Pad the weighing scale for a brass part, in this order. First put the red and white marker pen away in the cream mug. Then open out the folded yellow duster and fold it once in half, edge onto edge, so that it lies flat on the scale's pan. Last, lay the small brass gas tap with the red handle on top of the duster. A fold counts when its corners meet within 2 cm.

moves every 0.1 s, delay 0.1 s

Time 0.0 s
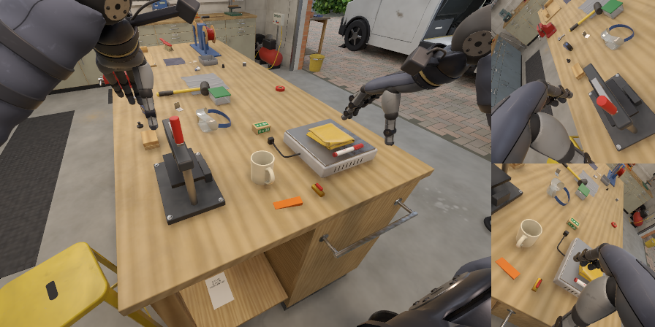C540 R567563357500600500457500590096t515488623i521606624m504606625r487607622l472604602e620570296 L452550351500600500543500410096t515512623i521394624m504394625r487393622l472396602e410543283

hold
Rm500498500
Ri498500500m500481499r500489501l500498501
Ri496500500m500456485r500458494l502476507
Ri495500500m502444462r502436467l506446496 L500500500
Ri496500500m502457456r503447447l507438468
Rm502480467r502475452l504460454
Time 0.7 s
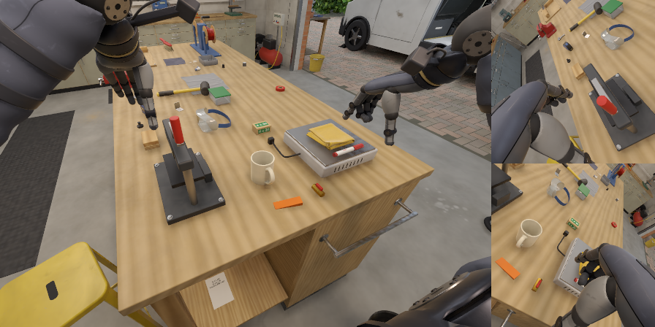C540 R567563357500600500458500591074t515488623i516605624m505548592r489544593l477552599e620570296 L452550351500600500543500409096t515512623i521394624m504394625r487393622l472396602e410543283

hold
Rm500498493l501500485
Rm500500495r500500498l501500497
R500500501l501500498
R504503508502501500500
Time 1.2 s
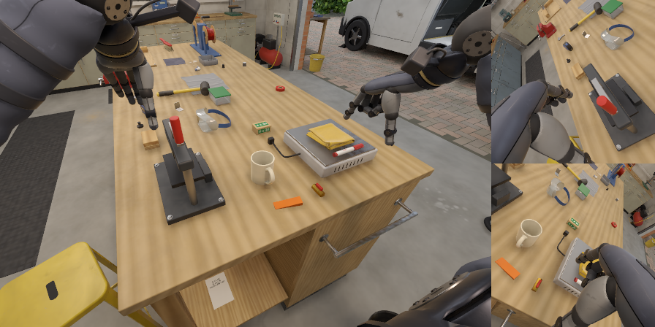C540 R567563357500600500458500591072t515488623i515605624m506543575r490540567l479539563e620570296 L452550351500600500543500409096t515512623i521394624m504394625r487393622l472396602e410543283

R511509520504502500500r500500499l500500498e495514503
R518517533505503499500l500500498e491522506
R523525543507504497500e487528507
R526533548507505494500e483531509
R524540549507504491500e477534513
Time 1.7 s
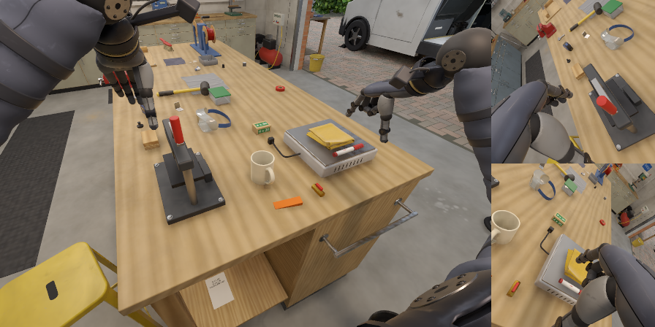C540 R576572374503600509462493592072t515488623i515605624m506543574r490540566l478539560e616578299 L452550351500600500542500409096t515512623i521394624m504394625r487393622l472396602e410543283

R518545549506502487500e473533515
R511546545504500485500e470530516
R504543539503498484500e470525515
R499536532502497484500e472520514
R496526524502497486500e477515511
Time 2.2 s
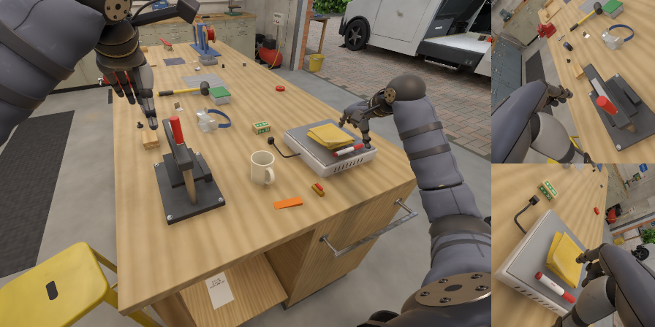C540 R584596398527595515461496592072t515488623i515605624m506543574r490540566l478539560e602594307 L452550351500600500543500409096t515512623i521394624m504394625r487393622l472396602e410543283

R495516515502498490500e484510507
R497508507501498494500e492505503
hold
R500500500
hold
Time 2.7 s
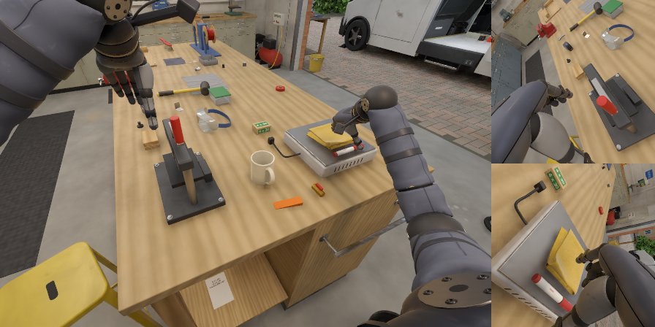C540 R583602404538591518458500591072t515488623i515605624m506543574r490540566l478539560e595598311 L452550351500600500543500409096t515512623i521394624m504394625r487393622l472396602e410543283

hold
R498505501t500507502i500488502
R497510502t500512501i500483501
R497512503500501500500t500511501i500485501
R498512504t500511500i500489500
R498512503t500510500i500487500
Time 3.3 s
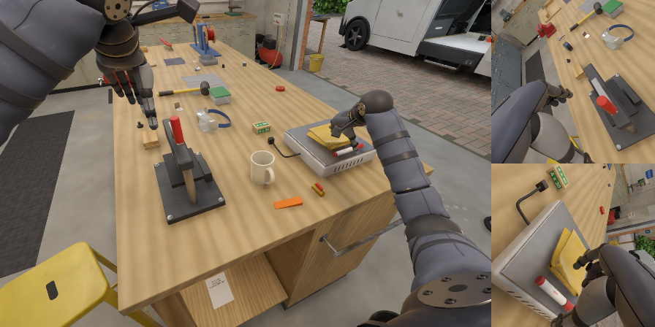C540 R582605405538591517459500591053t515498625i515590625m506543574r490540566l478539560e594600310 L452550351500600500543500409096t515512623i521394624m504394625r487393622l472396602e410543283

R498513502t500512500i500488500
R498516502t500511500i500489500
R499520501t500510500i500495500
R500519500t500510500i500497500
R500515499t500503499i500494499l501500499
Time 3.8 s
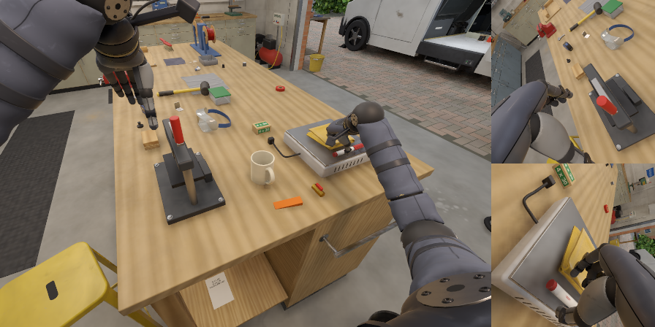C540 R581614407539591517459500591031t515513625i516574626m506543574r490540566l478539560e593603308 L452550351500600500543500409096t515512623i521394624m504394625r487393622l472396602e410543283

R500513499t501517497i502479495m500500498r500501498l501500497
R500511500t500500499i500499500m500500501r500501500l501500500
R500507500t501514498i501489498m500500499r500500499l500500499
Rt500495502i498512503m500500501r500500501l500500501
Rt501495502i499512502m500500501
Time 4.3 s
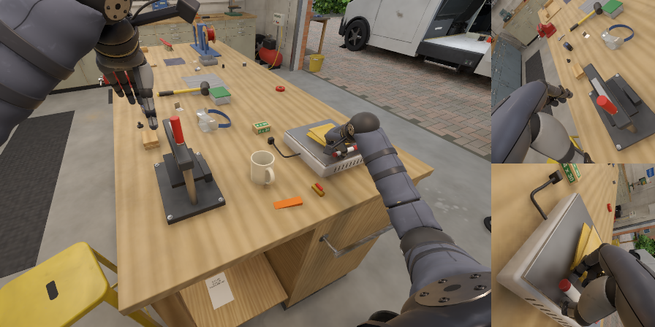C540 R582620407539590518459500591014t514524623i516563624m506543574r490541565l479539559e592605307 L452550351500600500543500409096t515512623i521394624m504394625r487393622l472396602e410543284

Rt500491502i498515502r500500501
Rt501492501i499513501
Ri499510501
Rt501499500
R500504501t500509500i500498501
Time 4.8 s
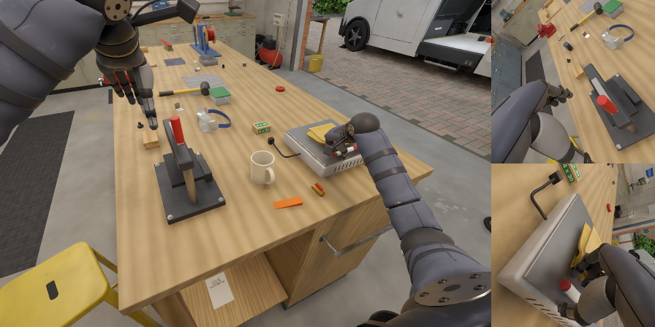C540 R582619407539590518459499591026t515518625i514574625m506543575r490540566l479539559e592605306 L452550351500600500543500409096t515512623i521394624m504394625r487393622l472396602e410543284

R500502501t500508500i501495500
R499500501499500500500t500507500i501493500
Rt500502499i501491499
R500500500
Ri500493500
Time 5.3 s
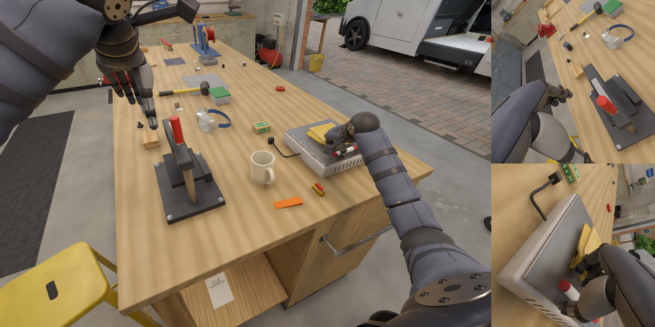C540 R581619407538591518459499591020t515522625i515571626m506543574r490540566l479539559e592605306 L452550351500600500543500409096t515512623i521394624m504394625r487393622l472396602e410543283

Ri500495500
Rt500501500i500495500
Ri501493500
hold
Ri501494500
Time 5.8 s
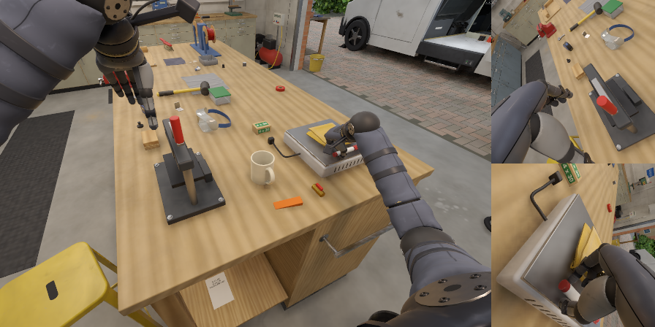C540 R581619407538591518459500591014t515523625i515562626m506543574r490540566l479539559e592605306 L452550351500600500543500409096t515512623i521394624m504394625r487393622l472396602e410543283

Ri501493500
Ri501493500
Ri501492499
Rt500508499i501491497m500500499
Rt501517496i502485494m500500497r500500498l500500498
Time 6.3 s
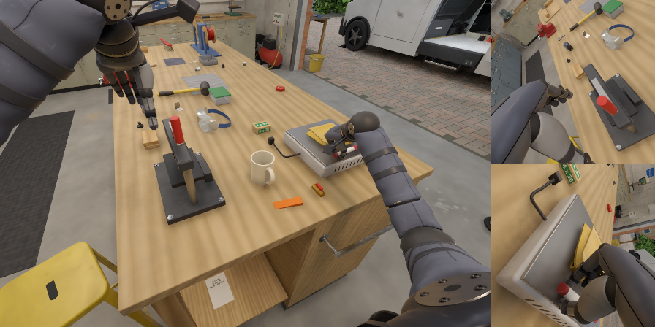C540 R581619407538591518459500591011t515523625i516555626m506543575r490540566l479539559e592605306 L452550351500600500543500409096t515512623i521394624m504394625r487393622l472396602e410543283

Rt502520495i503484493r500500497l501500497
R500497500t502521494i504480491m500500497
R500486500t502522494i504478490m500500497r500500497l501501497
R499473500t502518495i504482492m500500497r500500497
R495463499t501512498i502488496m500500497l500500498
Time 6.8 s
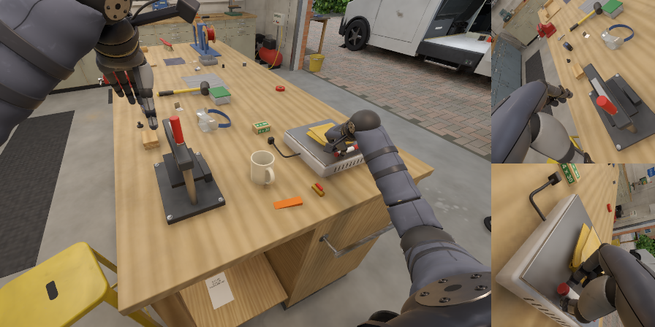C540 R581615406538591517459500591007t515526624i517552626m506543570r490540562l479540556e593603308 L452550351500600500543500409096t515512623i521394624m504394625r487393622l472396602e410543283

R489460497500500502500t502510498i502490496m500500497r500500497l500500498
R480465496498501507500i502489496m500500497l500500498
R472472495495502512500m500500497r500501497l500501498
R464475494493503517500m500500497l500501498
R459476493492503520500
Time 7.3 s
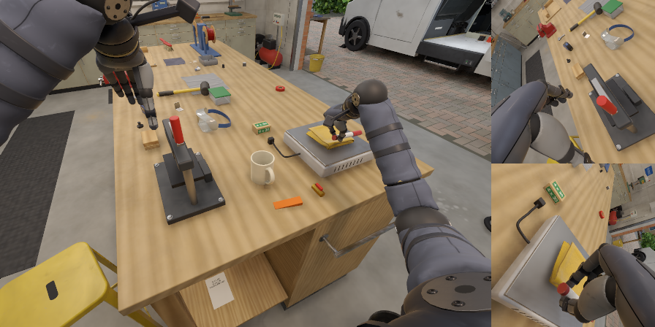C540 R573598405529595514460499592007t515526625i516553626m506543566r490540559l479540553e589598315 L452550351500600500543500409096t515512623i521394624m504394625r487393622l472396602e410543283

R455477492492503521500t501511498m500501498r500501498l500501499
R454478491492504521500
R454478491491504522500
R454479492491503523500m500501499r499502499
R455483492492504525500
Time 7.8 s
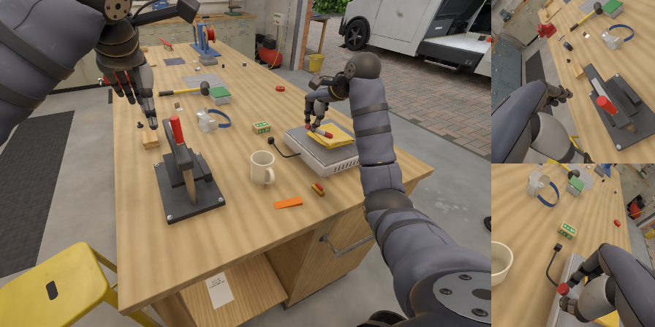C540 R547586400490600498467499594008t515526625i516553626m506544563r490542556l478541551e574595325 L452550351500600500543500409096t515512623i521394624m504394625r487393622l472396602e410543283

R455488491492505525500e474508502
R452493491493505525500e477513497
R452499491494505524500
R457504491494505524500
R465506492494505522500
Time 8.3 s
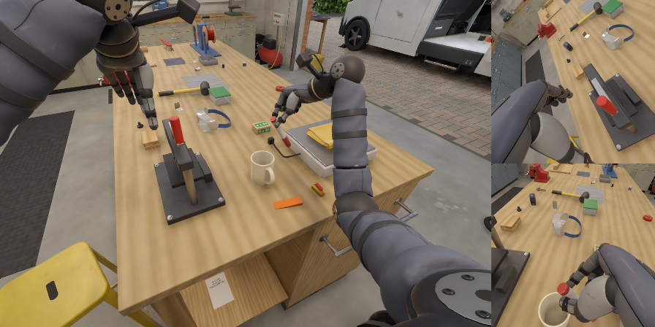C540 R519580395446583488476499597008t515526625i516553626m506545563r490543556l478542551e559601325 L452550351500600500543500409096t515512623i521394624m504394625r487393622l472396602e410543283

R474505494496504517500
R483503496498503511500
R492502498499501505500
hold
hold
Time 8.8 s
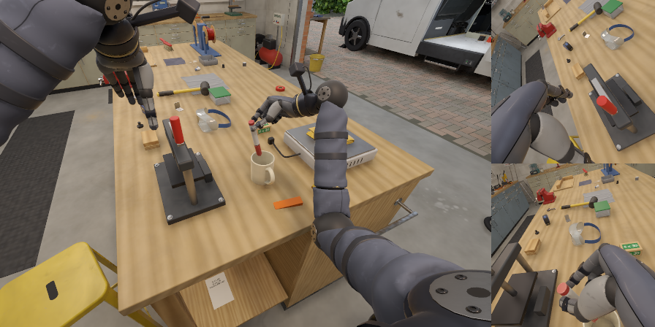C540 R506581392425564487483500598008t515526625i516553626m506545563r490543556l478542551e549609319 L452550351500600500543500409096t515512623i521394624m504394625r487393622l472396602e410543283

R502509501500500500500
R504519502
R505529502
R506534503
R506534503
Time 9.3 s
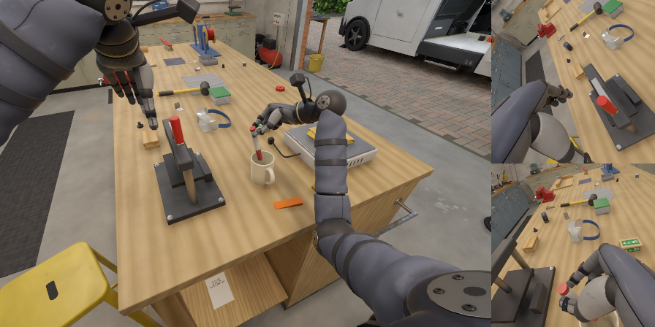C540 R507589393425564487482500598008t515526625i516553626m506545563r490543556l478542551e550613316 L452550351500600500543500409096t515512623i521394624m504394625r487393622l472396602e410543283

R506529503
R505524502
R503519501
R503515501
R503513501
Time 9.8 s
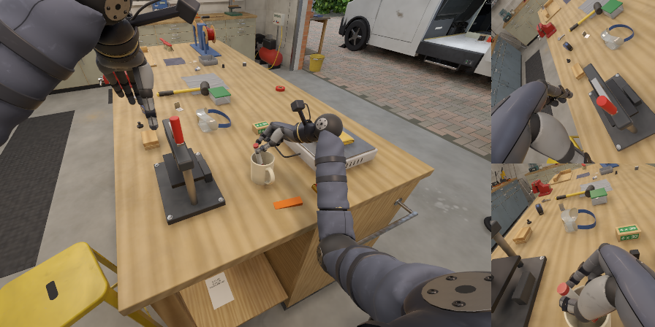C540 R510604394425564487482500598008t515526625i516553626m506545563r490543556l478542551e552618310 L452550351500600500543500409096t515512623i521394624m504394625r487393622l472396602e410543283

R501508501
Rt500512497
R500503500t499515496i502487495
Rt499517495i503484494
Rt499513496i502487495
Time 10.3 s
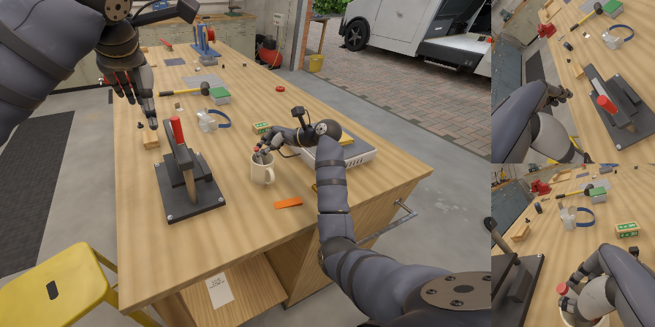C540 R510607395424564487482499598008t516526625i516553626m506545563r490543556l478542551e553619309 L452550351500600500543500409096t515512623i521394624m504394625r487393622l472396602e410544284

Rt500504499i500495498
Rt500498501i499500500 L500500500
Rt500498500i500502500
Rt500497500i500504500
Rt500496499i499504499
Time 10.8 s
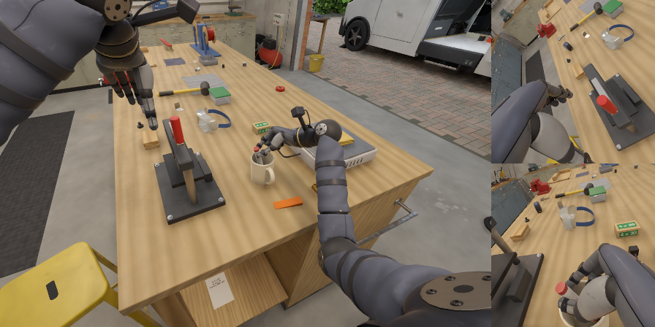C540 R511608394425564487483500598011t516524625i517554626m506545563r490543556l478542551e553619309 L452550351500600500542500409096t515512623i521394624m504394625r487393622l472396602e410543283

Rt499490499i498519499m500499505r500498504l500499502
Rt499492500m500499504r500499503l501498505
Rt499497500i499514500m500499508r500498507l500499504
Rt500504500m500500504r500500504
Rm500500506l500500502
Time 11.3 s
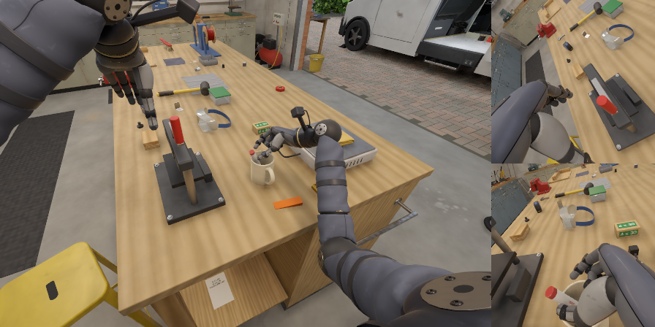C540 R510608394425564487482500598028t515516624i515573625m506544569r490541561l478540555e552619309 L452550351500600500543500409096t515512623i521394624m504394625r487393622l472396602e410543283

Rm500499504r500500502
Rr500500502
Rm500500502r500500502l501500502
Rr500500502
R501498500
R507490501r500499501
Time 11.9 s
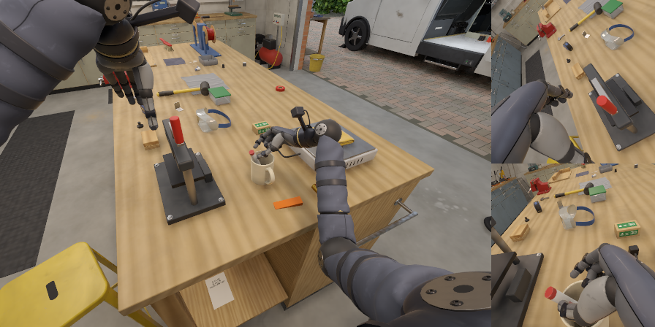C540 R510608394425564487482500598024t515520624i515573625m506543574r490541565l479540558e552619309 L452550351500600500543500409096t515512623i521394624m504394625r487393622l472396602e410543283

R514481502r500499501l500499501
R522472505e508486515
R528469508500501499500
R528475510500509491500
R525484511500517483500
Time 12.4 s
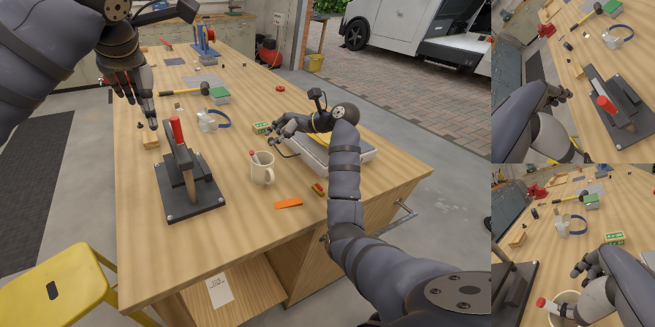C540 R523595398428568491488501599024t515520624i515573625m506543574r490540566l478539559e558612316 L452550351500600500543500409096t515512623i521394624m504394625r487393622l472396602e410544283

R524490512500521478500
R525493514500523477500
R527496516501523476500
R528500517500523476500
R530504519499525478500
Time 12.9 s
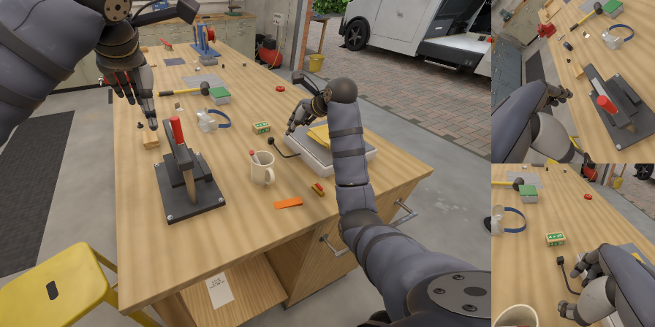C540 R537592406460591513526497596024t515520624i515573625m506543574r490540566l478539559e564607320 L452550351500600500543500409096t515512623i521394624m504394625r487393622l472396602e410544283

R532508521498526480500
R534515522496527483500
R535521523495528486500
R534524523495527488500
R531522521496524489500
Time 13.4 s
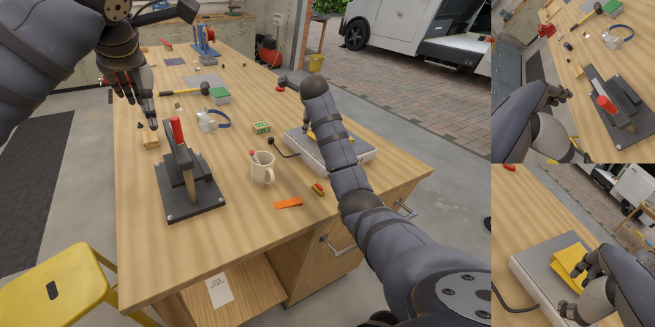C540 R557600418500599516568488572024t515520624i515573625m506543574r490540566l478539559e564598326 L452550351500600500543500409096t515512623i521394624m504394625r487393622l472396602e410544283

R523517516497518492500
R515512510498512495500
R507507505499506497500
hold
R500501500
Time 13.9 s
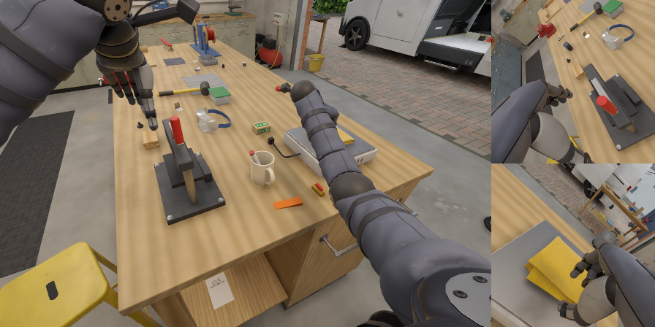C540 R567607424514598510582483554024t515520624i515573625m506543574r490540566l478539559e558590332 L452550351500600500543500409096t515512623i521394624m504394625r487393622l472396602e410544283

R500501500500500500500
hold
R500501500500501500500
R504507502501503499500
R508514504501504498500
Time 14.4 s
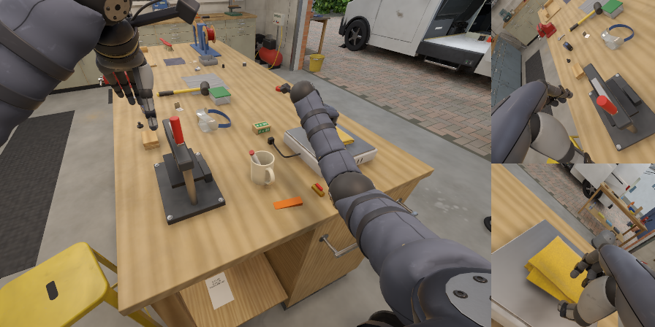C540 R568608425515598510583481552024t515520624i515573625m506543574r490540566l478539559e558590332 L452550351500600500543500409096t515512623i521394624m504394625r487393622l472396602e410544283

R508517505501504497500
R506516504501503498500
R503514502501502499500
R501512500
R500508499
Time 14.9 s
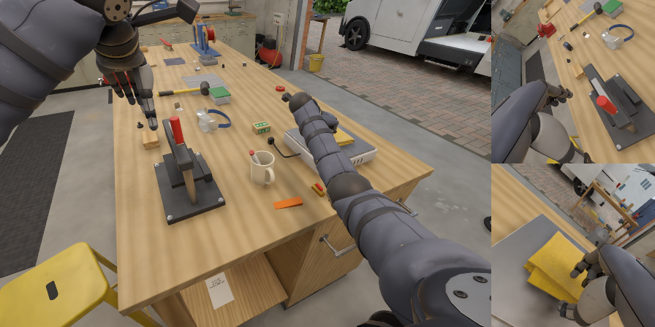C540 R571616427519598510585478547024t515520624i515573625m506543574r490540566l478539559e557590332 L452550351500600500543500409096t515512623i521394624m504394625r487393622l472396602e410544283

hold
hold
hold
R501499501499500502500t500504500i500495500
R503498502497500505500
R504497502496500508500i500495500
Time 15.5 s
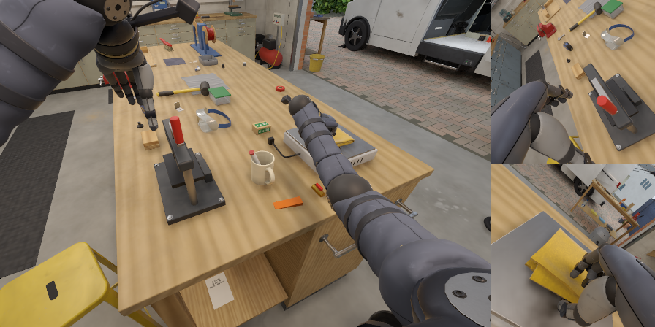C540 R571617427518598510586479548023t515520624i515573625m506543574r490540566l478539559e557591331 L452550351500600500543500409096t515512623i521394624m504394625r487393622l472396602e410544283

R504497502495500509500t500504500i500495500
R505498502495500508500i500495500
R504498502497500506500t499504500i500495500
R503499502499500503500t499504500i500494500
R503499501i500494500
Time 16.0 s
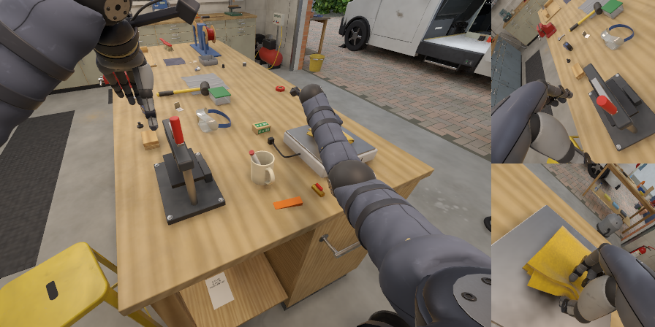C540 R573616428504600502587496548014t515526624i515566626m506543574r490540566l478539559e557584335 L452550351500600500543500409096t515512623i521394624m504394625r487393622l472396602e410544283

R503499501t500504500i500494500
R503500501t500504500i501493500
R503500502t500504500i501493500
R503500502t500504500i501493499
R502500501t500504500i501493499
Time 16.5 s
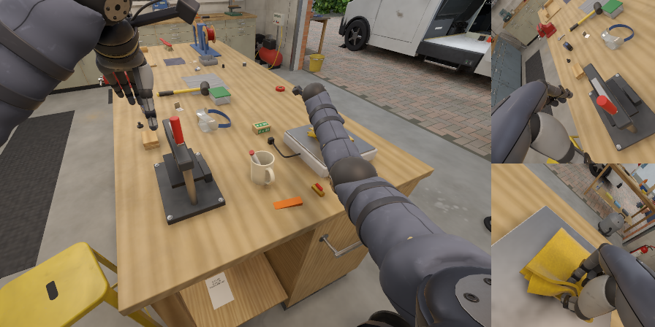C540 R575616429503600502587496549004t515532624i516558626m506544574r490540566l478539559e557582335 L452550351500600500543500409096t515512623i521394624m504394625r487393622l472396602e410544283

R502500501t500505500i501493499
Rt500506500
R501498500t500507499i501493498
R502491500i501493498
R503483501t501516495i503484494m500500497r500500498l501501498
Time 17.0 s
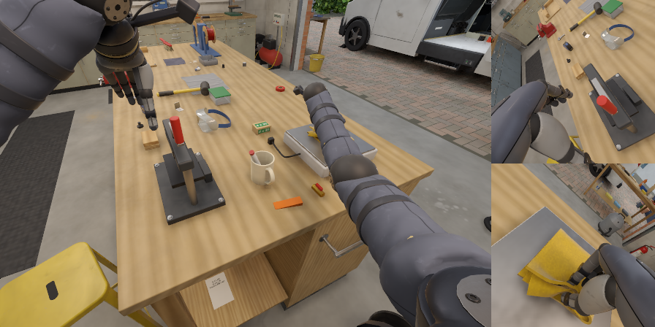C540 R576616429503600502587496549001t515533625i516554626m506544574r490540566l478539559e557581336 L452550351500600500543500409096t515512623i521394624m504394625r487393622l472396602e410544283

R503477502t502523491i504476490r500500497
R504475501t503525490i505475488m500500497l501501497
R503477501m500500497r500500497
R502483501i504476489m500500497r500500497l501500498
R501492501m500500497l500500498
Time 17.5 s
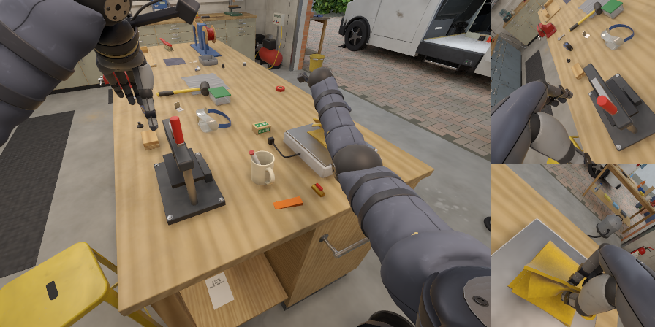C540 R577603430503600502587496549000t515535625i516552626m506544570r490540563l479540556e557574338 L452550351500600500543500409096t515512623i521394624m504394625r487393622l472396602e410544283

Rm500500497r500500497l500500498
R500500500m500500497l500500498
Rm500500497r500501497l500501498
Rm500500497r500501497l500501498
Rl500501498
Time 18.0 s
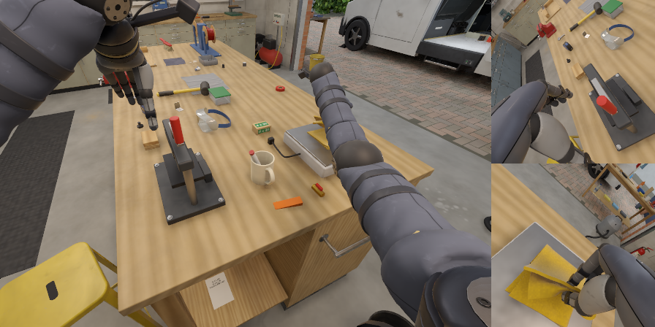C540 R578602430503600502587496549000t515535625i516552626m506544566r490540559l479540554e557573338 L452550351500600500543500409096t515512623i521394624m504394625r487393622l472396602e410544283

Rm500501498r500501498l500501498
hold
Rr500501499
R498496499500497500500r500502499
R495487499502492498500
R491477499504487495500
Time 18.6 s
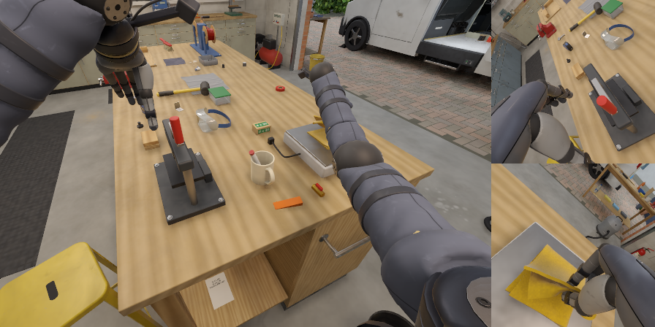C540 R577602430503600502586496550000t515535625i516552626m506545563r490542556l478542551e558574337 L452550351500600500543500409096t515512623i521394624m504394625r487393622l472396602e410544283

R488467499506482493500
R486461500507478492500
R487460502508476493500
R489462505509476495500
R492467507510475496500e518502496
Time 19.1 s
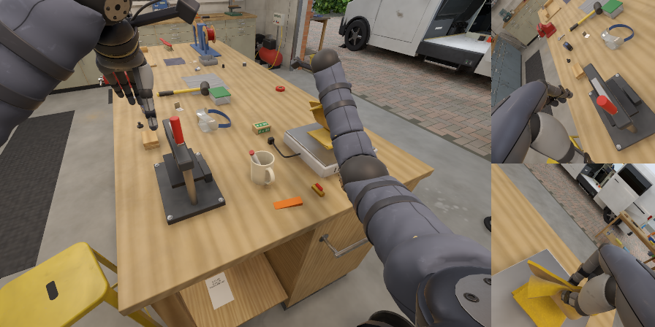C540 R571584431512598517562479575000t516535625i516553626m506545563r490543556l478542551e563581335 L452550351500600500543500409096t515512623i521394624m504394625r487393622l472396602e410544283

R493469509510474497500
R494467510510474497500
R494467511511474497500
R493470511511474498500
R492474514510474499500
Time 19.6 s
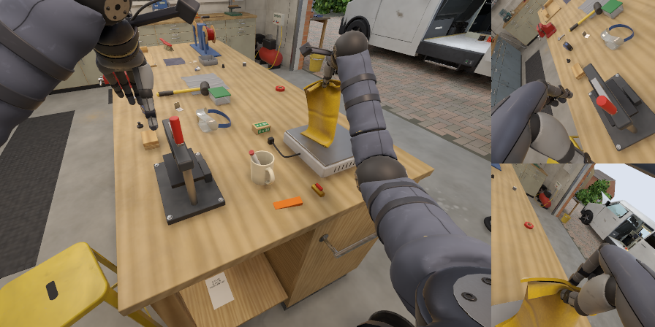C540 R567566437506592540518460590000t518536625i516553626m506545563r490543556l478542551e571580333 L452550351500600500543500409096t515512623i521394624m504394625r487393622l472396602e410544283

R490477521509474499500
R490482526508477500500
R490491526506481501500
R490498525505484502500
R490500523504487502500
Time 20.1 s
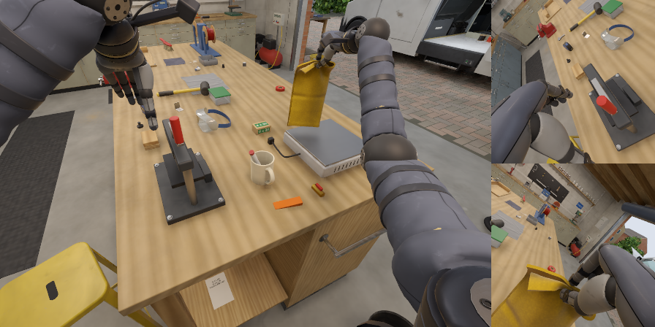C540 R561555449487585551478447582000t519536625i516553626m506545563r490543556l478542551e570567337 L452550351500600500543500409096t515512623i521394624m504394625r487393622l472396602e410544283

R492501517503491501500
R495501509502494501500
R496501503e498461498
Re499481499
hold
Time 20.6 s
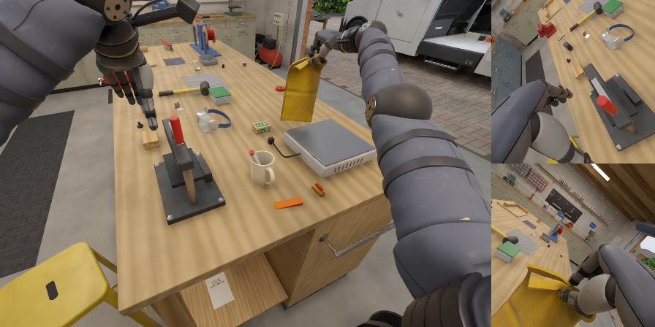C540 R557555456477582552467443575000t519536625i516553626m506545563r490543556l478542551e565542338 L452550351500600500543500409096t515512623i521394624m504394625r487393622l472396602e410543283

hold
hold
R503505496499500499500e503529504
R504509490498499499500
R505514487497499499500
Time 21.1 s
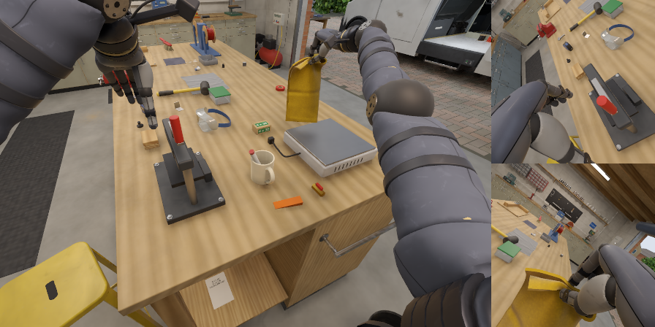C540 R558555455478583551466444576000t519536625i516553626m506545563r490543556l478542551e567552339 L452549351500600500543500409096t515512623i521394624m504394625r487393622l472396602e411543283

R508520482497498499500
R511526476496498498500
R512529473494498497500
R512530473492499497500
R512531474492499497500
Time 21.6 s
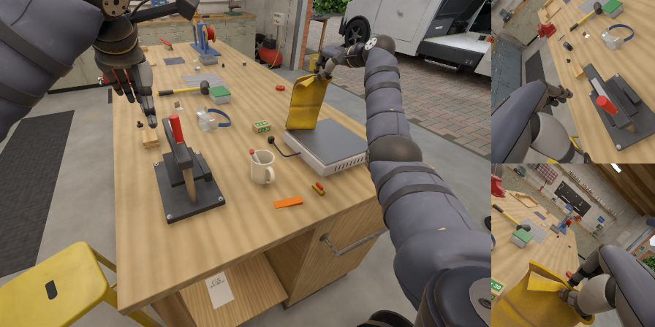C540 R563567445480587545463451579000t519536625i516553626m506545563r490543556l478542551e574571335 L452549351500600500542500409096t515512623i521394624m504394625r487393622l472396602e410543283

R513532475493499497500
R513532475493500497500
R512531475493500497500
R512531475493500497500
R512531475493500497500
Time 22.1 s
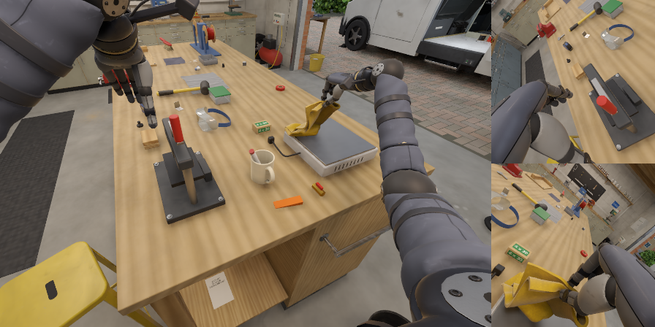C540 R569584430485593533460464584000t519536625i516552626m506545563r490543556l478542551e584585326 L452549351500600500542500409096t515512623i521394624m504394625r487393622l472396602e410543283

R512532475492499497500
R512531475492499497500
R511528477492500497500
R510525480493500497500
R508522482495500497500
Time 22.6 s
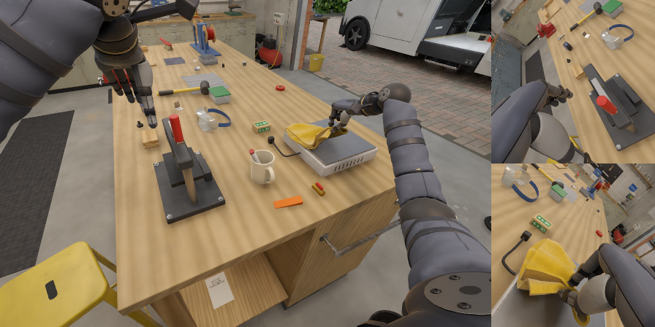C540 R576602416490597520458478588000t519535625i516552626m506545563r490543556l478542551e592594316 L452549351500600500542500409096t515512623i521394624m504394625r487393622l472396602e410543283

R507519483497500498500
R508517483497500499500
R508516483
R507515485498500499500
R505513487
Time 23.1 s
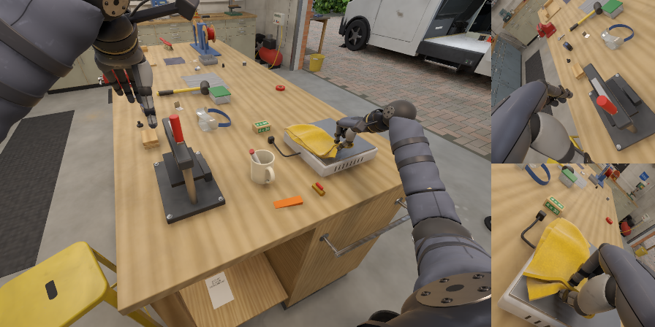C540 R581612407494599514458484589000t519535625i516552626m506545563r490543556l478542551e597600307 L452549351500600500542500409096t515512623i521394624m504394625r487393622l472396602e410543283

R503507492
hold
R500500500499500500500
hold
hold
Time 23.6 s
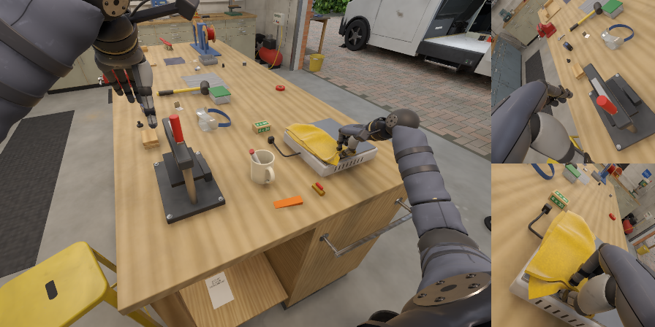C540 R583616403494599512458486590000t519535625i516552626m506545563r490543556l478542551e598602304 L452549351500600500543500409096t515512623i521394624m504394625r487393622l472396602e410543283

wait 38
Ri504480492
Rt497517494i502487495m500499503
Rt496496501i501512503m499498522r500499502
Rt496476502i501537502m499515549l501499502
Rt496459499i505546500m500547556r500499505l501498505
Rt499462498i505538497m501557540r500498506l500499505
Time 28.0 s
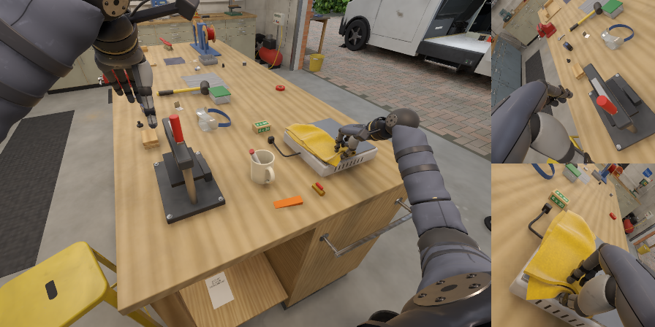C540 R583616403494599512458486590021t516523627i517573629m505546598r490542557l478541552e598602304 L452549351500600500543500409096t515512623i521394624m504394625r487393622l472396602e410543283

Rt500475497i505522497m501548516r500499504l500499504
Rt500488497i504511497
Rt500494499m500511500r500500502l500500502
Ri501502500m500505499l500500502
R500496500t500508501i500491501m500495499r500499504l501499503
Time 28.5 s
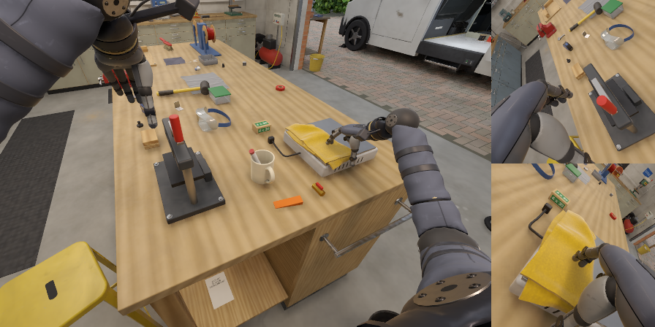C540 R583616403494599512458486590096t515489623i524605624m506604626r490541563l478540557e598602304 L452549351500600500543500409096t515512623i521394624m504394625r487393622l472396602e410543283

R500486500t499515501i500484501m500489499
R498478500500501500500t499515501m500488500
R493477500500504500500t500512500i500489500m500488500
R490482500500508500500t500511500i500488500m500488500
R490489501500514500500t500513500i500487500m500488500
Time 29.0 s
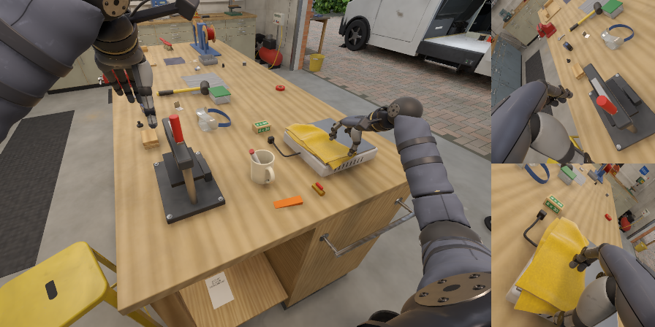C540 R581607403495599512462486591068t515506625i524587625m506591625r490540566l479539560e599599306 L452549351500600500543500409096t515512623i521394624m504394625r487393622l472396602e410543283

R491496501500519500500t500512500i500488500m500488500
R492500501500521500500t500509500i500495500m500489500e489508499
R492501500500522500500t500502500i500496500m500495500
R491500500500522500500t500502500m500496500
R491501500500521499500t500502500i500497500m500499500r500500499
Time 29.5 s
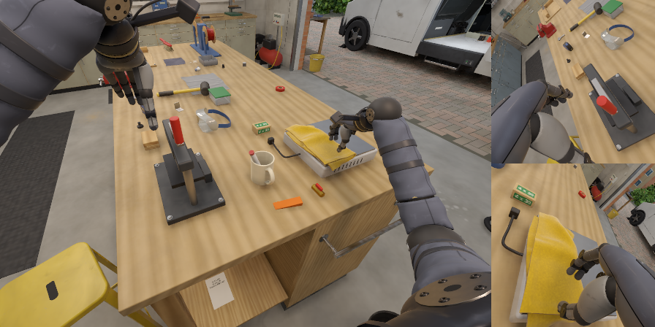C540 R576607404499599514498486599041t515519625i524574625m506575625r490540566l479539560e595603306 L452550351500600500543500409096t515512623i521394624m504394625r487393622l472396602e410543283

R490501501500521499500t500500499i500499500
R489501501500521500500t500501500m500499500
R489501502500521500500i500501500
R489502501500521500500
R489502501500521500500
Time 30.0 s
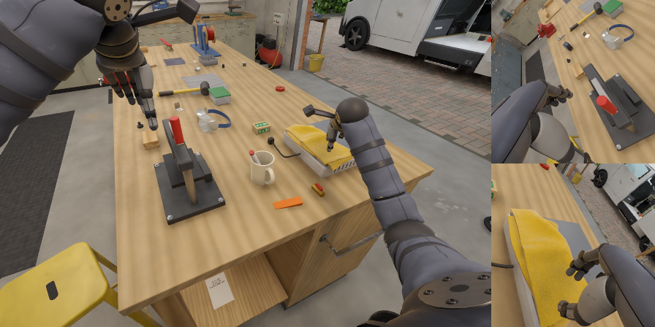C540 R571607404505599513537486592038t515520625i524573625m506574625r490540566l479539560e586605311 L452550351500600500543500409096t515512623i521394624m504394625r487393622l472396602e410544283

R489501501500521499500
R489501501500521499500
R489502501500520500500
R490502501500518500500
R492501501499516500500
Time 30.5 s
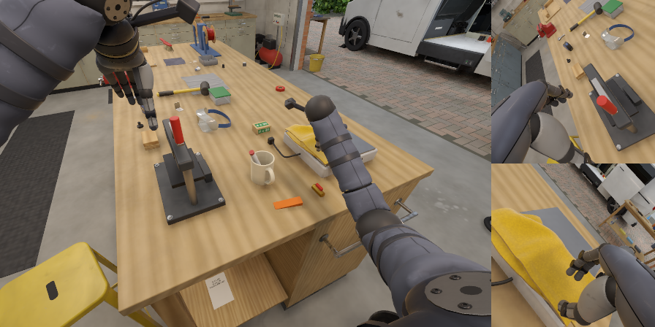C540 R565608405509599510570486570038t515520625i524573625m506573625r490540566l479539560e573605318 L452550351500600500543500409096t515512623i521394624m504394625r487393622l472396602e410544283

R494500501500512499500
R496500500500508499500
R498500500500504500500
hold
R500500499
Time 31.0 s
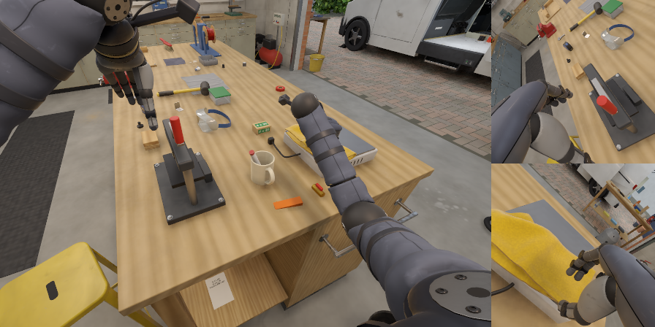C540 R563609405512599508581486557038t515520625i524573625m506573625r490540566l479539560e566604322 L452550351500600500543500409096t515512623i521394624m504394625r487393622l472396602e410544283

hold
R501502500499501501500
R503507502498504503500
R504512504497507505500
R504514503497507504500
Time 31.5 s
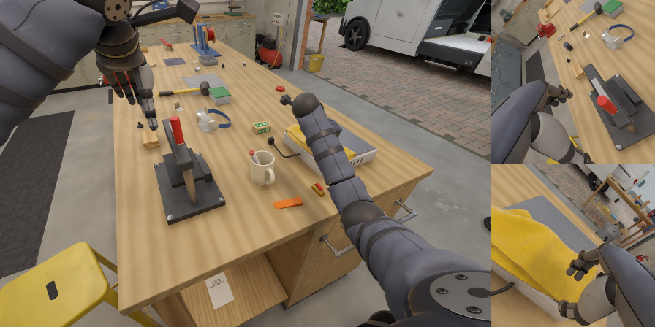C540 R564611405509599506583490554038t515520625i524573625m506573625r490540566l479539560e565603322 L452550351500600500543500409096t515512623i521394624m504394625r487393622l472396602e410544283

R502514502498505503500
R501514501
R501512500
hold
R500501500500501500500
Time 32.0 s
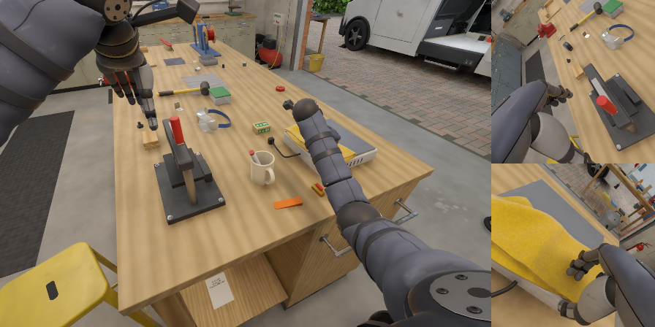C540 R565618406505600503587494549038t515520625i524573625m506573625r490540566l479539560e563604322 L452550351500600500543500409096t515512623i521394624m504394625r487393622l472396602e410544283

hold
R500500500500500500500
Rt500506500i500494500m500494500
R502499501500500501500
R503499501499500502500t500507499i500497500m500498500l500500499
R503499501498500503500t500504500i500496500m500497500
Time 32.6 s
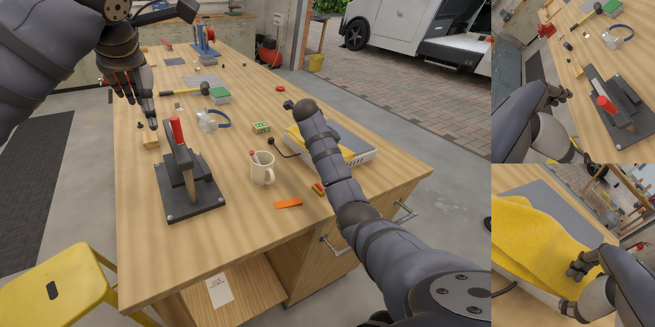C540 R565618406505600502587495549030t515524625i524569625m506569625r490540566l479539560e563604322 L452550351500600500543500409096t515512623i521394624m504394625r487393622l472396602e410544283

R503500502t500504500i500495500m500495500r500500501
R503500502t500503500m500495500l500500501
R503500501t500503500i500496500m500496500
R503500501t500506498i499497499m500498499r500500499l500501500
R503500501t501513496i499494498m500495498r500500497l500500498
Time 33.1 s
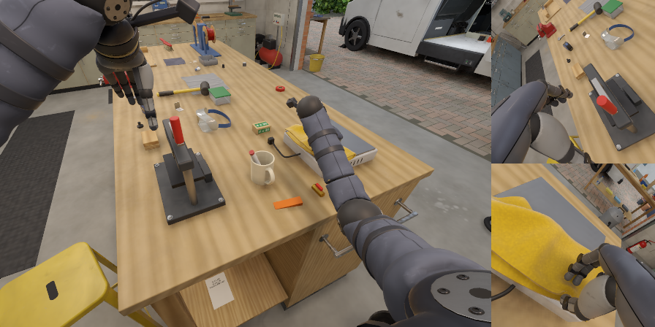C540 R566618407502600501587498549019t515530624i524563625m506564625r490540566l479539560e563603323 L452550351500600500543500409096t515512623i521394624m504394625r487393622l472396602e410544283

Rt501516495i499492497m500493497l501500497
Rt501513496r500500497l501500497
Rt501507498m500497499r500500497
Rt500504499i500497500l501500497
R500500500t500505498i499496499r500500497
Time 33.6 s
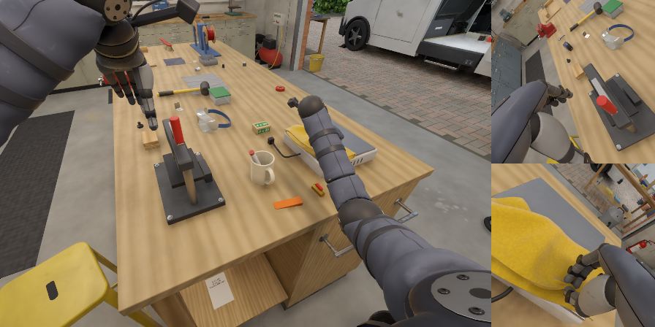C540 R567618407502600501587498549003t516541621i523558624m506558623r491540563l479539556e564603323 L452550351500600500543500409096t515512623i521394624m504394625r487393622l472396602e410544283

R501500501t500507498i499495499m500496499l500500498
R502500501t501508497i499494498r499500497l500500498
R503499501
R503500501t501509497m500496499r500501498l500501498
R502500502i499494498
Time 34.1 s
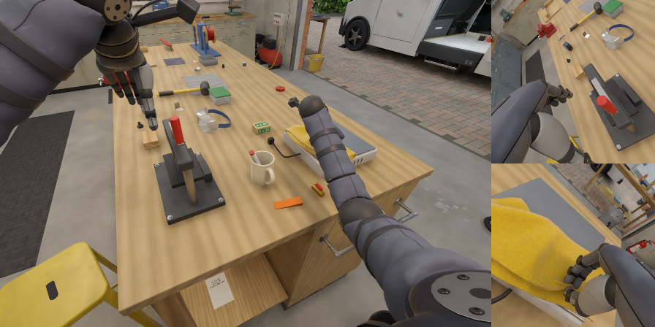C540 R568618408502600501587498549002t516541622i523558624m506558623r490539559l479539553e564602323 L452550351500600500543500409096t515512623i521394624m504394625r487393622l472396602e410544283

R502498502r500501499
R503491501m499496498r499501499l500501499
R504484501i499493498
R505480502r500501499l500501499
R505480502r500502499l500501499
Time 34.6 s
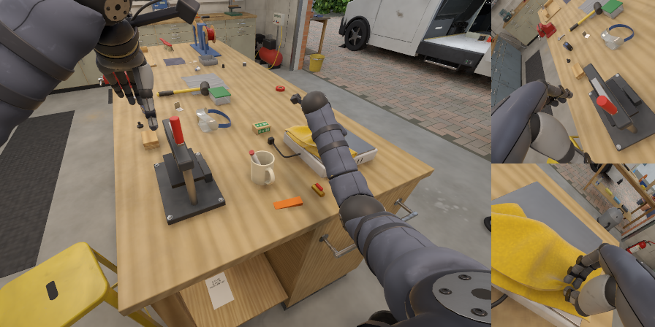C540 R570614409502600501587498549001t516541622i523558624m506557623r490541557l479541551e564600325 L452550351500600500543500409096t515512623i521394624m504394625r487393622l472396602e410544283

R504483502t501510497m500496499
R503488501
R501493501
R500498500t501511496i499492498m500495498
hold
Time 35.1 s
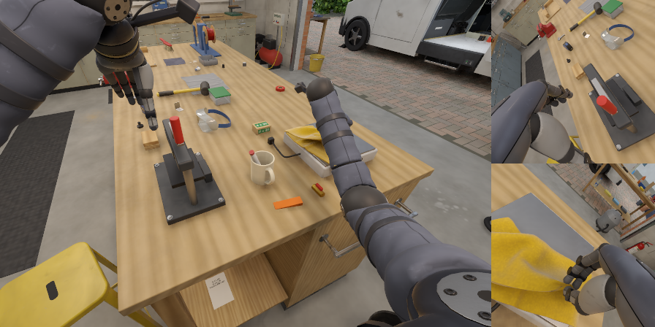C540 R572606410502600501587498549001t516541623i523557625m506557624r490543556l478542551e565596327 L452550351500600500543500409096t515512623i521394624m504394625r487393622l472396602e410544283

hold
Rm500494498
R503496501500498500500t501512496i499492497
R510489504501495499500
R518483508501492498500
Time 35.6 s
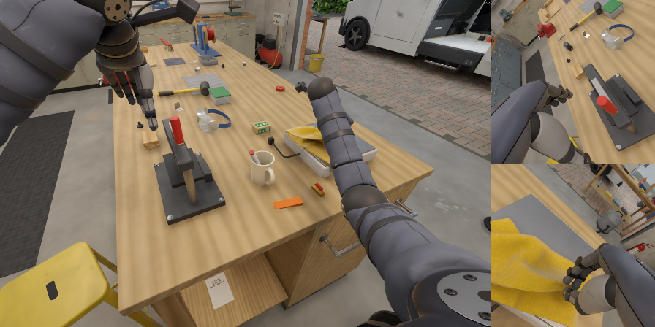C540 R573605410502600501586498551000t517541623i524556625m506556624r490543556l478542551e565596327 L452550351500600500543500409096t515512623i521394624m504394625r487393622l472396602e410544283

R525478511502489498500t500513495m499494497
R531478513503488497500i498491497
R535482514505489495500e524489498
R536492515506490493500
R537503515507490492500
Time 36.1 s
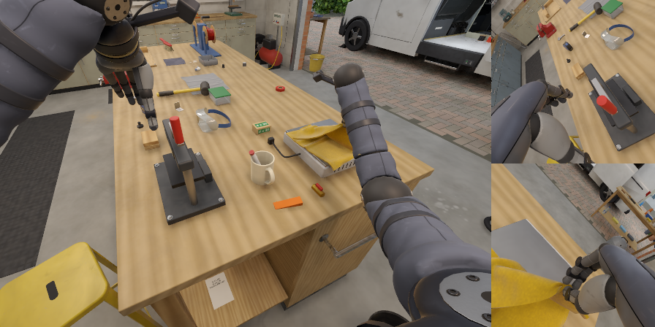C540 R591595418510599509573487567000t517541623i524556625m506556624r490543556l478542551e577589327 L452550351500600500543500409096t515512623i521394624m504394625r487393622l472396602e410544283

R534512514508491493500
R529518512508493494500
R523521509507494495500
R517522507505494496500
R513522505503494497500
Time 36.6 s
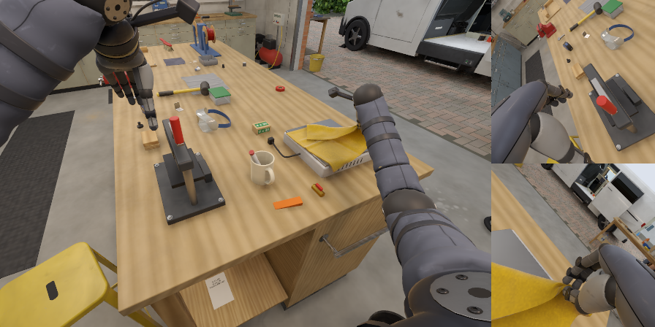C540 R605603425518596521561472574000t517541623i524557626m506555624r490543556l478542551e584593321 L452550351500600500542500409096t515512623i521394624m504394625r487393622l472396602e410544283

R511523504503495498500
R509522503503496498500
R507519502503496498500
R505513502
hold
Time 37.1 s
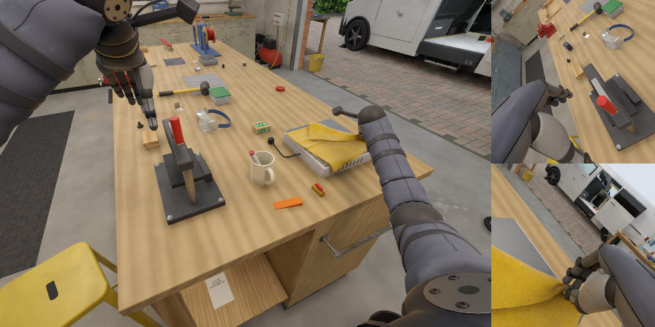C540 R610615427520594528553466577000t517541623i524557626m506555624r490543556l478542551e588597316 L452550351500600500543500409096t515512623i521394624m504394625r487393622l472396602e410544283

hold
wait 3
Rt500511496i498492497m500495498l500500501
Rt499501499i499500499m501503500r500499502l500500502
Rt498486501i500511500m501513501r500498507l501498507
Rt498479501i500516500m501517501r500498509l501498505
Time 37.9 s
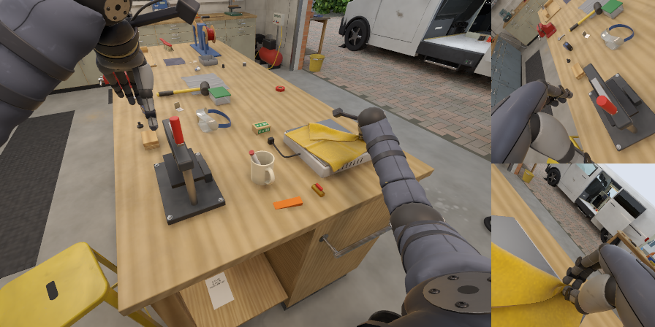C540 R611615427520594528554466577000t517541623i524557626m506556624r490542556l478542551e588598316 L452550351500600500543500409096t515512623i521394624m504394625r487393622l472396602e410544283

Rt498479501i500516500m500515501l500499503
Rt500488501i500508500r500500504l500500502
Rt500496500m500502500
Rr500500501
Rl500500501
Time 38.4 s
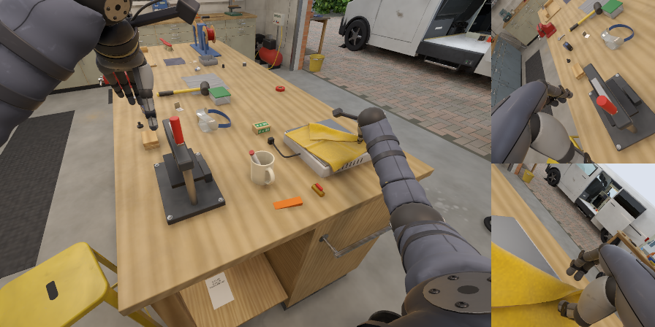C540 R611615427520594528553466577038t515520624i524573625m507573625r490540566l478540558e588598316 L452550351500600500543500409096t515512623i521394624m504394625r487393622l472396602e410544283

Rl500500501
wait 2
R497491498499497500500l501499501
R493481497498495501500
R487475497498493502500
R481475497497490502500
R478483499494483501500
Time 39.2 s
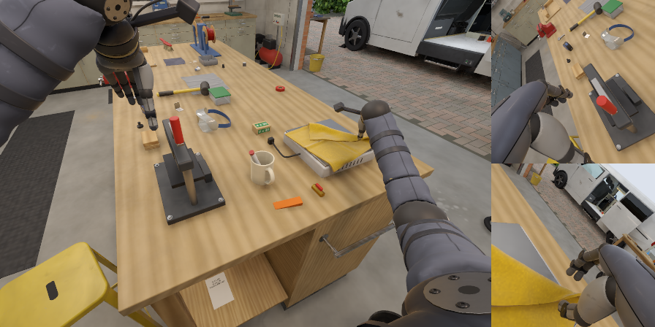C540 R606607426516595527547469583038t515520624i524573625m507573625r490540566l479539559e590595317 L452550351500600500543500409096t515512623i521394624m504394625r487393622l472396602e410544283

R476494501492475501500
R472499502492472502500
R469500502492472502500
R470501502492475502500
R474501502493478502500
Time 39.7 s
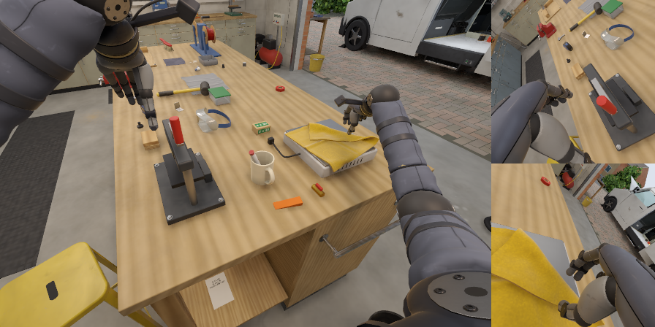C540 R592605426504598518509481598038t515520624i524573625m507573625r490540566l479539560e590591319 L452550351500600500543500409096t515512623i521394624m504394625r487393622l472396602e410544283

R480501501495483502500
R486500501497489501500
R493500500499494500500
hold
hold
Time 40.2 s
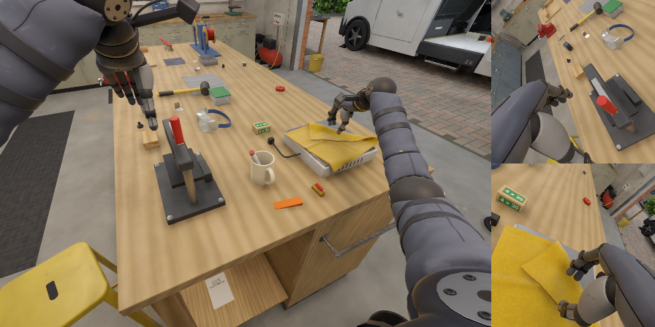C540 R582605427499599510482490598038t515520624i524573625m507573625r490540566l479539560e586586324 L452550351500600500543500409096t515512623i521394624m504394625r487393622l472396602e410544283

hold
R492506503499504500500
R482512507498508500500
R475516509497511500500
R474516510497512500500
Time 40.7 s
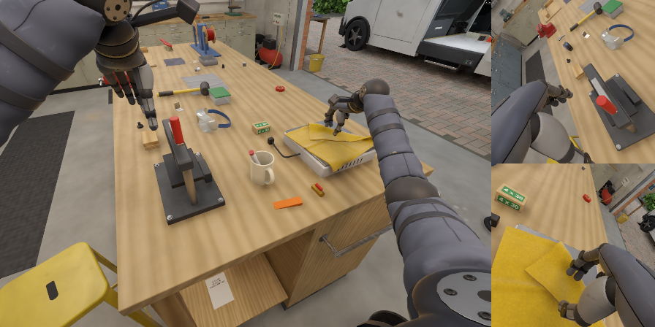C540 R578609428499600508489492599038t515520624i524573625m507573625r490540566l479539560e581588326 L452550351500600500543500409096t515512623i521394624m504394625r487393622l472396602e410544283

R479515507498509500500
R488513504499505499500
R495513502500503499500
R499513500500501500500
R499509499
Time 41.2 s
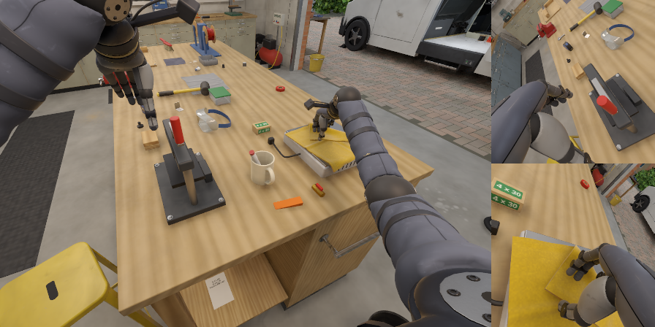C540 R570616431501600505502495600038t515520624i524573625m507573625r490540566l479539560e576589328 L452550351500600500543500409096t515512623i521394624m504394625r487393622l472396602e410544283

hold
hold
hold
R500500502499500500500t500503500i500496500m500496500
R500500503498500500500t500511500i500489500m500489500
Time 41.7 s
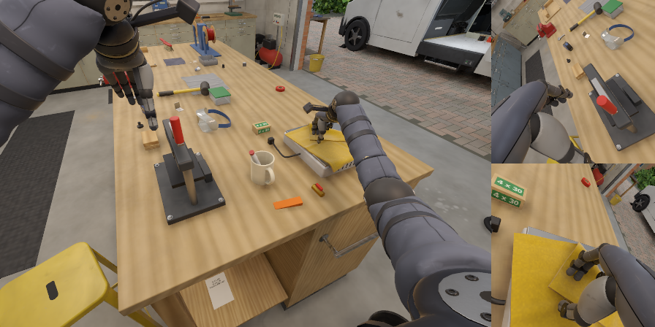C540 R570618432500600505501495600037t515520624i524573625m507572625r490540566l479539560e575589328 L452550351500600500542500409096t515512623i521394624m504394625r487393622l472396602e410544283

R500499503497500500500t500505499i500497499m500497499r500500499
R500499503t501512498i499494499m499495498r500500497l500500498
R500499504499500500500t501517496i499492498m499493497
R500500503r500500497l501500497
R500499503r500500497
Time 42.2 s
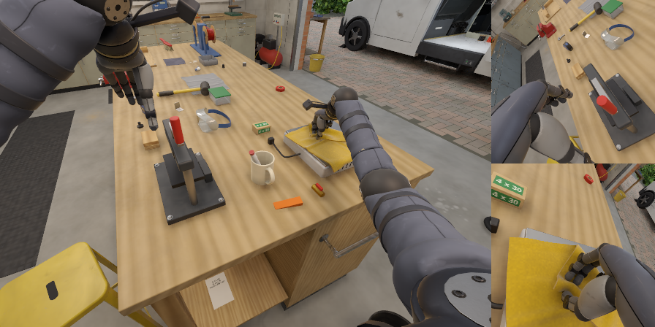C540 R570618433500600502501498600010t516537622i523562624m506562623r490540564l479539558e573586330 L452550351500600500543500409096t515512623i521394624m504394625r487393622l472396602e410544283

R501500503t501505498i500496499m500496499r500500497l501501497
Rt500505498i500496499m500496499r500500497
Ri499495499m500495499r500500497l500500498
Ri499496499m500496500l500500498
Rt500504499r500501497l500500498
Rt500502500i500498500m500498500l500501498
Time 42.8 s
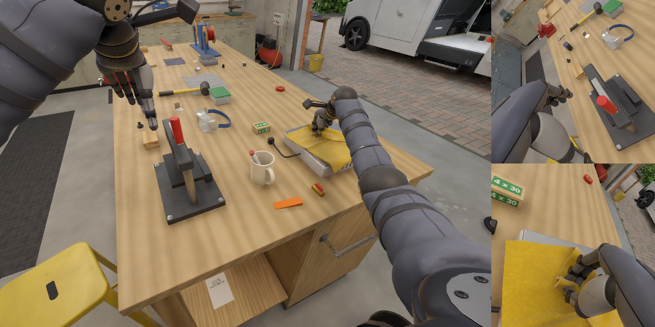C540 R570618434500600502501498600003t516540621i523558624m506558623r490540559l479540554e572585331 L452550351500600500543500409096t515512623i521394624m504394625r487393622l472396602e410544283

Rt500504499i500497499m500497499
R500500501t500508498i500495499m500496499r499501499l500501499
R500500503t500509497i499494498m500495498l500501499
R499500504r499501499
R499500503t500509497i499494498m500495498r500501499l500501499
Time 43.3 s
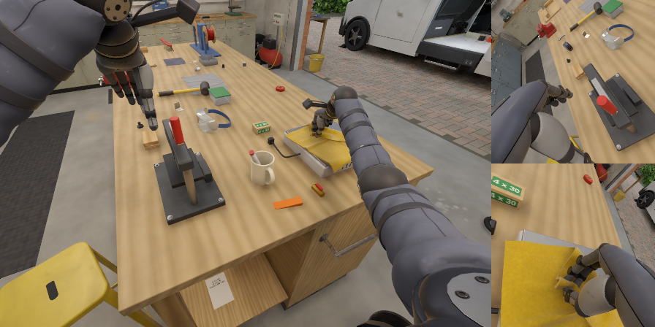C540 R570618435500600502501498600002t516540622i523558624m506557624r490541557l479541552e572584331 L452550351500600500543500409096t515512623i521394624m504394625r487393622l472396602e410544283

R500499502
R501496503r500501499
R501487505
R501479506m500495498
R502477505
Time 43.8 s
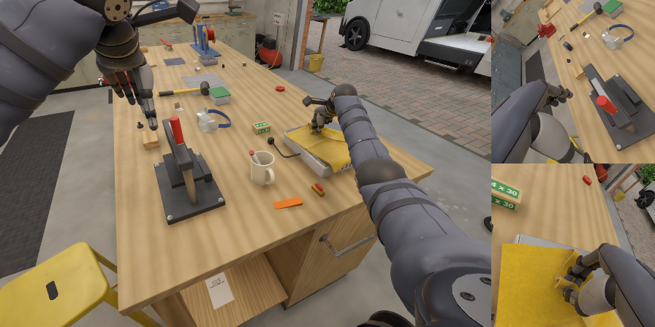C540 R570615437500600502501498600002t516540622i523557624m506557624r490543556l478542551e570580333 L452550351500600500543500409096t515512623i521394624m504394625r487393622l472396602e410544283

R502481504t500510496
R501490502
hold
hold
hold
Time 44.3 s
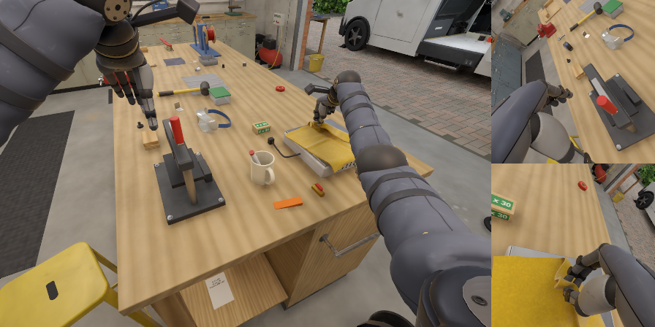C540 R571608439500600502501498600002t517541622i523557624m507557624r490543556l478542551e569574335 L452550351500600500543500409096t515512623i521394624m504394625r487393622l472396602e410544283

hold
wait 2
R505492505505503499500
R510485510511506498500
R515481515516508497500t500510497i499493498
R519483519520510496500
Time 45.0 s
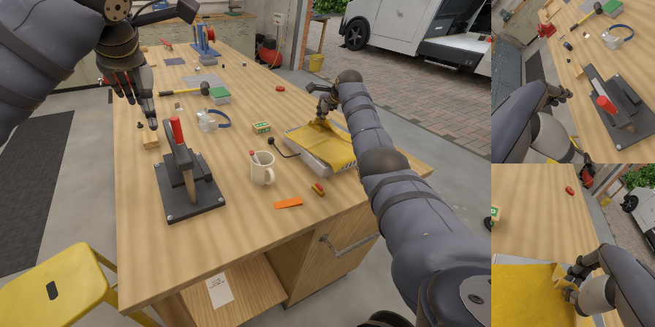C540 R575603443504599516509484598002t517541622i523558624m507557624r490543556l478542551e571577334 L452550351500600500543500409096t515512623i521394624m504394625r487393622l472396602e410544283

R521492521523512496500m499494498
R521503522523512496500
R518512520519510497500t500510496m499493497
R515519517515507497500i499492498
R513525514510505498500
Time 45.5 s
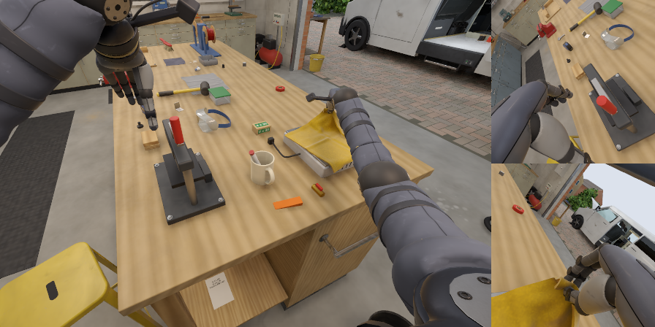C540 R585603455515587547524451584001t516541622i523557625m506557624r490543556l478542551e572582332 L452550351500600500543500409096t515512623i521394624m504394625r487393622l472396602e410544283

R512526513507504498500m500493497
R510520509505503498500t501511496
R501512503m500493497e483467512
R498504500500500500500
Ri498492497
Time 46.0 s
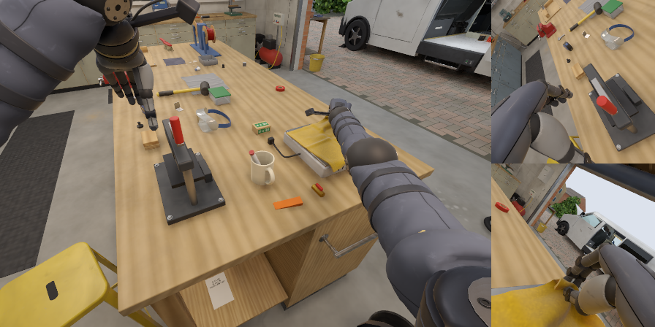C540 R589613460519582554526443577001t516541622i524557625m506556625r490543556l478542551e563570337 L452550351500600500543500409096t515512623i521394624m504394625r487393622l472396602e410544283

hold
hold
hold
hold
R499499500
R496494500500502501500e505520495
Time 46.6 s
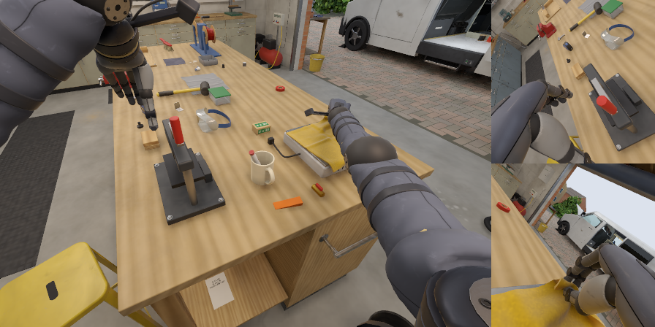C540 R590613460519582554526443578001t516541622i524557625m506556625r490543556l478542551e563571337 L452550351500600500543500409096t515512623i521394624m504394625r487393622l472396602e410544283

R493488497498503502500e508533490
R491486494497503502500
R486478492495506503500
R476470489493510505500
R467469485491513506500
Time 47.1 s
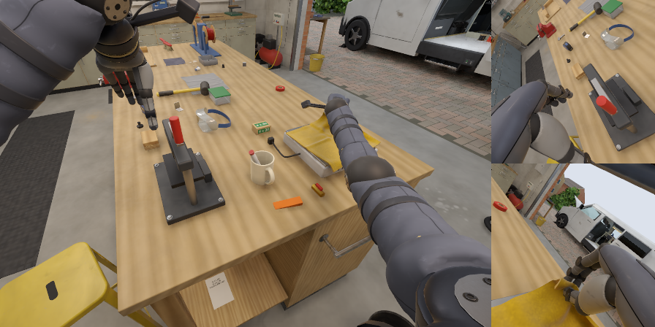C540 R585606457520585549534448578001t516541623i524556625m506556625r490543556l478542551e564581334 L452550351500600500542500409096t515512623i521394624m504394625r487393622l472396602e410543283

R461476482489515507500t501512496
R460491481488516508500
R462506482488516507500m499493497
R465518484490514506500m499492497
R469523486491513506500
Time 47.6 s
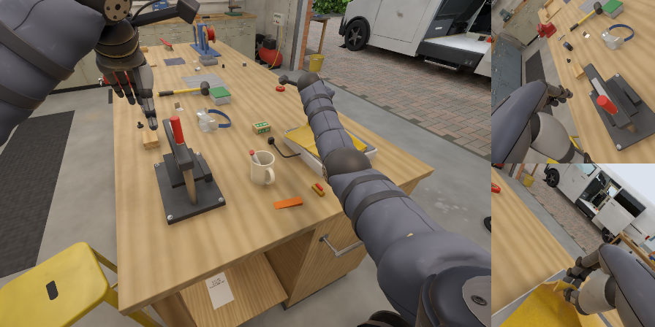C540 R566599447518595526560469574001t515541623i524556625m506556625r490543556l478542551e551577337 L452550351500600500543500409096t515512623i521394624m504394625r487393622l472396602e410543283

R476521488493510505500
R482515491495507503500t502513495
R490510495496504502500i499492497
hold
R500500499
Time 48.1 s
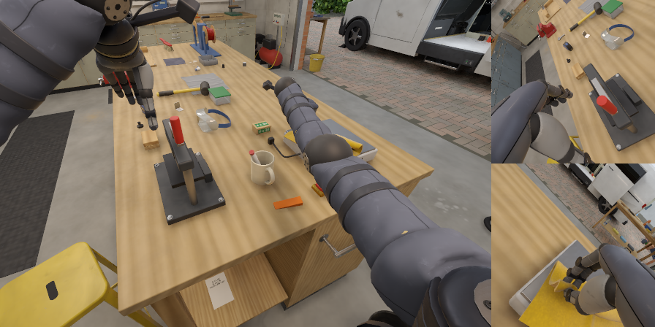C540 R554609441513598512574482565000t515540623i524555625m506556625r490543556l478542551e541569339 L452550351500600500543500409096t515512623i521394624m504394625r487393622l472396602e410543283

R500500499
hold
hold
R494507497502501498500
R488515494503502497500
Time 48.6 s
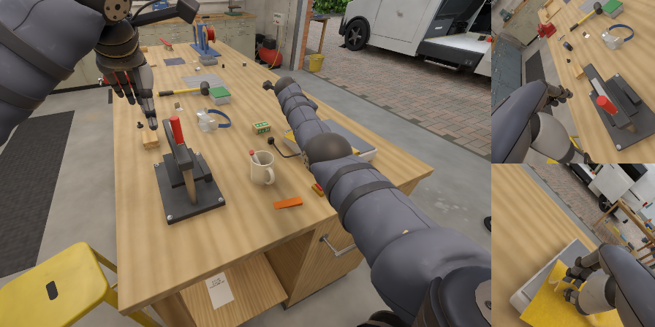C540 R554609441513599511574483565000t515540623i524555625m506556625r490543556l478542551e541569339 L452550351500600500543500409096t515512623i521394624m504394625r487393622l472396602e410543283

R487518493503502496500
R489514494502502497500
R493509496501501498500
hold
hold
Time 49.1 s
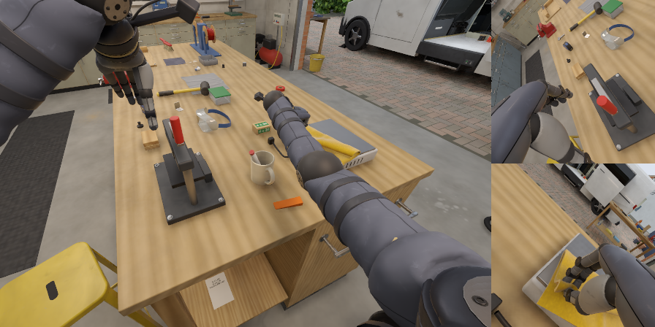C540 R548616438519597515575476562000t515540623i524555625m506556625r490543556l478542551e539579336 L452550351500600500543500409096t515512623i521394624m504394625r487393622l472396602e410543283

hold
Ri498493497
Rt501505498i499499499m500498498r500499502l500499501
Rt500491501i499510501m501509500r500498506l501498505
Rt500481501i500517500m501516500r500497507l500499506
Rt500479501i500517500m500517500r500499508l501498507
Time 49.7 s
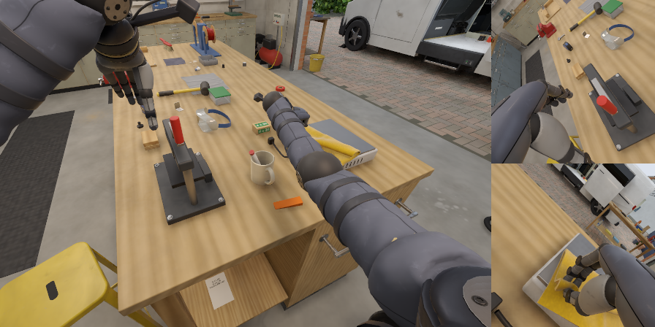C540 R548616438519597515575476562008t515537623i524560625m506560625r490541559l478540553e539579336 L452550351500600500543500409096t515512623i521394624m504394625r487393622l472396602e410543283

Rt500486501i500511500
Rt500495500i500504500m500504500
Rl500500501
hold
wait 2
R491499494
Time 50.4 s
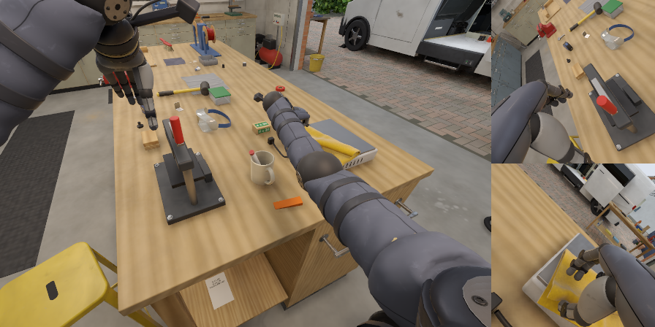C540 R548616438519597515575476562039t515520624i524574625m507574625r490540566l479539559e539579336 L452550351500600500543500409096t515512623i521394624m504394625r487393622l472396602e410543283

R483496488
R483488487
R490478490
R505474492499497501500
R521475493498493501500
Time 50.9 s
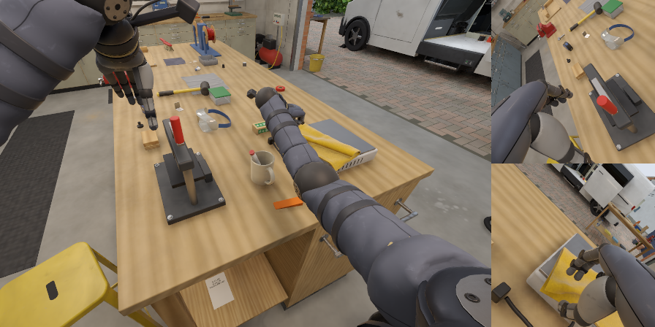C540 R542609433518597515574476563039t515520624i524574625m507574625r490540566l479539559e538585334 L452550351500600500543500409096t515512623i521394624m504394625r487393622l472396602e410543283

R538485493497487502500
R549496492496480503500
R555501490496478503500
R555500490496479503500
R550499491496480503500
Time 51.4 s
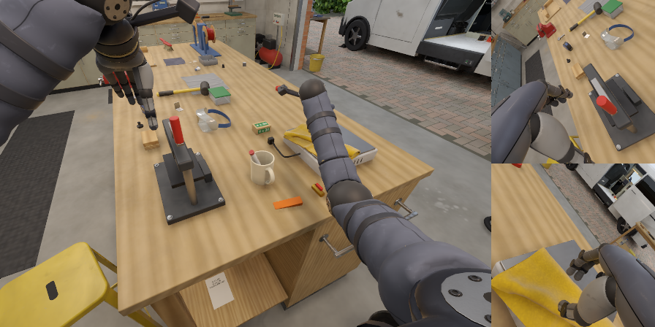C540 R565605428510599514552483584039t515520624i524574625m507574625r490540566l479539559e557595329 L452550351500600500542500409096t515512623i521394624m504394625r487393622l472396602e410543283

R544499492497482502500
R534500494498487502500
R524500496498491501500
R512500498
R503501499500499500500
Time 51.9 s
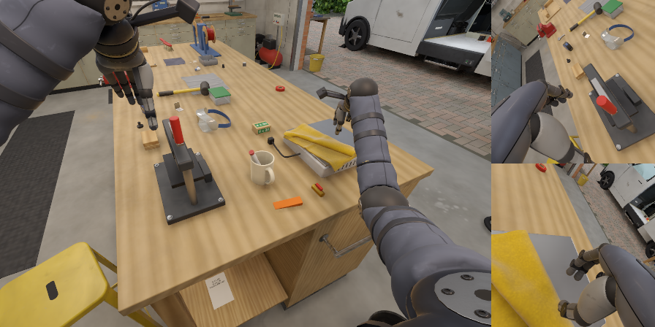C540 R585604425503599510528489595039t515520624i524574625m507574625r490540566l479539559e574594325 L452550351500600500543500409096t515512623i521394624m504394625r487393622l472396602e410544283

hold
hold
R502500495499495500500
R504501491499488500500
R507501487499483500500
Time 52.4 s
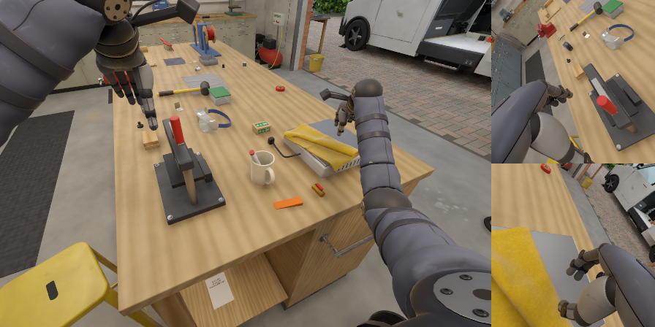C540 R585605424503599510523490597039t515520624i524574625m507574625r490540566l479539559e575595324 L452550351500600500543500409096t515512623i521394624m504394625r487393622l472396602e410544283

R508501483499479500500
R509501481499476500500
R509502481498474500500
R509502480498474500500
R509502480498474500500
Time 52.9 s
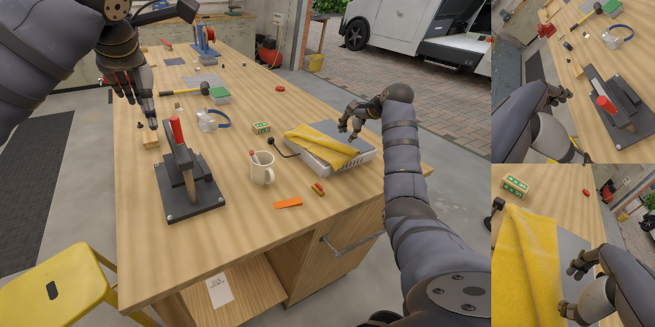C540 R590606413499600508475492596039t515520624i524574625m507574625r490540566l479539559e587596318 L452550351500600500543500409096t515512623i521394624m504394625r487393622l472396602e410544283

R508502482498476500500
R507502485499480501500
R505502488499485500500
R503501492499489500500
R502500496499494500500
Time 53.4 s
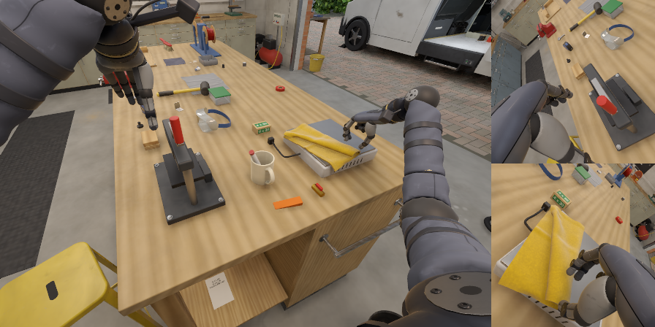C540 R593607406497600505445494583039t515520624i524574625m507574625r490540566l479539559e591594316 L452550351500600500543500409096t515512623i521394624m504394625r487393622l472396602e410544283

hold
hold
hold
R501504499504500503500t500501500
R502508499508499506500t500506500i500498500m500498500r500500499l500500499
R503511499510499507500t500503500i500497500m500497500r500500501l501500500
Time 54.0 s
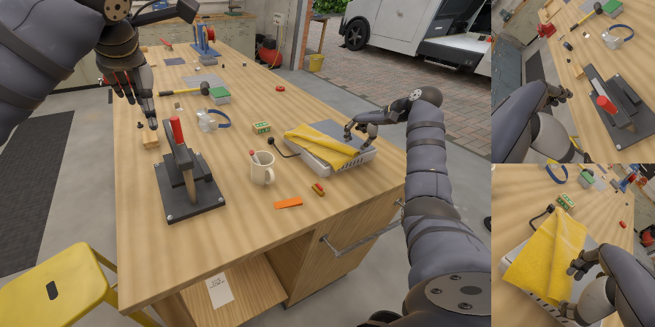C540 R594608405495600507442492581038t515520624i524574625m507574625r490540566l479539559e592594316 L452550351500600500543500409096t515512623i521394624m504394625r487393622l472396602e410543283

R503512499510499508500t500503500i500498500m500498500r500500501
R502512499508499506500t501509498i499495499m500495499r500500498l500500499
R501511499505500503500t500501500i499500500m499500500r500499500l500500501
R501511499t500507499i500497500m500497500r500500498l500500499
R500511500t499498501i500501501m500501501r500500501l500500501
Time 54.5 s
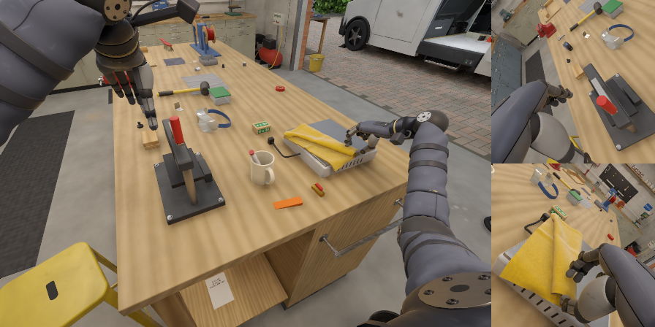C540 R595614405484596522443473577025t516529623i523569625m506569624r490540565l479539559e591602310 L452550351500600500543500409096t515512623i521394624m504394625r487393622l472396602e410543283

R500507500t500504500i500498500m500497500r500501499l500500499
Rt501507498i500496499m500495499r500500497l500500497
Rt500506499i500496499m500496499l501500497
Rt500502500i500498500r500500497
Rt499498501r500500497l501501498
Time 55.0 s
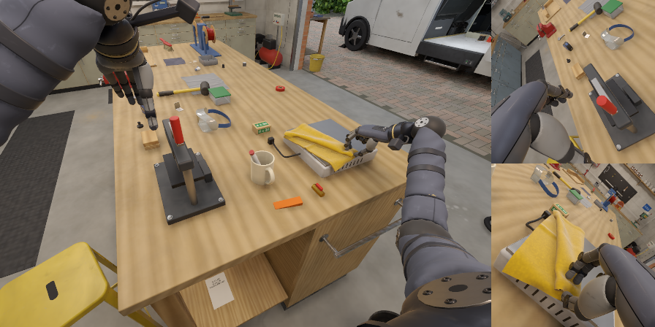C540 R595617405484596522443473577016t516534623i523566624m506565624r490540562l479539556e591603310 L452550351500600500543500409096t515512623i521394624m504394625r487393622l472396602e410544283

Rt500497501m500500501r500501498
Rr500501499l500501499
R499500500499500500500t500502500i500498500m500498500r500501501l500500501
R498500502497500498500t501509497i500495499m500495498r500501500l499500500
R498499503495500496500t501514495i499492498m500492497r499501498l500500499
R498499503493500495500t501513496l500501498
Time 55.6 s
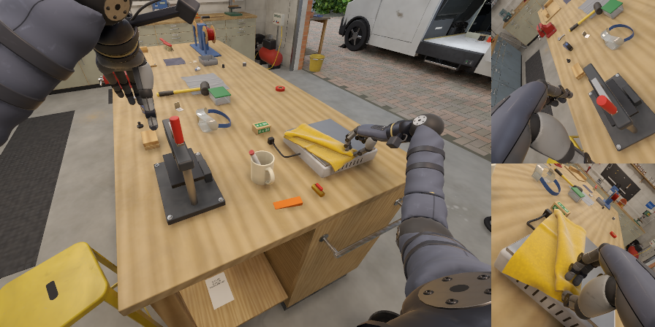C540 R594617406486597519442476578011t516537622i523563624m506563624r490541561l478540555e591602310 L452550351500600500543500409096t515512623i521394624m504394625r487393622l472396602e410544283

R498498503493500495500t500508498r500501497l501501498
R498498502494500496500r500501497l500501498
R498498501496500497500t500506498i500496499m499495499l500501498
R499498501498500498500t500507498m499494499
Rl500500499
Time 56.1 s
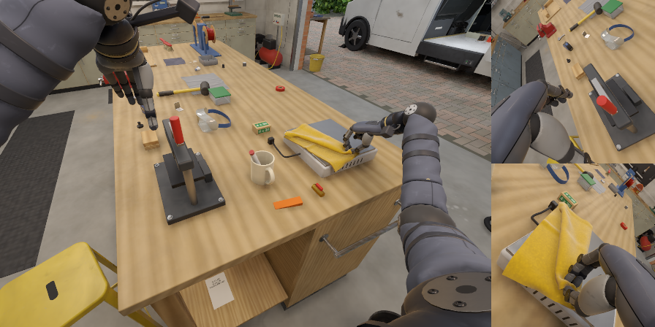C540 R594616407494599509441489580004t518541621i523560624m506560624r490543556l478542552e591597315 L452550351500600500543500409096t515512623i521394624m504394625r487393622l472396602e410544283

Rt499507497i500495499
R500497501499500502500t499508497m500494498
R499491503498500505500
R497484506497501507500i499494499
R496480509495502509500
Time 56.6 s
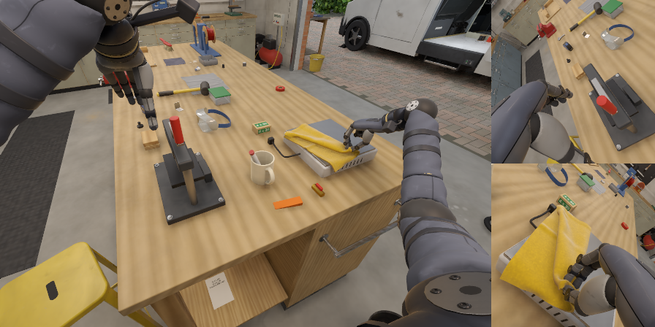C540 R593613408489599506442488580002t518542622i524560624m505558624r490543556l478542551e591595316 L452550351500600500543500409096t515512623i521394624m504394625r487393622l472396602e410543283

R496480508495502510500t499509497
R497484506497501508500i499494498m500495498
R499490504498500505500
R500495502i499493498m500494498
hold
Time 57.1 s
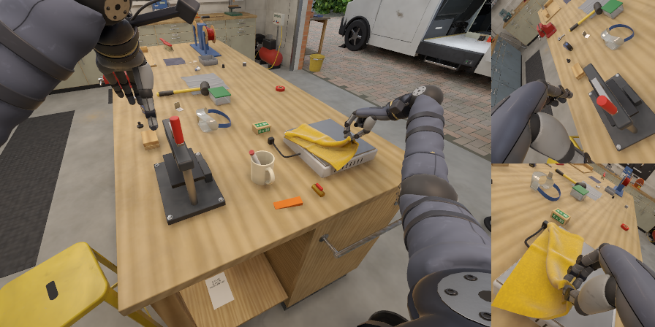C540 R591605411475597500445486582002t518542622i523559625m505558624r490543556l478542551e589584323 L452550351500600500543500409096t515512623i521394624m504394625r487393622l472396602e410544283

Rt499510497
hold
R496500498500500501500m500494497
R488500494499500502500t499511496i499492497m500493497
R486504493
R493512497500500499500
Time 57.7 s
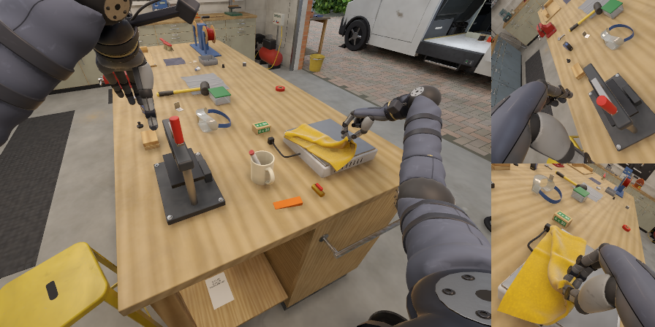C540 R588605409474597499445486582001t518542623i524559625m506558625r490543556l478542551e589586323 L452550351500600500543500409096t515512623i521394624m504394625r487393622l472396602e410543283

R501515503501502497500
R508513508503504496500
R512509511504505494500
R513507513504507493500
R513506513504507493500
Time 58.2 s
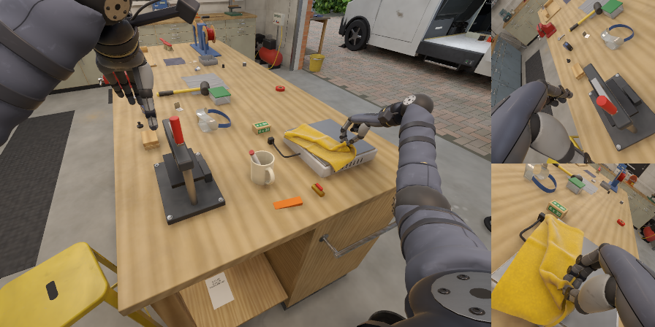C540 R591612413482598505450486585001t518542623i524559625m506557625r490543556l478542551e588590321 L452550351500600500543500409096t515512623i521394624m504394625r487393622l472396602e410543283

R512506513504508493500
R510504513504508494500
R507503511503506495500
R505502507502504496500
R503501503
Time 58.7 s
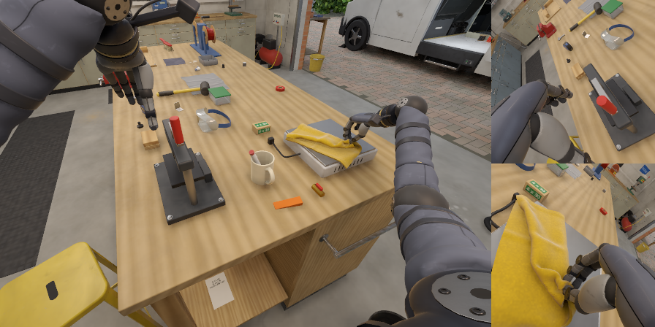C540 R597615420493599512459486590001t518542623i524559625m506558625r490543556l478542551e588590321 L452550351500600500543500409096t515512623i521394624m504394625r487393622l472396602e410544283

hold
R500499500
hold
R500499499500503500500
R500496499499508500500
R499492498499514500500
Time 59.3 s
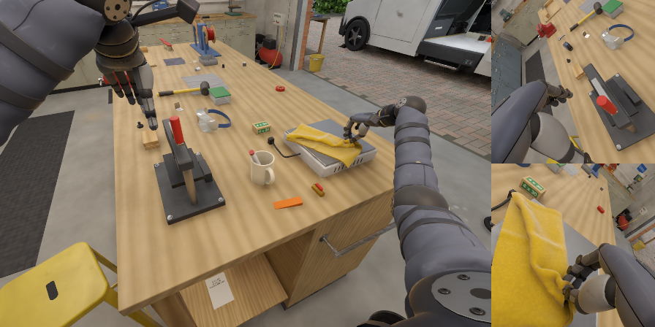C540 R598615420495599513462486591001t518542623i524559625m506558625r490543556l478542551e588590321 L452550351500600500543500409096t515512623i521394624m504394625r487393622l472396602e410544283

R499489496499520500500
R499488496498524500500
R499488498498526499500
R500490500499526499500
R502494502500526500500
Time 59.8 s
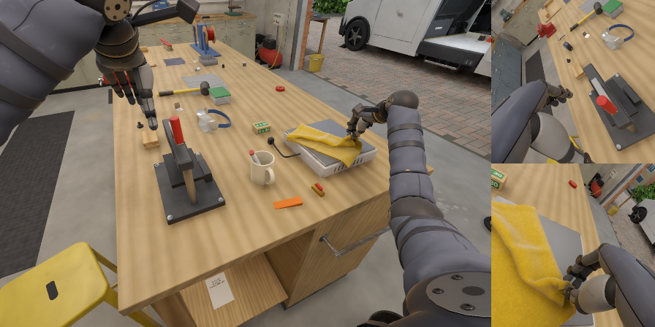C540 R597609419500599511499489599001t517542622i524559625m506558625r490543556l478542551e587596318 L452550351500600500543500409096t515512623i521394624m504394625r487393622l472396602e410544283

R503497506501526500500
R505500509501527499500
R506504510502527499500
R506508512503526498500
R506511513503524497500
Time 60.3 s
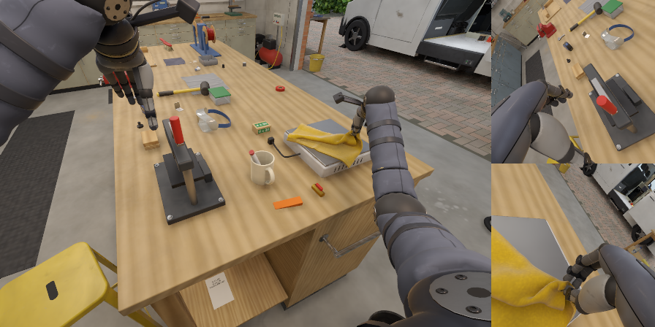C540 R600608422506599512547487587001t516542622i524559625m506558625r490543556l478542551e580596322 L452550351500600500543500409096t515512623i521394624m504394625r487393622l472396602e410543283

R506514513503522497500
R506515511503519497500
R505512509502514497500
R502507505501509498500
R501503502
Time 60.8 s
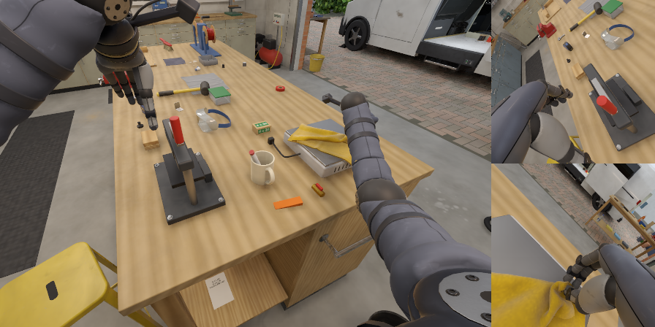C540 R604615429515598513576480562001t516543622i524559625m506558625r490543556l478542551e571591328 L452550351500600500543500409096t515512623i521394624m504394625r487393622l472396602e410543283

hold
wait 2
Rt501509497i498494498m500494497
Rt500497500i499501500m500502499r500498502l501500501
Rt499484502i500510501m501511500r500498507l501498506
Rt499478502i500514500m500514500r500498506l501498507
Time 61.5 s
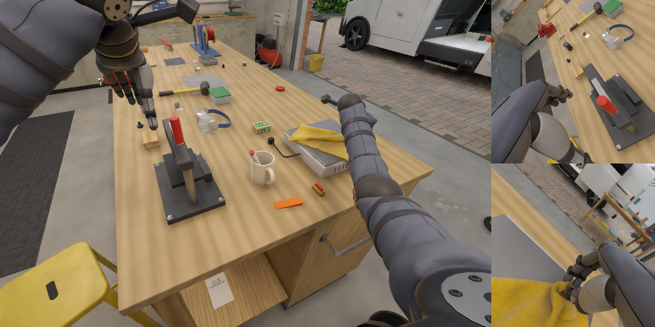C540 R604616429517598513577479560002t516542622i524559625m506559625r490542557l478542551e571590329 L452550351500600500543500409096t515512623i521394624m504394625r487393622l472396602e410544283

Rt500478501i500513500m500513500
Rt500483500i500507500m500507500r500500502l500499504
Rt500488500i500502500m500502500r500500502l500500502
Rr500500502
Rt500496500r500500502
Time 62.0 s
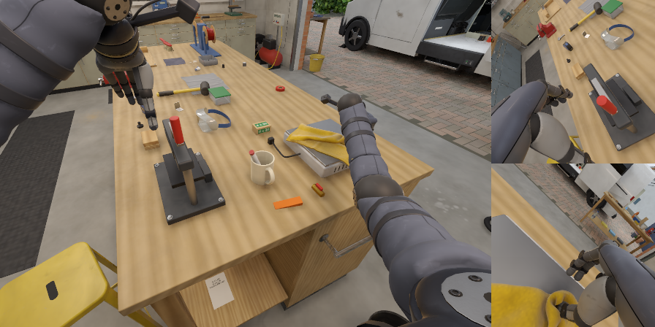C540 R604616429517598513577479560042t515517624i524574625m506574625r490540564l478539559e571590329 L452550351500600500543500409096t515512623i521394624m504394625r487393622l472396602e410544283

Rt500499500r500500502
Rt500501500
Rt500502500
Rt500503501
Rt500503501
R500494500t500504501
R500484500
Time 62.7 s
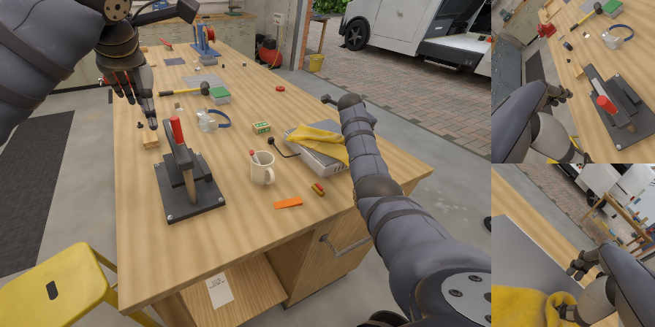C540 R604616429517598512577479560041t515517625i524573625m506573625r490540566l478539560e571590329 L452550351500600500543500409096t515512623i521394624m504394625r487393622l472396602e410544283

R500479499500497500500t500503500
R500480497499492501500
R500486495498486501500
R501492494498479502500
R501496494497474502500
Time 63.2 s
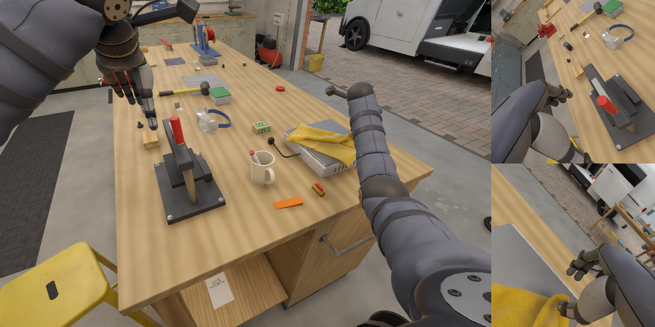C540 R604606428512598513564482575038t515520625i524573625m506573625r490540566l478539560e575591327 L452550351500600500542500409096t515512623i521394624m504394625r487393622l472396602e410544283

R501497493497473502500
R501497493497474502500
R500497494497477502500
R500498495498481502500
R500499496498486502500
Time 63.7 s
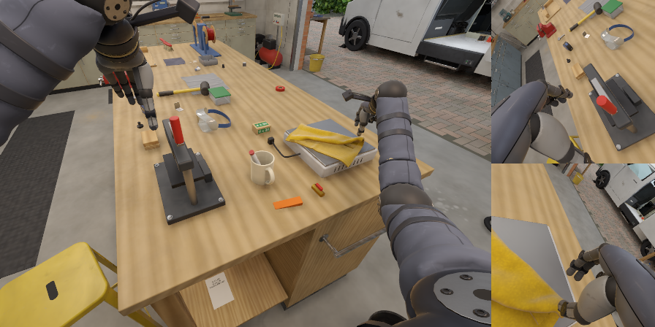C540 R604605424504599511524488596038t515520625i524573625m506573625r490540566l478539560e583591323 L452550351500600500543500409096t515512623i521394624m504394625r487393622l472396602e410544283

R500500498499491501500
R500499499
hold
hold
hold
R497503490498497500500
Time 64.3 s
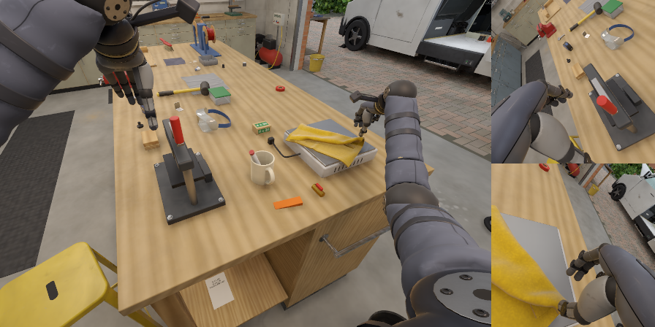C540 R604605424502599511516489598038t515520625i524573625m506573625r490540566l478539560e585590323 L452550351500600500543500409096t515512623i521394624m504394625r487393622l472396602e410544283

R494507480497493500500
R493510474496491500500
R492510473496491501500
R493510478497492501500
R495511484497494500500
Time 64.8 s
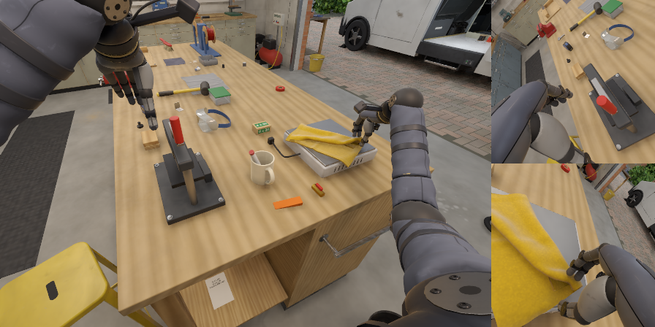C540 R600609412500600506503494600038t515521625i524573625m506573625r490540566l478539560e588597317 L452550351500600500542500409096t515512623i521394624m504394625r487393622l472396602e410544283

R497514492
R499515498
R499512503
R499508507
R500505510
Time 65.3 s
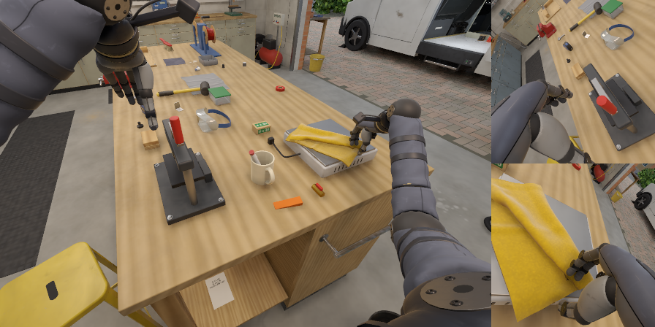C540 R599616411500600503499497600038t515521625i524573625m506573625r490540566l478539560e588601314 L452550351500600500543500409096t515512623i521394624m504394625r487393622l472396602e410544283

R500502511
R500503509
R500504507
R500503504
hold
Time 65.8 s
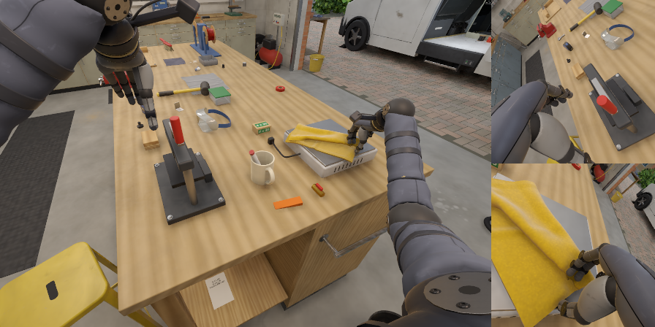C540 R599617415500600504499496600037t515521625i523572625m506573625r490540566l478539560e587598317 L452550351500600500543500409096t515512623i521394624m504394625r487393622l472396602e410544283

Ri501502501m501501501
hold
R500501501m500502501
R500494502i500502500
R500487504
R500485505501503500500
R501487506504507500500i500499500m500499500
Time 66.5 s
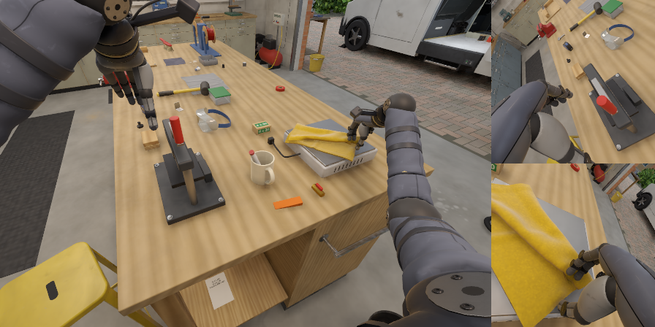C540 R599614416500600504500496600039t515521625i524574626m506574626r490540566l478539560e586596318 L452550351500600500543500409096t515512623i521394624m504394625r487393622l472396602e410544283

R502490507507512499500
R503493508509516498500
R503495508510516498500
R503496507509515498500
R502497506507512499500
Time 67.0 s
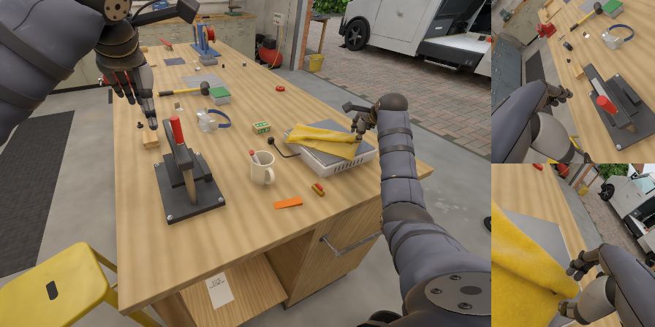C540 R601609421505598518524482595038t515521625i524573626m506573626r490540566l478539560e584599318 L452550351500600500543500409096t515512623i521394624m504394625r487393622l472396602e410543283

R501498504505508499500
hold
hold
hold
R496501510498502501500
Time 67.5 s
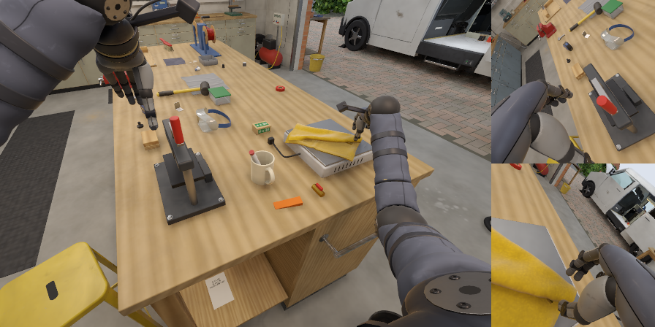C540 R602609423508597523534476591038t515521625i524573626m506573626r490540566l478539560e582601317 L452550351500600500542500409096t515512623i521394624m504394625r487393622l472396602e410543283

R492503522496504502500
R489505529494504502500
R488505530493504502500
R490504527494504502500
R492504521495503502500
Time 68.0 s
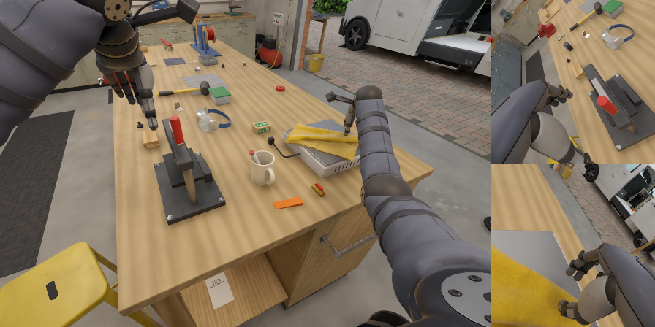C540 R597611435506599512540487590038t515521625i524573626m506573626r490540566l478539560e574589328 L452550351500600500543500410096t515512623i521394624m504394625r487393622l472396602e410543283

R495508512496502502500
R498511506497501502500
R500514503498500501500
R500513501498500501500
R500508499498500501500
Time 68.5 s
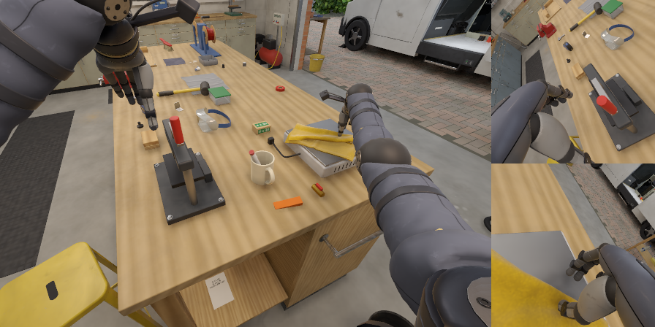C540 R595617440502600505543494590038t515521625i524573626m506573626r490540566l478539560e569571336 L452550351500600500543500409096t515512623i521394624m504394625r487393622l472396602e410544283

hold
Rt500499500
hold
hold
R500501500499500500500t500505500i500494500m500494500
R499501498498500501500
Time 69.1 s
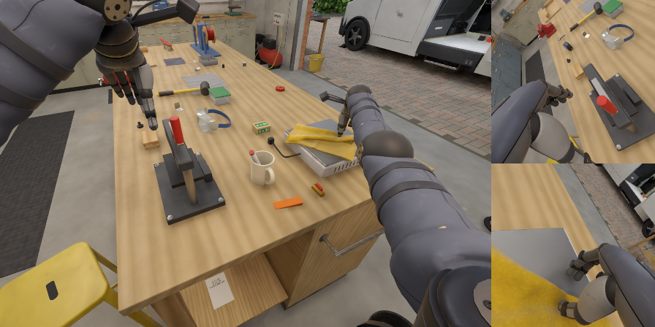C540 R595618440502600504543496590037t515521625i524573626m506573626r490540566l478539560e568567337 L452550351500600500543500409096t515512623i521394624m504394625r487393622l472396602e410544283

R498501497498500501500t500505500i500494500m500494500e499485502
R499502497498500501500t500505500i500494500m500494500e500485501
R499501498t500505500i500495500m500495500e500490502
Rt500502500i500498500m500499500
R500501499499500500500t501505499i499496499m500497499r500500499
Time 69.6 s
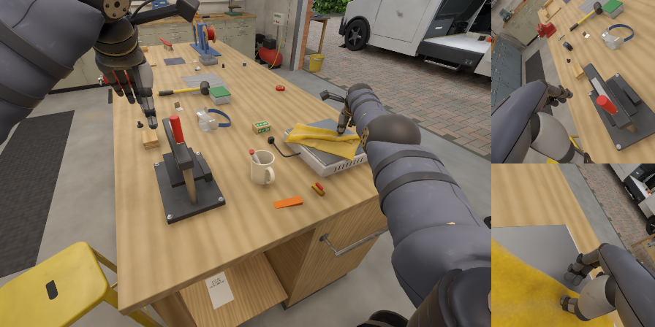C540 R594618438500600500543500590019t515529625i524563626m506563626r490540566l478539560e568559338 L452550351500600500542500409096t515512623i521394624m504394625r487393622l472396602e410543283

R500501499t500502500i500499500m500499500r500500499
R500501499r500500501
Rr500500501e499503500
hold
hold
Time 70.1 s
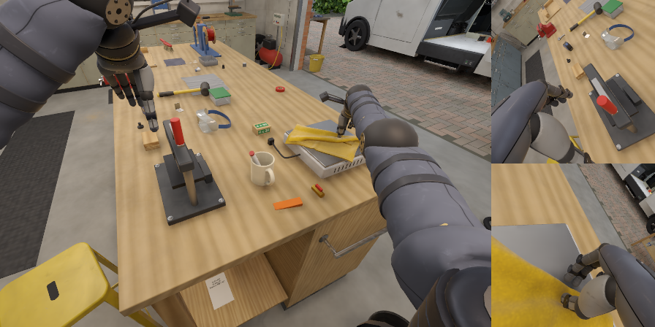C540 R594620438500600499543500590016t515531625i524562626m506562626r490540566l478539560e568562338 L452551351500600500543500409096t515512623i521394624m504394625r487393622l472396602e410545283

R500501500500500501500
hold
Rt500504500i500495500m500495500
Rt500505500i500494500m500494500e502517497
R499500498501500499500t500505500i500493500m500494500e506537492
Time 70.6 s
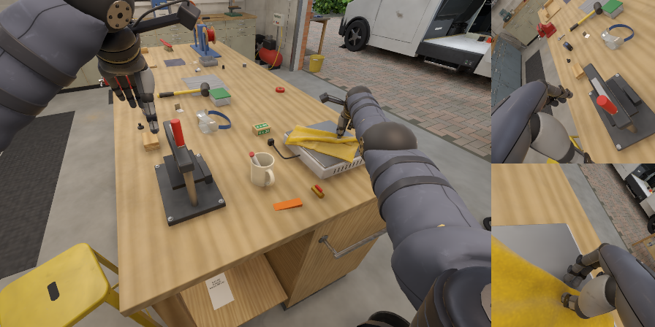C540 R594620438499600499543501590013t515533625i524560626m506560626r490540566l478539560e568562338 L452552351500600500543500409096t515512623i521394624m504394625r487393622l472396602e410545283

R499500496502500498500t500505500i500493500m500494500e508541489
R498500496504500498500t500505500i500493500m500494500
R498500496504500499500t500505500i499493499m500494499
R498499496504500499500t500506500i499493498m500493499
R498499497503500498500t500508499m500493499
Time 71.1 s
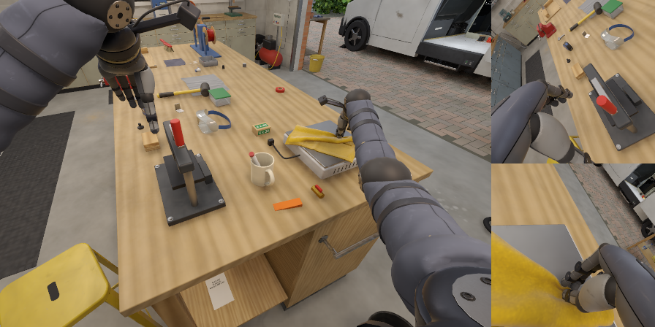C540 R593619436502600506543494590000t515537626i524551626m507553627r490540566l478539560e573583332 L452552351500600500542500409096t515512623i521394624m504394625r487393622l472396602e410545283

R498498498502500499500t501507498m500496498
R497492495502500499500t501515495i498493498m499493496r500500498l501500498
R495486490t502522492i497490496m498490494r500500497
R493483486501500500500t502523492i496489496m498488494l501500497
R492481484t502523491r500500497
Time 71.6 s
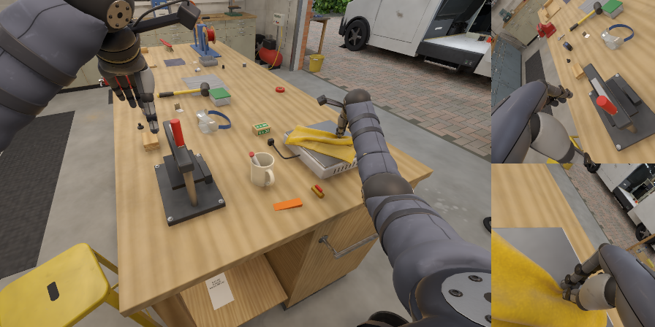C540 R591614432504599509543490590000t514538626i524546624m506552627r490540564l479540558e575590328 L452552351500600500543500409096t515512623i521394624m504394625r487393622l472396602e410545283

R491479482r500500497l500500498
R490477480r500500497l500500498
R489477480r500500497l500500498
R489477480r500500497l500501498
R489477480l500501498
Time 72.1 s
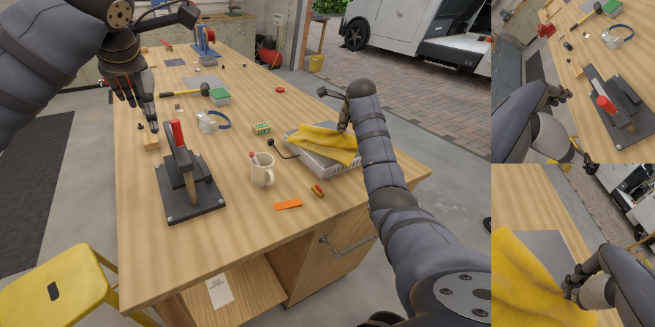C540 R586603422504599510543489590000t514539625i524547625m505552627r490540560l479540555e578594324 L452552351500600500543500409096t515512623i521394624m504394625r487393622l472396602e410545283

R490478481r500501497l500501498
R491481485500499500500l500501498
R493486489l500501498
R497493494r500501499
hold
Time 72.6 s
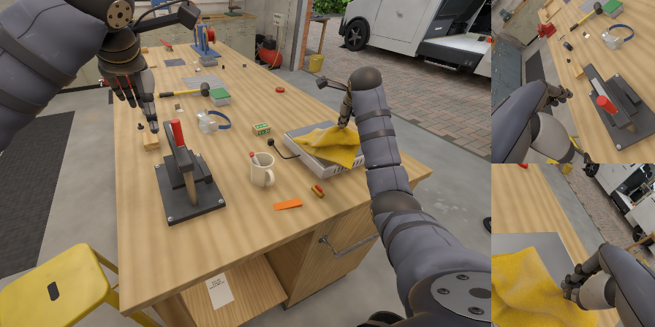C540 R581594414504599510542489590000t514539625i524548625m505552627r490541557l478541552e579595323 L452552351500600500543500409096t515512623i521394624m504394625r487393622l472396602e410545283

R500500500r499501499
Rr499501499
Rr499502499
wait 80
R493496495502502499500
R486492491504503498500
R481489487506503497500
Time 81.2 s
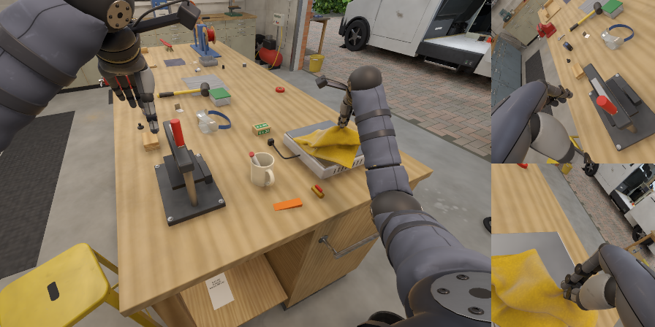C540 R580593413505599511543488589000t514540625i524548625m505552627r489543556l478542551e579596322 L452552351500600500543500409096t515512623i521394624m504394625r487393622l472396602e410545283

R480488486507504496500e499508495
R483490489505503497500t503521492
R488492492504502498500
R493496496
hold
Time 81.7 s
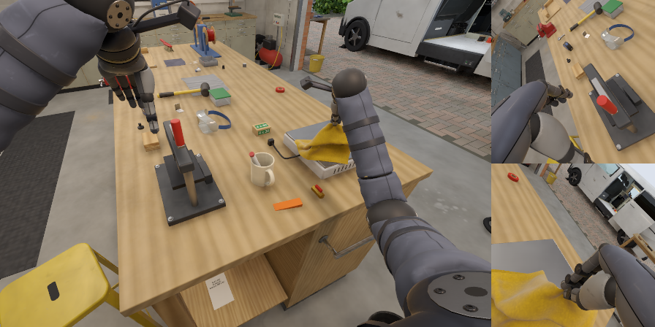C540 R572588408511597521547476585000t514540625i524548625m505553627r489543556l478542551e578600320 L452552351500600500543500409096t515512623i521394624m504394625r487393622l472396602e410545283

hold
hold
hold
hold
hold
hold
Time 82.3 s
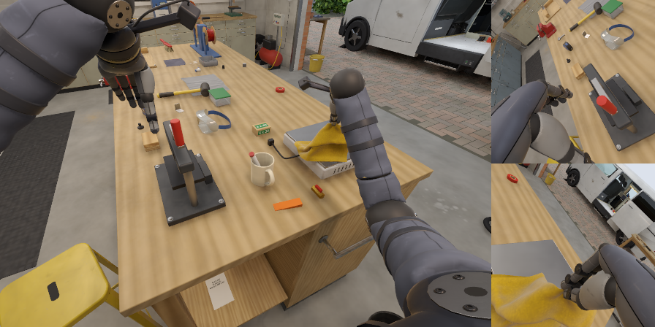C540 R571587407511597521547476585000t514540625i524548625m505553627r489543556l478542551e578600320 L452552351500600500542500409096t515512623i521394624m504394625r487393622l472396602e410545283

hold
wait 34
R507508500500503500500
R515516500499506500500
R521522501499508501500
R523524501499509501500
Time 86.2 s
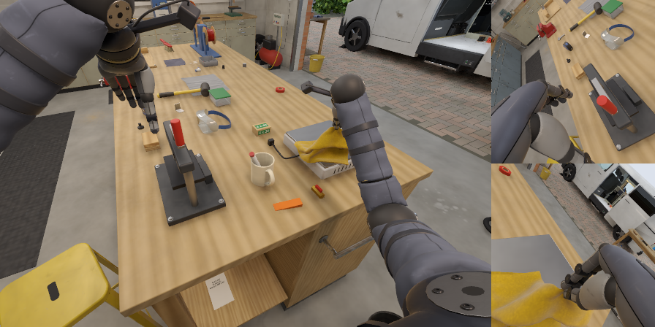C540 R576592407512597520552477582000t514540625i524548625m505553627r489543556l478542551e578601319 L452552351500600500543500409096t515512623i521394624m504394625r487393622l472396602e410545283

R523525502498509501500
R523524502498509500500
R521522503499508500500
R519519504500508501500m500488493
R518518505499507501500
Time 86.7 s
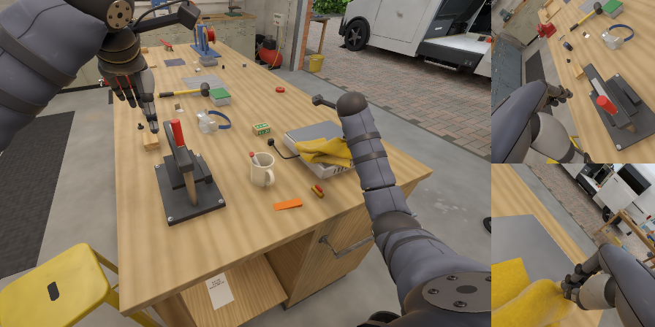C540 R589606409513598515567480572000t514540625i524547625m505553627r489543556l478542551e580604315 L452552351500600500543500409096t515512623i521394624m504394625r487393622l472396602e410545283

R518519506499506501500
R518519507499507500500
R517518507499507500500
R512514510499505501500
R506511513499504501500
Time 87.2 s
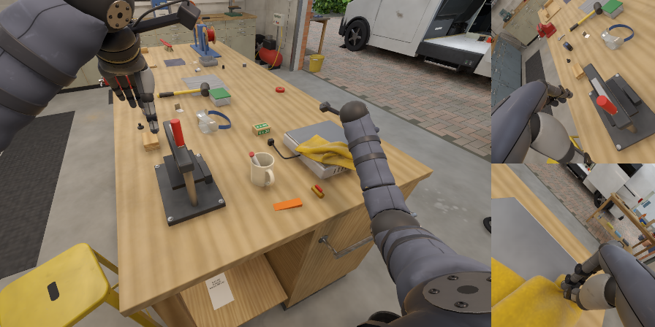C540 R598616413513599511575483564000t514540625i524547625m506553627r489543556l478542551e579603317 L452552351500600500543500409096t515512623i521394624m504394625r487393622l472396602e410545283

R499507517500503501500
R495504519500501501500
R494503518499501501500
R495503516499501501500
R497503510
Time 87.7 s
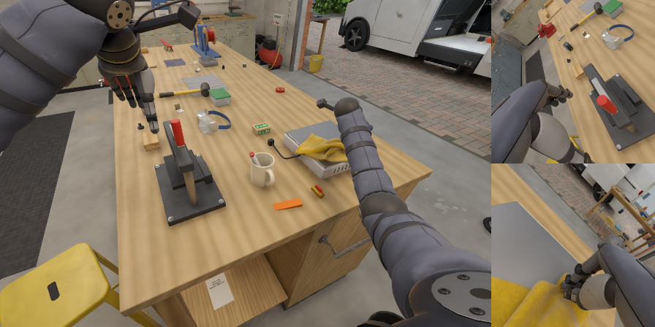C540 R597618422511599509578486561000t514540625i524547625m506553627r489543556l478542551e574597324 L452552351500600500543500409096t515512623i521394624m504394625r487393622l472396602e410545283

hold
hold
hold
Ri497492497m499488494
Rt503511496i499500500m500496496r500499502l500500501
Rt502493499i501515502m501510498r500499504l501498505
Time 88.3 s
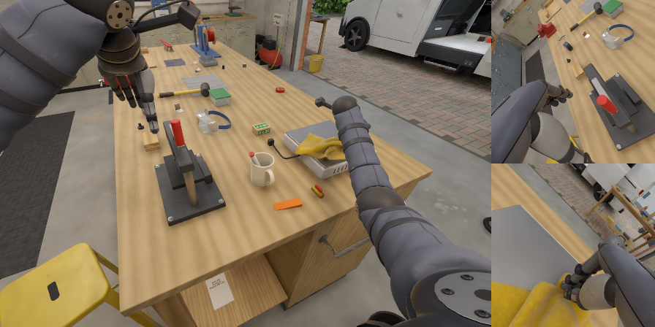C540 R596618424511599509578486561000t513540625i523547625m505553627r489543556l478542551e573595326 L452552351500600500543500409096t515512623i521394624m504394625r487393622l472396602e410545283

Rt502481499i502524501m501520498r501497507
Rt501477500i500523501m500520499r500498508l501498506
Rt501476500i499518499m500514500l500499504
Rt501481500i499508499m500505500r500500502l500500503
Rt501485500i500502499r500500501l500500502
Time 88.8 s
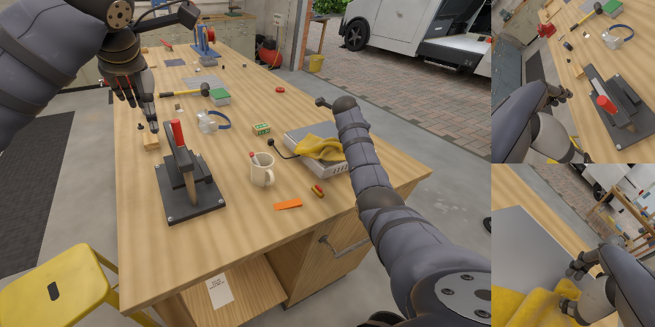C540 R596618424511599509578486561038t515522624i524573626m506575625r490540565l478539558e572595326 L452552351500600500543500409096t515512623i521394624m504394625r487393622l472396602e410545283

Rr500500501
Rt500493500
Rt500496500
Rt500498501
Rt500499501
Rt500500501
Rt500500501
R500502500t500501501
R500493500t500502501
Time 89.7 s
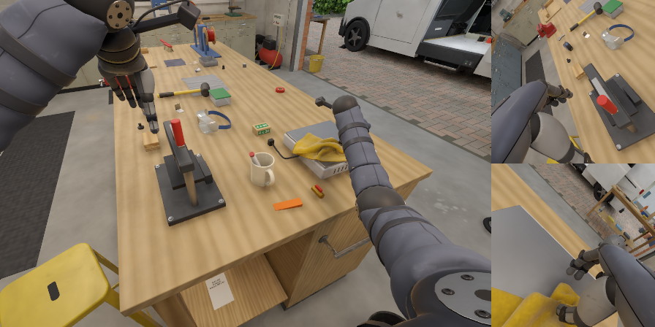C540 R596618424511599509578486561045t515515624i524574625m506575625r490540566l478539560e573595326 L452552351500600500543500409096t515512623i521394624m504394625r487393622l472396602e410545283

R499483500t500502501
R494475500500498500500t499502501
R488473500500495500500t500502500
R487481501499485500500t500502499
R488493501499475500500t500502499
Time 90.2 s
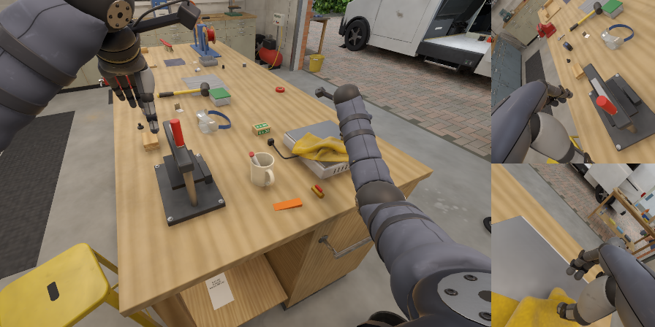C540 R593608423510599509576486564042t515517625i524574625m506575625r490540566l478539560e572592327 L452552351500600500542500409096t515512623i521394624m504394625r487393622l472396602e410545283

R487500501499470500500e517508489
R484502501499469500500
R481502502499469501500
R479501502499469501500
R479500502499469500500
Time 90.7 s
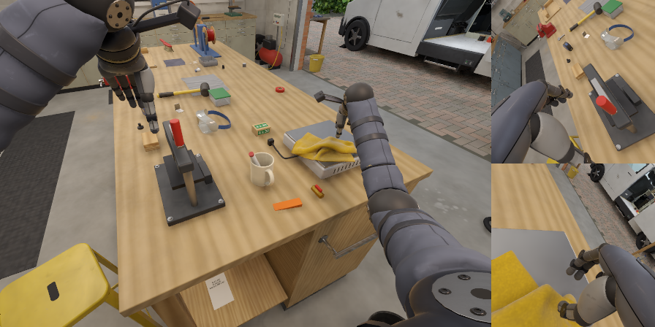C540 R584607424505599510532488594040t515519624i524574625m506575625r490540566l478539560e578595323 L452552351500600500542500409096t515512623i521394624m504394625r487393622l472396602e410545283

R479501502498468500500
R480502502498468501500
R480502502499469501500
R479501503499469501500
R479501503499469501500
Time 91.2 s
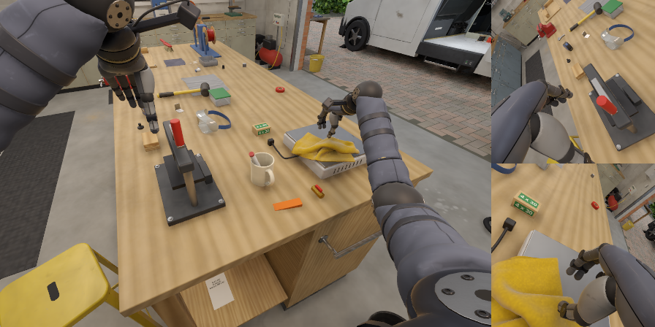C540 R572608426499600509467491594040t515519624i524574625m506575625r490540566l478539560e578589327 L452552351500600500543500409096t515512623i521394624m504394625r487393622l472396602e410545283

R480501502499472501500
R483501502499476500500
R487501501499481500500
R491500500499487500500
R496500500500493500500
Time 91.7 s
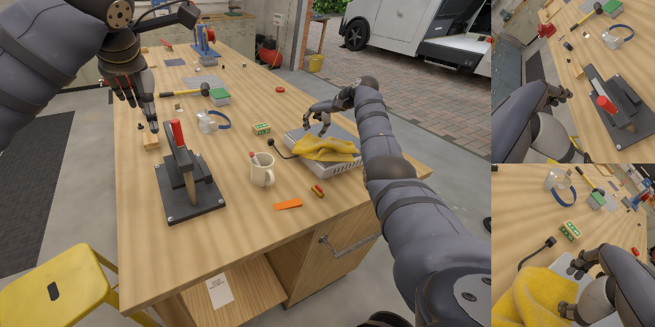C540 R563609427495600505431493572040t515519624i524574625m506575625r490540566l478539560e573578333 L452552351500600500543500409096t515512623i521394624m504394625r487393622l472396602e410545283

hold
hold
hold
hold
R494505504499506499500
R488510509499512497500
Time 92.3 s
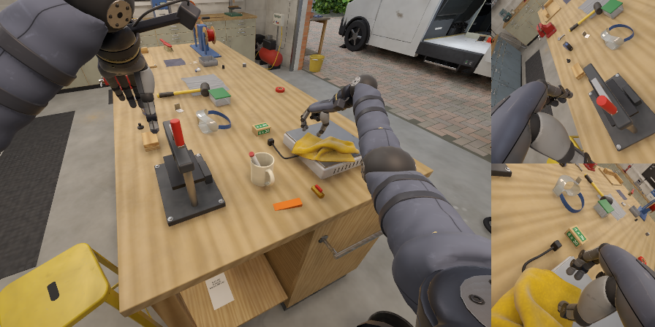C540 R562609427495600505426493567040t515519624i524574625m506575625r490540566l478539560e572575334 L452552351500600500543500409096t515512623i521394624m504394625r487393622l472396602e410545283

R485513510499514497500
R485513510499513497500
R490513508498509497500
R494512504498504497500
R498512501498502498500
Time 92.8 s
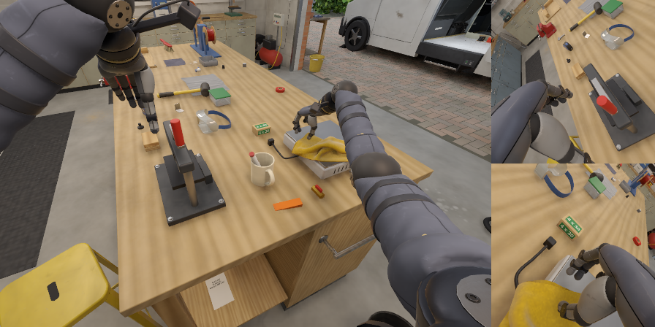C540 R556616432501600502443499582040t515519624i524574625m506575625r490540566l478539560e567578335 L452552351500600500543500409096t515512623i521394624m504394625r487393622l472396602e410545283

R499513500497501498500
R500508500
hold
hold
hold
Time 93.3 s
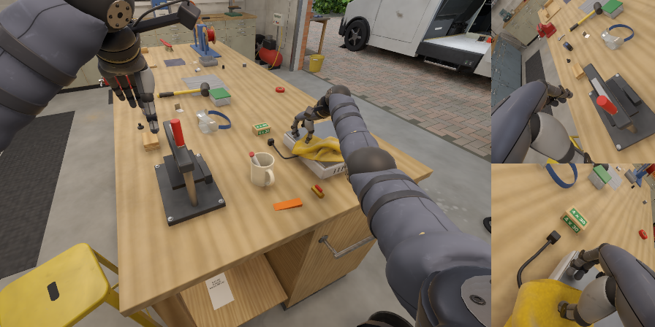C540 R555620432504600499444503583040t515519624i524574625m506575625r490540566l478539560e564576336 L452552351500600500542500409096t515512623i521394624m504394625r487393622l472396602e410545283

R501501499t500504500i500496500m500496500
R501501498t500511500i500488500m500488500
R502501498499500499500t500511500m500488500
R502501498t501505499i499498499m500498499l501500499
R501501498t500501500i500497500m500497500
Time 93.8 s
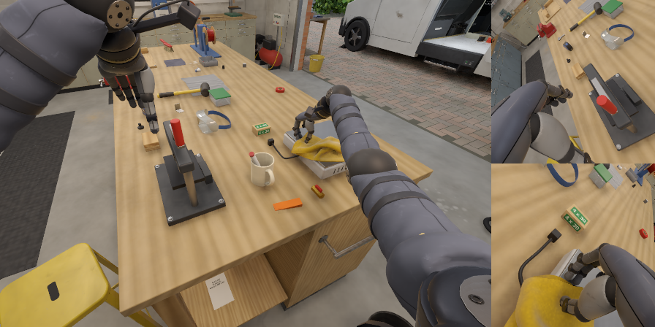C540 R556620431505600498444505583020t515529624i524564625m506564625r490540566l479539560e565577336 L452552351500600500543500409096t515512623i521394624m504394625r487393622l472396602e410545283

R501501498499500500500t500502499m500498499
R502501498t501510498i499492499m500492498r500500498l500500498
R502501497499500499500t502517495i498490497m500490496r500500497l500500497
Rt502518495i498490497m499491497
Rr500500497l501501497
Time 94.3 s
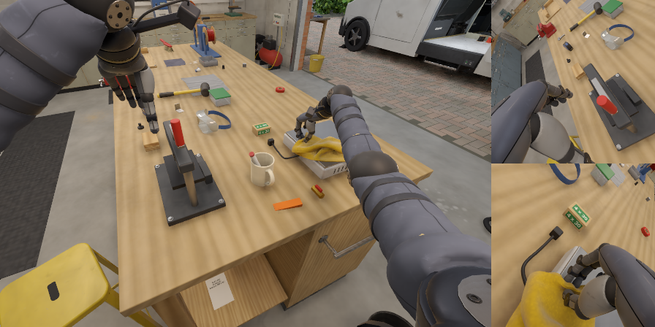C540 R557621430506600496444506583005t515538622i523558624m506558623r490540564l479539557e566578335 L452552351500600500543500409096t515512623i521394624m504394625r487393622l472396602e410545283

Rt501508497i499494498r500500497
Rt501504499i500495499m500497500l501501498
Rt501501500i500497499m501499500r500500497l500500498
Rt501499501i500498500m501500501l500500498
Rm500499501r500501497l500500498
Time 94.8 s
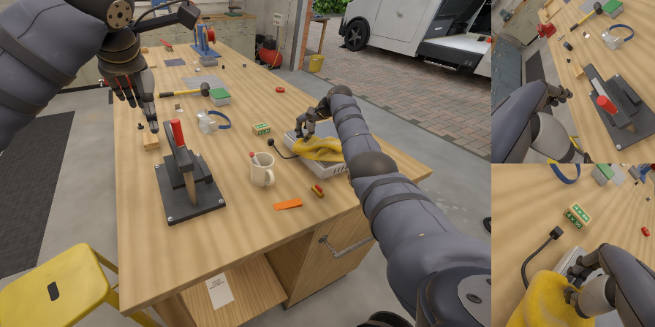C540 R557621430506600496444506583004t515539622i523558625m506557623r490540560l479540554e566578335 L452552351500600500543500409096t515512623i521394624m504394625r487393622l472396602e410545283

R500500499t501506499i499495499m500496500r500501499l500501499
R501500498t502514495i499491497m499492497r500501499
R502500497501500501500t502516494i499490496m500492496r500501499l500501499
R503500497502500502500m499492496
R503500497503500502500r500501499
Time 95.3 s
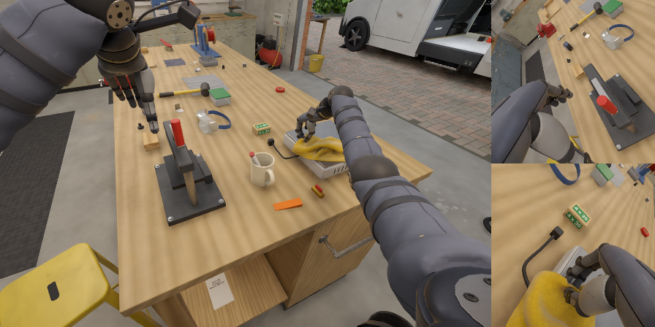C540 R557620429504600498444504583001t515540622i524556625m506556624r490541557l478541552e568581334 L452552351500600500542500409096t515512623i521394624m504394625r487393622l472396602e410545283

R502499497503500502500i498491497r500501499
R502499497503500502500
R501498498502500502500t503515494r499501499
R501493500502500502500m500491496
R502486501504501503500
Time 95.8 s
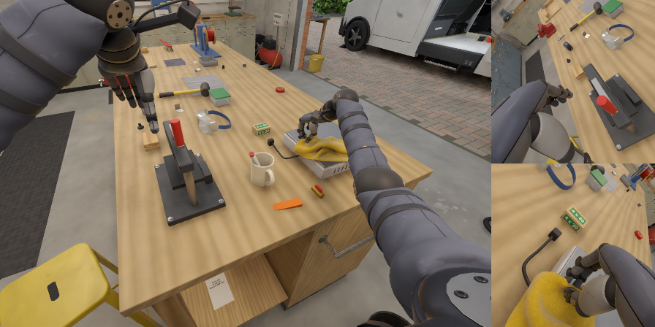C540 R558619428501600502444499583001t514540622i524555625m505556624r490542557l478541551e570586331 L452552351500600500543500409096t515512623i521394624m504394625r487393622l472396602e410545283

R503481500504501504500r500501499
R504478500504501505500t503516494i497490496
R504479500504502505500
R503483500504502503500
R502489501502501502500
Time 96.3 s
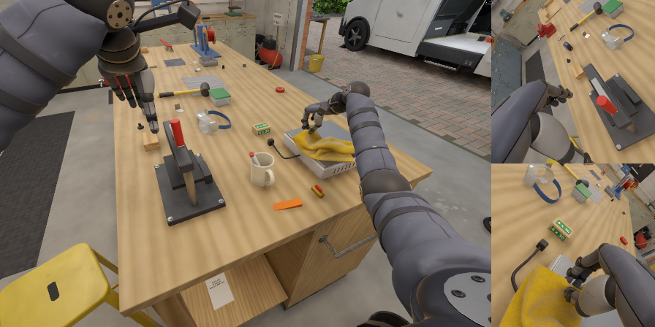C540 R560608429494599511447487584001t514540622i523556625m506556625r490543556l478541551e574587329 L452552351500600500543500409096t515512623i521394624m504394625r487393622l472396602e410545283

hold
R500499500
hold
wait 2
R502489501503501501500
R505476502505503503500
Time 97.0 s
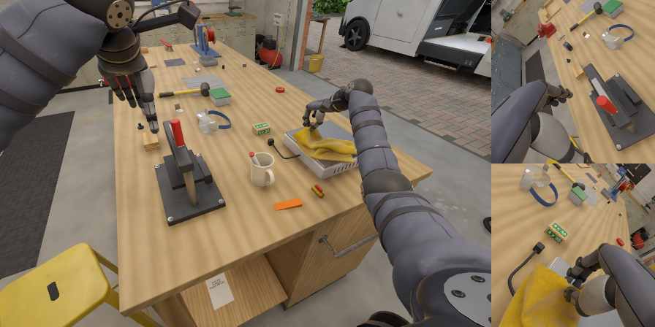C540 R560607429493599512447486584001t514540622i523556625m506556625r490543556l478541551e574586329 L452552351500600500543500409096t515512623i521394624m504394625r487393622l472396602e410545283

R507465503507505504500
R509459504508506505500
R508456506509506505500
R507455508509506505500
R506456512509505504500
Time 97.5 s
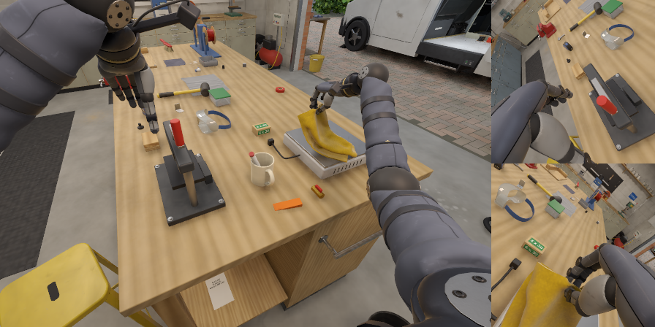C540 R563588432487596526457471585001t514540622i523556625m506556625r490543556l478541551e576584330 L452552351500600500543500409096t515512623i521394624m504394625r487393622l472396602e410545283

R505457516509505504500
R503458518509505503500
R502459520509505503500
R500464522508505503500m500490495
R497471523508505503500
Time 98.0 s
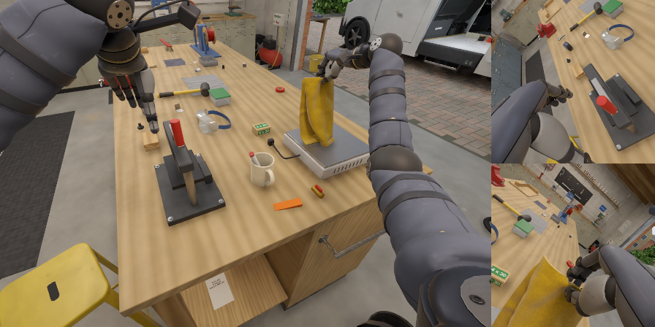C540 R566564441483589542467455583000t514541622i523556625m506556625r490543556l478541551e574572334 L452552351500600500543500409096t515512623i521394624m504394625r487393622l472396602e410545283

R492481526507504503500
R489491528506503502500
R489497525505502501500
R491500519504502500500
R494501510
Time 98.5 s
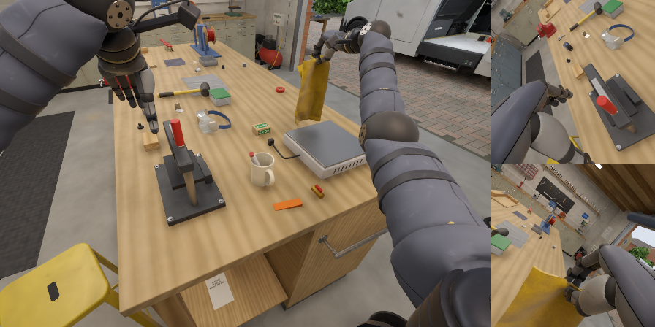C540 R562555455482583553475444579000t514541622i523556625m507556625r490543556l478541551e566555338 L452552351500600500543500409096t515512623i521394624m504394625r487393622l472396602e410545283

hold
hold
hold
hold
hold
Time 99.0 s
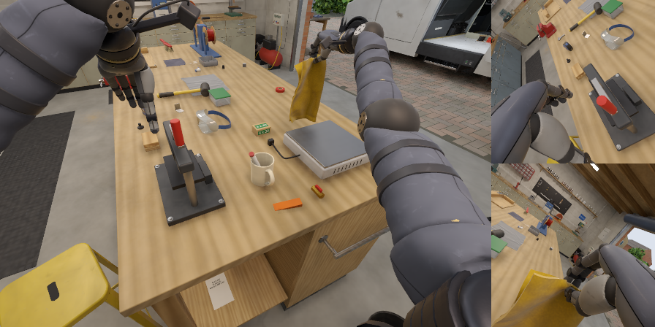C540 R561555458483582555476443578000t514541622i523556625m507556625r490543556l478541551e564551339 L452552351500600500543500409096t515512623i521394624m504394625r487393622l472396602e410545283

hold
hold
hold
hold
hold
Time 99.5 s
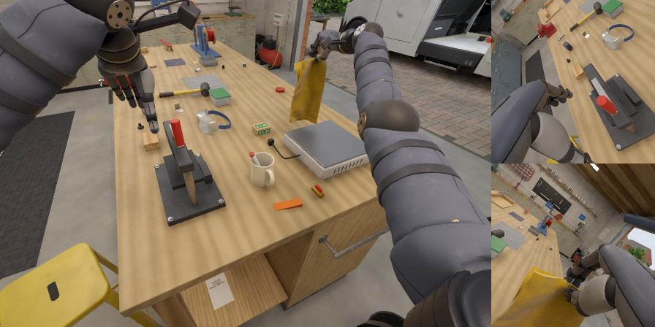C540 R561555458483582555476443578000t514541622i523556625m507556625r490543556l478541551e565552339 L452552351500600500543500409096t515512623i521394624m504394625r487393622l472396602e410545283

hold
hold
hold
hold
hold
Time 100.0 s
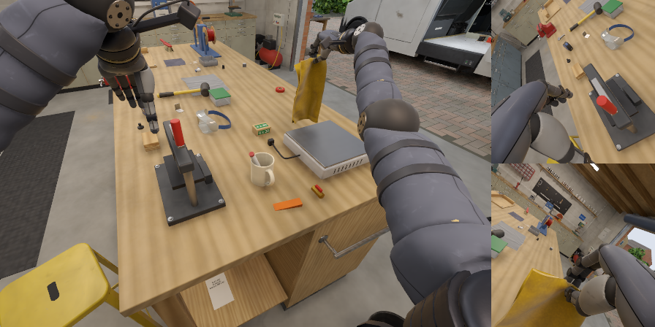C540 R561555458483582555476443578000t514541622i523556625m507556625r490543556l478541551e565552339 L452552351500600500543500409096t515512623i521394624m504394625r487393622l472396602e410545283

hold
hold
hold
hold
hold
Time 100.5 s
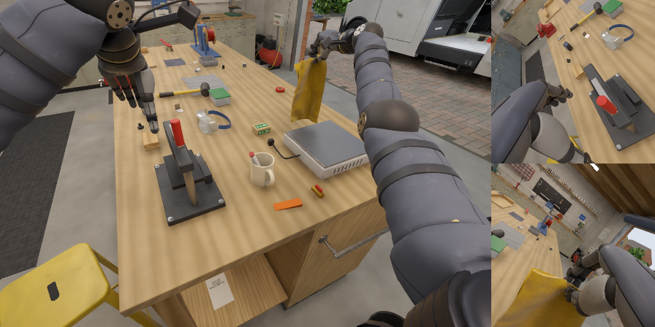C540 R561555458483582555476443578000t514541622i523556625m507556625r490543556l478541551e565552339 L452552351500600500543500409096t515512623i521394624m504394625r487393622l472396602e410545283

hold
hold
hold
hold
hold
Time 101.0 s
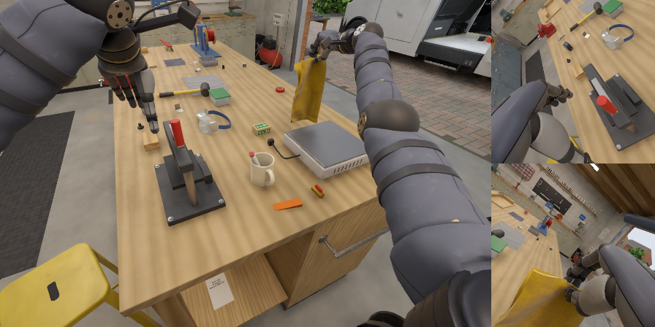C540 R561555458483582555476443578000t514541622i523556625m507556625r490543556l478541551e565552339 L452552351500600500543500409096t515512623i521394624m504394625r487393622l472396602e410545283

hold
hold
hold
hold
hold
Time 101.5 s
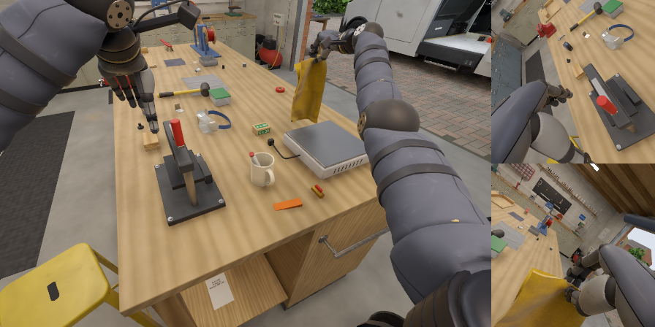C540 R561555458483582555476443578000t514541622i523556625m507556625r490543556l478541551e565552339 L452552351500600500543500409096t515512623i521394624m504394625r487393622l472396602e410545283

hold
hold
hold
hold
hold
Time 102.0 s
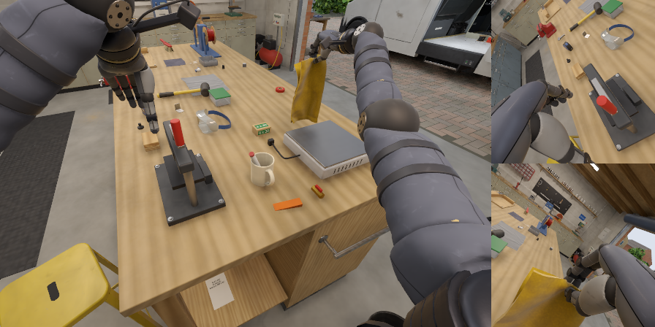C540 R561555458483582555476443578000t514541622i523556625m507556625r490543556l478541551e565552339 L452552351500600500543500409096t515512623i521394624m504394625r487393622l472396602e410545283

hold
hold
hold
hold
hold
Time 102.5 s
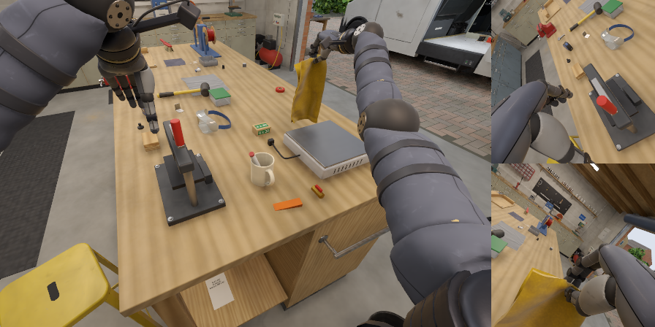C540 R561555458483582555476443578000t514541622i523556625m507556625r490543556l478541551e565552339 L452552351500600500543500409096t515512623i521394624m504394625r487393622l472396602e410545283

hold
hold
hold
R497501503504500501500
R494503507508501503500
R491505512512501504500
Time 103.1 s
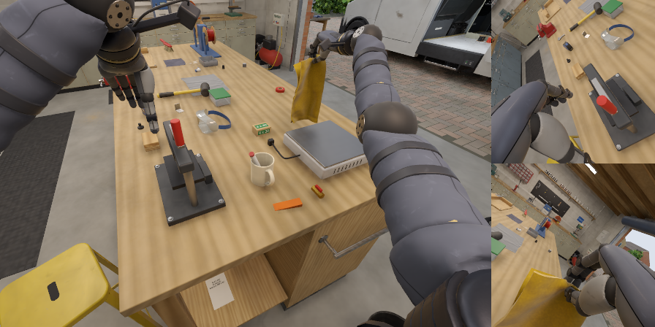C540 R560556459482580558476439576000t514541622i523556625m507556625r490543556l478541551e564553339 L452552351500600500543500409096t515512623i521394624m504394625r487393622l472396602e410545283

R489506514514501504500
R491512512512501504500
R494519508509501503500
R498525502
R503528496501500500500
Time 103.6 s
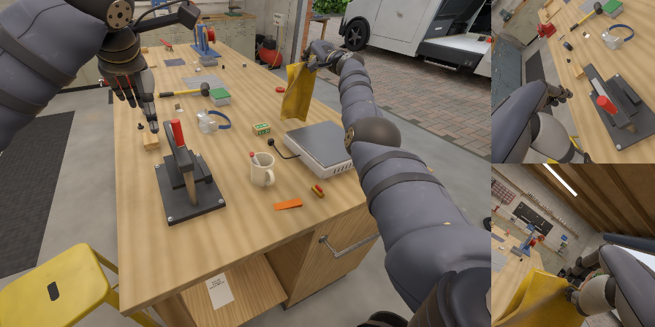C540 R555564466479565573482424563000t514541622i523556625m507556625r490543556l478541551e561563339 L452552351500600500543500409096t515512623i521394624m504394625r487393622l472396602e410545283

R509519487496498498500
R513507477491496497500
R516501471489495497500
R516503469489495497500
R515509472490495496500
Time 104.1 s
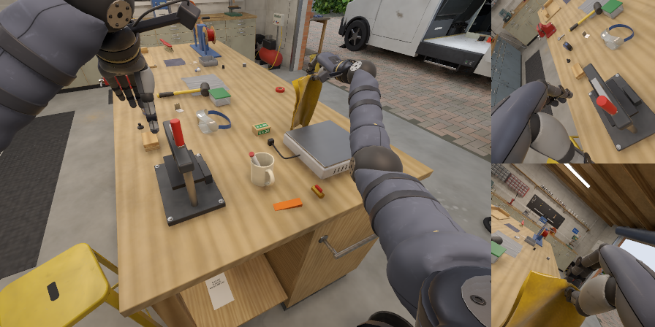C540 R561570455478574563475433570000t514541622i523556625m507556625r490543556l478541551e566575336 L452552351500600500542500409096t515512623i521394624m504394625r487393622l472396602e410545283

R513516476490495496500
R513523476490495496500
R513527474490495496500
R514529473491495496500
R514529473491495496500
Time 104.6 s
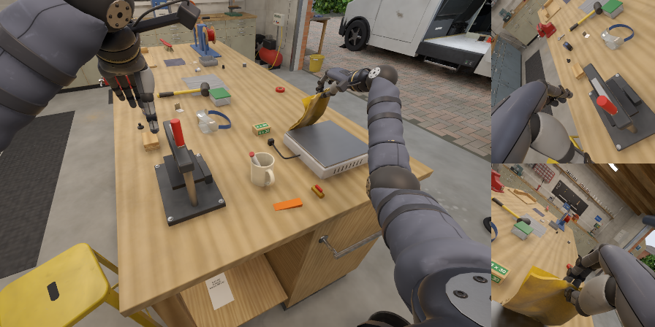C540 R569582440480586547464449578000t514541622i523556625m507556625r490543556l478541551e576584330 L452552351500600500543500409096t515512623i521394624m504394625r487393622l472396602e410545283

R514530473491496496500
R513530473491496496500
R513530474491495496500
R513528475491495496500
R512524478491495495500
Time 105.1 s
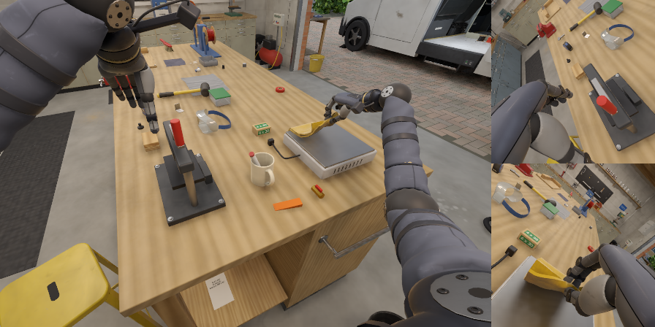C540 R577600423484594529453467582000t514540622i523556625m507556625r490543556l478541551e587594320 L452552351500600500542500409096t515512623i521394624m504394625r487393622l472396602e410545283

R510520481492496496500
R508518483494497497500
R507515484496498498500
R507514485497498498500
R508515484497498498500
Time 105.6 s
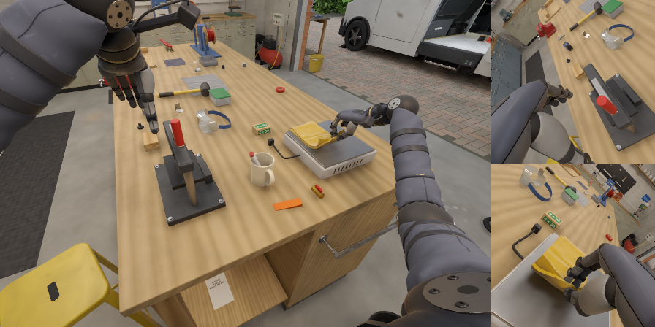C540 R582609414488597519447478582000t515540622i523556625m507555625r490543556l478541551e591596315 L452552351500600500542500409096t515512623i521394624m504394625r487393622l472396602e410545283

R508515484496498498500
R508514484496498498500
R508513485497498498500
R506511487497498498500
R504506493
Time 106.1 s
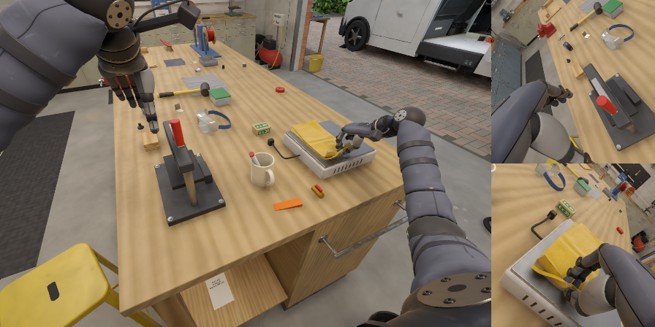C540 R587618405491599512443485581000t515540623i523556625m507555625r490543556l478541551e595600308 L452552351500600500543500409096t515512623i521394624m504394625r487393622l472396602e410545283

R501502498
hold
hold
hold
R500500499502500502500
R500499498505500504500
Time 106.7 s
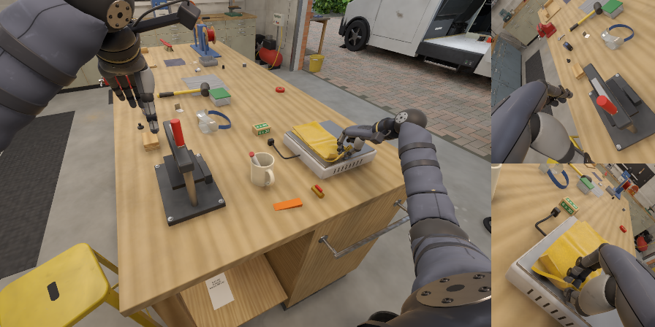C540 R587618405491599512443485581000t515540623i523556625m507555625r490543556l478541551e595600308 L452552351500600500543500409096t515512623i521394624m504394625r487393622l472396602e410545283

R501500498508500505500
R501500498509500506500
R501500498507500505500
R501500499505500503500
R501500500503500502500
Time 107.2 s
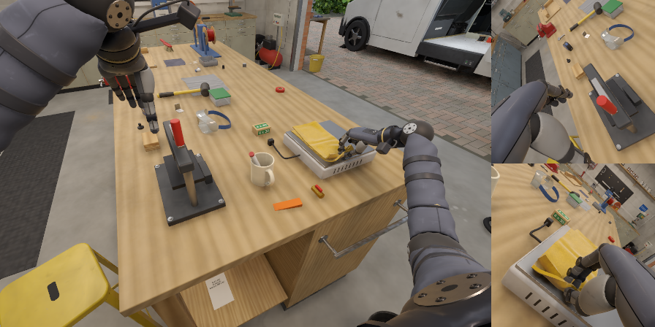C540 R587618404482595525445469578000t515540622i523556625m507555625r490543556l478541551e594606304 L452552351500600500543500409096t515512623i521394624m504394625r487393622l472396602e410545283

R500500500
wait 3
Rt502510496i499494497m499495497r500499501l500500501
Rt501495501i500505500m499507500r500498504l501498503
Rt500483502i501515500m500516500r500499506l500499505
Rt500479502i500516500m500517500r500498508l501498507
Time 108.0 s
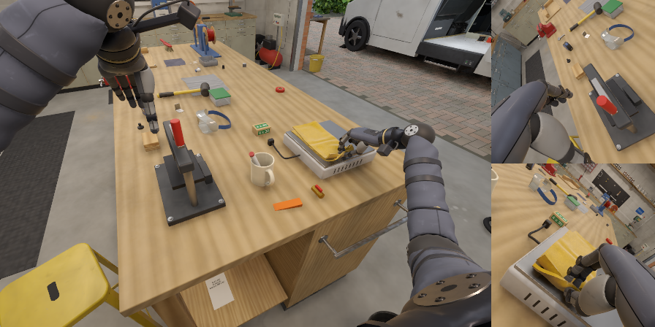C540 R587618404481595526445467577010t515536623i523561625m506561625r490541559l479540554e594607303 L452552351500600500543500409096t515512623i521394624m504394625r487393622l472396602e410545283

Rt500482501i500513500
Rt500492500i500506500
Ri500501500r500500502
hold
Rt500501500
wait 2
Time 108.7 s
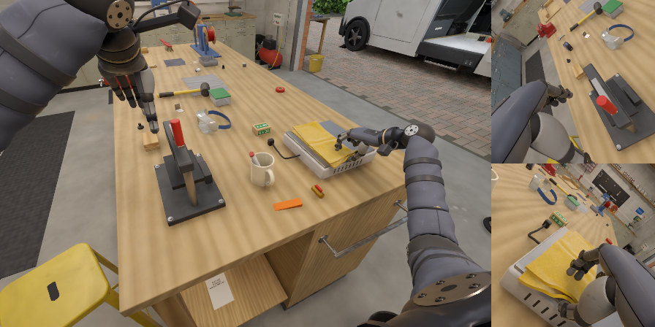C540 R587618404481595526445467577039t515520624i524573625m506574625r490540566l479539559e594607303 L452552351500600500543500409096t515512623i521394624m504394625r487393622l472396602e410545283

R505500491
R511500484
R512494483499502499500
R508485487497503498500
R500474497495505497500
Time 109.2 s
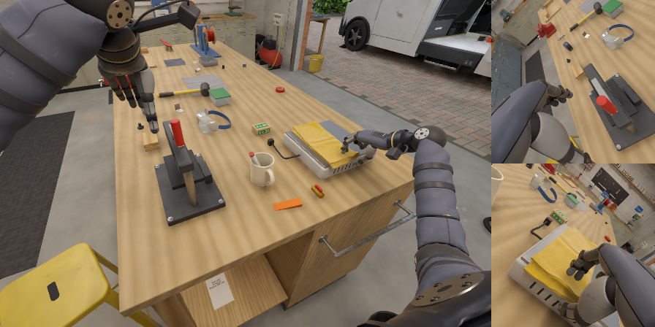C540 R591616398483595526447469579038t515520624i524573625m506574625r490540566l479539559e596608299 L452552351500600500542500409096t515512623i521394624m504394625r487393622l472396602e410545283

R493468507495508497500e503485515
R487478514495516498500
R483492518496525499500
R477500524497529500500
R472502531497531500500
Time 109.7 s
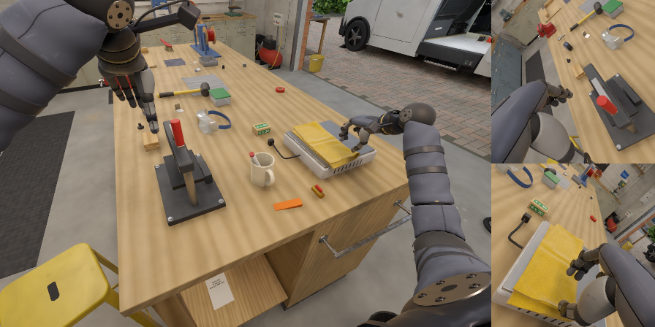C540 R586607404493598521472478594038t515520624i524573625m506574625r490540566l479539559e596604303 L452552351500600500543500409096t515512623i521394624m504394625r487393622l472396602e410545283

R470502534497532500500
R469502534498532500500e456497533
R469503534498532500500
R469503534498532500500
R472502531498530499500
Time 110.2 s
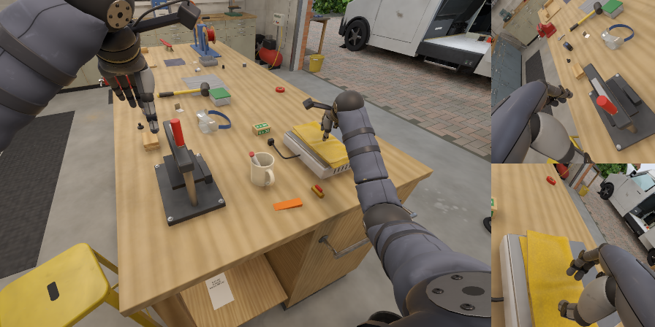C540 R570608422503599516531484594038t515520624i524573625m506574625r490540566l479539559e576602319 L452552351500600500543500410096t515512623i521394624m504394625r487393622l472396602e410545283

R474502527498526499500
R480501521498520500500
R486501514499514500500
R493501507500507499500
hold
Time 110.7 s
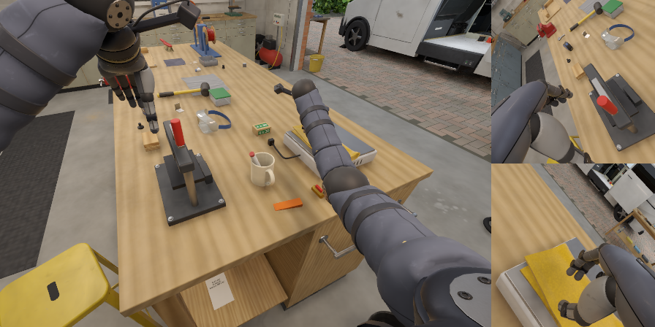C540 R560608434509599511564486575038t515521624i524573625m506574625r490540566l479539559e554587333 L452552351500600500543500409096t515512623i521394624m504394625r487393622l472396602e410545283

R500500499500500500500
hold
R500501501500500501500
R498503507502502504500
R495506513505504507500
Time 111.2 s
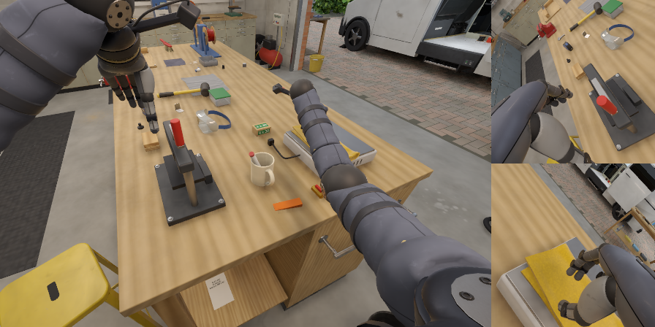C540 R559609435508599511565486575038t515521624i524573625m506574625r490540566l479539559e553586334 L452552351500600500543500409096t515512623i521394624m504394625r487393622l472396602e410545283

R493509518507505509500
R492511521509506510500
R493510519509506510500
R495508515507505509500
R497508511504503506500
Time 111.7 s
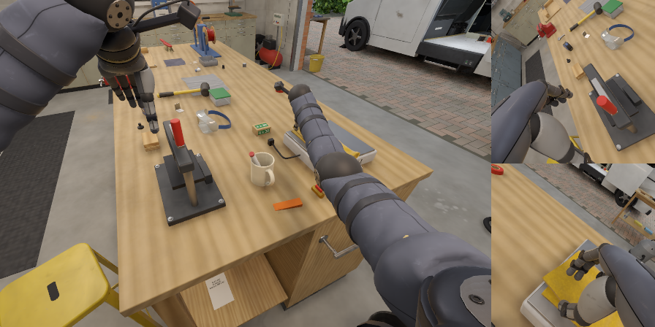C540 R555614445492597524575489566038t515521624i524573625m506574625r490540566l479539559e549580336 L452552351500600500543500409096t515512623i521394624m504394625r487393622l472396602e410545283

R498509506502501502500
R499511502
R499511501
R500507500
hold
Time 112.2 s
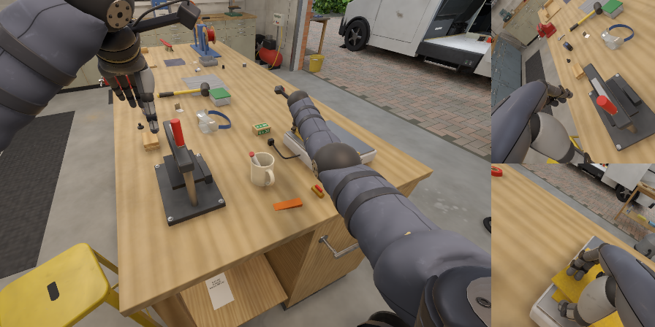C540 R554619448490596527576490564038t515521624i524573625m506574625r490540566l479539559e547575338 L452552351500600500543500409096t515512623i521394624m504394625r487393622l472396602e410545283

R500500499
hold
hold
R501500501t500503500i500497500m500497500
R502500502t500511500i500489500m500489500
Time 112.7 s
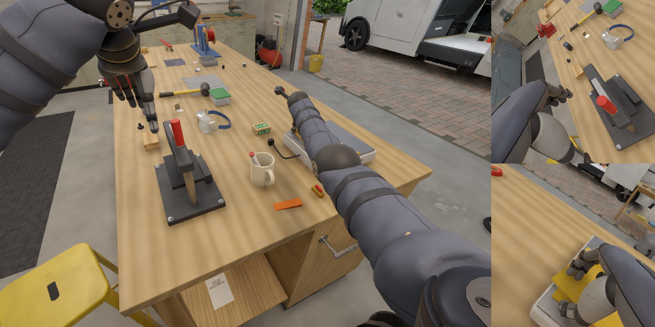C540 R554620448490596527576490564038t515521624i524573625m506574625r490540566l479539559e547575338 L452552351500600500543500409096t515512623i521394624m504394625r487393622l472396602e410545283

R502499502
R502499502501500499500t500506499i500498500m500498500r500500499
R502500501502500498500t501512497i499495499m500495499r500500497l500500498
R502500501t502516495i499493498m500493497
R502500502501500498500r500500497l501500497
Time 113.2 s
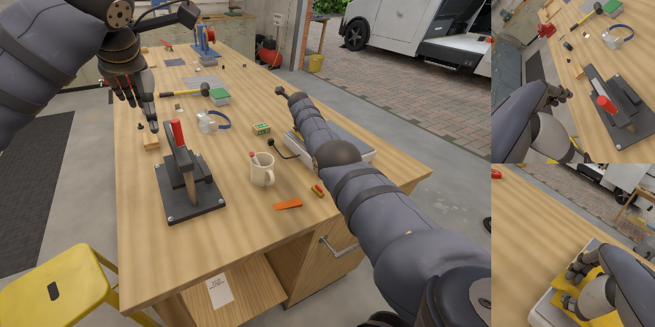C540 R556619449491595529576488564015t515534623i523563625m506564624r490540564l479539558e547573338 L452552351500600500543500409096t515512623i521394624m504394625r487393622l472396602e410545283

R502499502502500498500r500500497
Rt500506499i500496499m500497500l501501497
Rr500500497
Rr500500497l500500498
Rt500503499l500500498
Ri499496499r500501497l500500498
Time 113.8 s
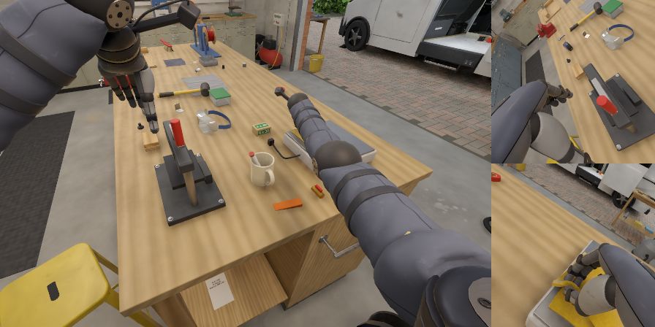C540 R556619450493595530576485564003t516542622i523560624m506559624r490540559l479540554e547574338 L452552351500600500543500409096t515512623i521394624m504394625r487393622l472396602e410545283

R501500501500500499500t500507498i499494499m499495499l500501498
R502500501501500499500t500508497m499495498
R502500501502500498500i499493498r500501499l500501499
R502500501502500497500t501509497i499493498m500494498l500501499
R502499502502500497500r499501499
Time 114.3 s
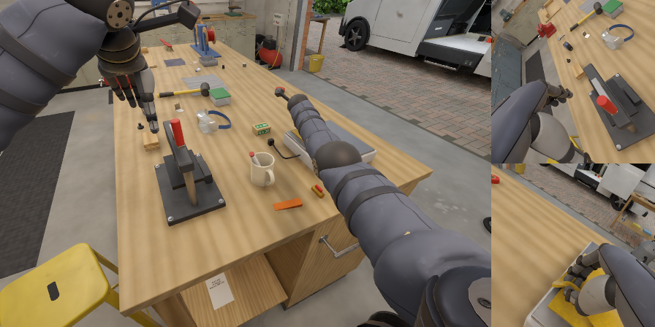C540 R557619450496595532575482563002t516541622i523558625m506558624r490542557l478541551e547574338 L452552351500600500543500409096t515512623i521394624m504394625r487393622l472396602e410545283

R501500501502500498500r499501499
Rt500510497i499493498l500501500
R501499500t500511496i499492497r500501499
R500492499m500494497
R499485497
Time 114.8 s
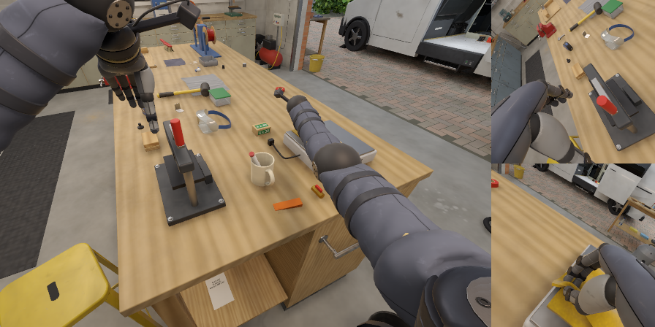C540 R558619451498594534575479563002t516541622i523558625m506558624r490543556l478542551e547575338 L452552351500600500543500409096t515512623i521394624m504394625r487393622l472396602e410545283

R498484494
R497486491
R496495490
R496505491
R497510495
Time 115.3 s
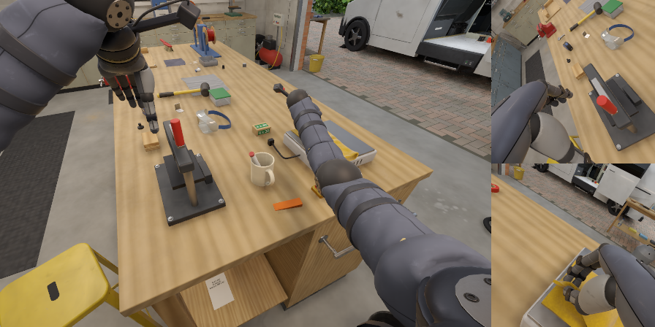C540 R556613447498594534575479563002t516542622i524558625m507558624r490543556l478542551e550584335 L452552351500600500543500409096t515512623i521394624m504394625r487393622l472396602e410545283

R499511499
R500507500
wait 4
Rt500508497i499494498m499495498r500500501l500499501
Rt499497500i500502500m500504500r500499504l501498503
Rt499484502i500512501m500512501r500498509l501498506
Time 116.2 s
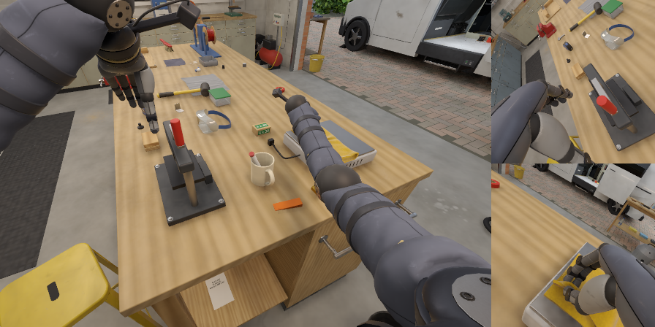C540 R556617446498594534575479563002t516541622i524558625m506558625r490543556l478542551e550586334 L452552351500600500543500409096t515512623i521394624m504394625r487393622l472396602e410545283

Rt499479502i500515500m500515501r500499506l501498507
Rt499481502i500513500m500512501
Rt499490500i500506500m500506500r500500502
Rt500497500r500500502l500500501
Rl500500501
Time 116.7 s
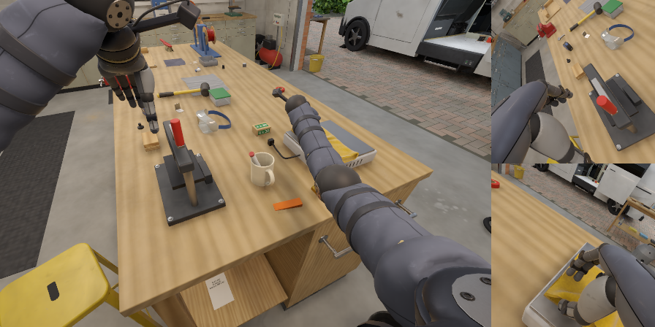C540 R556617446498594534575479563038t515520625i524573625m506573626r490541563l479539559e550586334 L452552351500600500543500409096t515512623i521394624m504394625r487393622l472396602e410545283

Rr500499501
Rr500499501
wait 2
R492501493
R484500486
R484490486
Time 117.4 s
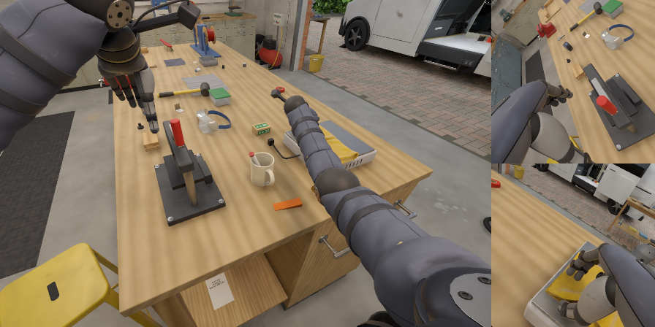C540 R552617443498594534575479563039t515520624i524574626m506573625r490540566l478539560e549591332 L452552351500600500543500409096t515512623i521394624m504394625r487393622l472396602e410545283

R488479489
R495474485499497500500
R500476477498493499500
R505487469496484497500
R507499463493474495500e537526479
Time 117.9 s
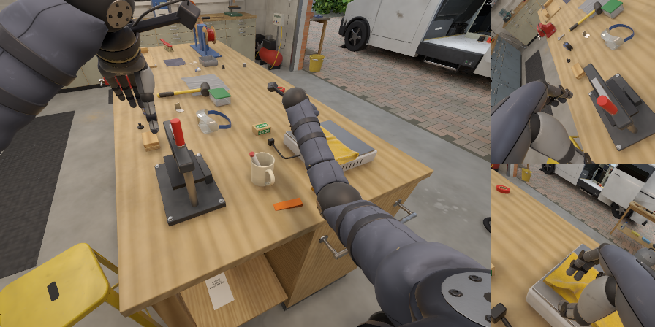C540 R550606434496595532569479569039t515520624i524574626m506573625r490540566l478539560e552596329 L452552351500600500542500409096t515512623i521394624m504394625r487393622l472396602e410545283

R509505456492470495500e545525474
R509506451493469495500
R509506448493468494500
R508506448493468494500
R508506448492468494500
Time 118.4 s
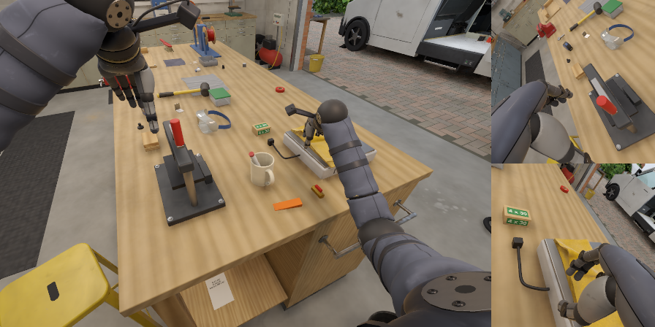C540 R554609408493598517519485597039t515520624i524574626m506574625r490540566l478539560e574609315 L452552351500600500542500409096t515512623i521394624m504394625r487393622l472396602e410545283

R508506449492469495500
R507506452493471495500
R506505457494474496500
R505504467495480497500
R504503477496486498500
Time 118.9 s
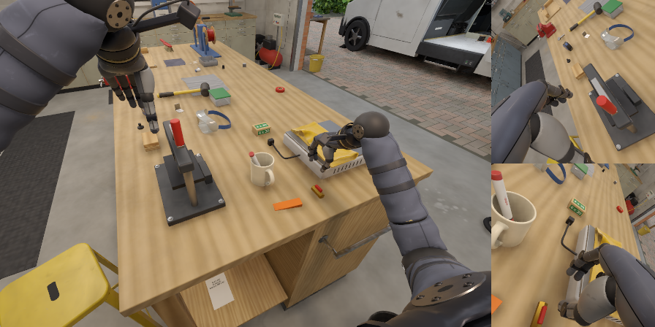C540 R558612382498600503466497594039t515520624i524574626m506574625r490540566l478539560e592611300 L452552351500600500542500409096t515512623i521394624m504394625r487393622l472396602e410545283

R502502488497493499500
hold
hold
hold
R506499509501500500500
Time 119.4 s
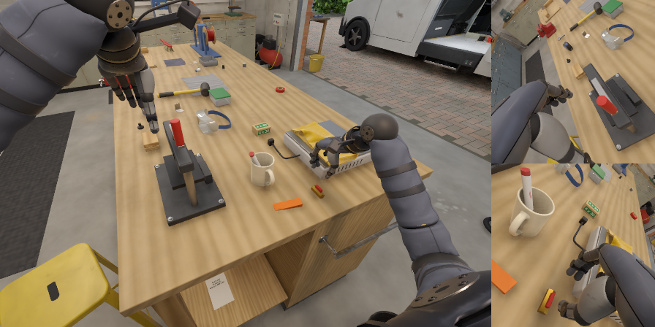C540 R559613377500600500458500591039t515520624i524574626m506574625r490540566l478539560e595610297 L452552351500600500543500409096t515512623i521394624m504394625r487393622l472396602e410545283

R513498519
R520498527502501501500
R523498533503502502500
R524497534503502501500
R523497532503501501500
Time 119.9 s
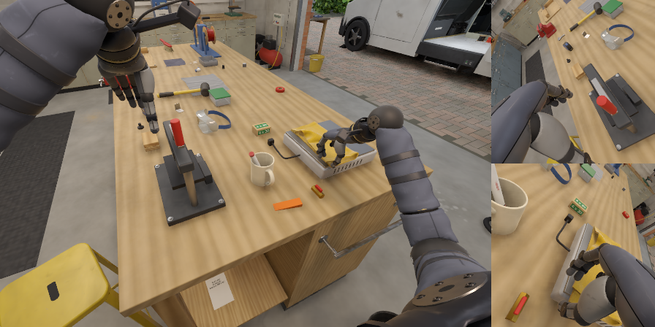C540 R568612390498600503459497591039t515520624i524574626m506574625r490540566l478539560e596607301 L452552351500600500543500409096t515512623i521394624m504394625r487393622l472396602e410545283

R518497525503501501500
R513498517
R506499509
hold
hold
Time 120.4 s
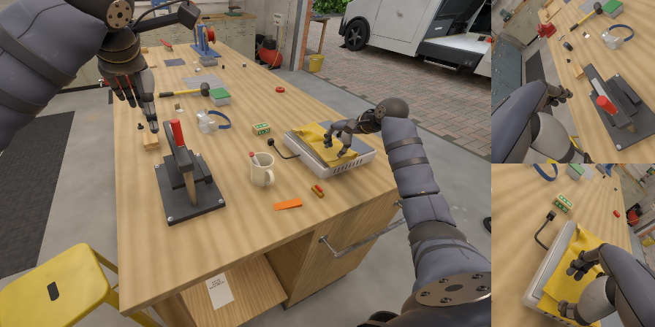C540 R575611401497600506460494592039t515520624i524574626m506574625r490540566l478539560e595601307 L452552351500600500543500409096t515512623i521394624m504394625r487393622l472396602e410545283

R500500499
R500501499501501500500
R499506500500504500500
R498512500499507500500
R499514499499506499500
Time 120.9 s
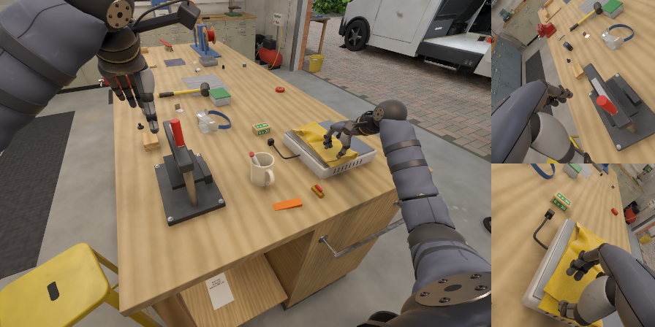C540 R575613401497600506464494593039t515520624i524574626m506574625r490540566l478539560e595602307 L452552351500600500543500409096t515512623i521394624m504394625r487393622l472396602e410545283

R500513499499504499500
R500511499
R500511500
hold
R499502500
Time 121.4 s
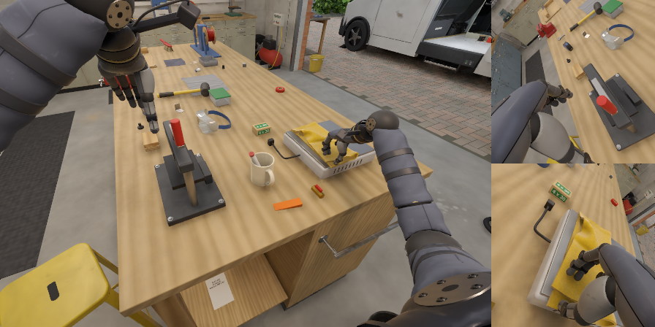C540 R575620400498600505469495595038t515520624i524574626m506573625r490540566l478539560e594606304 L452552351500600500543500409096t515512623i521394624m504394625r487393622l472396602e410545283

hold
hold
R500500501t500504500i500495500m500496500
R499500502t500511500i500489500m500489500
R499499503t500507499i500496499m500497499
R499500503t501513497i499493498m500494498r500500497l501500497
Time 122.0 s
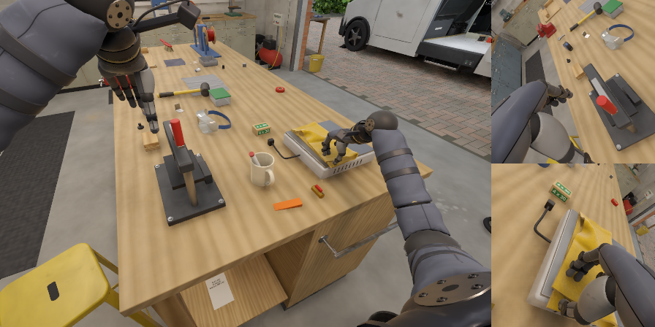C540 R574620401498600505469495595031t515524625i524569626m506570625r490540566l478539560e593605305 L452552351500600500542500409096t515512623i521394624m504394625r487393622l472396602e410545283

R499500503501500500500t501518495i499491497m499492497
R499500503t501516496r500500497
R499499502501500501500t501510497r500500497l501500497
R499499502i500497500m500497500
Rt500503499i500497500m500498500r500500497
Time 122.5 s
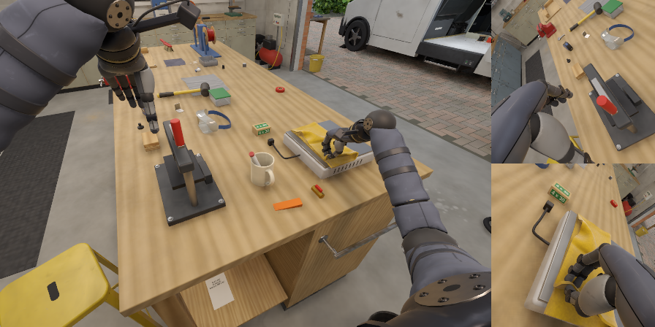C540 R574620403498600506469494595001t516543620i523559623m505559622r490540562l479539556e593605306 L452552351500600500543500409096t515512623i521394624m504394625r487393622l472396602e410545283

R500500501t500504499i500496500m500497500r500500497l500500498
Rt500503500l500500498
Rt500500501i500498500m500499501r500501497l500501498
hold
R499500501t500506498i499495499m500496499l500501499
R499500502t500508497i499494498m500495498r499501499l500501499
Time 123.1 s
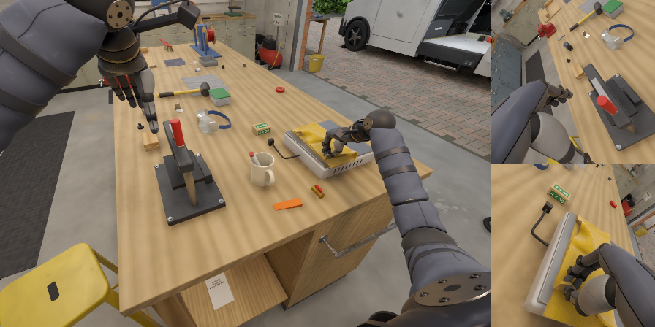C540 R574619403497600506469493595000t516542621i523557624m506557624r490541557l479540552e592605306 L452552351500600500543500409096t515512623i521394624m504394625r487393622l472396602e410545283

R499500503
R499500503t501509497i499494498r500502499l500501499
R499500503
R499500502
R499500501499500499500m500496498
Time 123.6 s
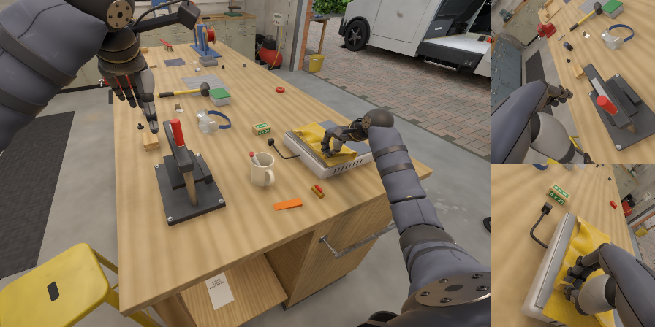C540 R573619405497600506469493595000t516543622i523556624m506556623r490542556l478542551e592605307 L452552351500600500543500409096t515512623i521394624m504394625r487393622l472396602e410545283

R500498500
R501491500
R501483499
R501478497
R502479496501500501500
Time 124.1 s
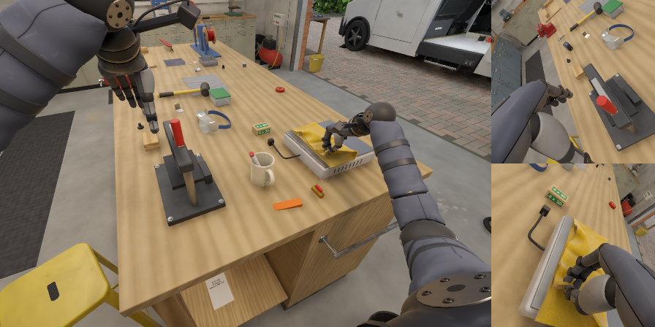C540 R573615404498600505469494595000t516543622i523556624m506556623r490543556l478542551e592603309 L452552351500600500543500409096t515512623i521394624m504394625r487393622l472396602e410545283

R503487494505499502500
R505496492508498503500
R505502492509497503500
R505505493508498503500
R503510495
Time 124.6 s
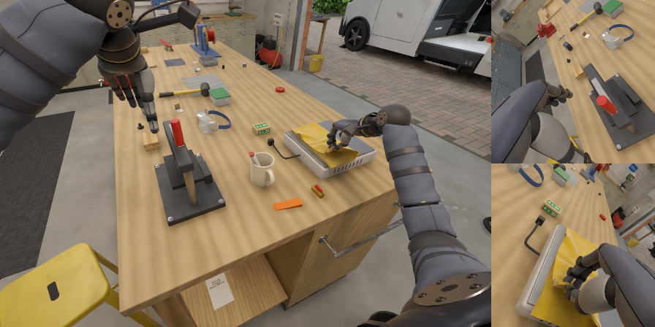C540 R575610402494598517466482592000t516543622i523556625m506556623r490543556l478542551e595605304 L452552351500600500542500409096t515512623i521394624m504394625r487393622l472396602e410545283

R502513496i499493498
R502513497
R501512498e496508494
R501507499t500509497m500495499
R500502499
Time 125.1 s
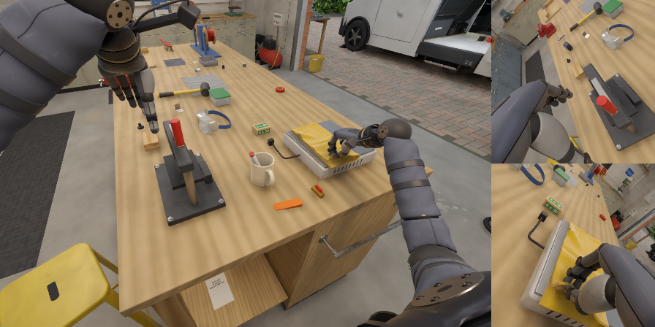C540 R576617400493598519467480592000t516543622i523556625m506555623r490543556l478542551e594610299 L452552351500600500543500409096t515512623i521394624m504394625r487393622l472396602e410545283

hold
R500500500501500500500t500510496i499493497
R500500500i499492497m500495497
hold
R500499499
R500496498
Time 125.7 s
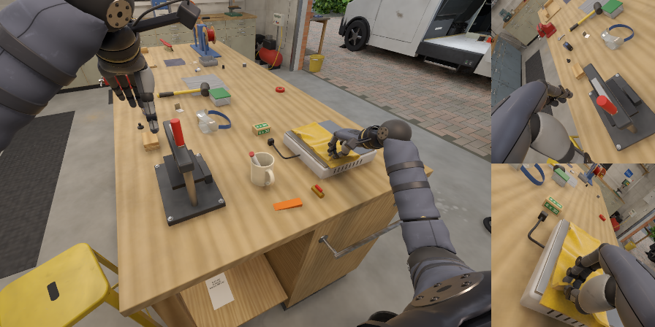C540 R577617400493598520467479592000t517543622i524556625m506554624r490543556l478542551e594610298 L452552351500600500543500409096t515512623i521394624m504394625r487393622l472396602e410545283

R501494496
R501499496m499495498
R501505497
R500504498
R500501499
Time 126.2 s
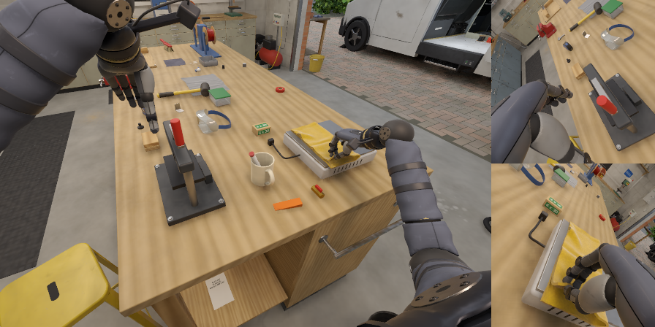C540 R577617398493598520467479592000t517543622i524556625m506554624r490543556l478542551e595611297 L452552351500600500543500409096t515512623i521394624m504394625r487393622l472396602e410545283

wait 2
Rt500508497i498495498m500498498
Rt499496500i499504500m501506500r499499502l501498502
Rt499482502i500514500m501516501r500498507l501498505
Rt499477503i500517501m501518502r500498506l501498508
Rt499480502m500514501l500499506
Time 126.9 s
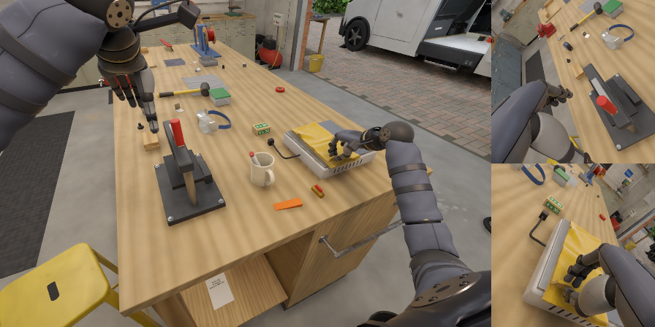C540 R577617398493598520467479592022t516530624i524567625m507567625r490541561l479539556e595611297 L452552351500600500543500409096t515512623i521394624m504394625r487393622l472396602e410545283

Rt499490500r500500502
Rt500497500i500502500r500500502l500500502
hold
Rr500500502
Rr500500502
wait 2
R503501492
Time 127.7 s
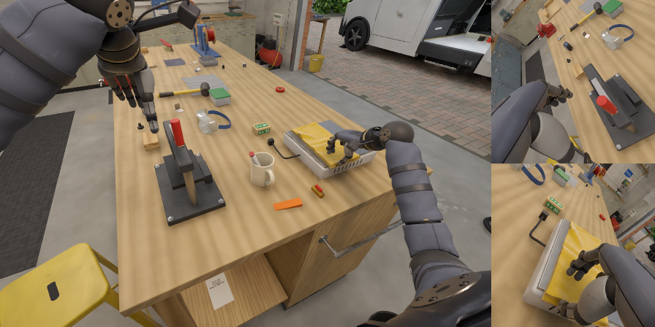C540 R577617398493598520467479592038t515520625i523574626m506574625r490540566l479539560e595611297 L452552351500600500543500409096t515512623i521394624m504394625r487393622l472396602e410545283

R507500484
R508495481
R507488483
R497483485498499499500
R485481486495498498500
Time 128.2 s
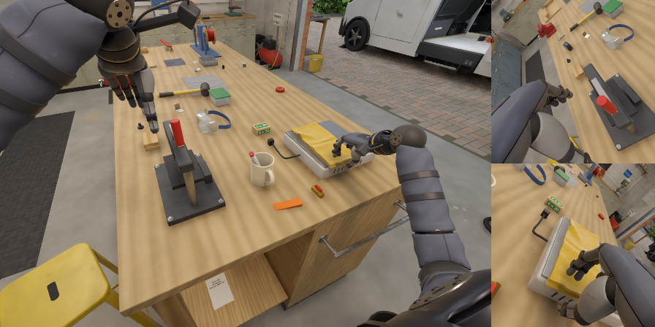C540 R580614390493598520466479592038t515520625i523574626m506574625r490540566l479539560e598612292 L452551351500600500542500409096t515512623i521394624m504394625r487393622l472396602e410545283

R473489484492497497500
R465498482491496496500
R465503482491496497500
R469503484492496497500
R477502488494497498500
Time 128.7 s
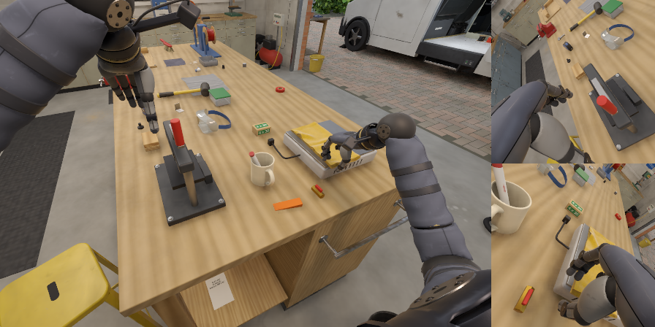C540 R566611381498600506461493592038t515520625i524574626m506574625r490540566l479539560e598609295 L452552351500600500543500409096t515512623i521394624m504394625r487393622l472396602e410545283

R484501492496498499500
R492501496
R498500499
hold
hold
R501500510
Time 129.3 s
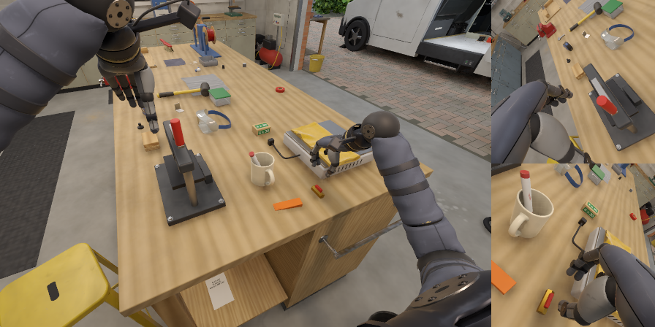C540 R559611377500600500457500590038t515520625i524574626m506574625r490540566l479539560e597608297 L452552351500600500542500409096t515512623i521394624m504394625r487393622l472396602e410545283

R502500521500501500500
R503500532501501500500
R504499540502501500500
R504499544502502501500e484488527
R504499547e480487528
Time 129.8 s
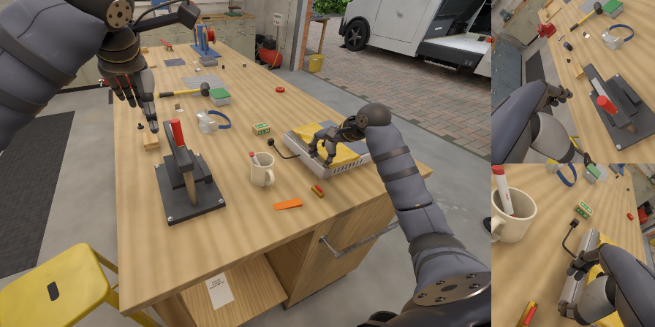C540 R560611390500600501459499591038t515520625i524574626m506574625r490540566l479539560e595604305 L452552351500600500543500409096t515512623i521394624m504394625r487393622l472396602e410545283

R504499547502502500500
R504499544502502500500
R504500538502502500500
R503501531
R501505525502500500500
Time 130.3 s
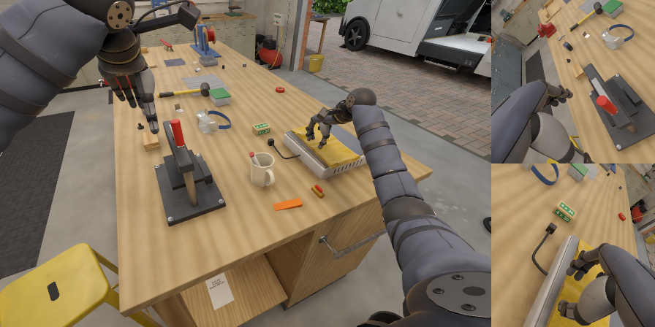C540 R562611414499600502462498592038t515520625i524574626m506574625r490540566l479539560e584595320 L452552351500600500543500410096t515512623i521394624m504394625r487393622l472396602e410545283

R499508522
R498511518
R498513514
R499513508501501500500
R499511503
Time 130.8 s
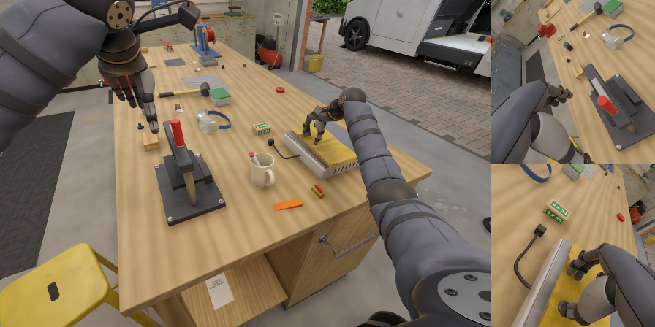C540 R562616426499600503462496592038t515520625i524574626m506574625r490540566l479539560e577590327 L452552351500600500543500409096t515512623i521394624m504394625r487393622l472396602e410545283

R500508500
hold
hold
hold
R500500501t500495500i500504500m500504501
R499500502t500485500i500512500m500512501
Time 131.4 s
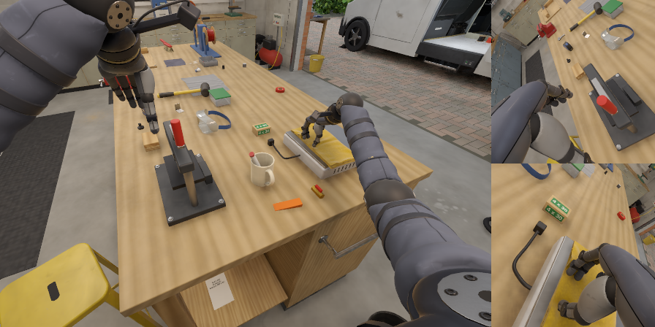C540 R562620427498600504462496593038t515520625i524574626m506574625r490540566l479539560e576591327 L452552351500600500543500409096t515512623i521394624m504394625r487393622l472396602e410545283

R498500502t500474499i500520500m500520500
R499501502t500471498i500519500m500519500
R499501503499500500500t500476496
R499500503t500484496
R499500503t500492498
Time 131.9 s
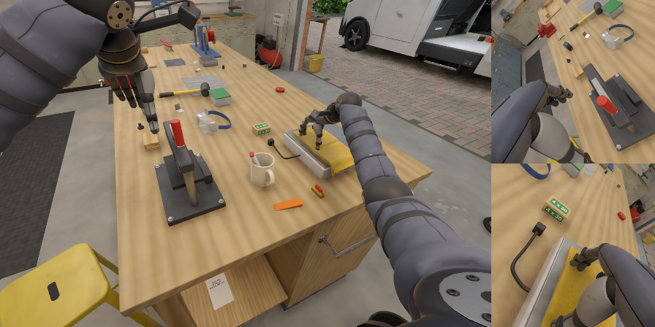C540 R562620428498600503462496593088t515492623i524595626m506595626r490540566l479539560e575589328 L452552351500600500543500409096t515512623i521394624m504394625r487393622l472396602e410545283

R499500503t500502501m500500499
R498500504t500516504i500498500m500497500r500500499l500500499
R497500505t500523505i500495501m500494500r500500497l500500497
R497500505t500525503i500492501m500492500l501500497
R498500505i500494501r500500497
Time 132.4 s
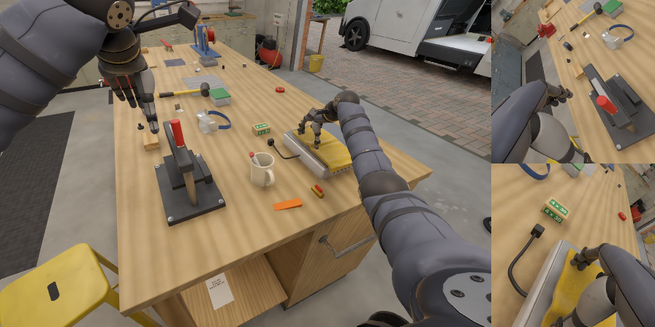C540 R561620430498600503462497593083t515496625i524594626m506593625r490540565l479539559e573587330 L452552351500600500543500409096t515512623i521394624m504394625r487393622l472396602e410545283

R498501506t500506500i500498500m500498500r500500497l501501497
R498501506t500499499i500500499m500499500
R498501506t500497499r500500497
R498501505500500499500t500497499r500501498l500500498
R498500504t500499500i500499500m500499500l500501499
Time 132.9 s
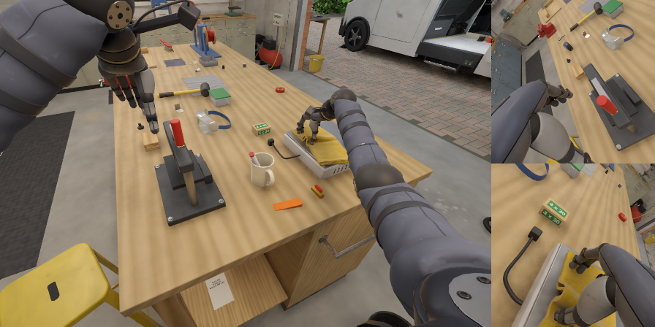C540 R560620433498600503462497593065t515508625i524589626m506588625r490540561l479540555e570583332 L452552351500600500543500409096t515512623i521394624m504394625r487393622l472396602e410545283

R498501504500500500500r499501500
Rr499500502l500500502
Rt500500499r500500503
R500500500l500499503
Rr500500502
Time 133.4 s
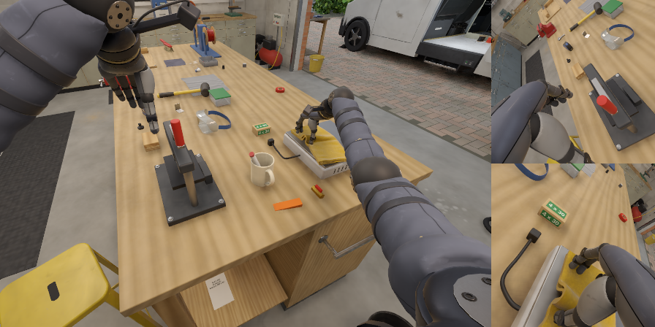C540 R559620435499600503462497593067t515506625i523588626m506587625r490541561l479540556e568581334 L452552351500600500543500409096t515512623i521394624m504394625r487393622l472396602e410545283

Rm500499500
R500496500r500500501
R500485500m500501500r500500502l500500501
R500477495i500500499l500500502
R501478480500499500500i500501499m500502500r500500502
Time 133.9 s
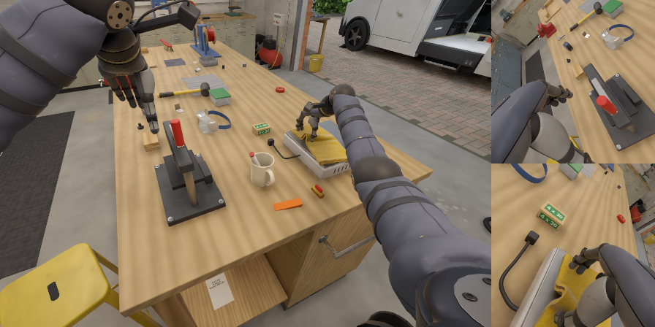C540 R559615434499600503462497593067t515506624i523588626m506587625r490541564l478540558e568580334 L452552351500600500543500409096t515512623i521394624m504394625r487393622l472396602e410545283

R501486464t500499500
R502495453499499500500r500499501l501499501
R502501447498498500500
R502503446
R501503446498499500500
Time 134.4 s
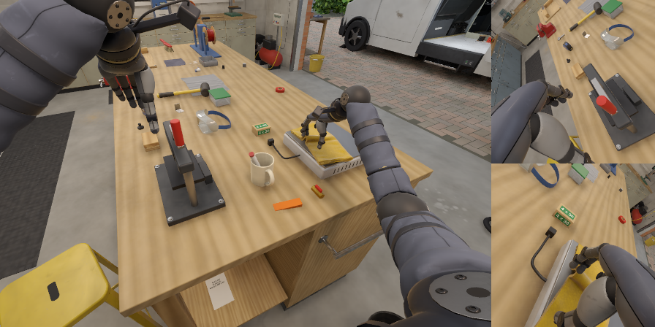C540 R560611412500600503460498592068t515505624i524589625m506588625r490540566l479539560e582595321 L452552351500600500542500409096t515512623i521394624m504394625r487393622l472396602e410545283

R501503445498498500500
R502503447
R502503451498498500500
R501502458
R501502469
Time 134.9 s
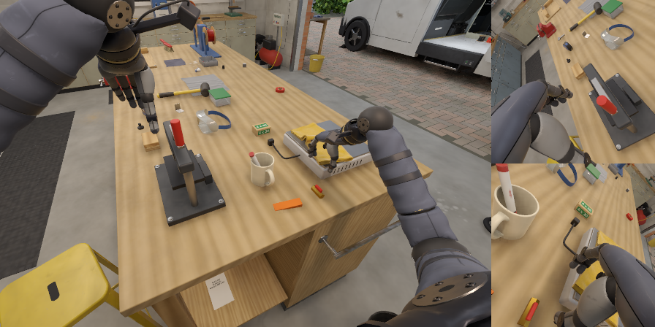C540 R560612384500600501458499591069t515505624i524589625m506588625r490540566l479539560e596606302 L452552351500600500542500409096t515512623i521394624m504394625r487393622l472396602e410545283

R500502480e502508488
R500501491
hold
hold
hold
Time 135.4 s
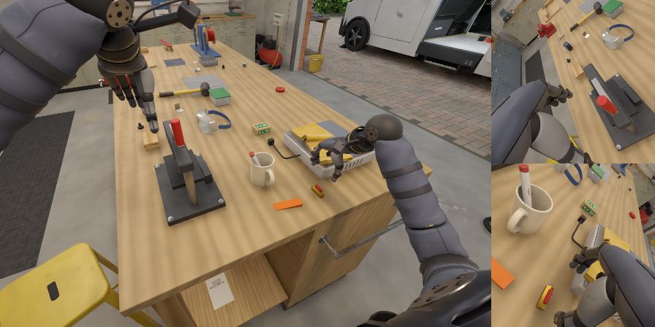C540 R561613377500600500458500591069t515505624i524589625m506588625r490540566l479539560e598609295 L452552351500600500543500409096t515512623i521394624m504394625r487393622l472396602e410545283

R502499507500506500500
R505499515500512500500
R507499522500518500500
R509498528500524500500
R510498532501527500500
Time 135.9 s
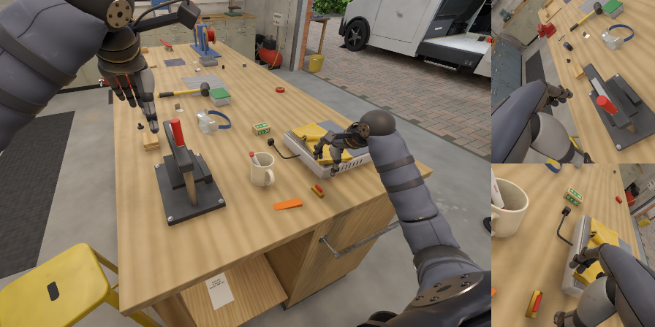C540 R563612384500600500478500598069t515505624i524589625m506588625r490540566l479539560e596608299 L452552351500600500543500409096t515512623i521394624m504394625r487393622l472396602e410545283

R511498533501527500500
R511498533501528500500
R510498532501528499500
R508498527501526499500
R507499522501524499500
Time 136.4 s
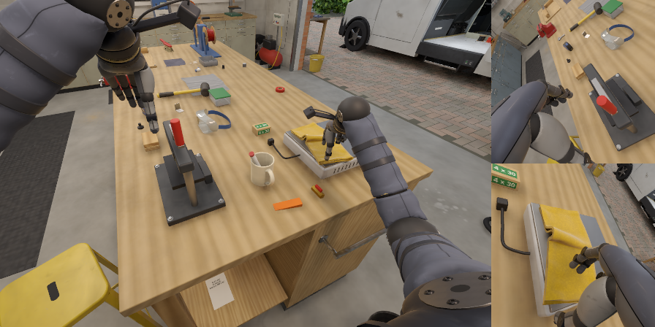C540 R569611402500600501530499595069t515505624i524589625m506588625r490540566l479539560e587604312 L452552351500600500543500409096t515512623i521394624m504394625r487393622l472396602e410545283

R506502518501516500500
R506505517500508500500
R506511515500504499500
R504517513
R503517509501500500500
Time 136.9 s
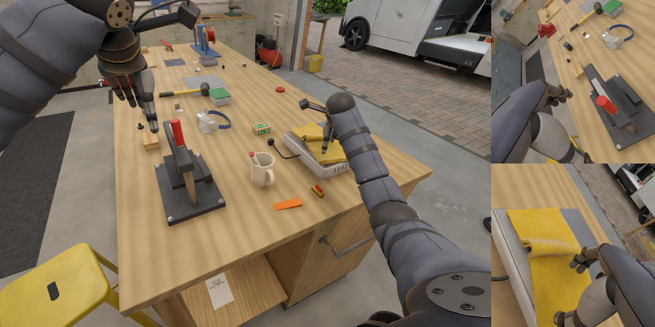C540 R573615412501600500550499587069t515505624i524589625m506588625r490540566l479539560e579600319 L452552351500600500543500409096t515512623i521394624m504394625r487393622l472396602e410545283

R502514503501498500500
R504508497501494500500
R508502494500489500500
R512500493500486500500
R513501493500485500500
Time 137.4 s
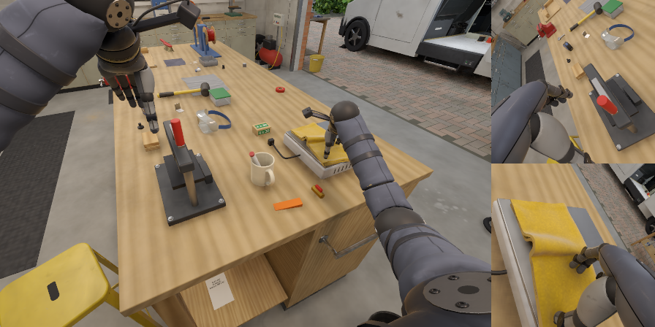C540 R576620412501600501539499592069t515505624i524589625m506588625r490540566l479539560e582602317 L452552351500600500543500409096t515512623i521394624m504394625r487393622l472396602e410545283

R512500495500487500500
R509500496500489501500
Rt500501501
R501500499500498500500
hold
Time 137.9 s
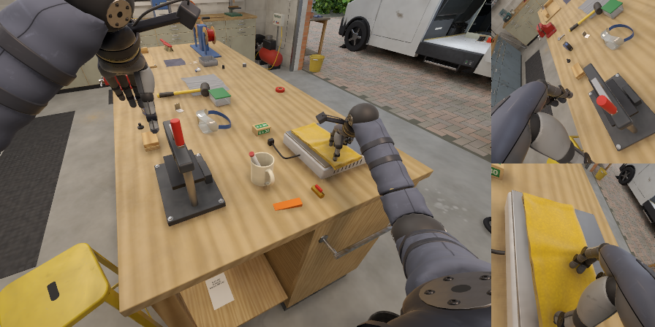C540 R580620410500600501521499598069t515505624i524589625m506588625r490540566l479539560e589602312 L452552351500600500542500409096t515512623i521394624m504394625r487393622l472396602e410545283

hold
R499500504
R498500508
R497501509t500499499i500498500
R497501508t500503500i500496501m500497500r500500499l500500499
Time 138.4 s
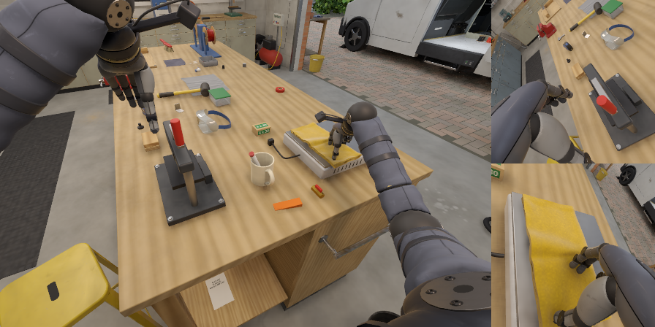C540 R580619412500600501521499598068t515505625i524589625m506588625r490540566l479539560e588601314 L452552351500600500543500409096t515512623i521394624m504394625r487393622l472396602e410545283

R498500505t500508500i500494501m500495500r500500497l500500497
Rt500509500i500494500m500494499l501500497
Rt500505500m500497500r500500497
Rt500502500i500496500m500497500r500500497l501500497
Rt500501500i500497500m500497501
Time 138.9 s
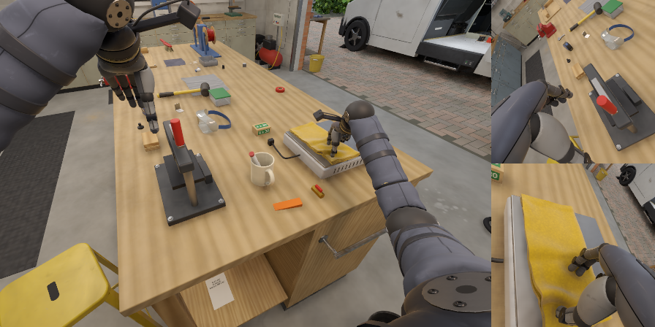C540 R579619414500600501521499598055t515512625i523582625m506583625r490540562l480539557e586600315 L452552351500600500543500409096t515512623i521394624m504394625r487393622l472396602e410545283

Rr500501499l500501499
Ri500498500m500498500
hold
Rt500497500i500503500m500503500r500500502l500500501
R500500499t500493500i500508500m500508500l500500503
R500500498t500491500i500510500m500510500r500499503
R501500498t500492500i500509500m500509500l500500503
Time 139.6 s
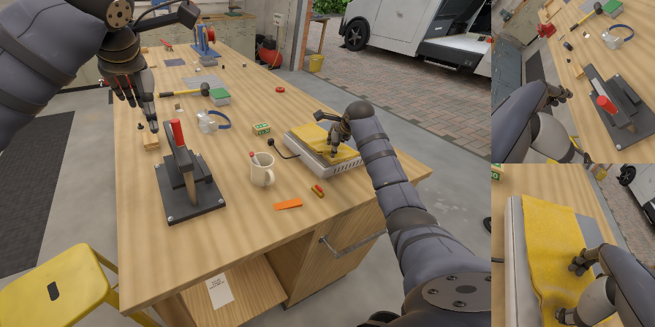C540 R579619413500600501521499598061t515509625i523584626m506584625r491540563l479539557e587600315 L452552351500600500543500409096t515512623i521394624m504394625r487393622l472396602e410545283

Rt500494500m500505500r500500502
Rt500496499i500502500m500502500
Rr499500502
hold
Rt501498500
Rt501499500
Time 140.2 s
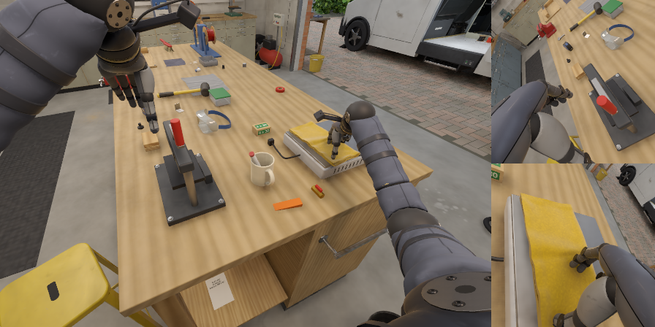C540 R579619413500600501521499598074t515501624i523590626m506590625r490540566l479540559e587600315 L452552351500600500543500409096t515512623i521394624m504394625r487393622l472396602e410545283

R500497500
R500488500
R498480498t500501500
R495476491500498500500
R492479483500494500500t500502501
R487489472500486500500
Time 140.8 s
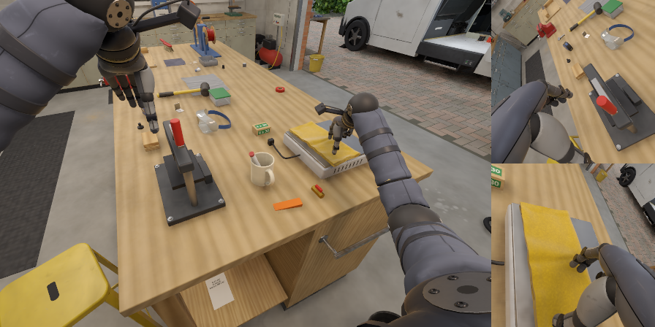C540 R578612411500600501520499598074t515502624i523591626m506591625r490540566l479540559e588598316 L452552351500600500543500409096t515512623i521394624m504394625r487393622l472396602e410545283

R482498463499481500500
R480502459499479500500
R480502458499479500500
R480502460498479500500
R481504464498480501500
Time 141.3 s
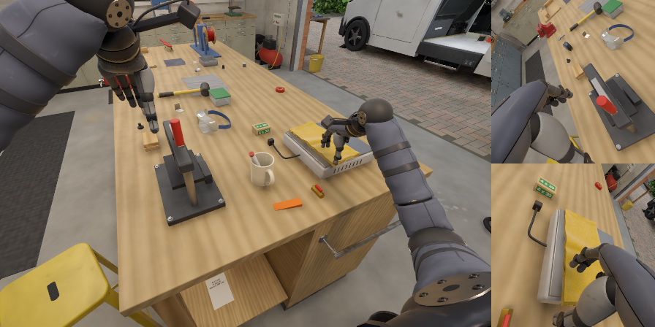C540 R569610392501600501487499599073t515503625i523591626m506591625r490540566l479540559e596604304 L452552351500600500542500409096t515512623i521394624m504394625r487393622l472396602e410545283

R484510470499484501500
R488516477499488501500
R492517486499491500500
R496514493500494500500
R498507497
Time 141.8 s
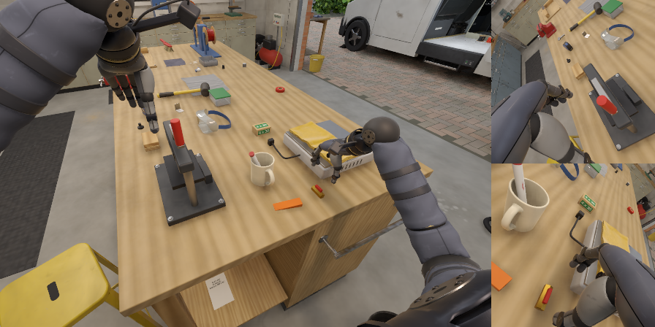C540 R561616378500600500460500592073t515503625i523591626m506591625r490540566l479540559e599609294 L452552351500600500542500409096t515512623i521394624m504394625r487393622l472396602e410545283

R499502499499499500500
hold
hold
hold
Rt500498500i499503500m499491498
Rt500493500i496508500m499473488
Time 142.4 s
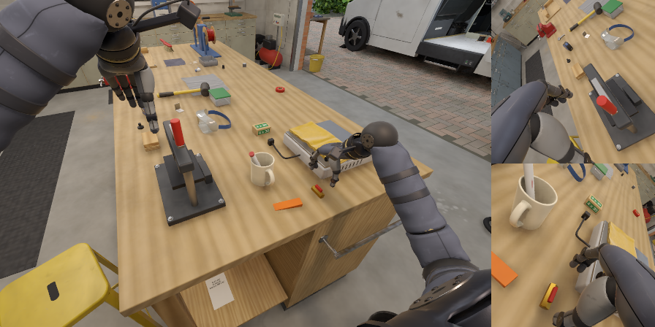C540 R561618377500600500457501590073t515503625i523591626m506591625r490540566l479540559e599610293 L452552351500600500542500409096t515512623i521394624m504394625r487393622l472396602e410545283

Rt499488499i493513499m499456465
Rt499487498i493512498m500463458
Rt500491498m501480467
hold
Rm501498493
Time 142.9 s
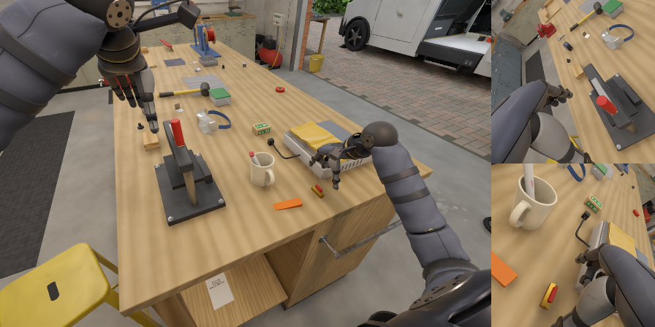C540 R561618377500600500458501591070t515490623i516605624m505544583r490540566l479540559e599610293 L452552351500600500543500409096t515512623i521394624m504394625r487393622l472396602e410545283

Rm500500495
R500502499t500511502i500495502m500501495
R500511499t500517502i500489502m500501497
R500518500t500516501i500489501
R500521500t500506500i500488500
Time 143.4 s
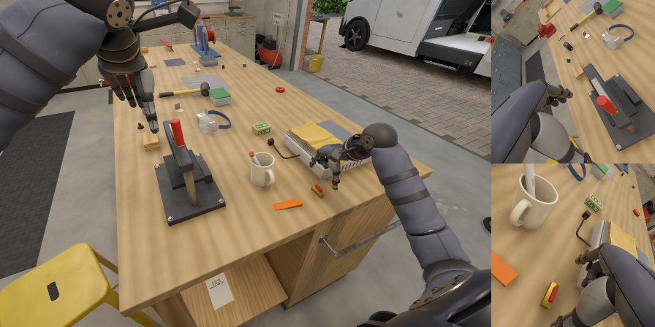C540 R561620377500600500458501591061t515496625i515601625m506544574r490540566l479540559e599611292 L452552351500600500543500409096t515512623i521394624m504394625r487393622l472396602e410545283

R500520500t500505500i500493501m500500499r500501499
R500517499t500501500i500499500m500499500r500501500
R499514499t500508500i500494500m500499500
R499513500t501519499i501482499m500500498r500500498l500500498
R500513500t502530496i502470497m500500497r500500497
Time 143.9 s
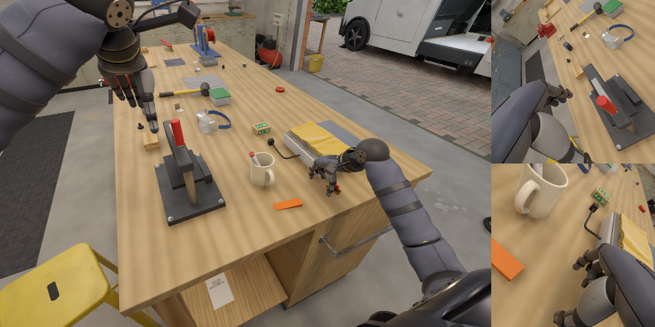C540 R561630376500600499458501591045t515507625i515590626m506543574r490540566l479540559e597614288 L452552351500600500543500409096t515512623i521394624m504394625r487393622l472396602e410545283

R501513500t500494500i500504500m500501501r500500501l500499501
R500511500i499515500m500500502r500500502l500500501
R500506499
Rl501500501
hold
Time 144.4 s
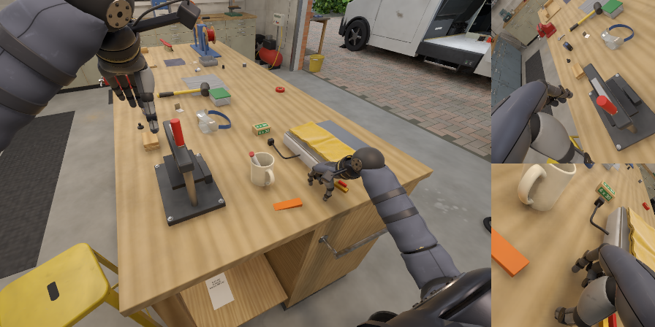C540 R561636376500600499458501591044t515507625i515587625m506543574r490540566l478539559e596616286 L452552351500600500543500409096t515512623i521394624m504394625r487393622l472396602e410545283

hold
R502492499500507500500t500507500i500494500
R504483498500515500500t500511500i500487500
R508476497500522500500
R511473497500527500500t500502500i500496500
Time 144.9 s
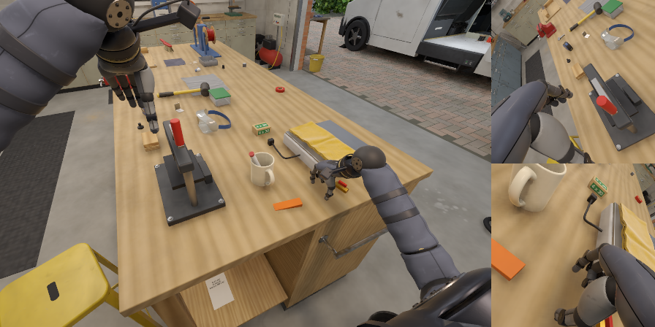C540 R562632376500600500468500595037t515511625i515583625m506543574r490540566l479539560e596616286 L452552351500600500543500409096t515512623i521394624m504394625r487393622l472396602e410545283

R513480500500530500500t501515497i501485497m500500498r500500498l500500498e489504508
R515491503500532500500t500502500i500499500m500500501r500500499l500500499
R518498506500533499500t500499500i500499500m500500501
R520500507500533499500t499496501i499506501m500500501r500500501l500500501
R521500507499533500500
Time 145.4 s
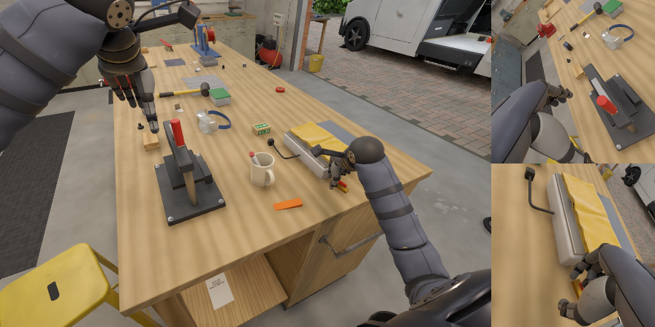C540 R570624377500600500525500597023t516520624i516573625m506543574r490540565l479539559e591618290 L452552351500600500543500409096t515512623i521394624m504394625r487393622l472396602e410545283

R520501507499532499500t500501500
R517501507500531499500
R513503505500528499500
R511508505500519499500
R510513505500510500500
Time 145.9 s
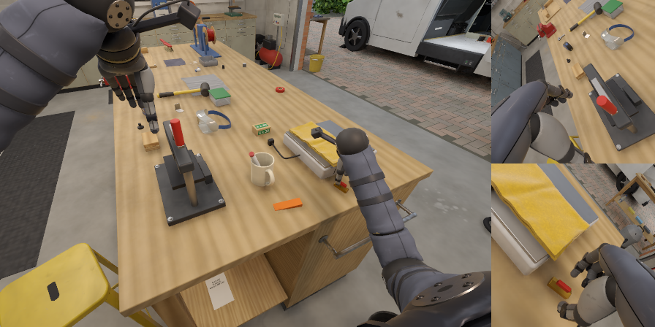C540 R580625381500600500577500564026t515518624i515575625m506543574r490540566l479539560e582618298 L452552351500600500543500409096t515512623i521394624m504394625r487393622l472396602e410545283

R506518503500504500500
R502520501
R500518500
R499514500
R499508500500500500500
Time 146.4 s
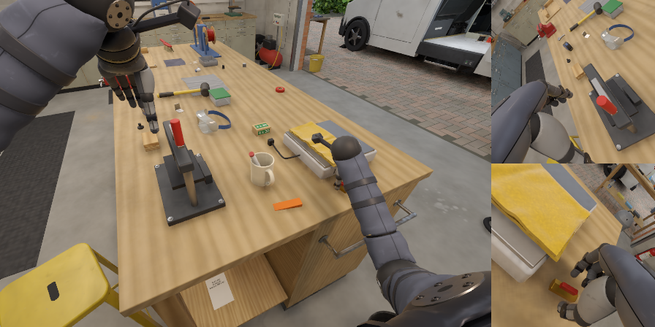C540 R582634382500600500581500559026t515519624i515575625m506543574r490540566l479539560e581620296 L452552351500600500543500409096t515512623i521394624m504394625r487393622l472396602e410545283

hold
R500500500
hold
Rt500505500i500497500
Ri500496500
Rt500505500
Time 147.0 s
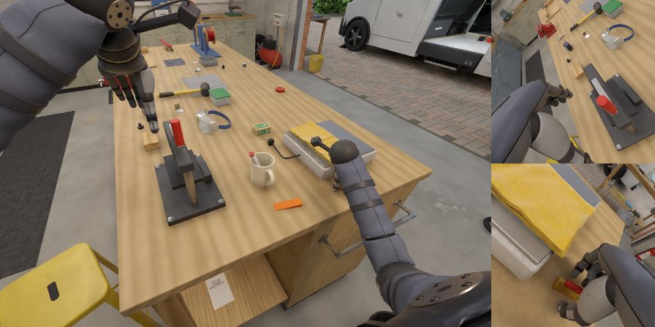C540 R582636382500600500581500559023t515521624i515574625m506543574r490540566l479539560e580621295 L452552351500600500543500409096t515512623i521394624m504394625r487393622l472396602e410545283

Rt500504500i500496500
Rt500504500i500496500
Rt500504500
Rt500504500i500496500
Rt500504500i500496500
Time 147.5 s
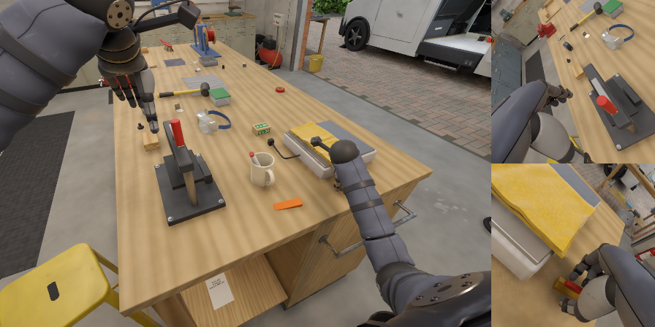C540 R582636382500600500581500559013t515527625i515568625m506543574r490540566l479539560e580621295 L452552351500600500543500409096t515512623i521394624m504394625r487393622l472396602e410545283

Rt500504500
Rt500504500i500496500
Rt500504500i500496500
Rt499505500i500496500
Rt499500500i500496500
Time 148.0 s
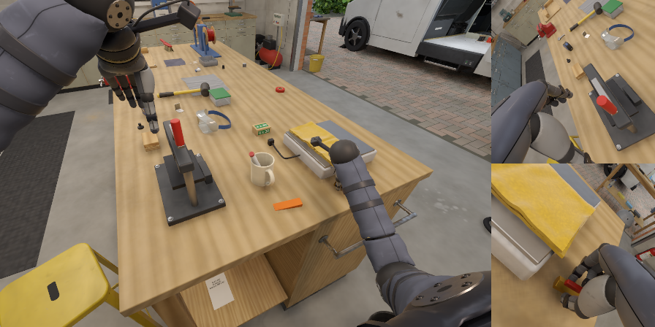C540 R582636382500600500581500559007t515532625i515563625m506543574r490540566l479539560e580621295 L452552351500600500543500409096t515512623i521394624m504394625r487393622l472396602e410545283

Rt500506498i500495498r500500499
Rt501508497i501493498m500500498r500500498l500500498
Rt501510497i501493498m500500497r500500497
Rm500500497r500500497l501500497
Rm500500497l501501498
Ri501493498r500501498
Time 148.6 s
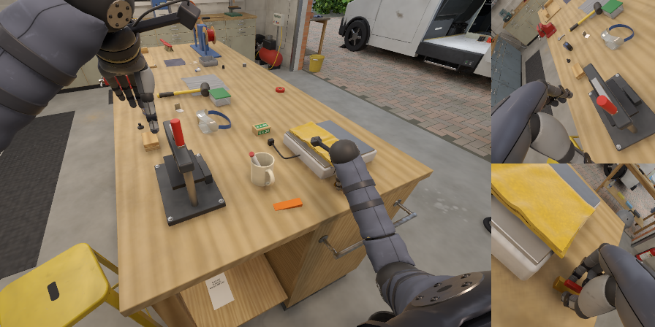C540 R582636382500600500581500559004t515534624i515562625m506543572r490540564l478539557e580621296 L452552351500600500543500409096t515512623i521394624m504394625r487393622l472396602e410545283

Rm500500498l500501499
hold
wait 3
R500490500
R500478500
R500467500t500504499e505488514
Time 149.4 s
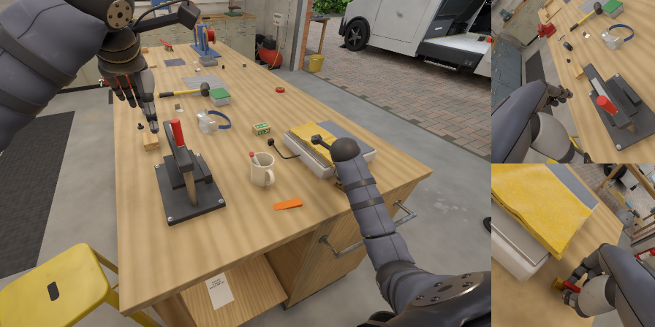C540 R582633382500600500581500559000t516538623i516558624m506544569r490541562l479540556e580620296 L452552351500600500543500409096t515512623i521394624m504394625r487393622l472396602e410545283

R500459501t500504499i500496499m500500499r500500499e506484519
R500454506t500505499i501494499r500501498l500500499
R498456514t501506498i501493498m500500498l500500498
R496470529499499500500t501508498i501492497m500501498r500501498
R496485542500498500500t501510497i501490496m500501498
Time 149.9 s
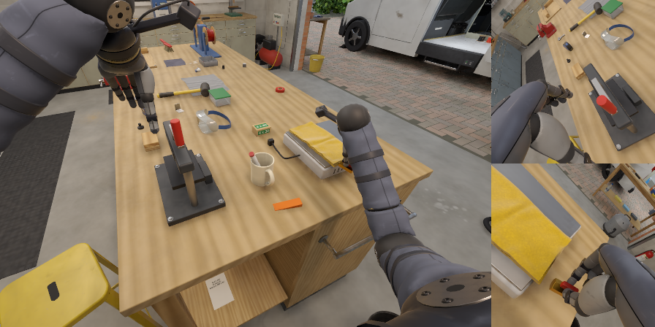C540 R582611387500600500581500559000t516538623i516557625m507544568r490542560l478540554e581611308 L452552351500600500543500409096t515512623i521394624m504394625r487393622l472396602e410545283

R495495548500497500500t501511497m500501498r500501498l501501499
R494498549500497500500t501512496i502489496m500500498l500501498
R494500546501497500500t501513495i502488495m500500498r500501498
R495500542i502487495m500500498
R496503535502498500500
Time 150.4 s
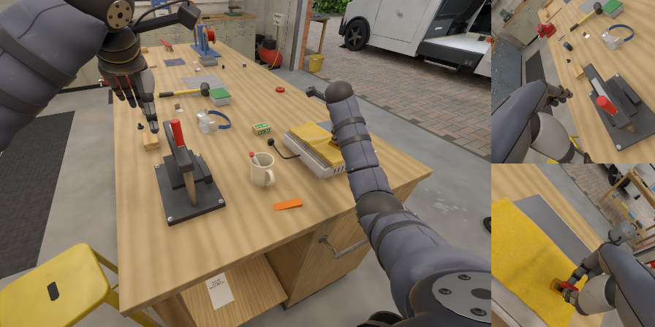C540 R579609412500600499578501563000t516539623i516557624m507545565r490543558l478541552e572598324 L452552351500600500543500409096t515512623i521394624m504394625r487393622l472396602e410545283

R496507526
R498515516
R499520508t502513495m500500499r500500499l500501499
R499519502
R499514500
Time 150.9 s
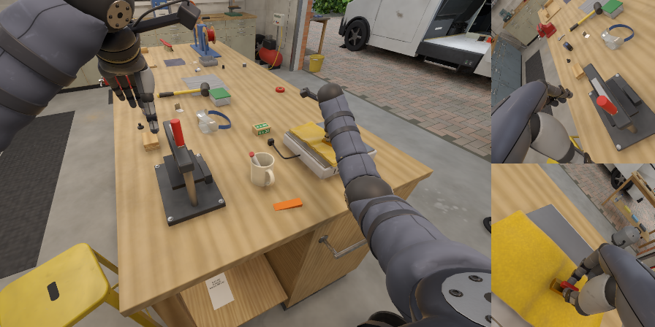C540 R578615422500600500577500564000t516539623i516557624m507545563r490543557l478542551e566591330 L452552351500600500543500409096t515512623i521394624m504394625r487393622l472396602e410545283

hold
R499508500
hold
hold
hold
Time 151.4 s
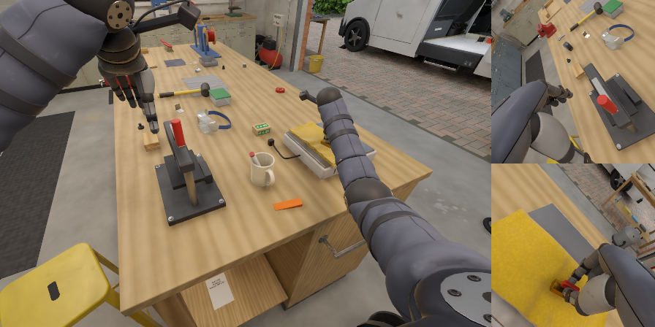C540 R578616423500600501577499564000t516539623i516557624m507545563r490543556l478542551e567592330 L452552351500600500543500409096t515512623i521394624m504394625r487393622l472396602e410545284

R501504500
R501502500
hold
hold
R500502499
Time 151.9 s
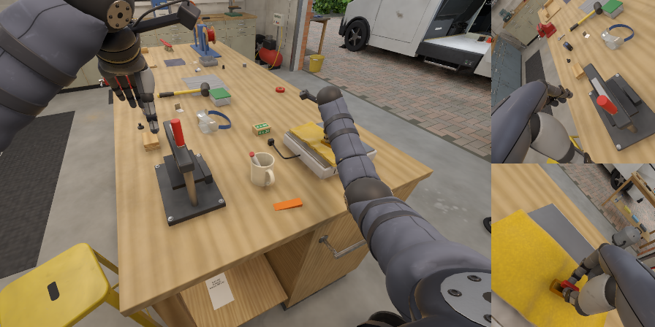C540 R578616423500600501577500564000t516539623i516557624m507545563r490543556l478542551e566592329 L452552351500600500543500409096t515512623i521394624m504394625r487393622l472396602e410545283

hold
Rt501509497i502489496
R500503500t500503499i500496499
Rt500499500i500501500
Rt500498500i500502500
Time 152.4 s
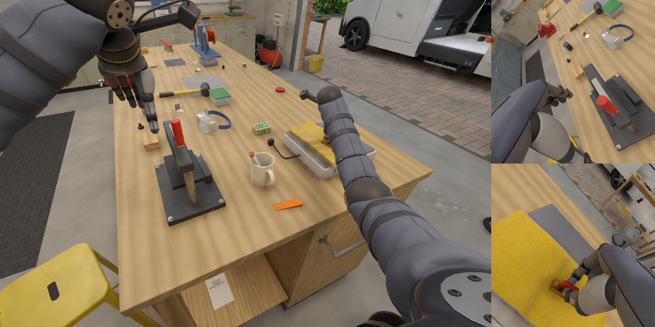C540 R578616423500600501577500564000t516539623i516558625m507545563r490543556l478542551e566592329 L452552351500600500542500409096t515512623i521394624m504394625r487393622l472396602e410545283

Rt500497500i500503500
Rt500496500i500504500
Rt499484501i499513501m500499505r500499502l501498502
R500501500t499476501i499516501m500499504r500498506l501497504
Rt499477500m500499508r500499504l500498504
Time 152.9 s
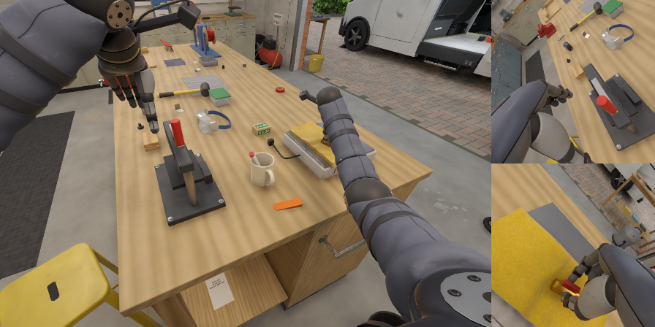C540 R578617422500600500577500564012t515529624i516567625m507544565r490542557l478541552e566592329 L452552351500600500542500409096t515512623i521394624m504394625r487393622l472396602e410545283

Rt500490500i500507500m500500506r500499503
Rt501500500m500500506r500500502l500500502
Rt500504501
Rt500503500r500500502l501500502
Rm500500501r500500502
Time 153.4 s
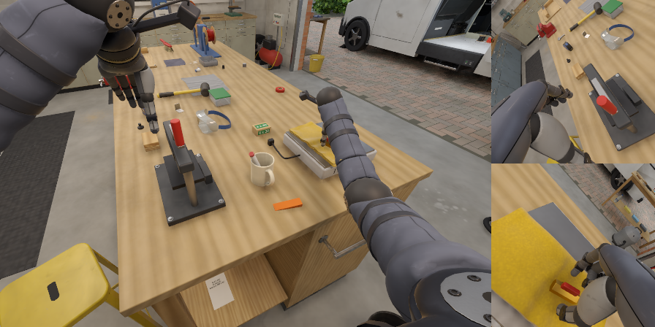C540 R578617422500600500577500564030t515515625i515577625m507543573r490541562l478540556e566592329 L452552351500600500543500409096t515512623i521394624m504394625r487393622l472396602e410545283

Rl500500502
Rr500500502l500500502
hold
R500498500
R500488500r500499501
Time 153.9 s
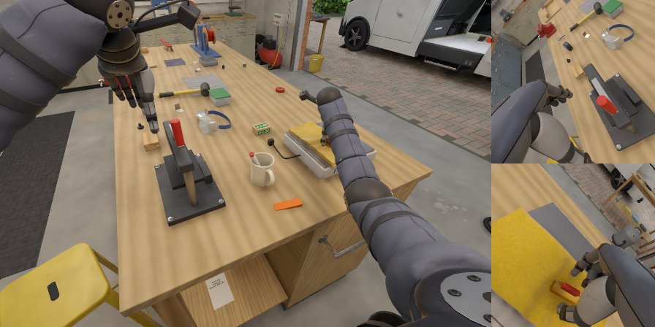C540 R578616423500600500577500564029t515516624i515577625m507543574r490541565l478540559e566592329 L452552351500600500543500409096t515512623i521394624m504394625r487393622l472396602e410545283

R501477499
R504468495500499500500
R508465492500496500500
R512471489500487500500
R514478486499478500500e528503489
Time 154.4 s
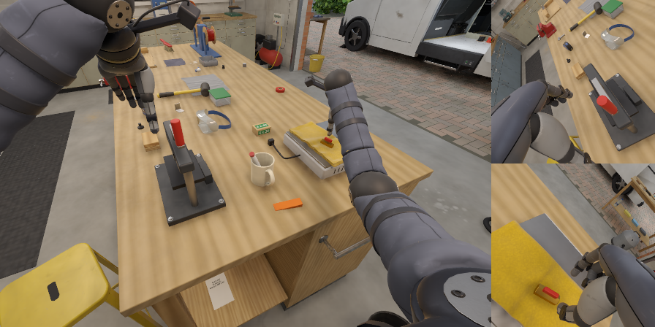C540 R580602420500600501573500568029t515516624i515577625m507543574r490540566l478540559e568589330 L452552351500600500543500409096t515512623i521394624m504394625r487393622l472396602e410545283

R518479482499475500500
R521476479500474500500
R522475478500473501500
R521475478500473501500
R520476479500475500500
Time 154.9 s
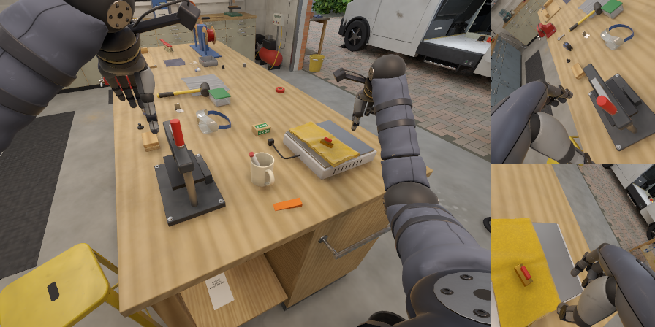C540 R591590410500600500532500595029t515516624i515577625m507543574r490540566l478540559e584590323 L452552351500600500542500409096t515512623i521394624m504394625r487393622l472396602e410545283

R518479482500478500500
R514484486500484501500
R510489490500489500500
R505494495499494500500
R501498499
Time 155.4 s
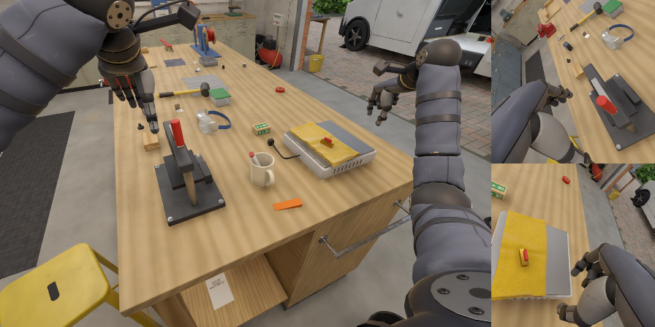C540 R598581402500600500500500600029t515516624i515577625m507543574r490540566l478540559e594586319 L452552351500600500543500409096t515512623i521394624m504394625r487393622l472396602e410545283

hold
hold
hold
hold
hold
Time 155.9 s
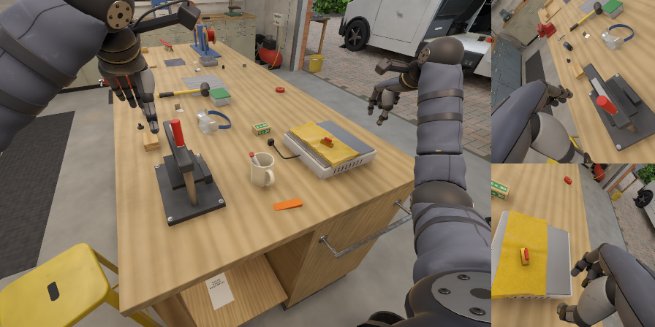C540 R599581402500600500500500600029t515516624i515577625m507543574r490540566l478540559e594585319 L452552351500600500543500409096t515512623i521394624m504394625r487393622l472396602e410545283

hold
hold
hold
hold
hold
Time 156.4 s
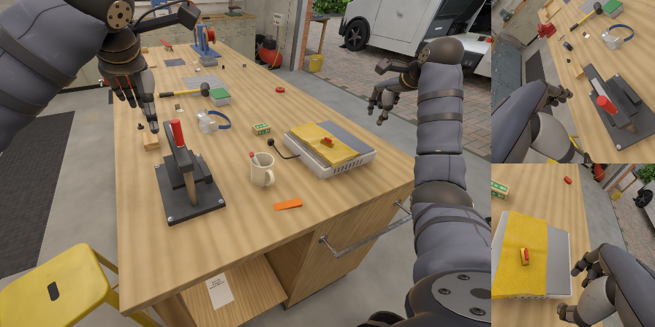C540 R599581402500600500500500600029t515516624i515577625m507543574r490540566l478540559e595585319 L452552351500600500543500409096t515512623i521394624m504394625r487393622l472396602e410545283

done
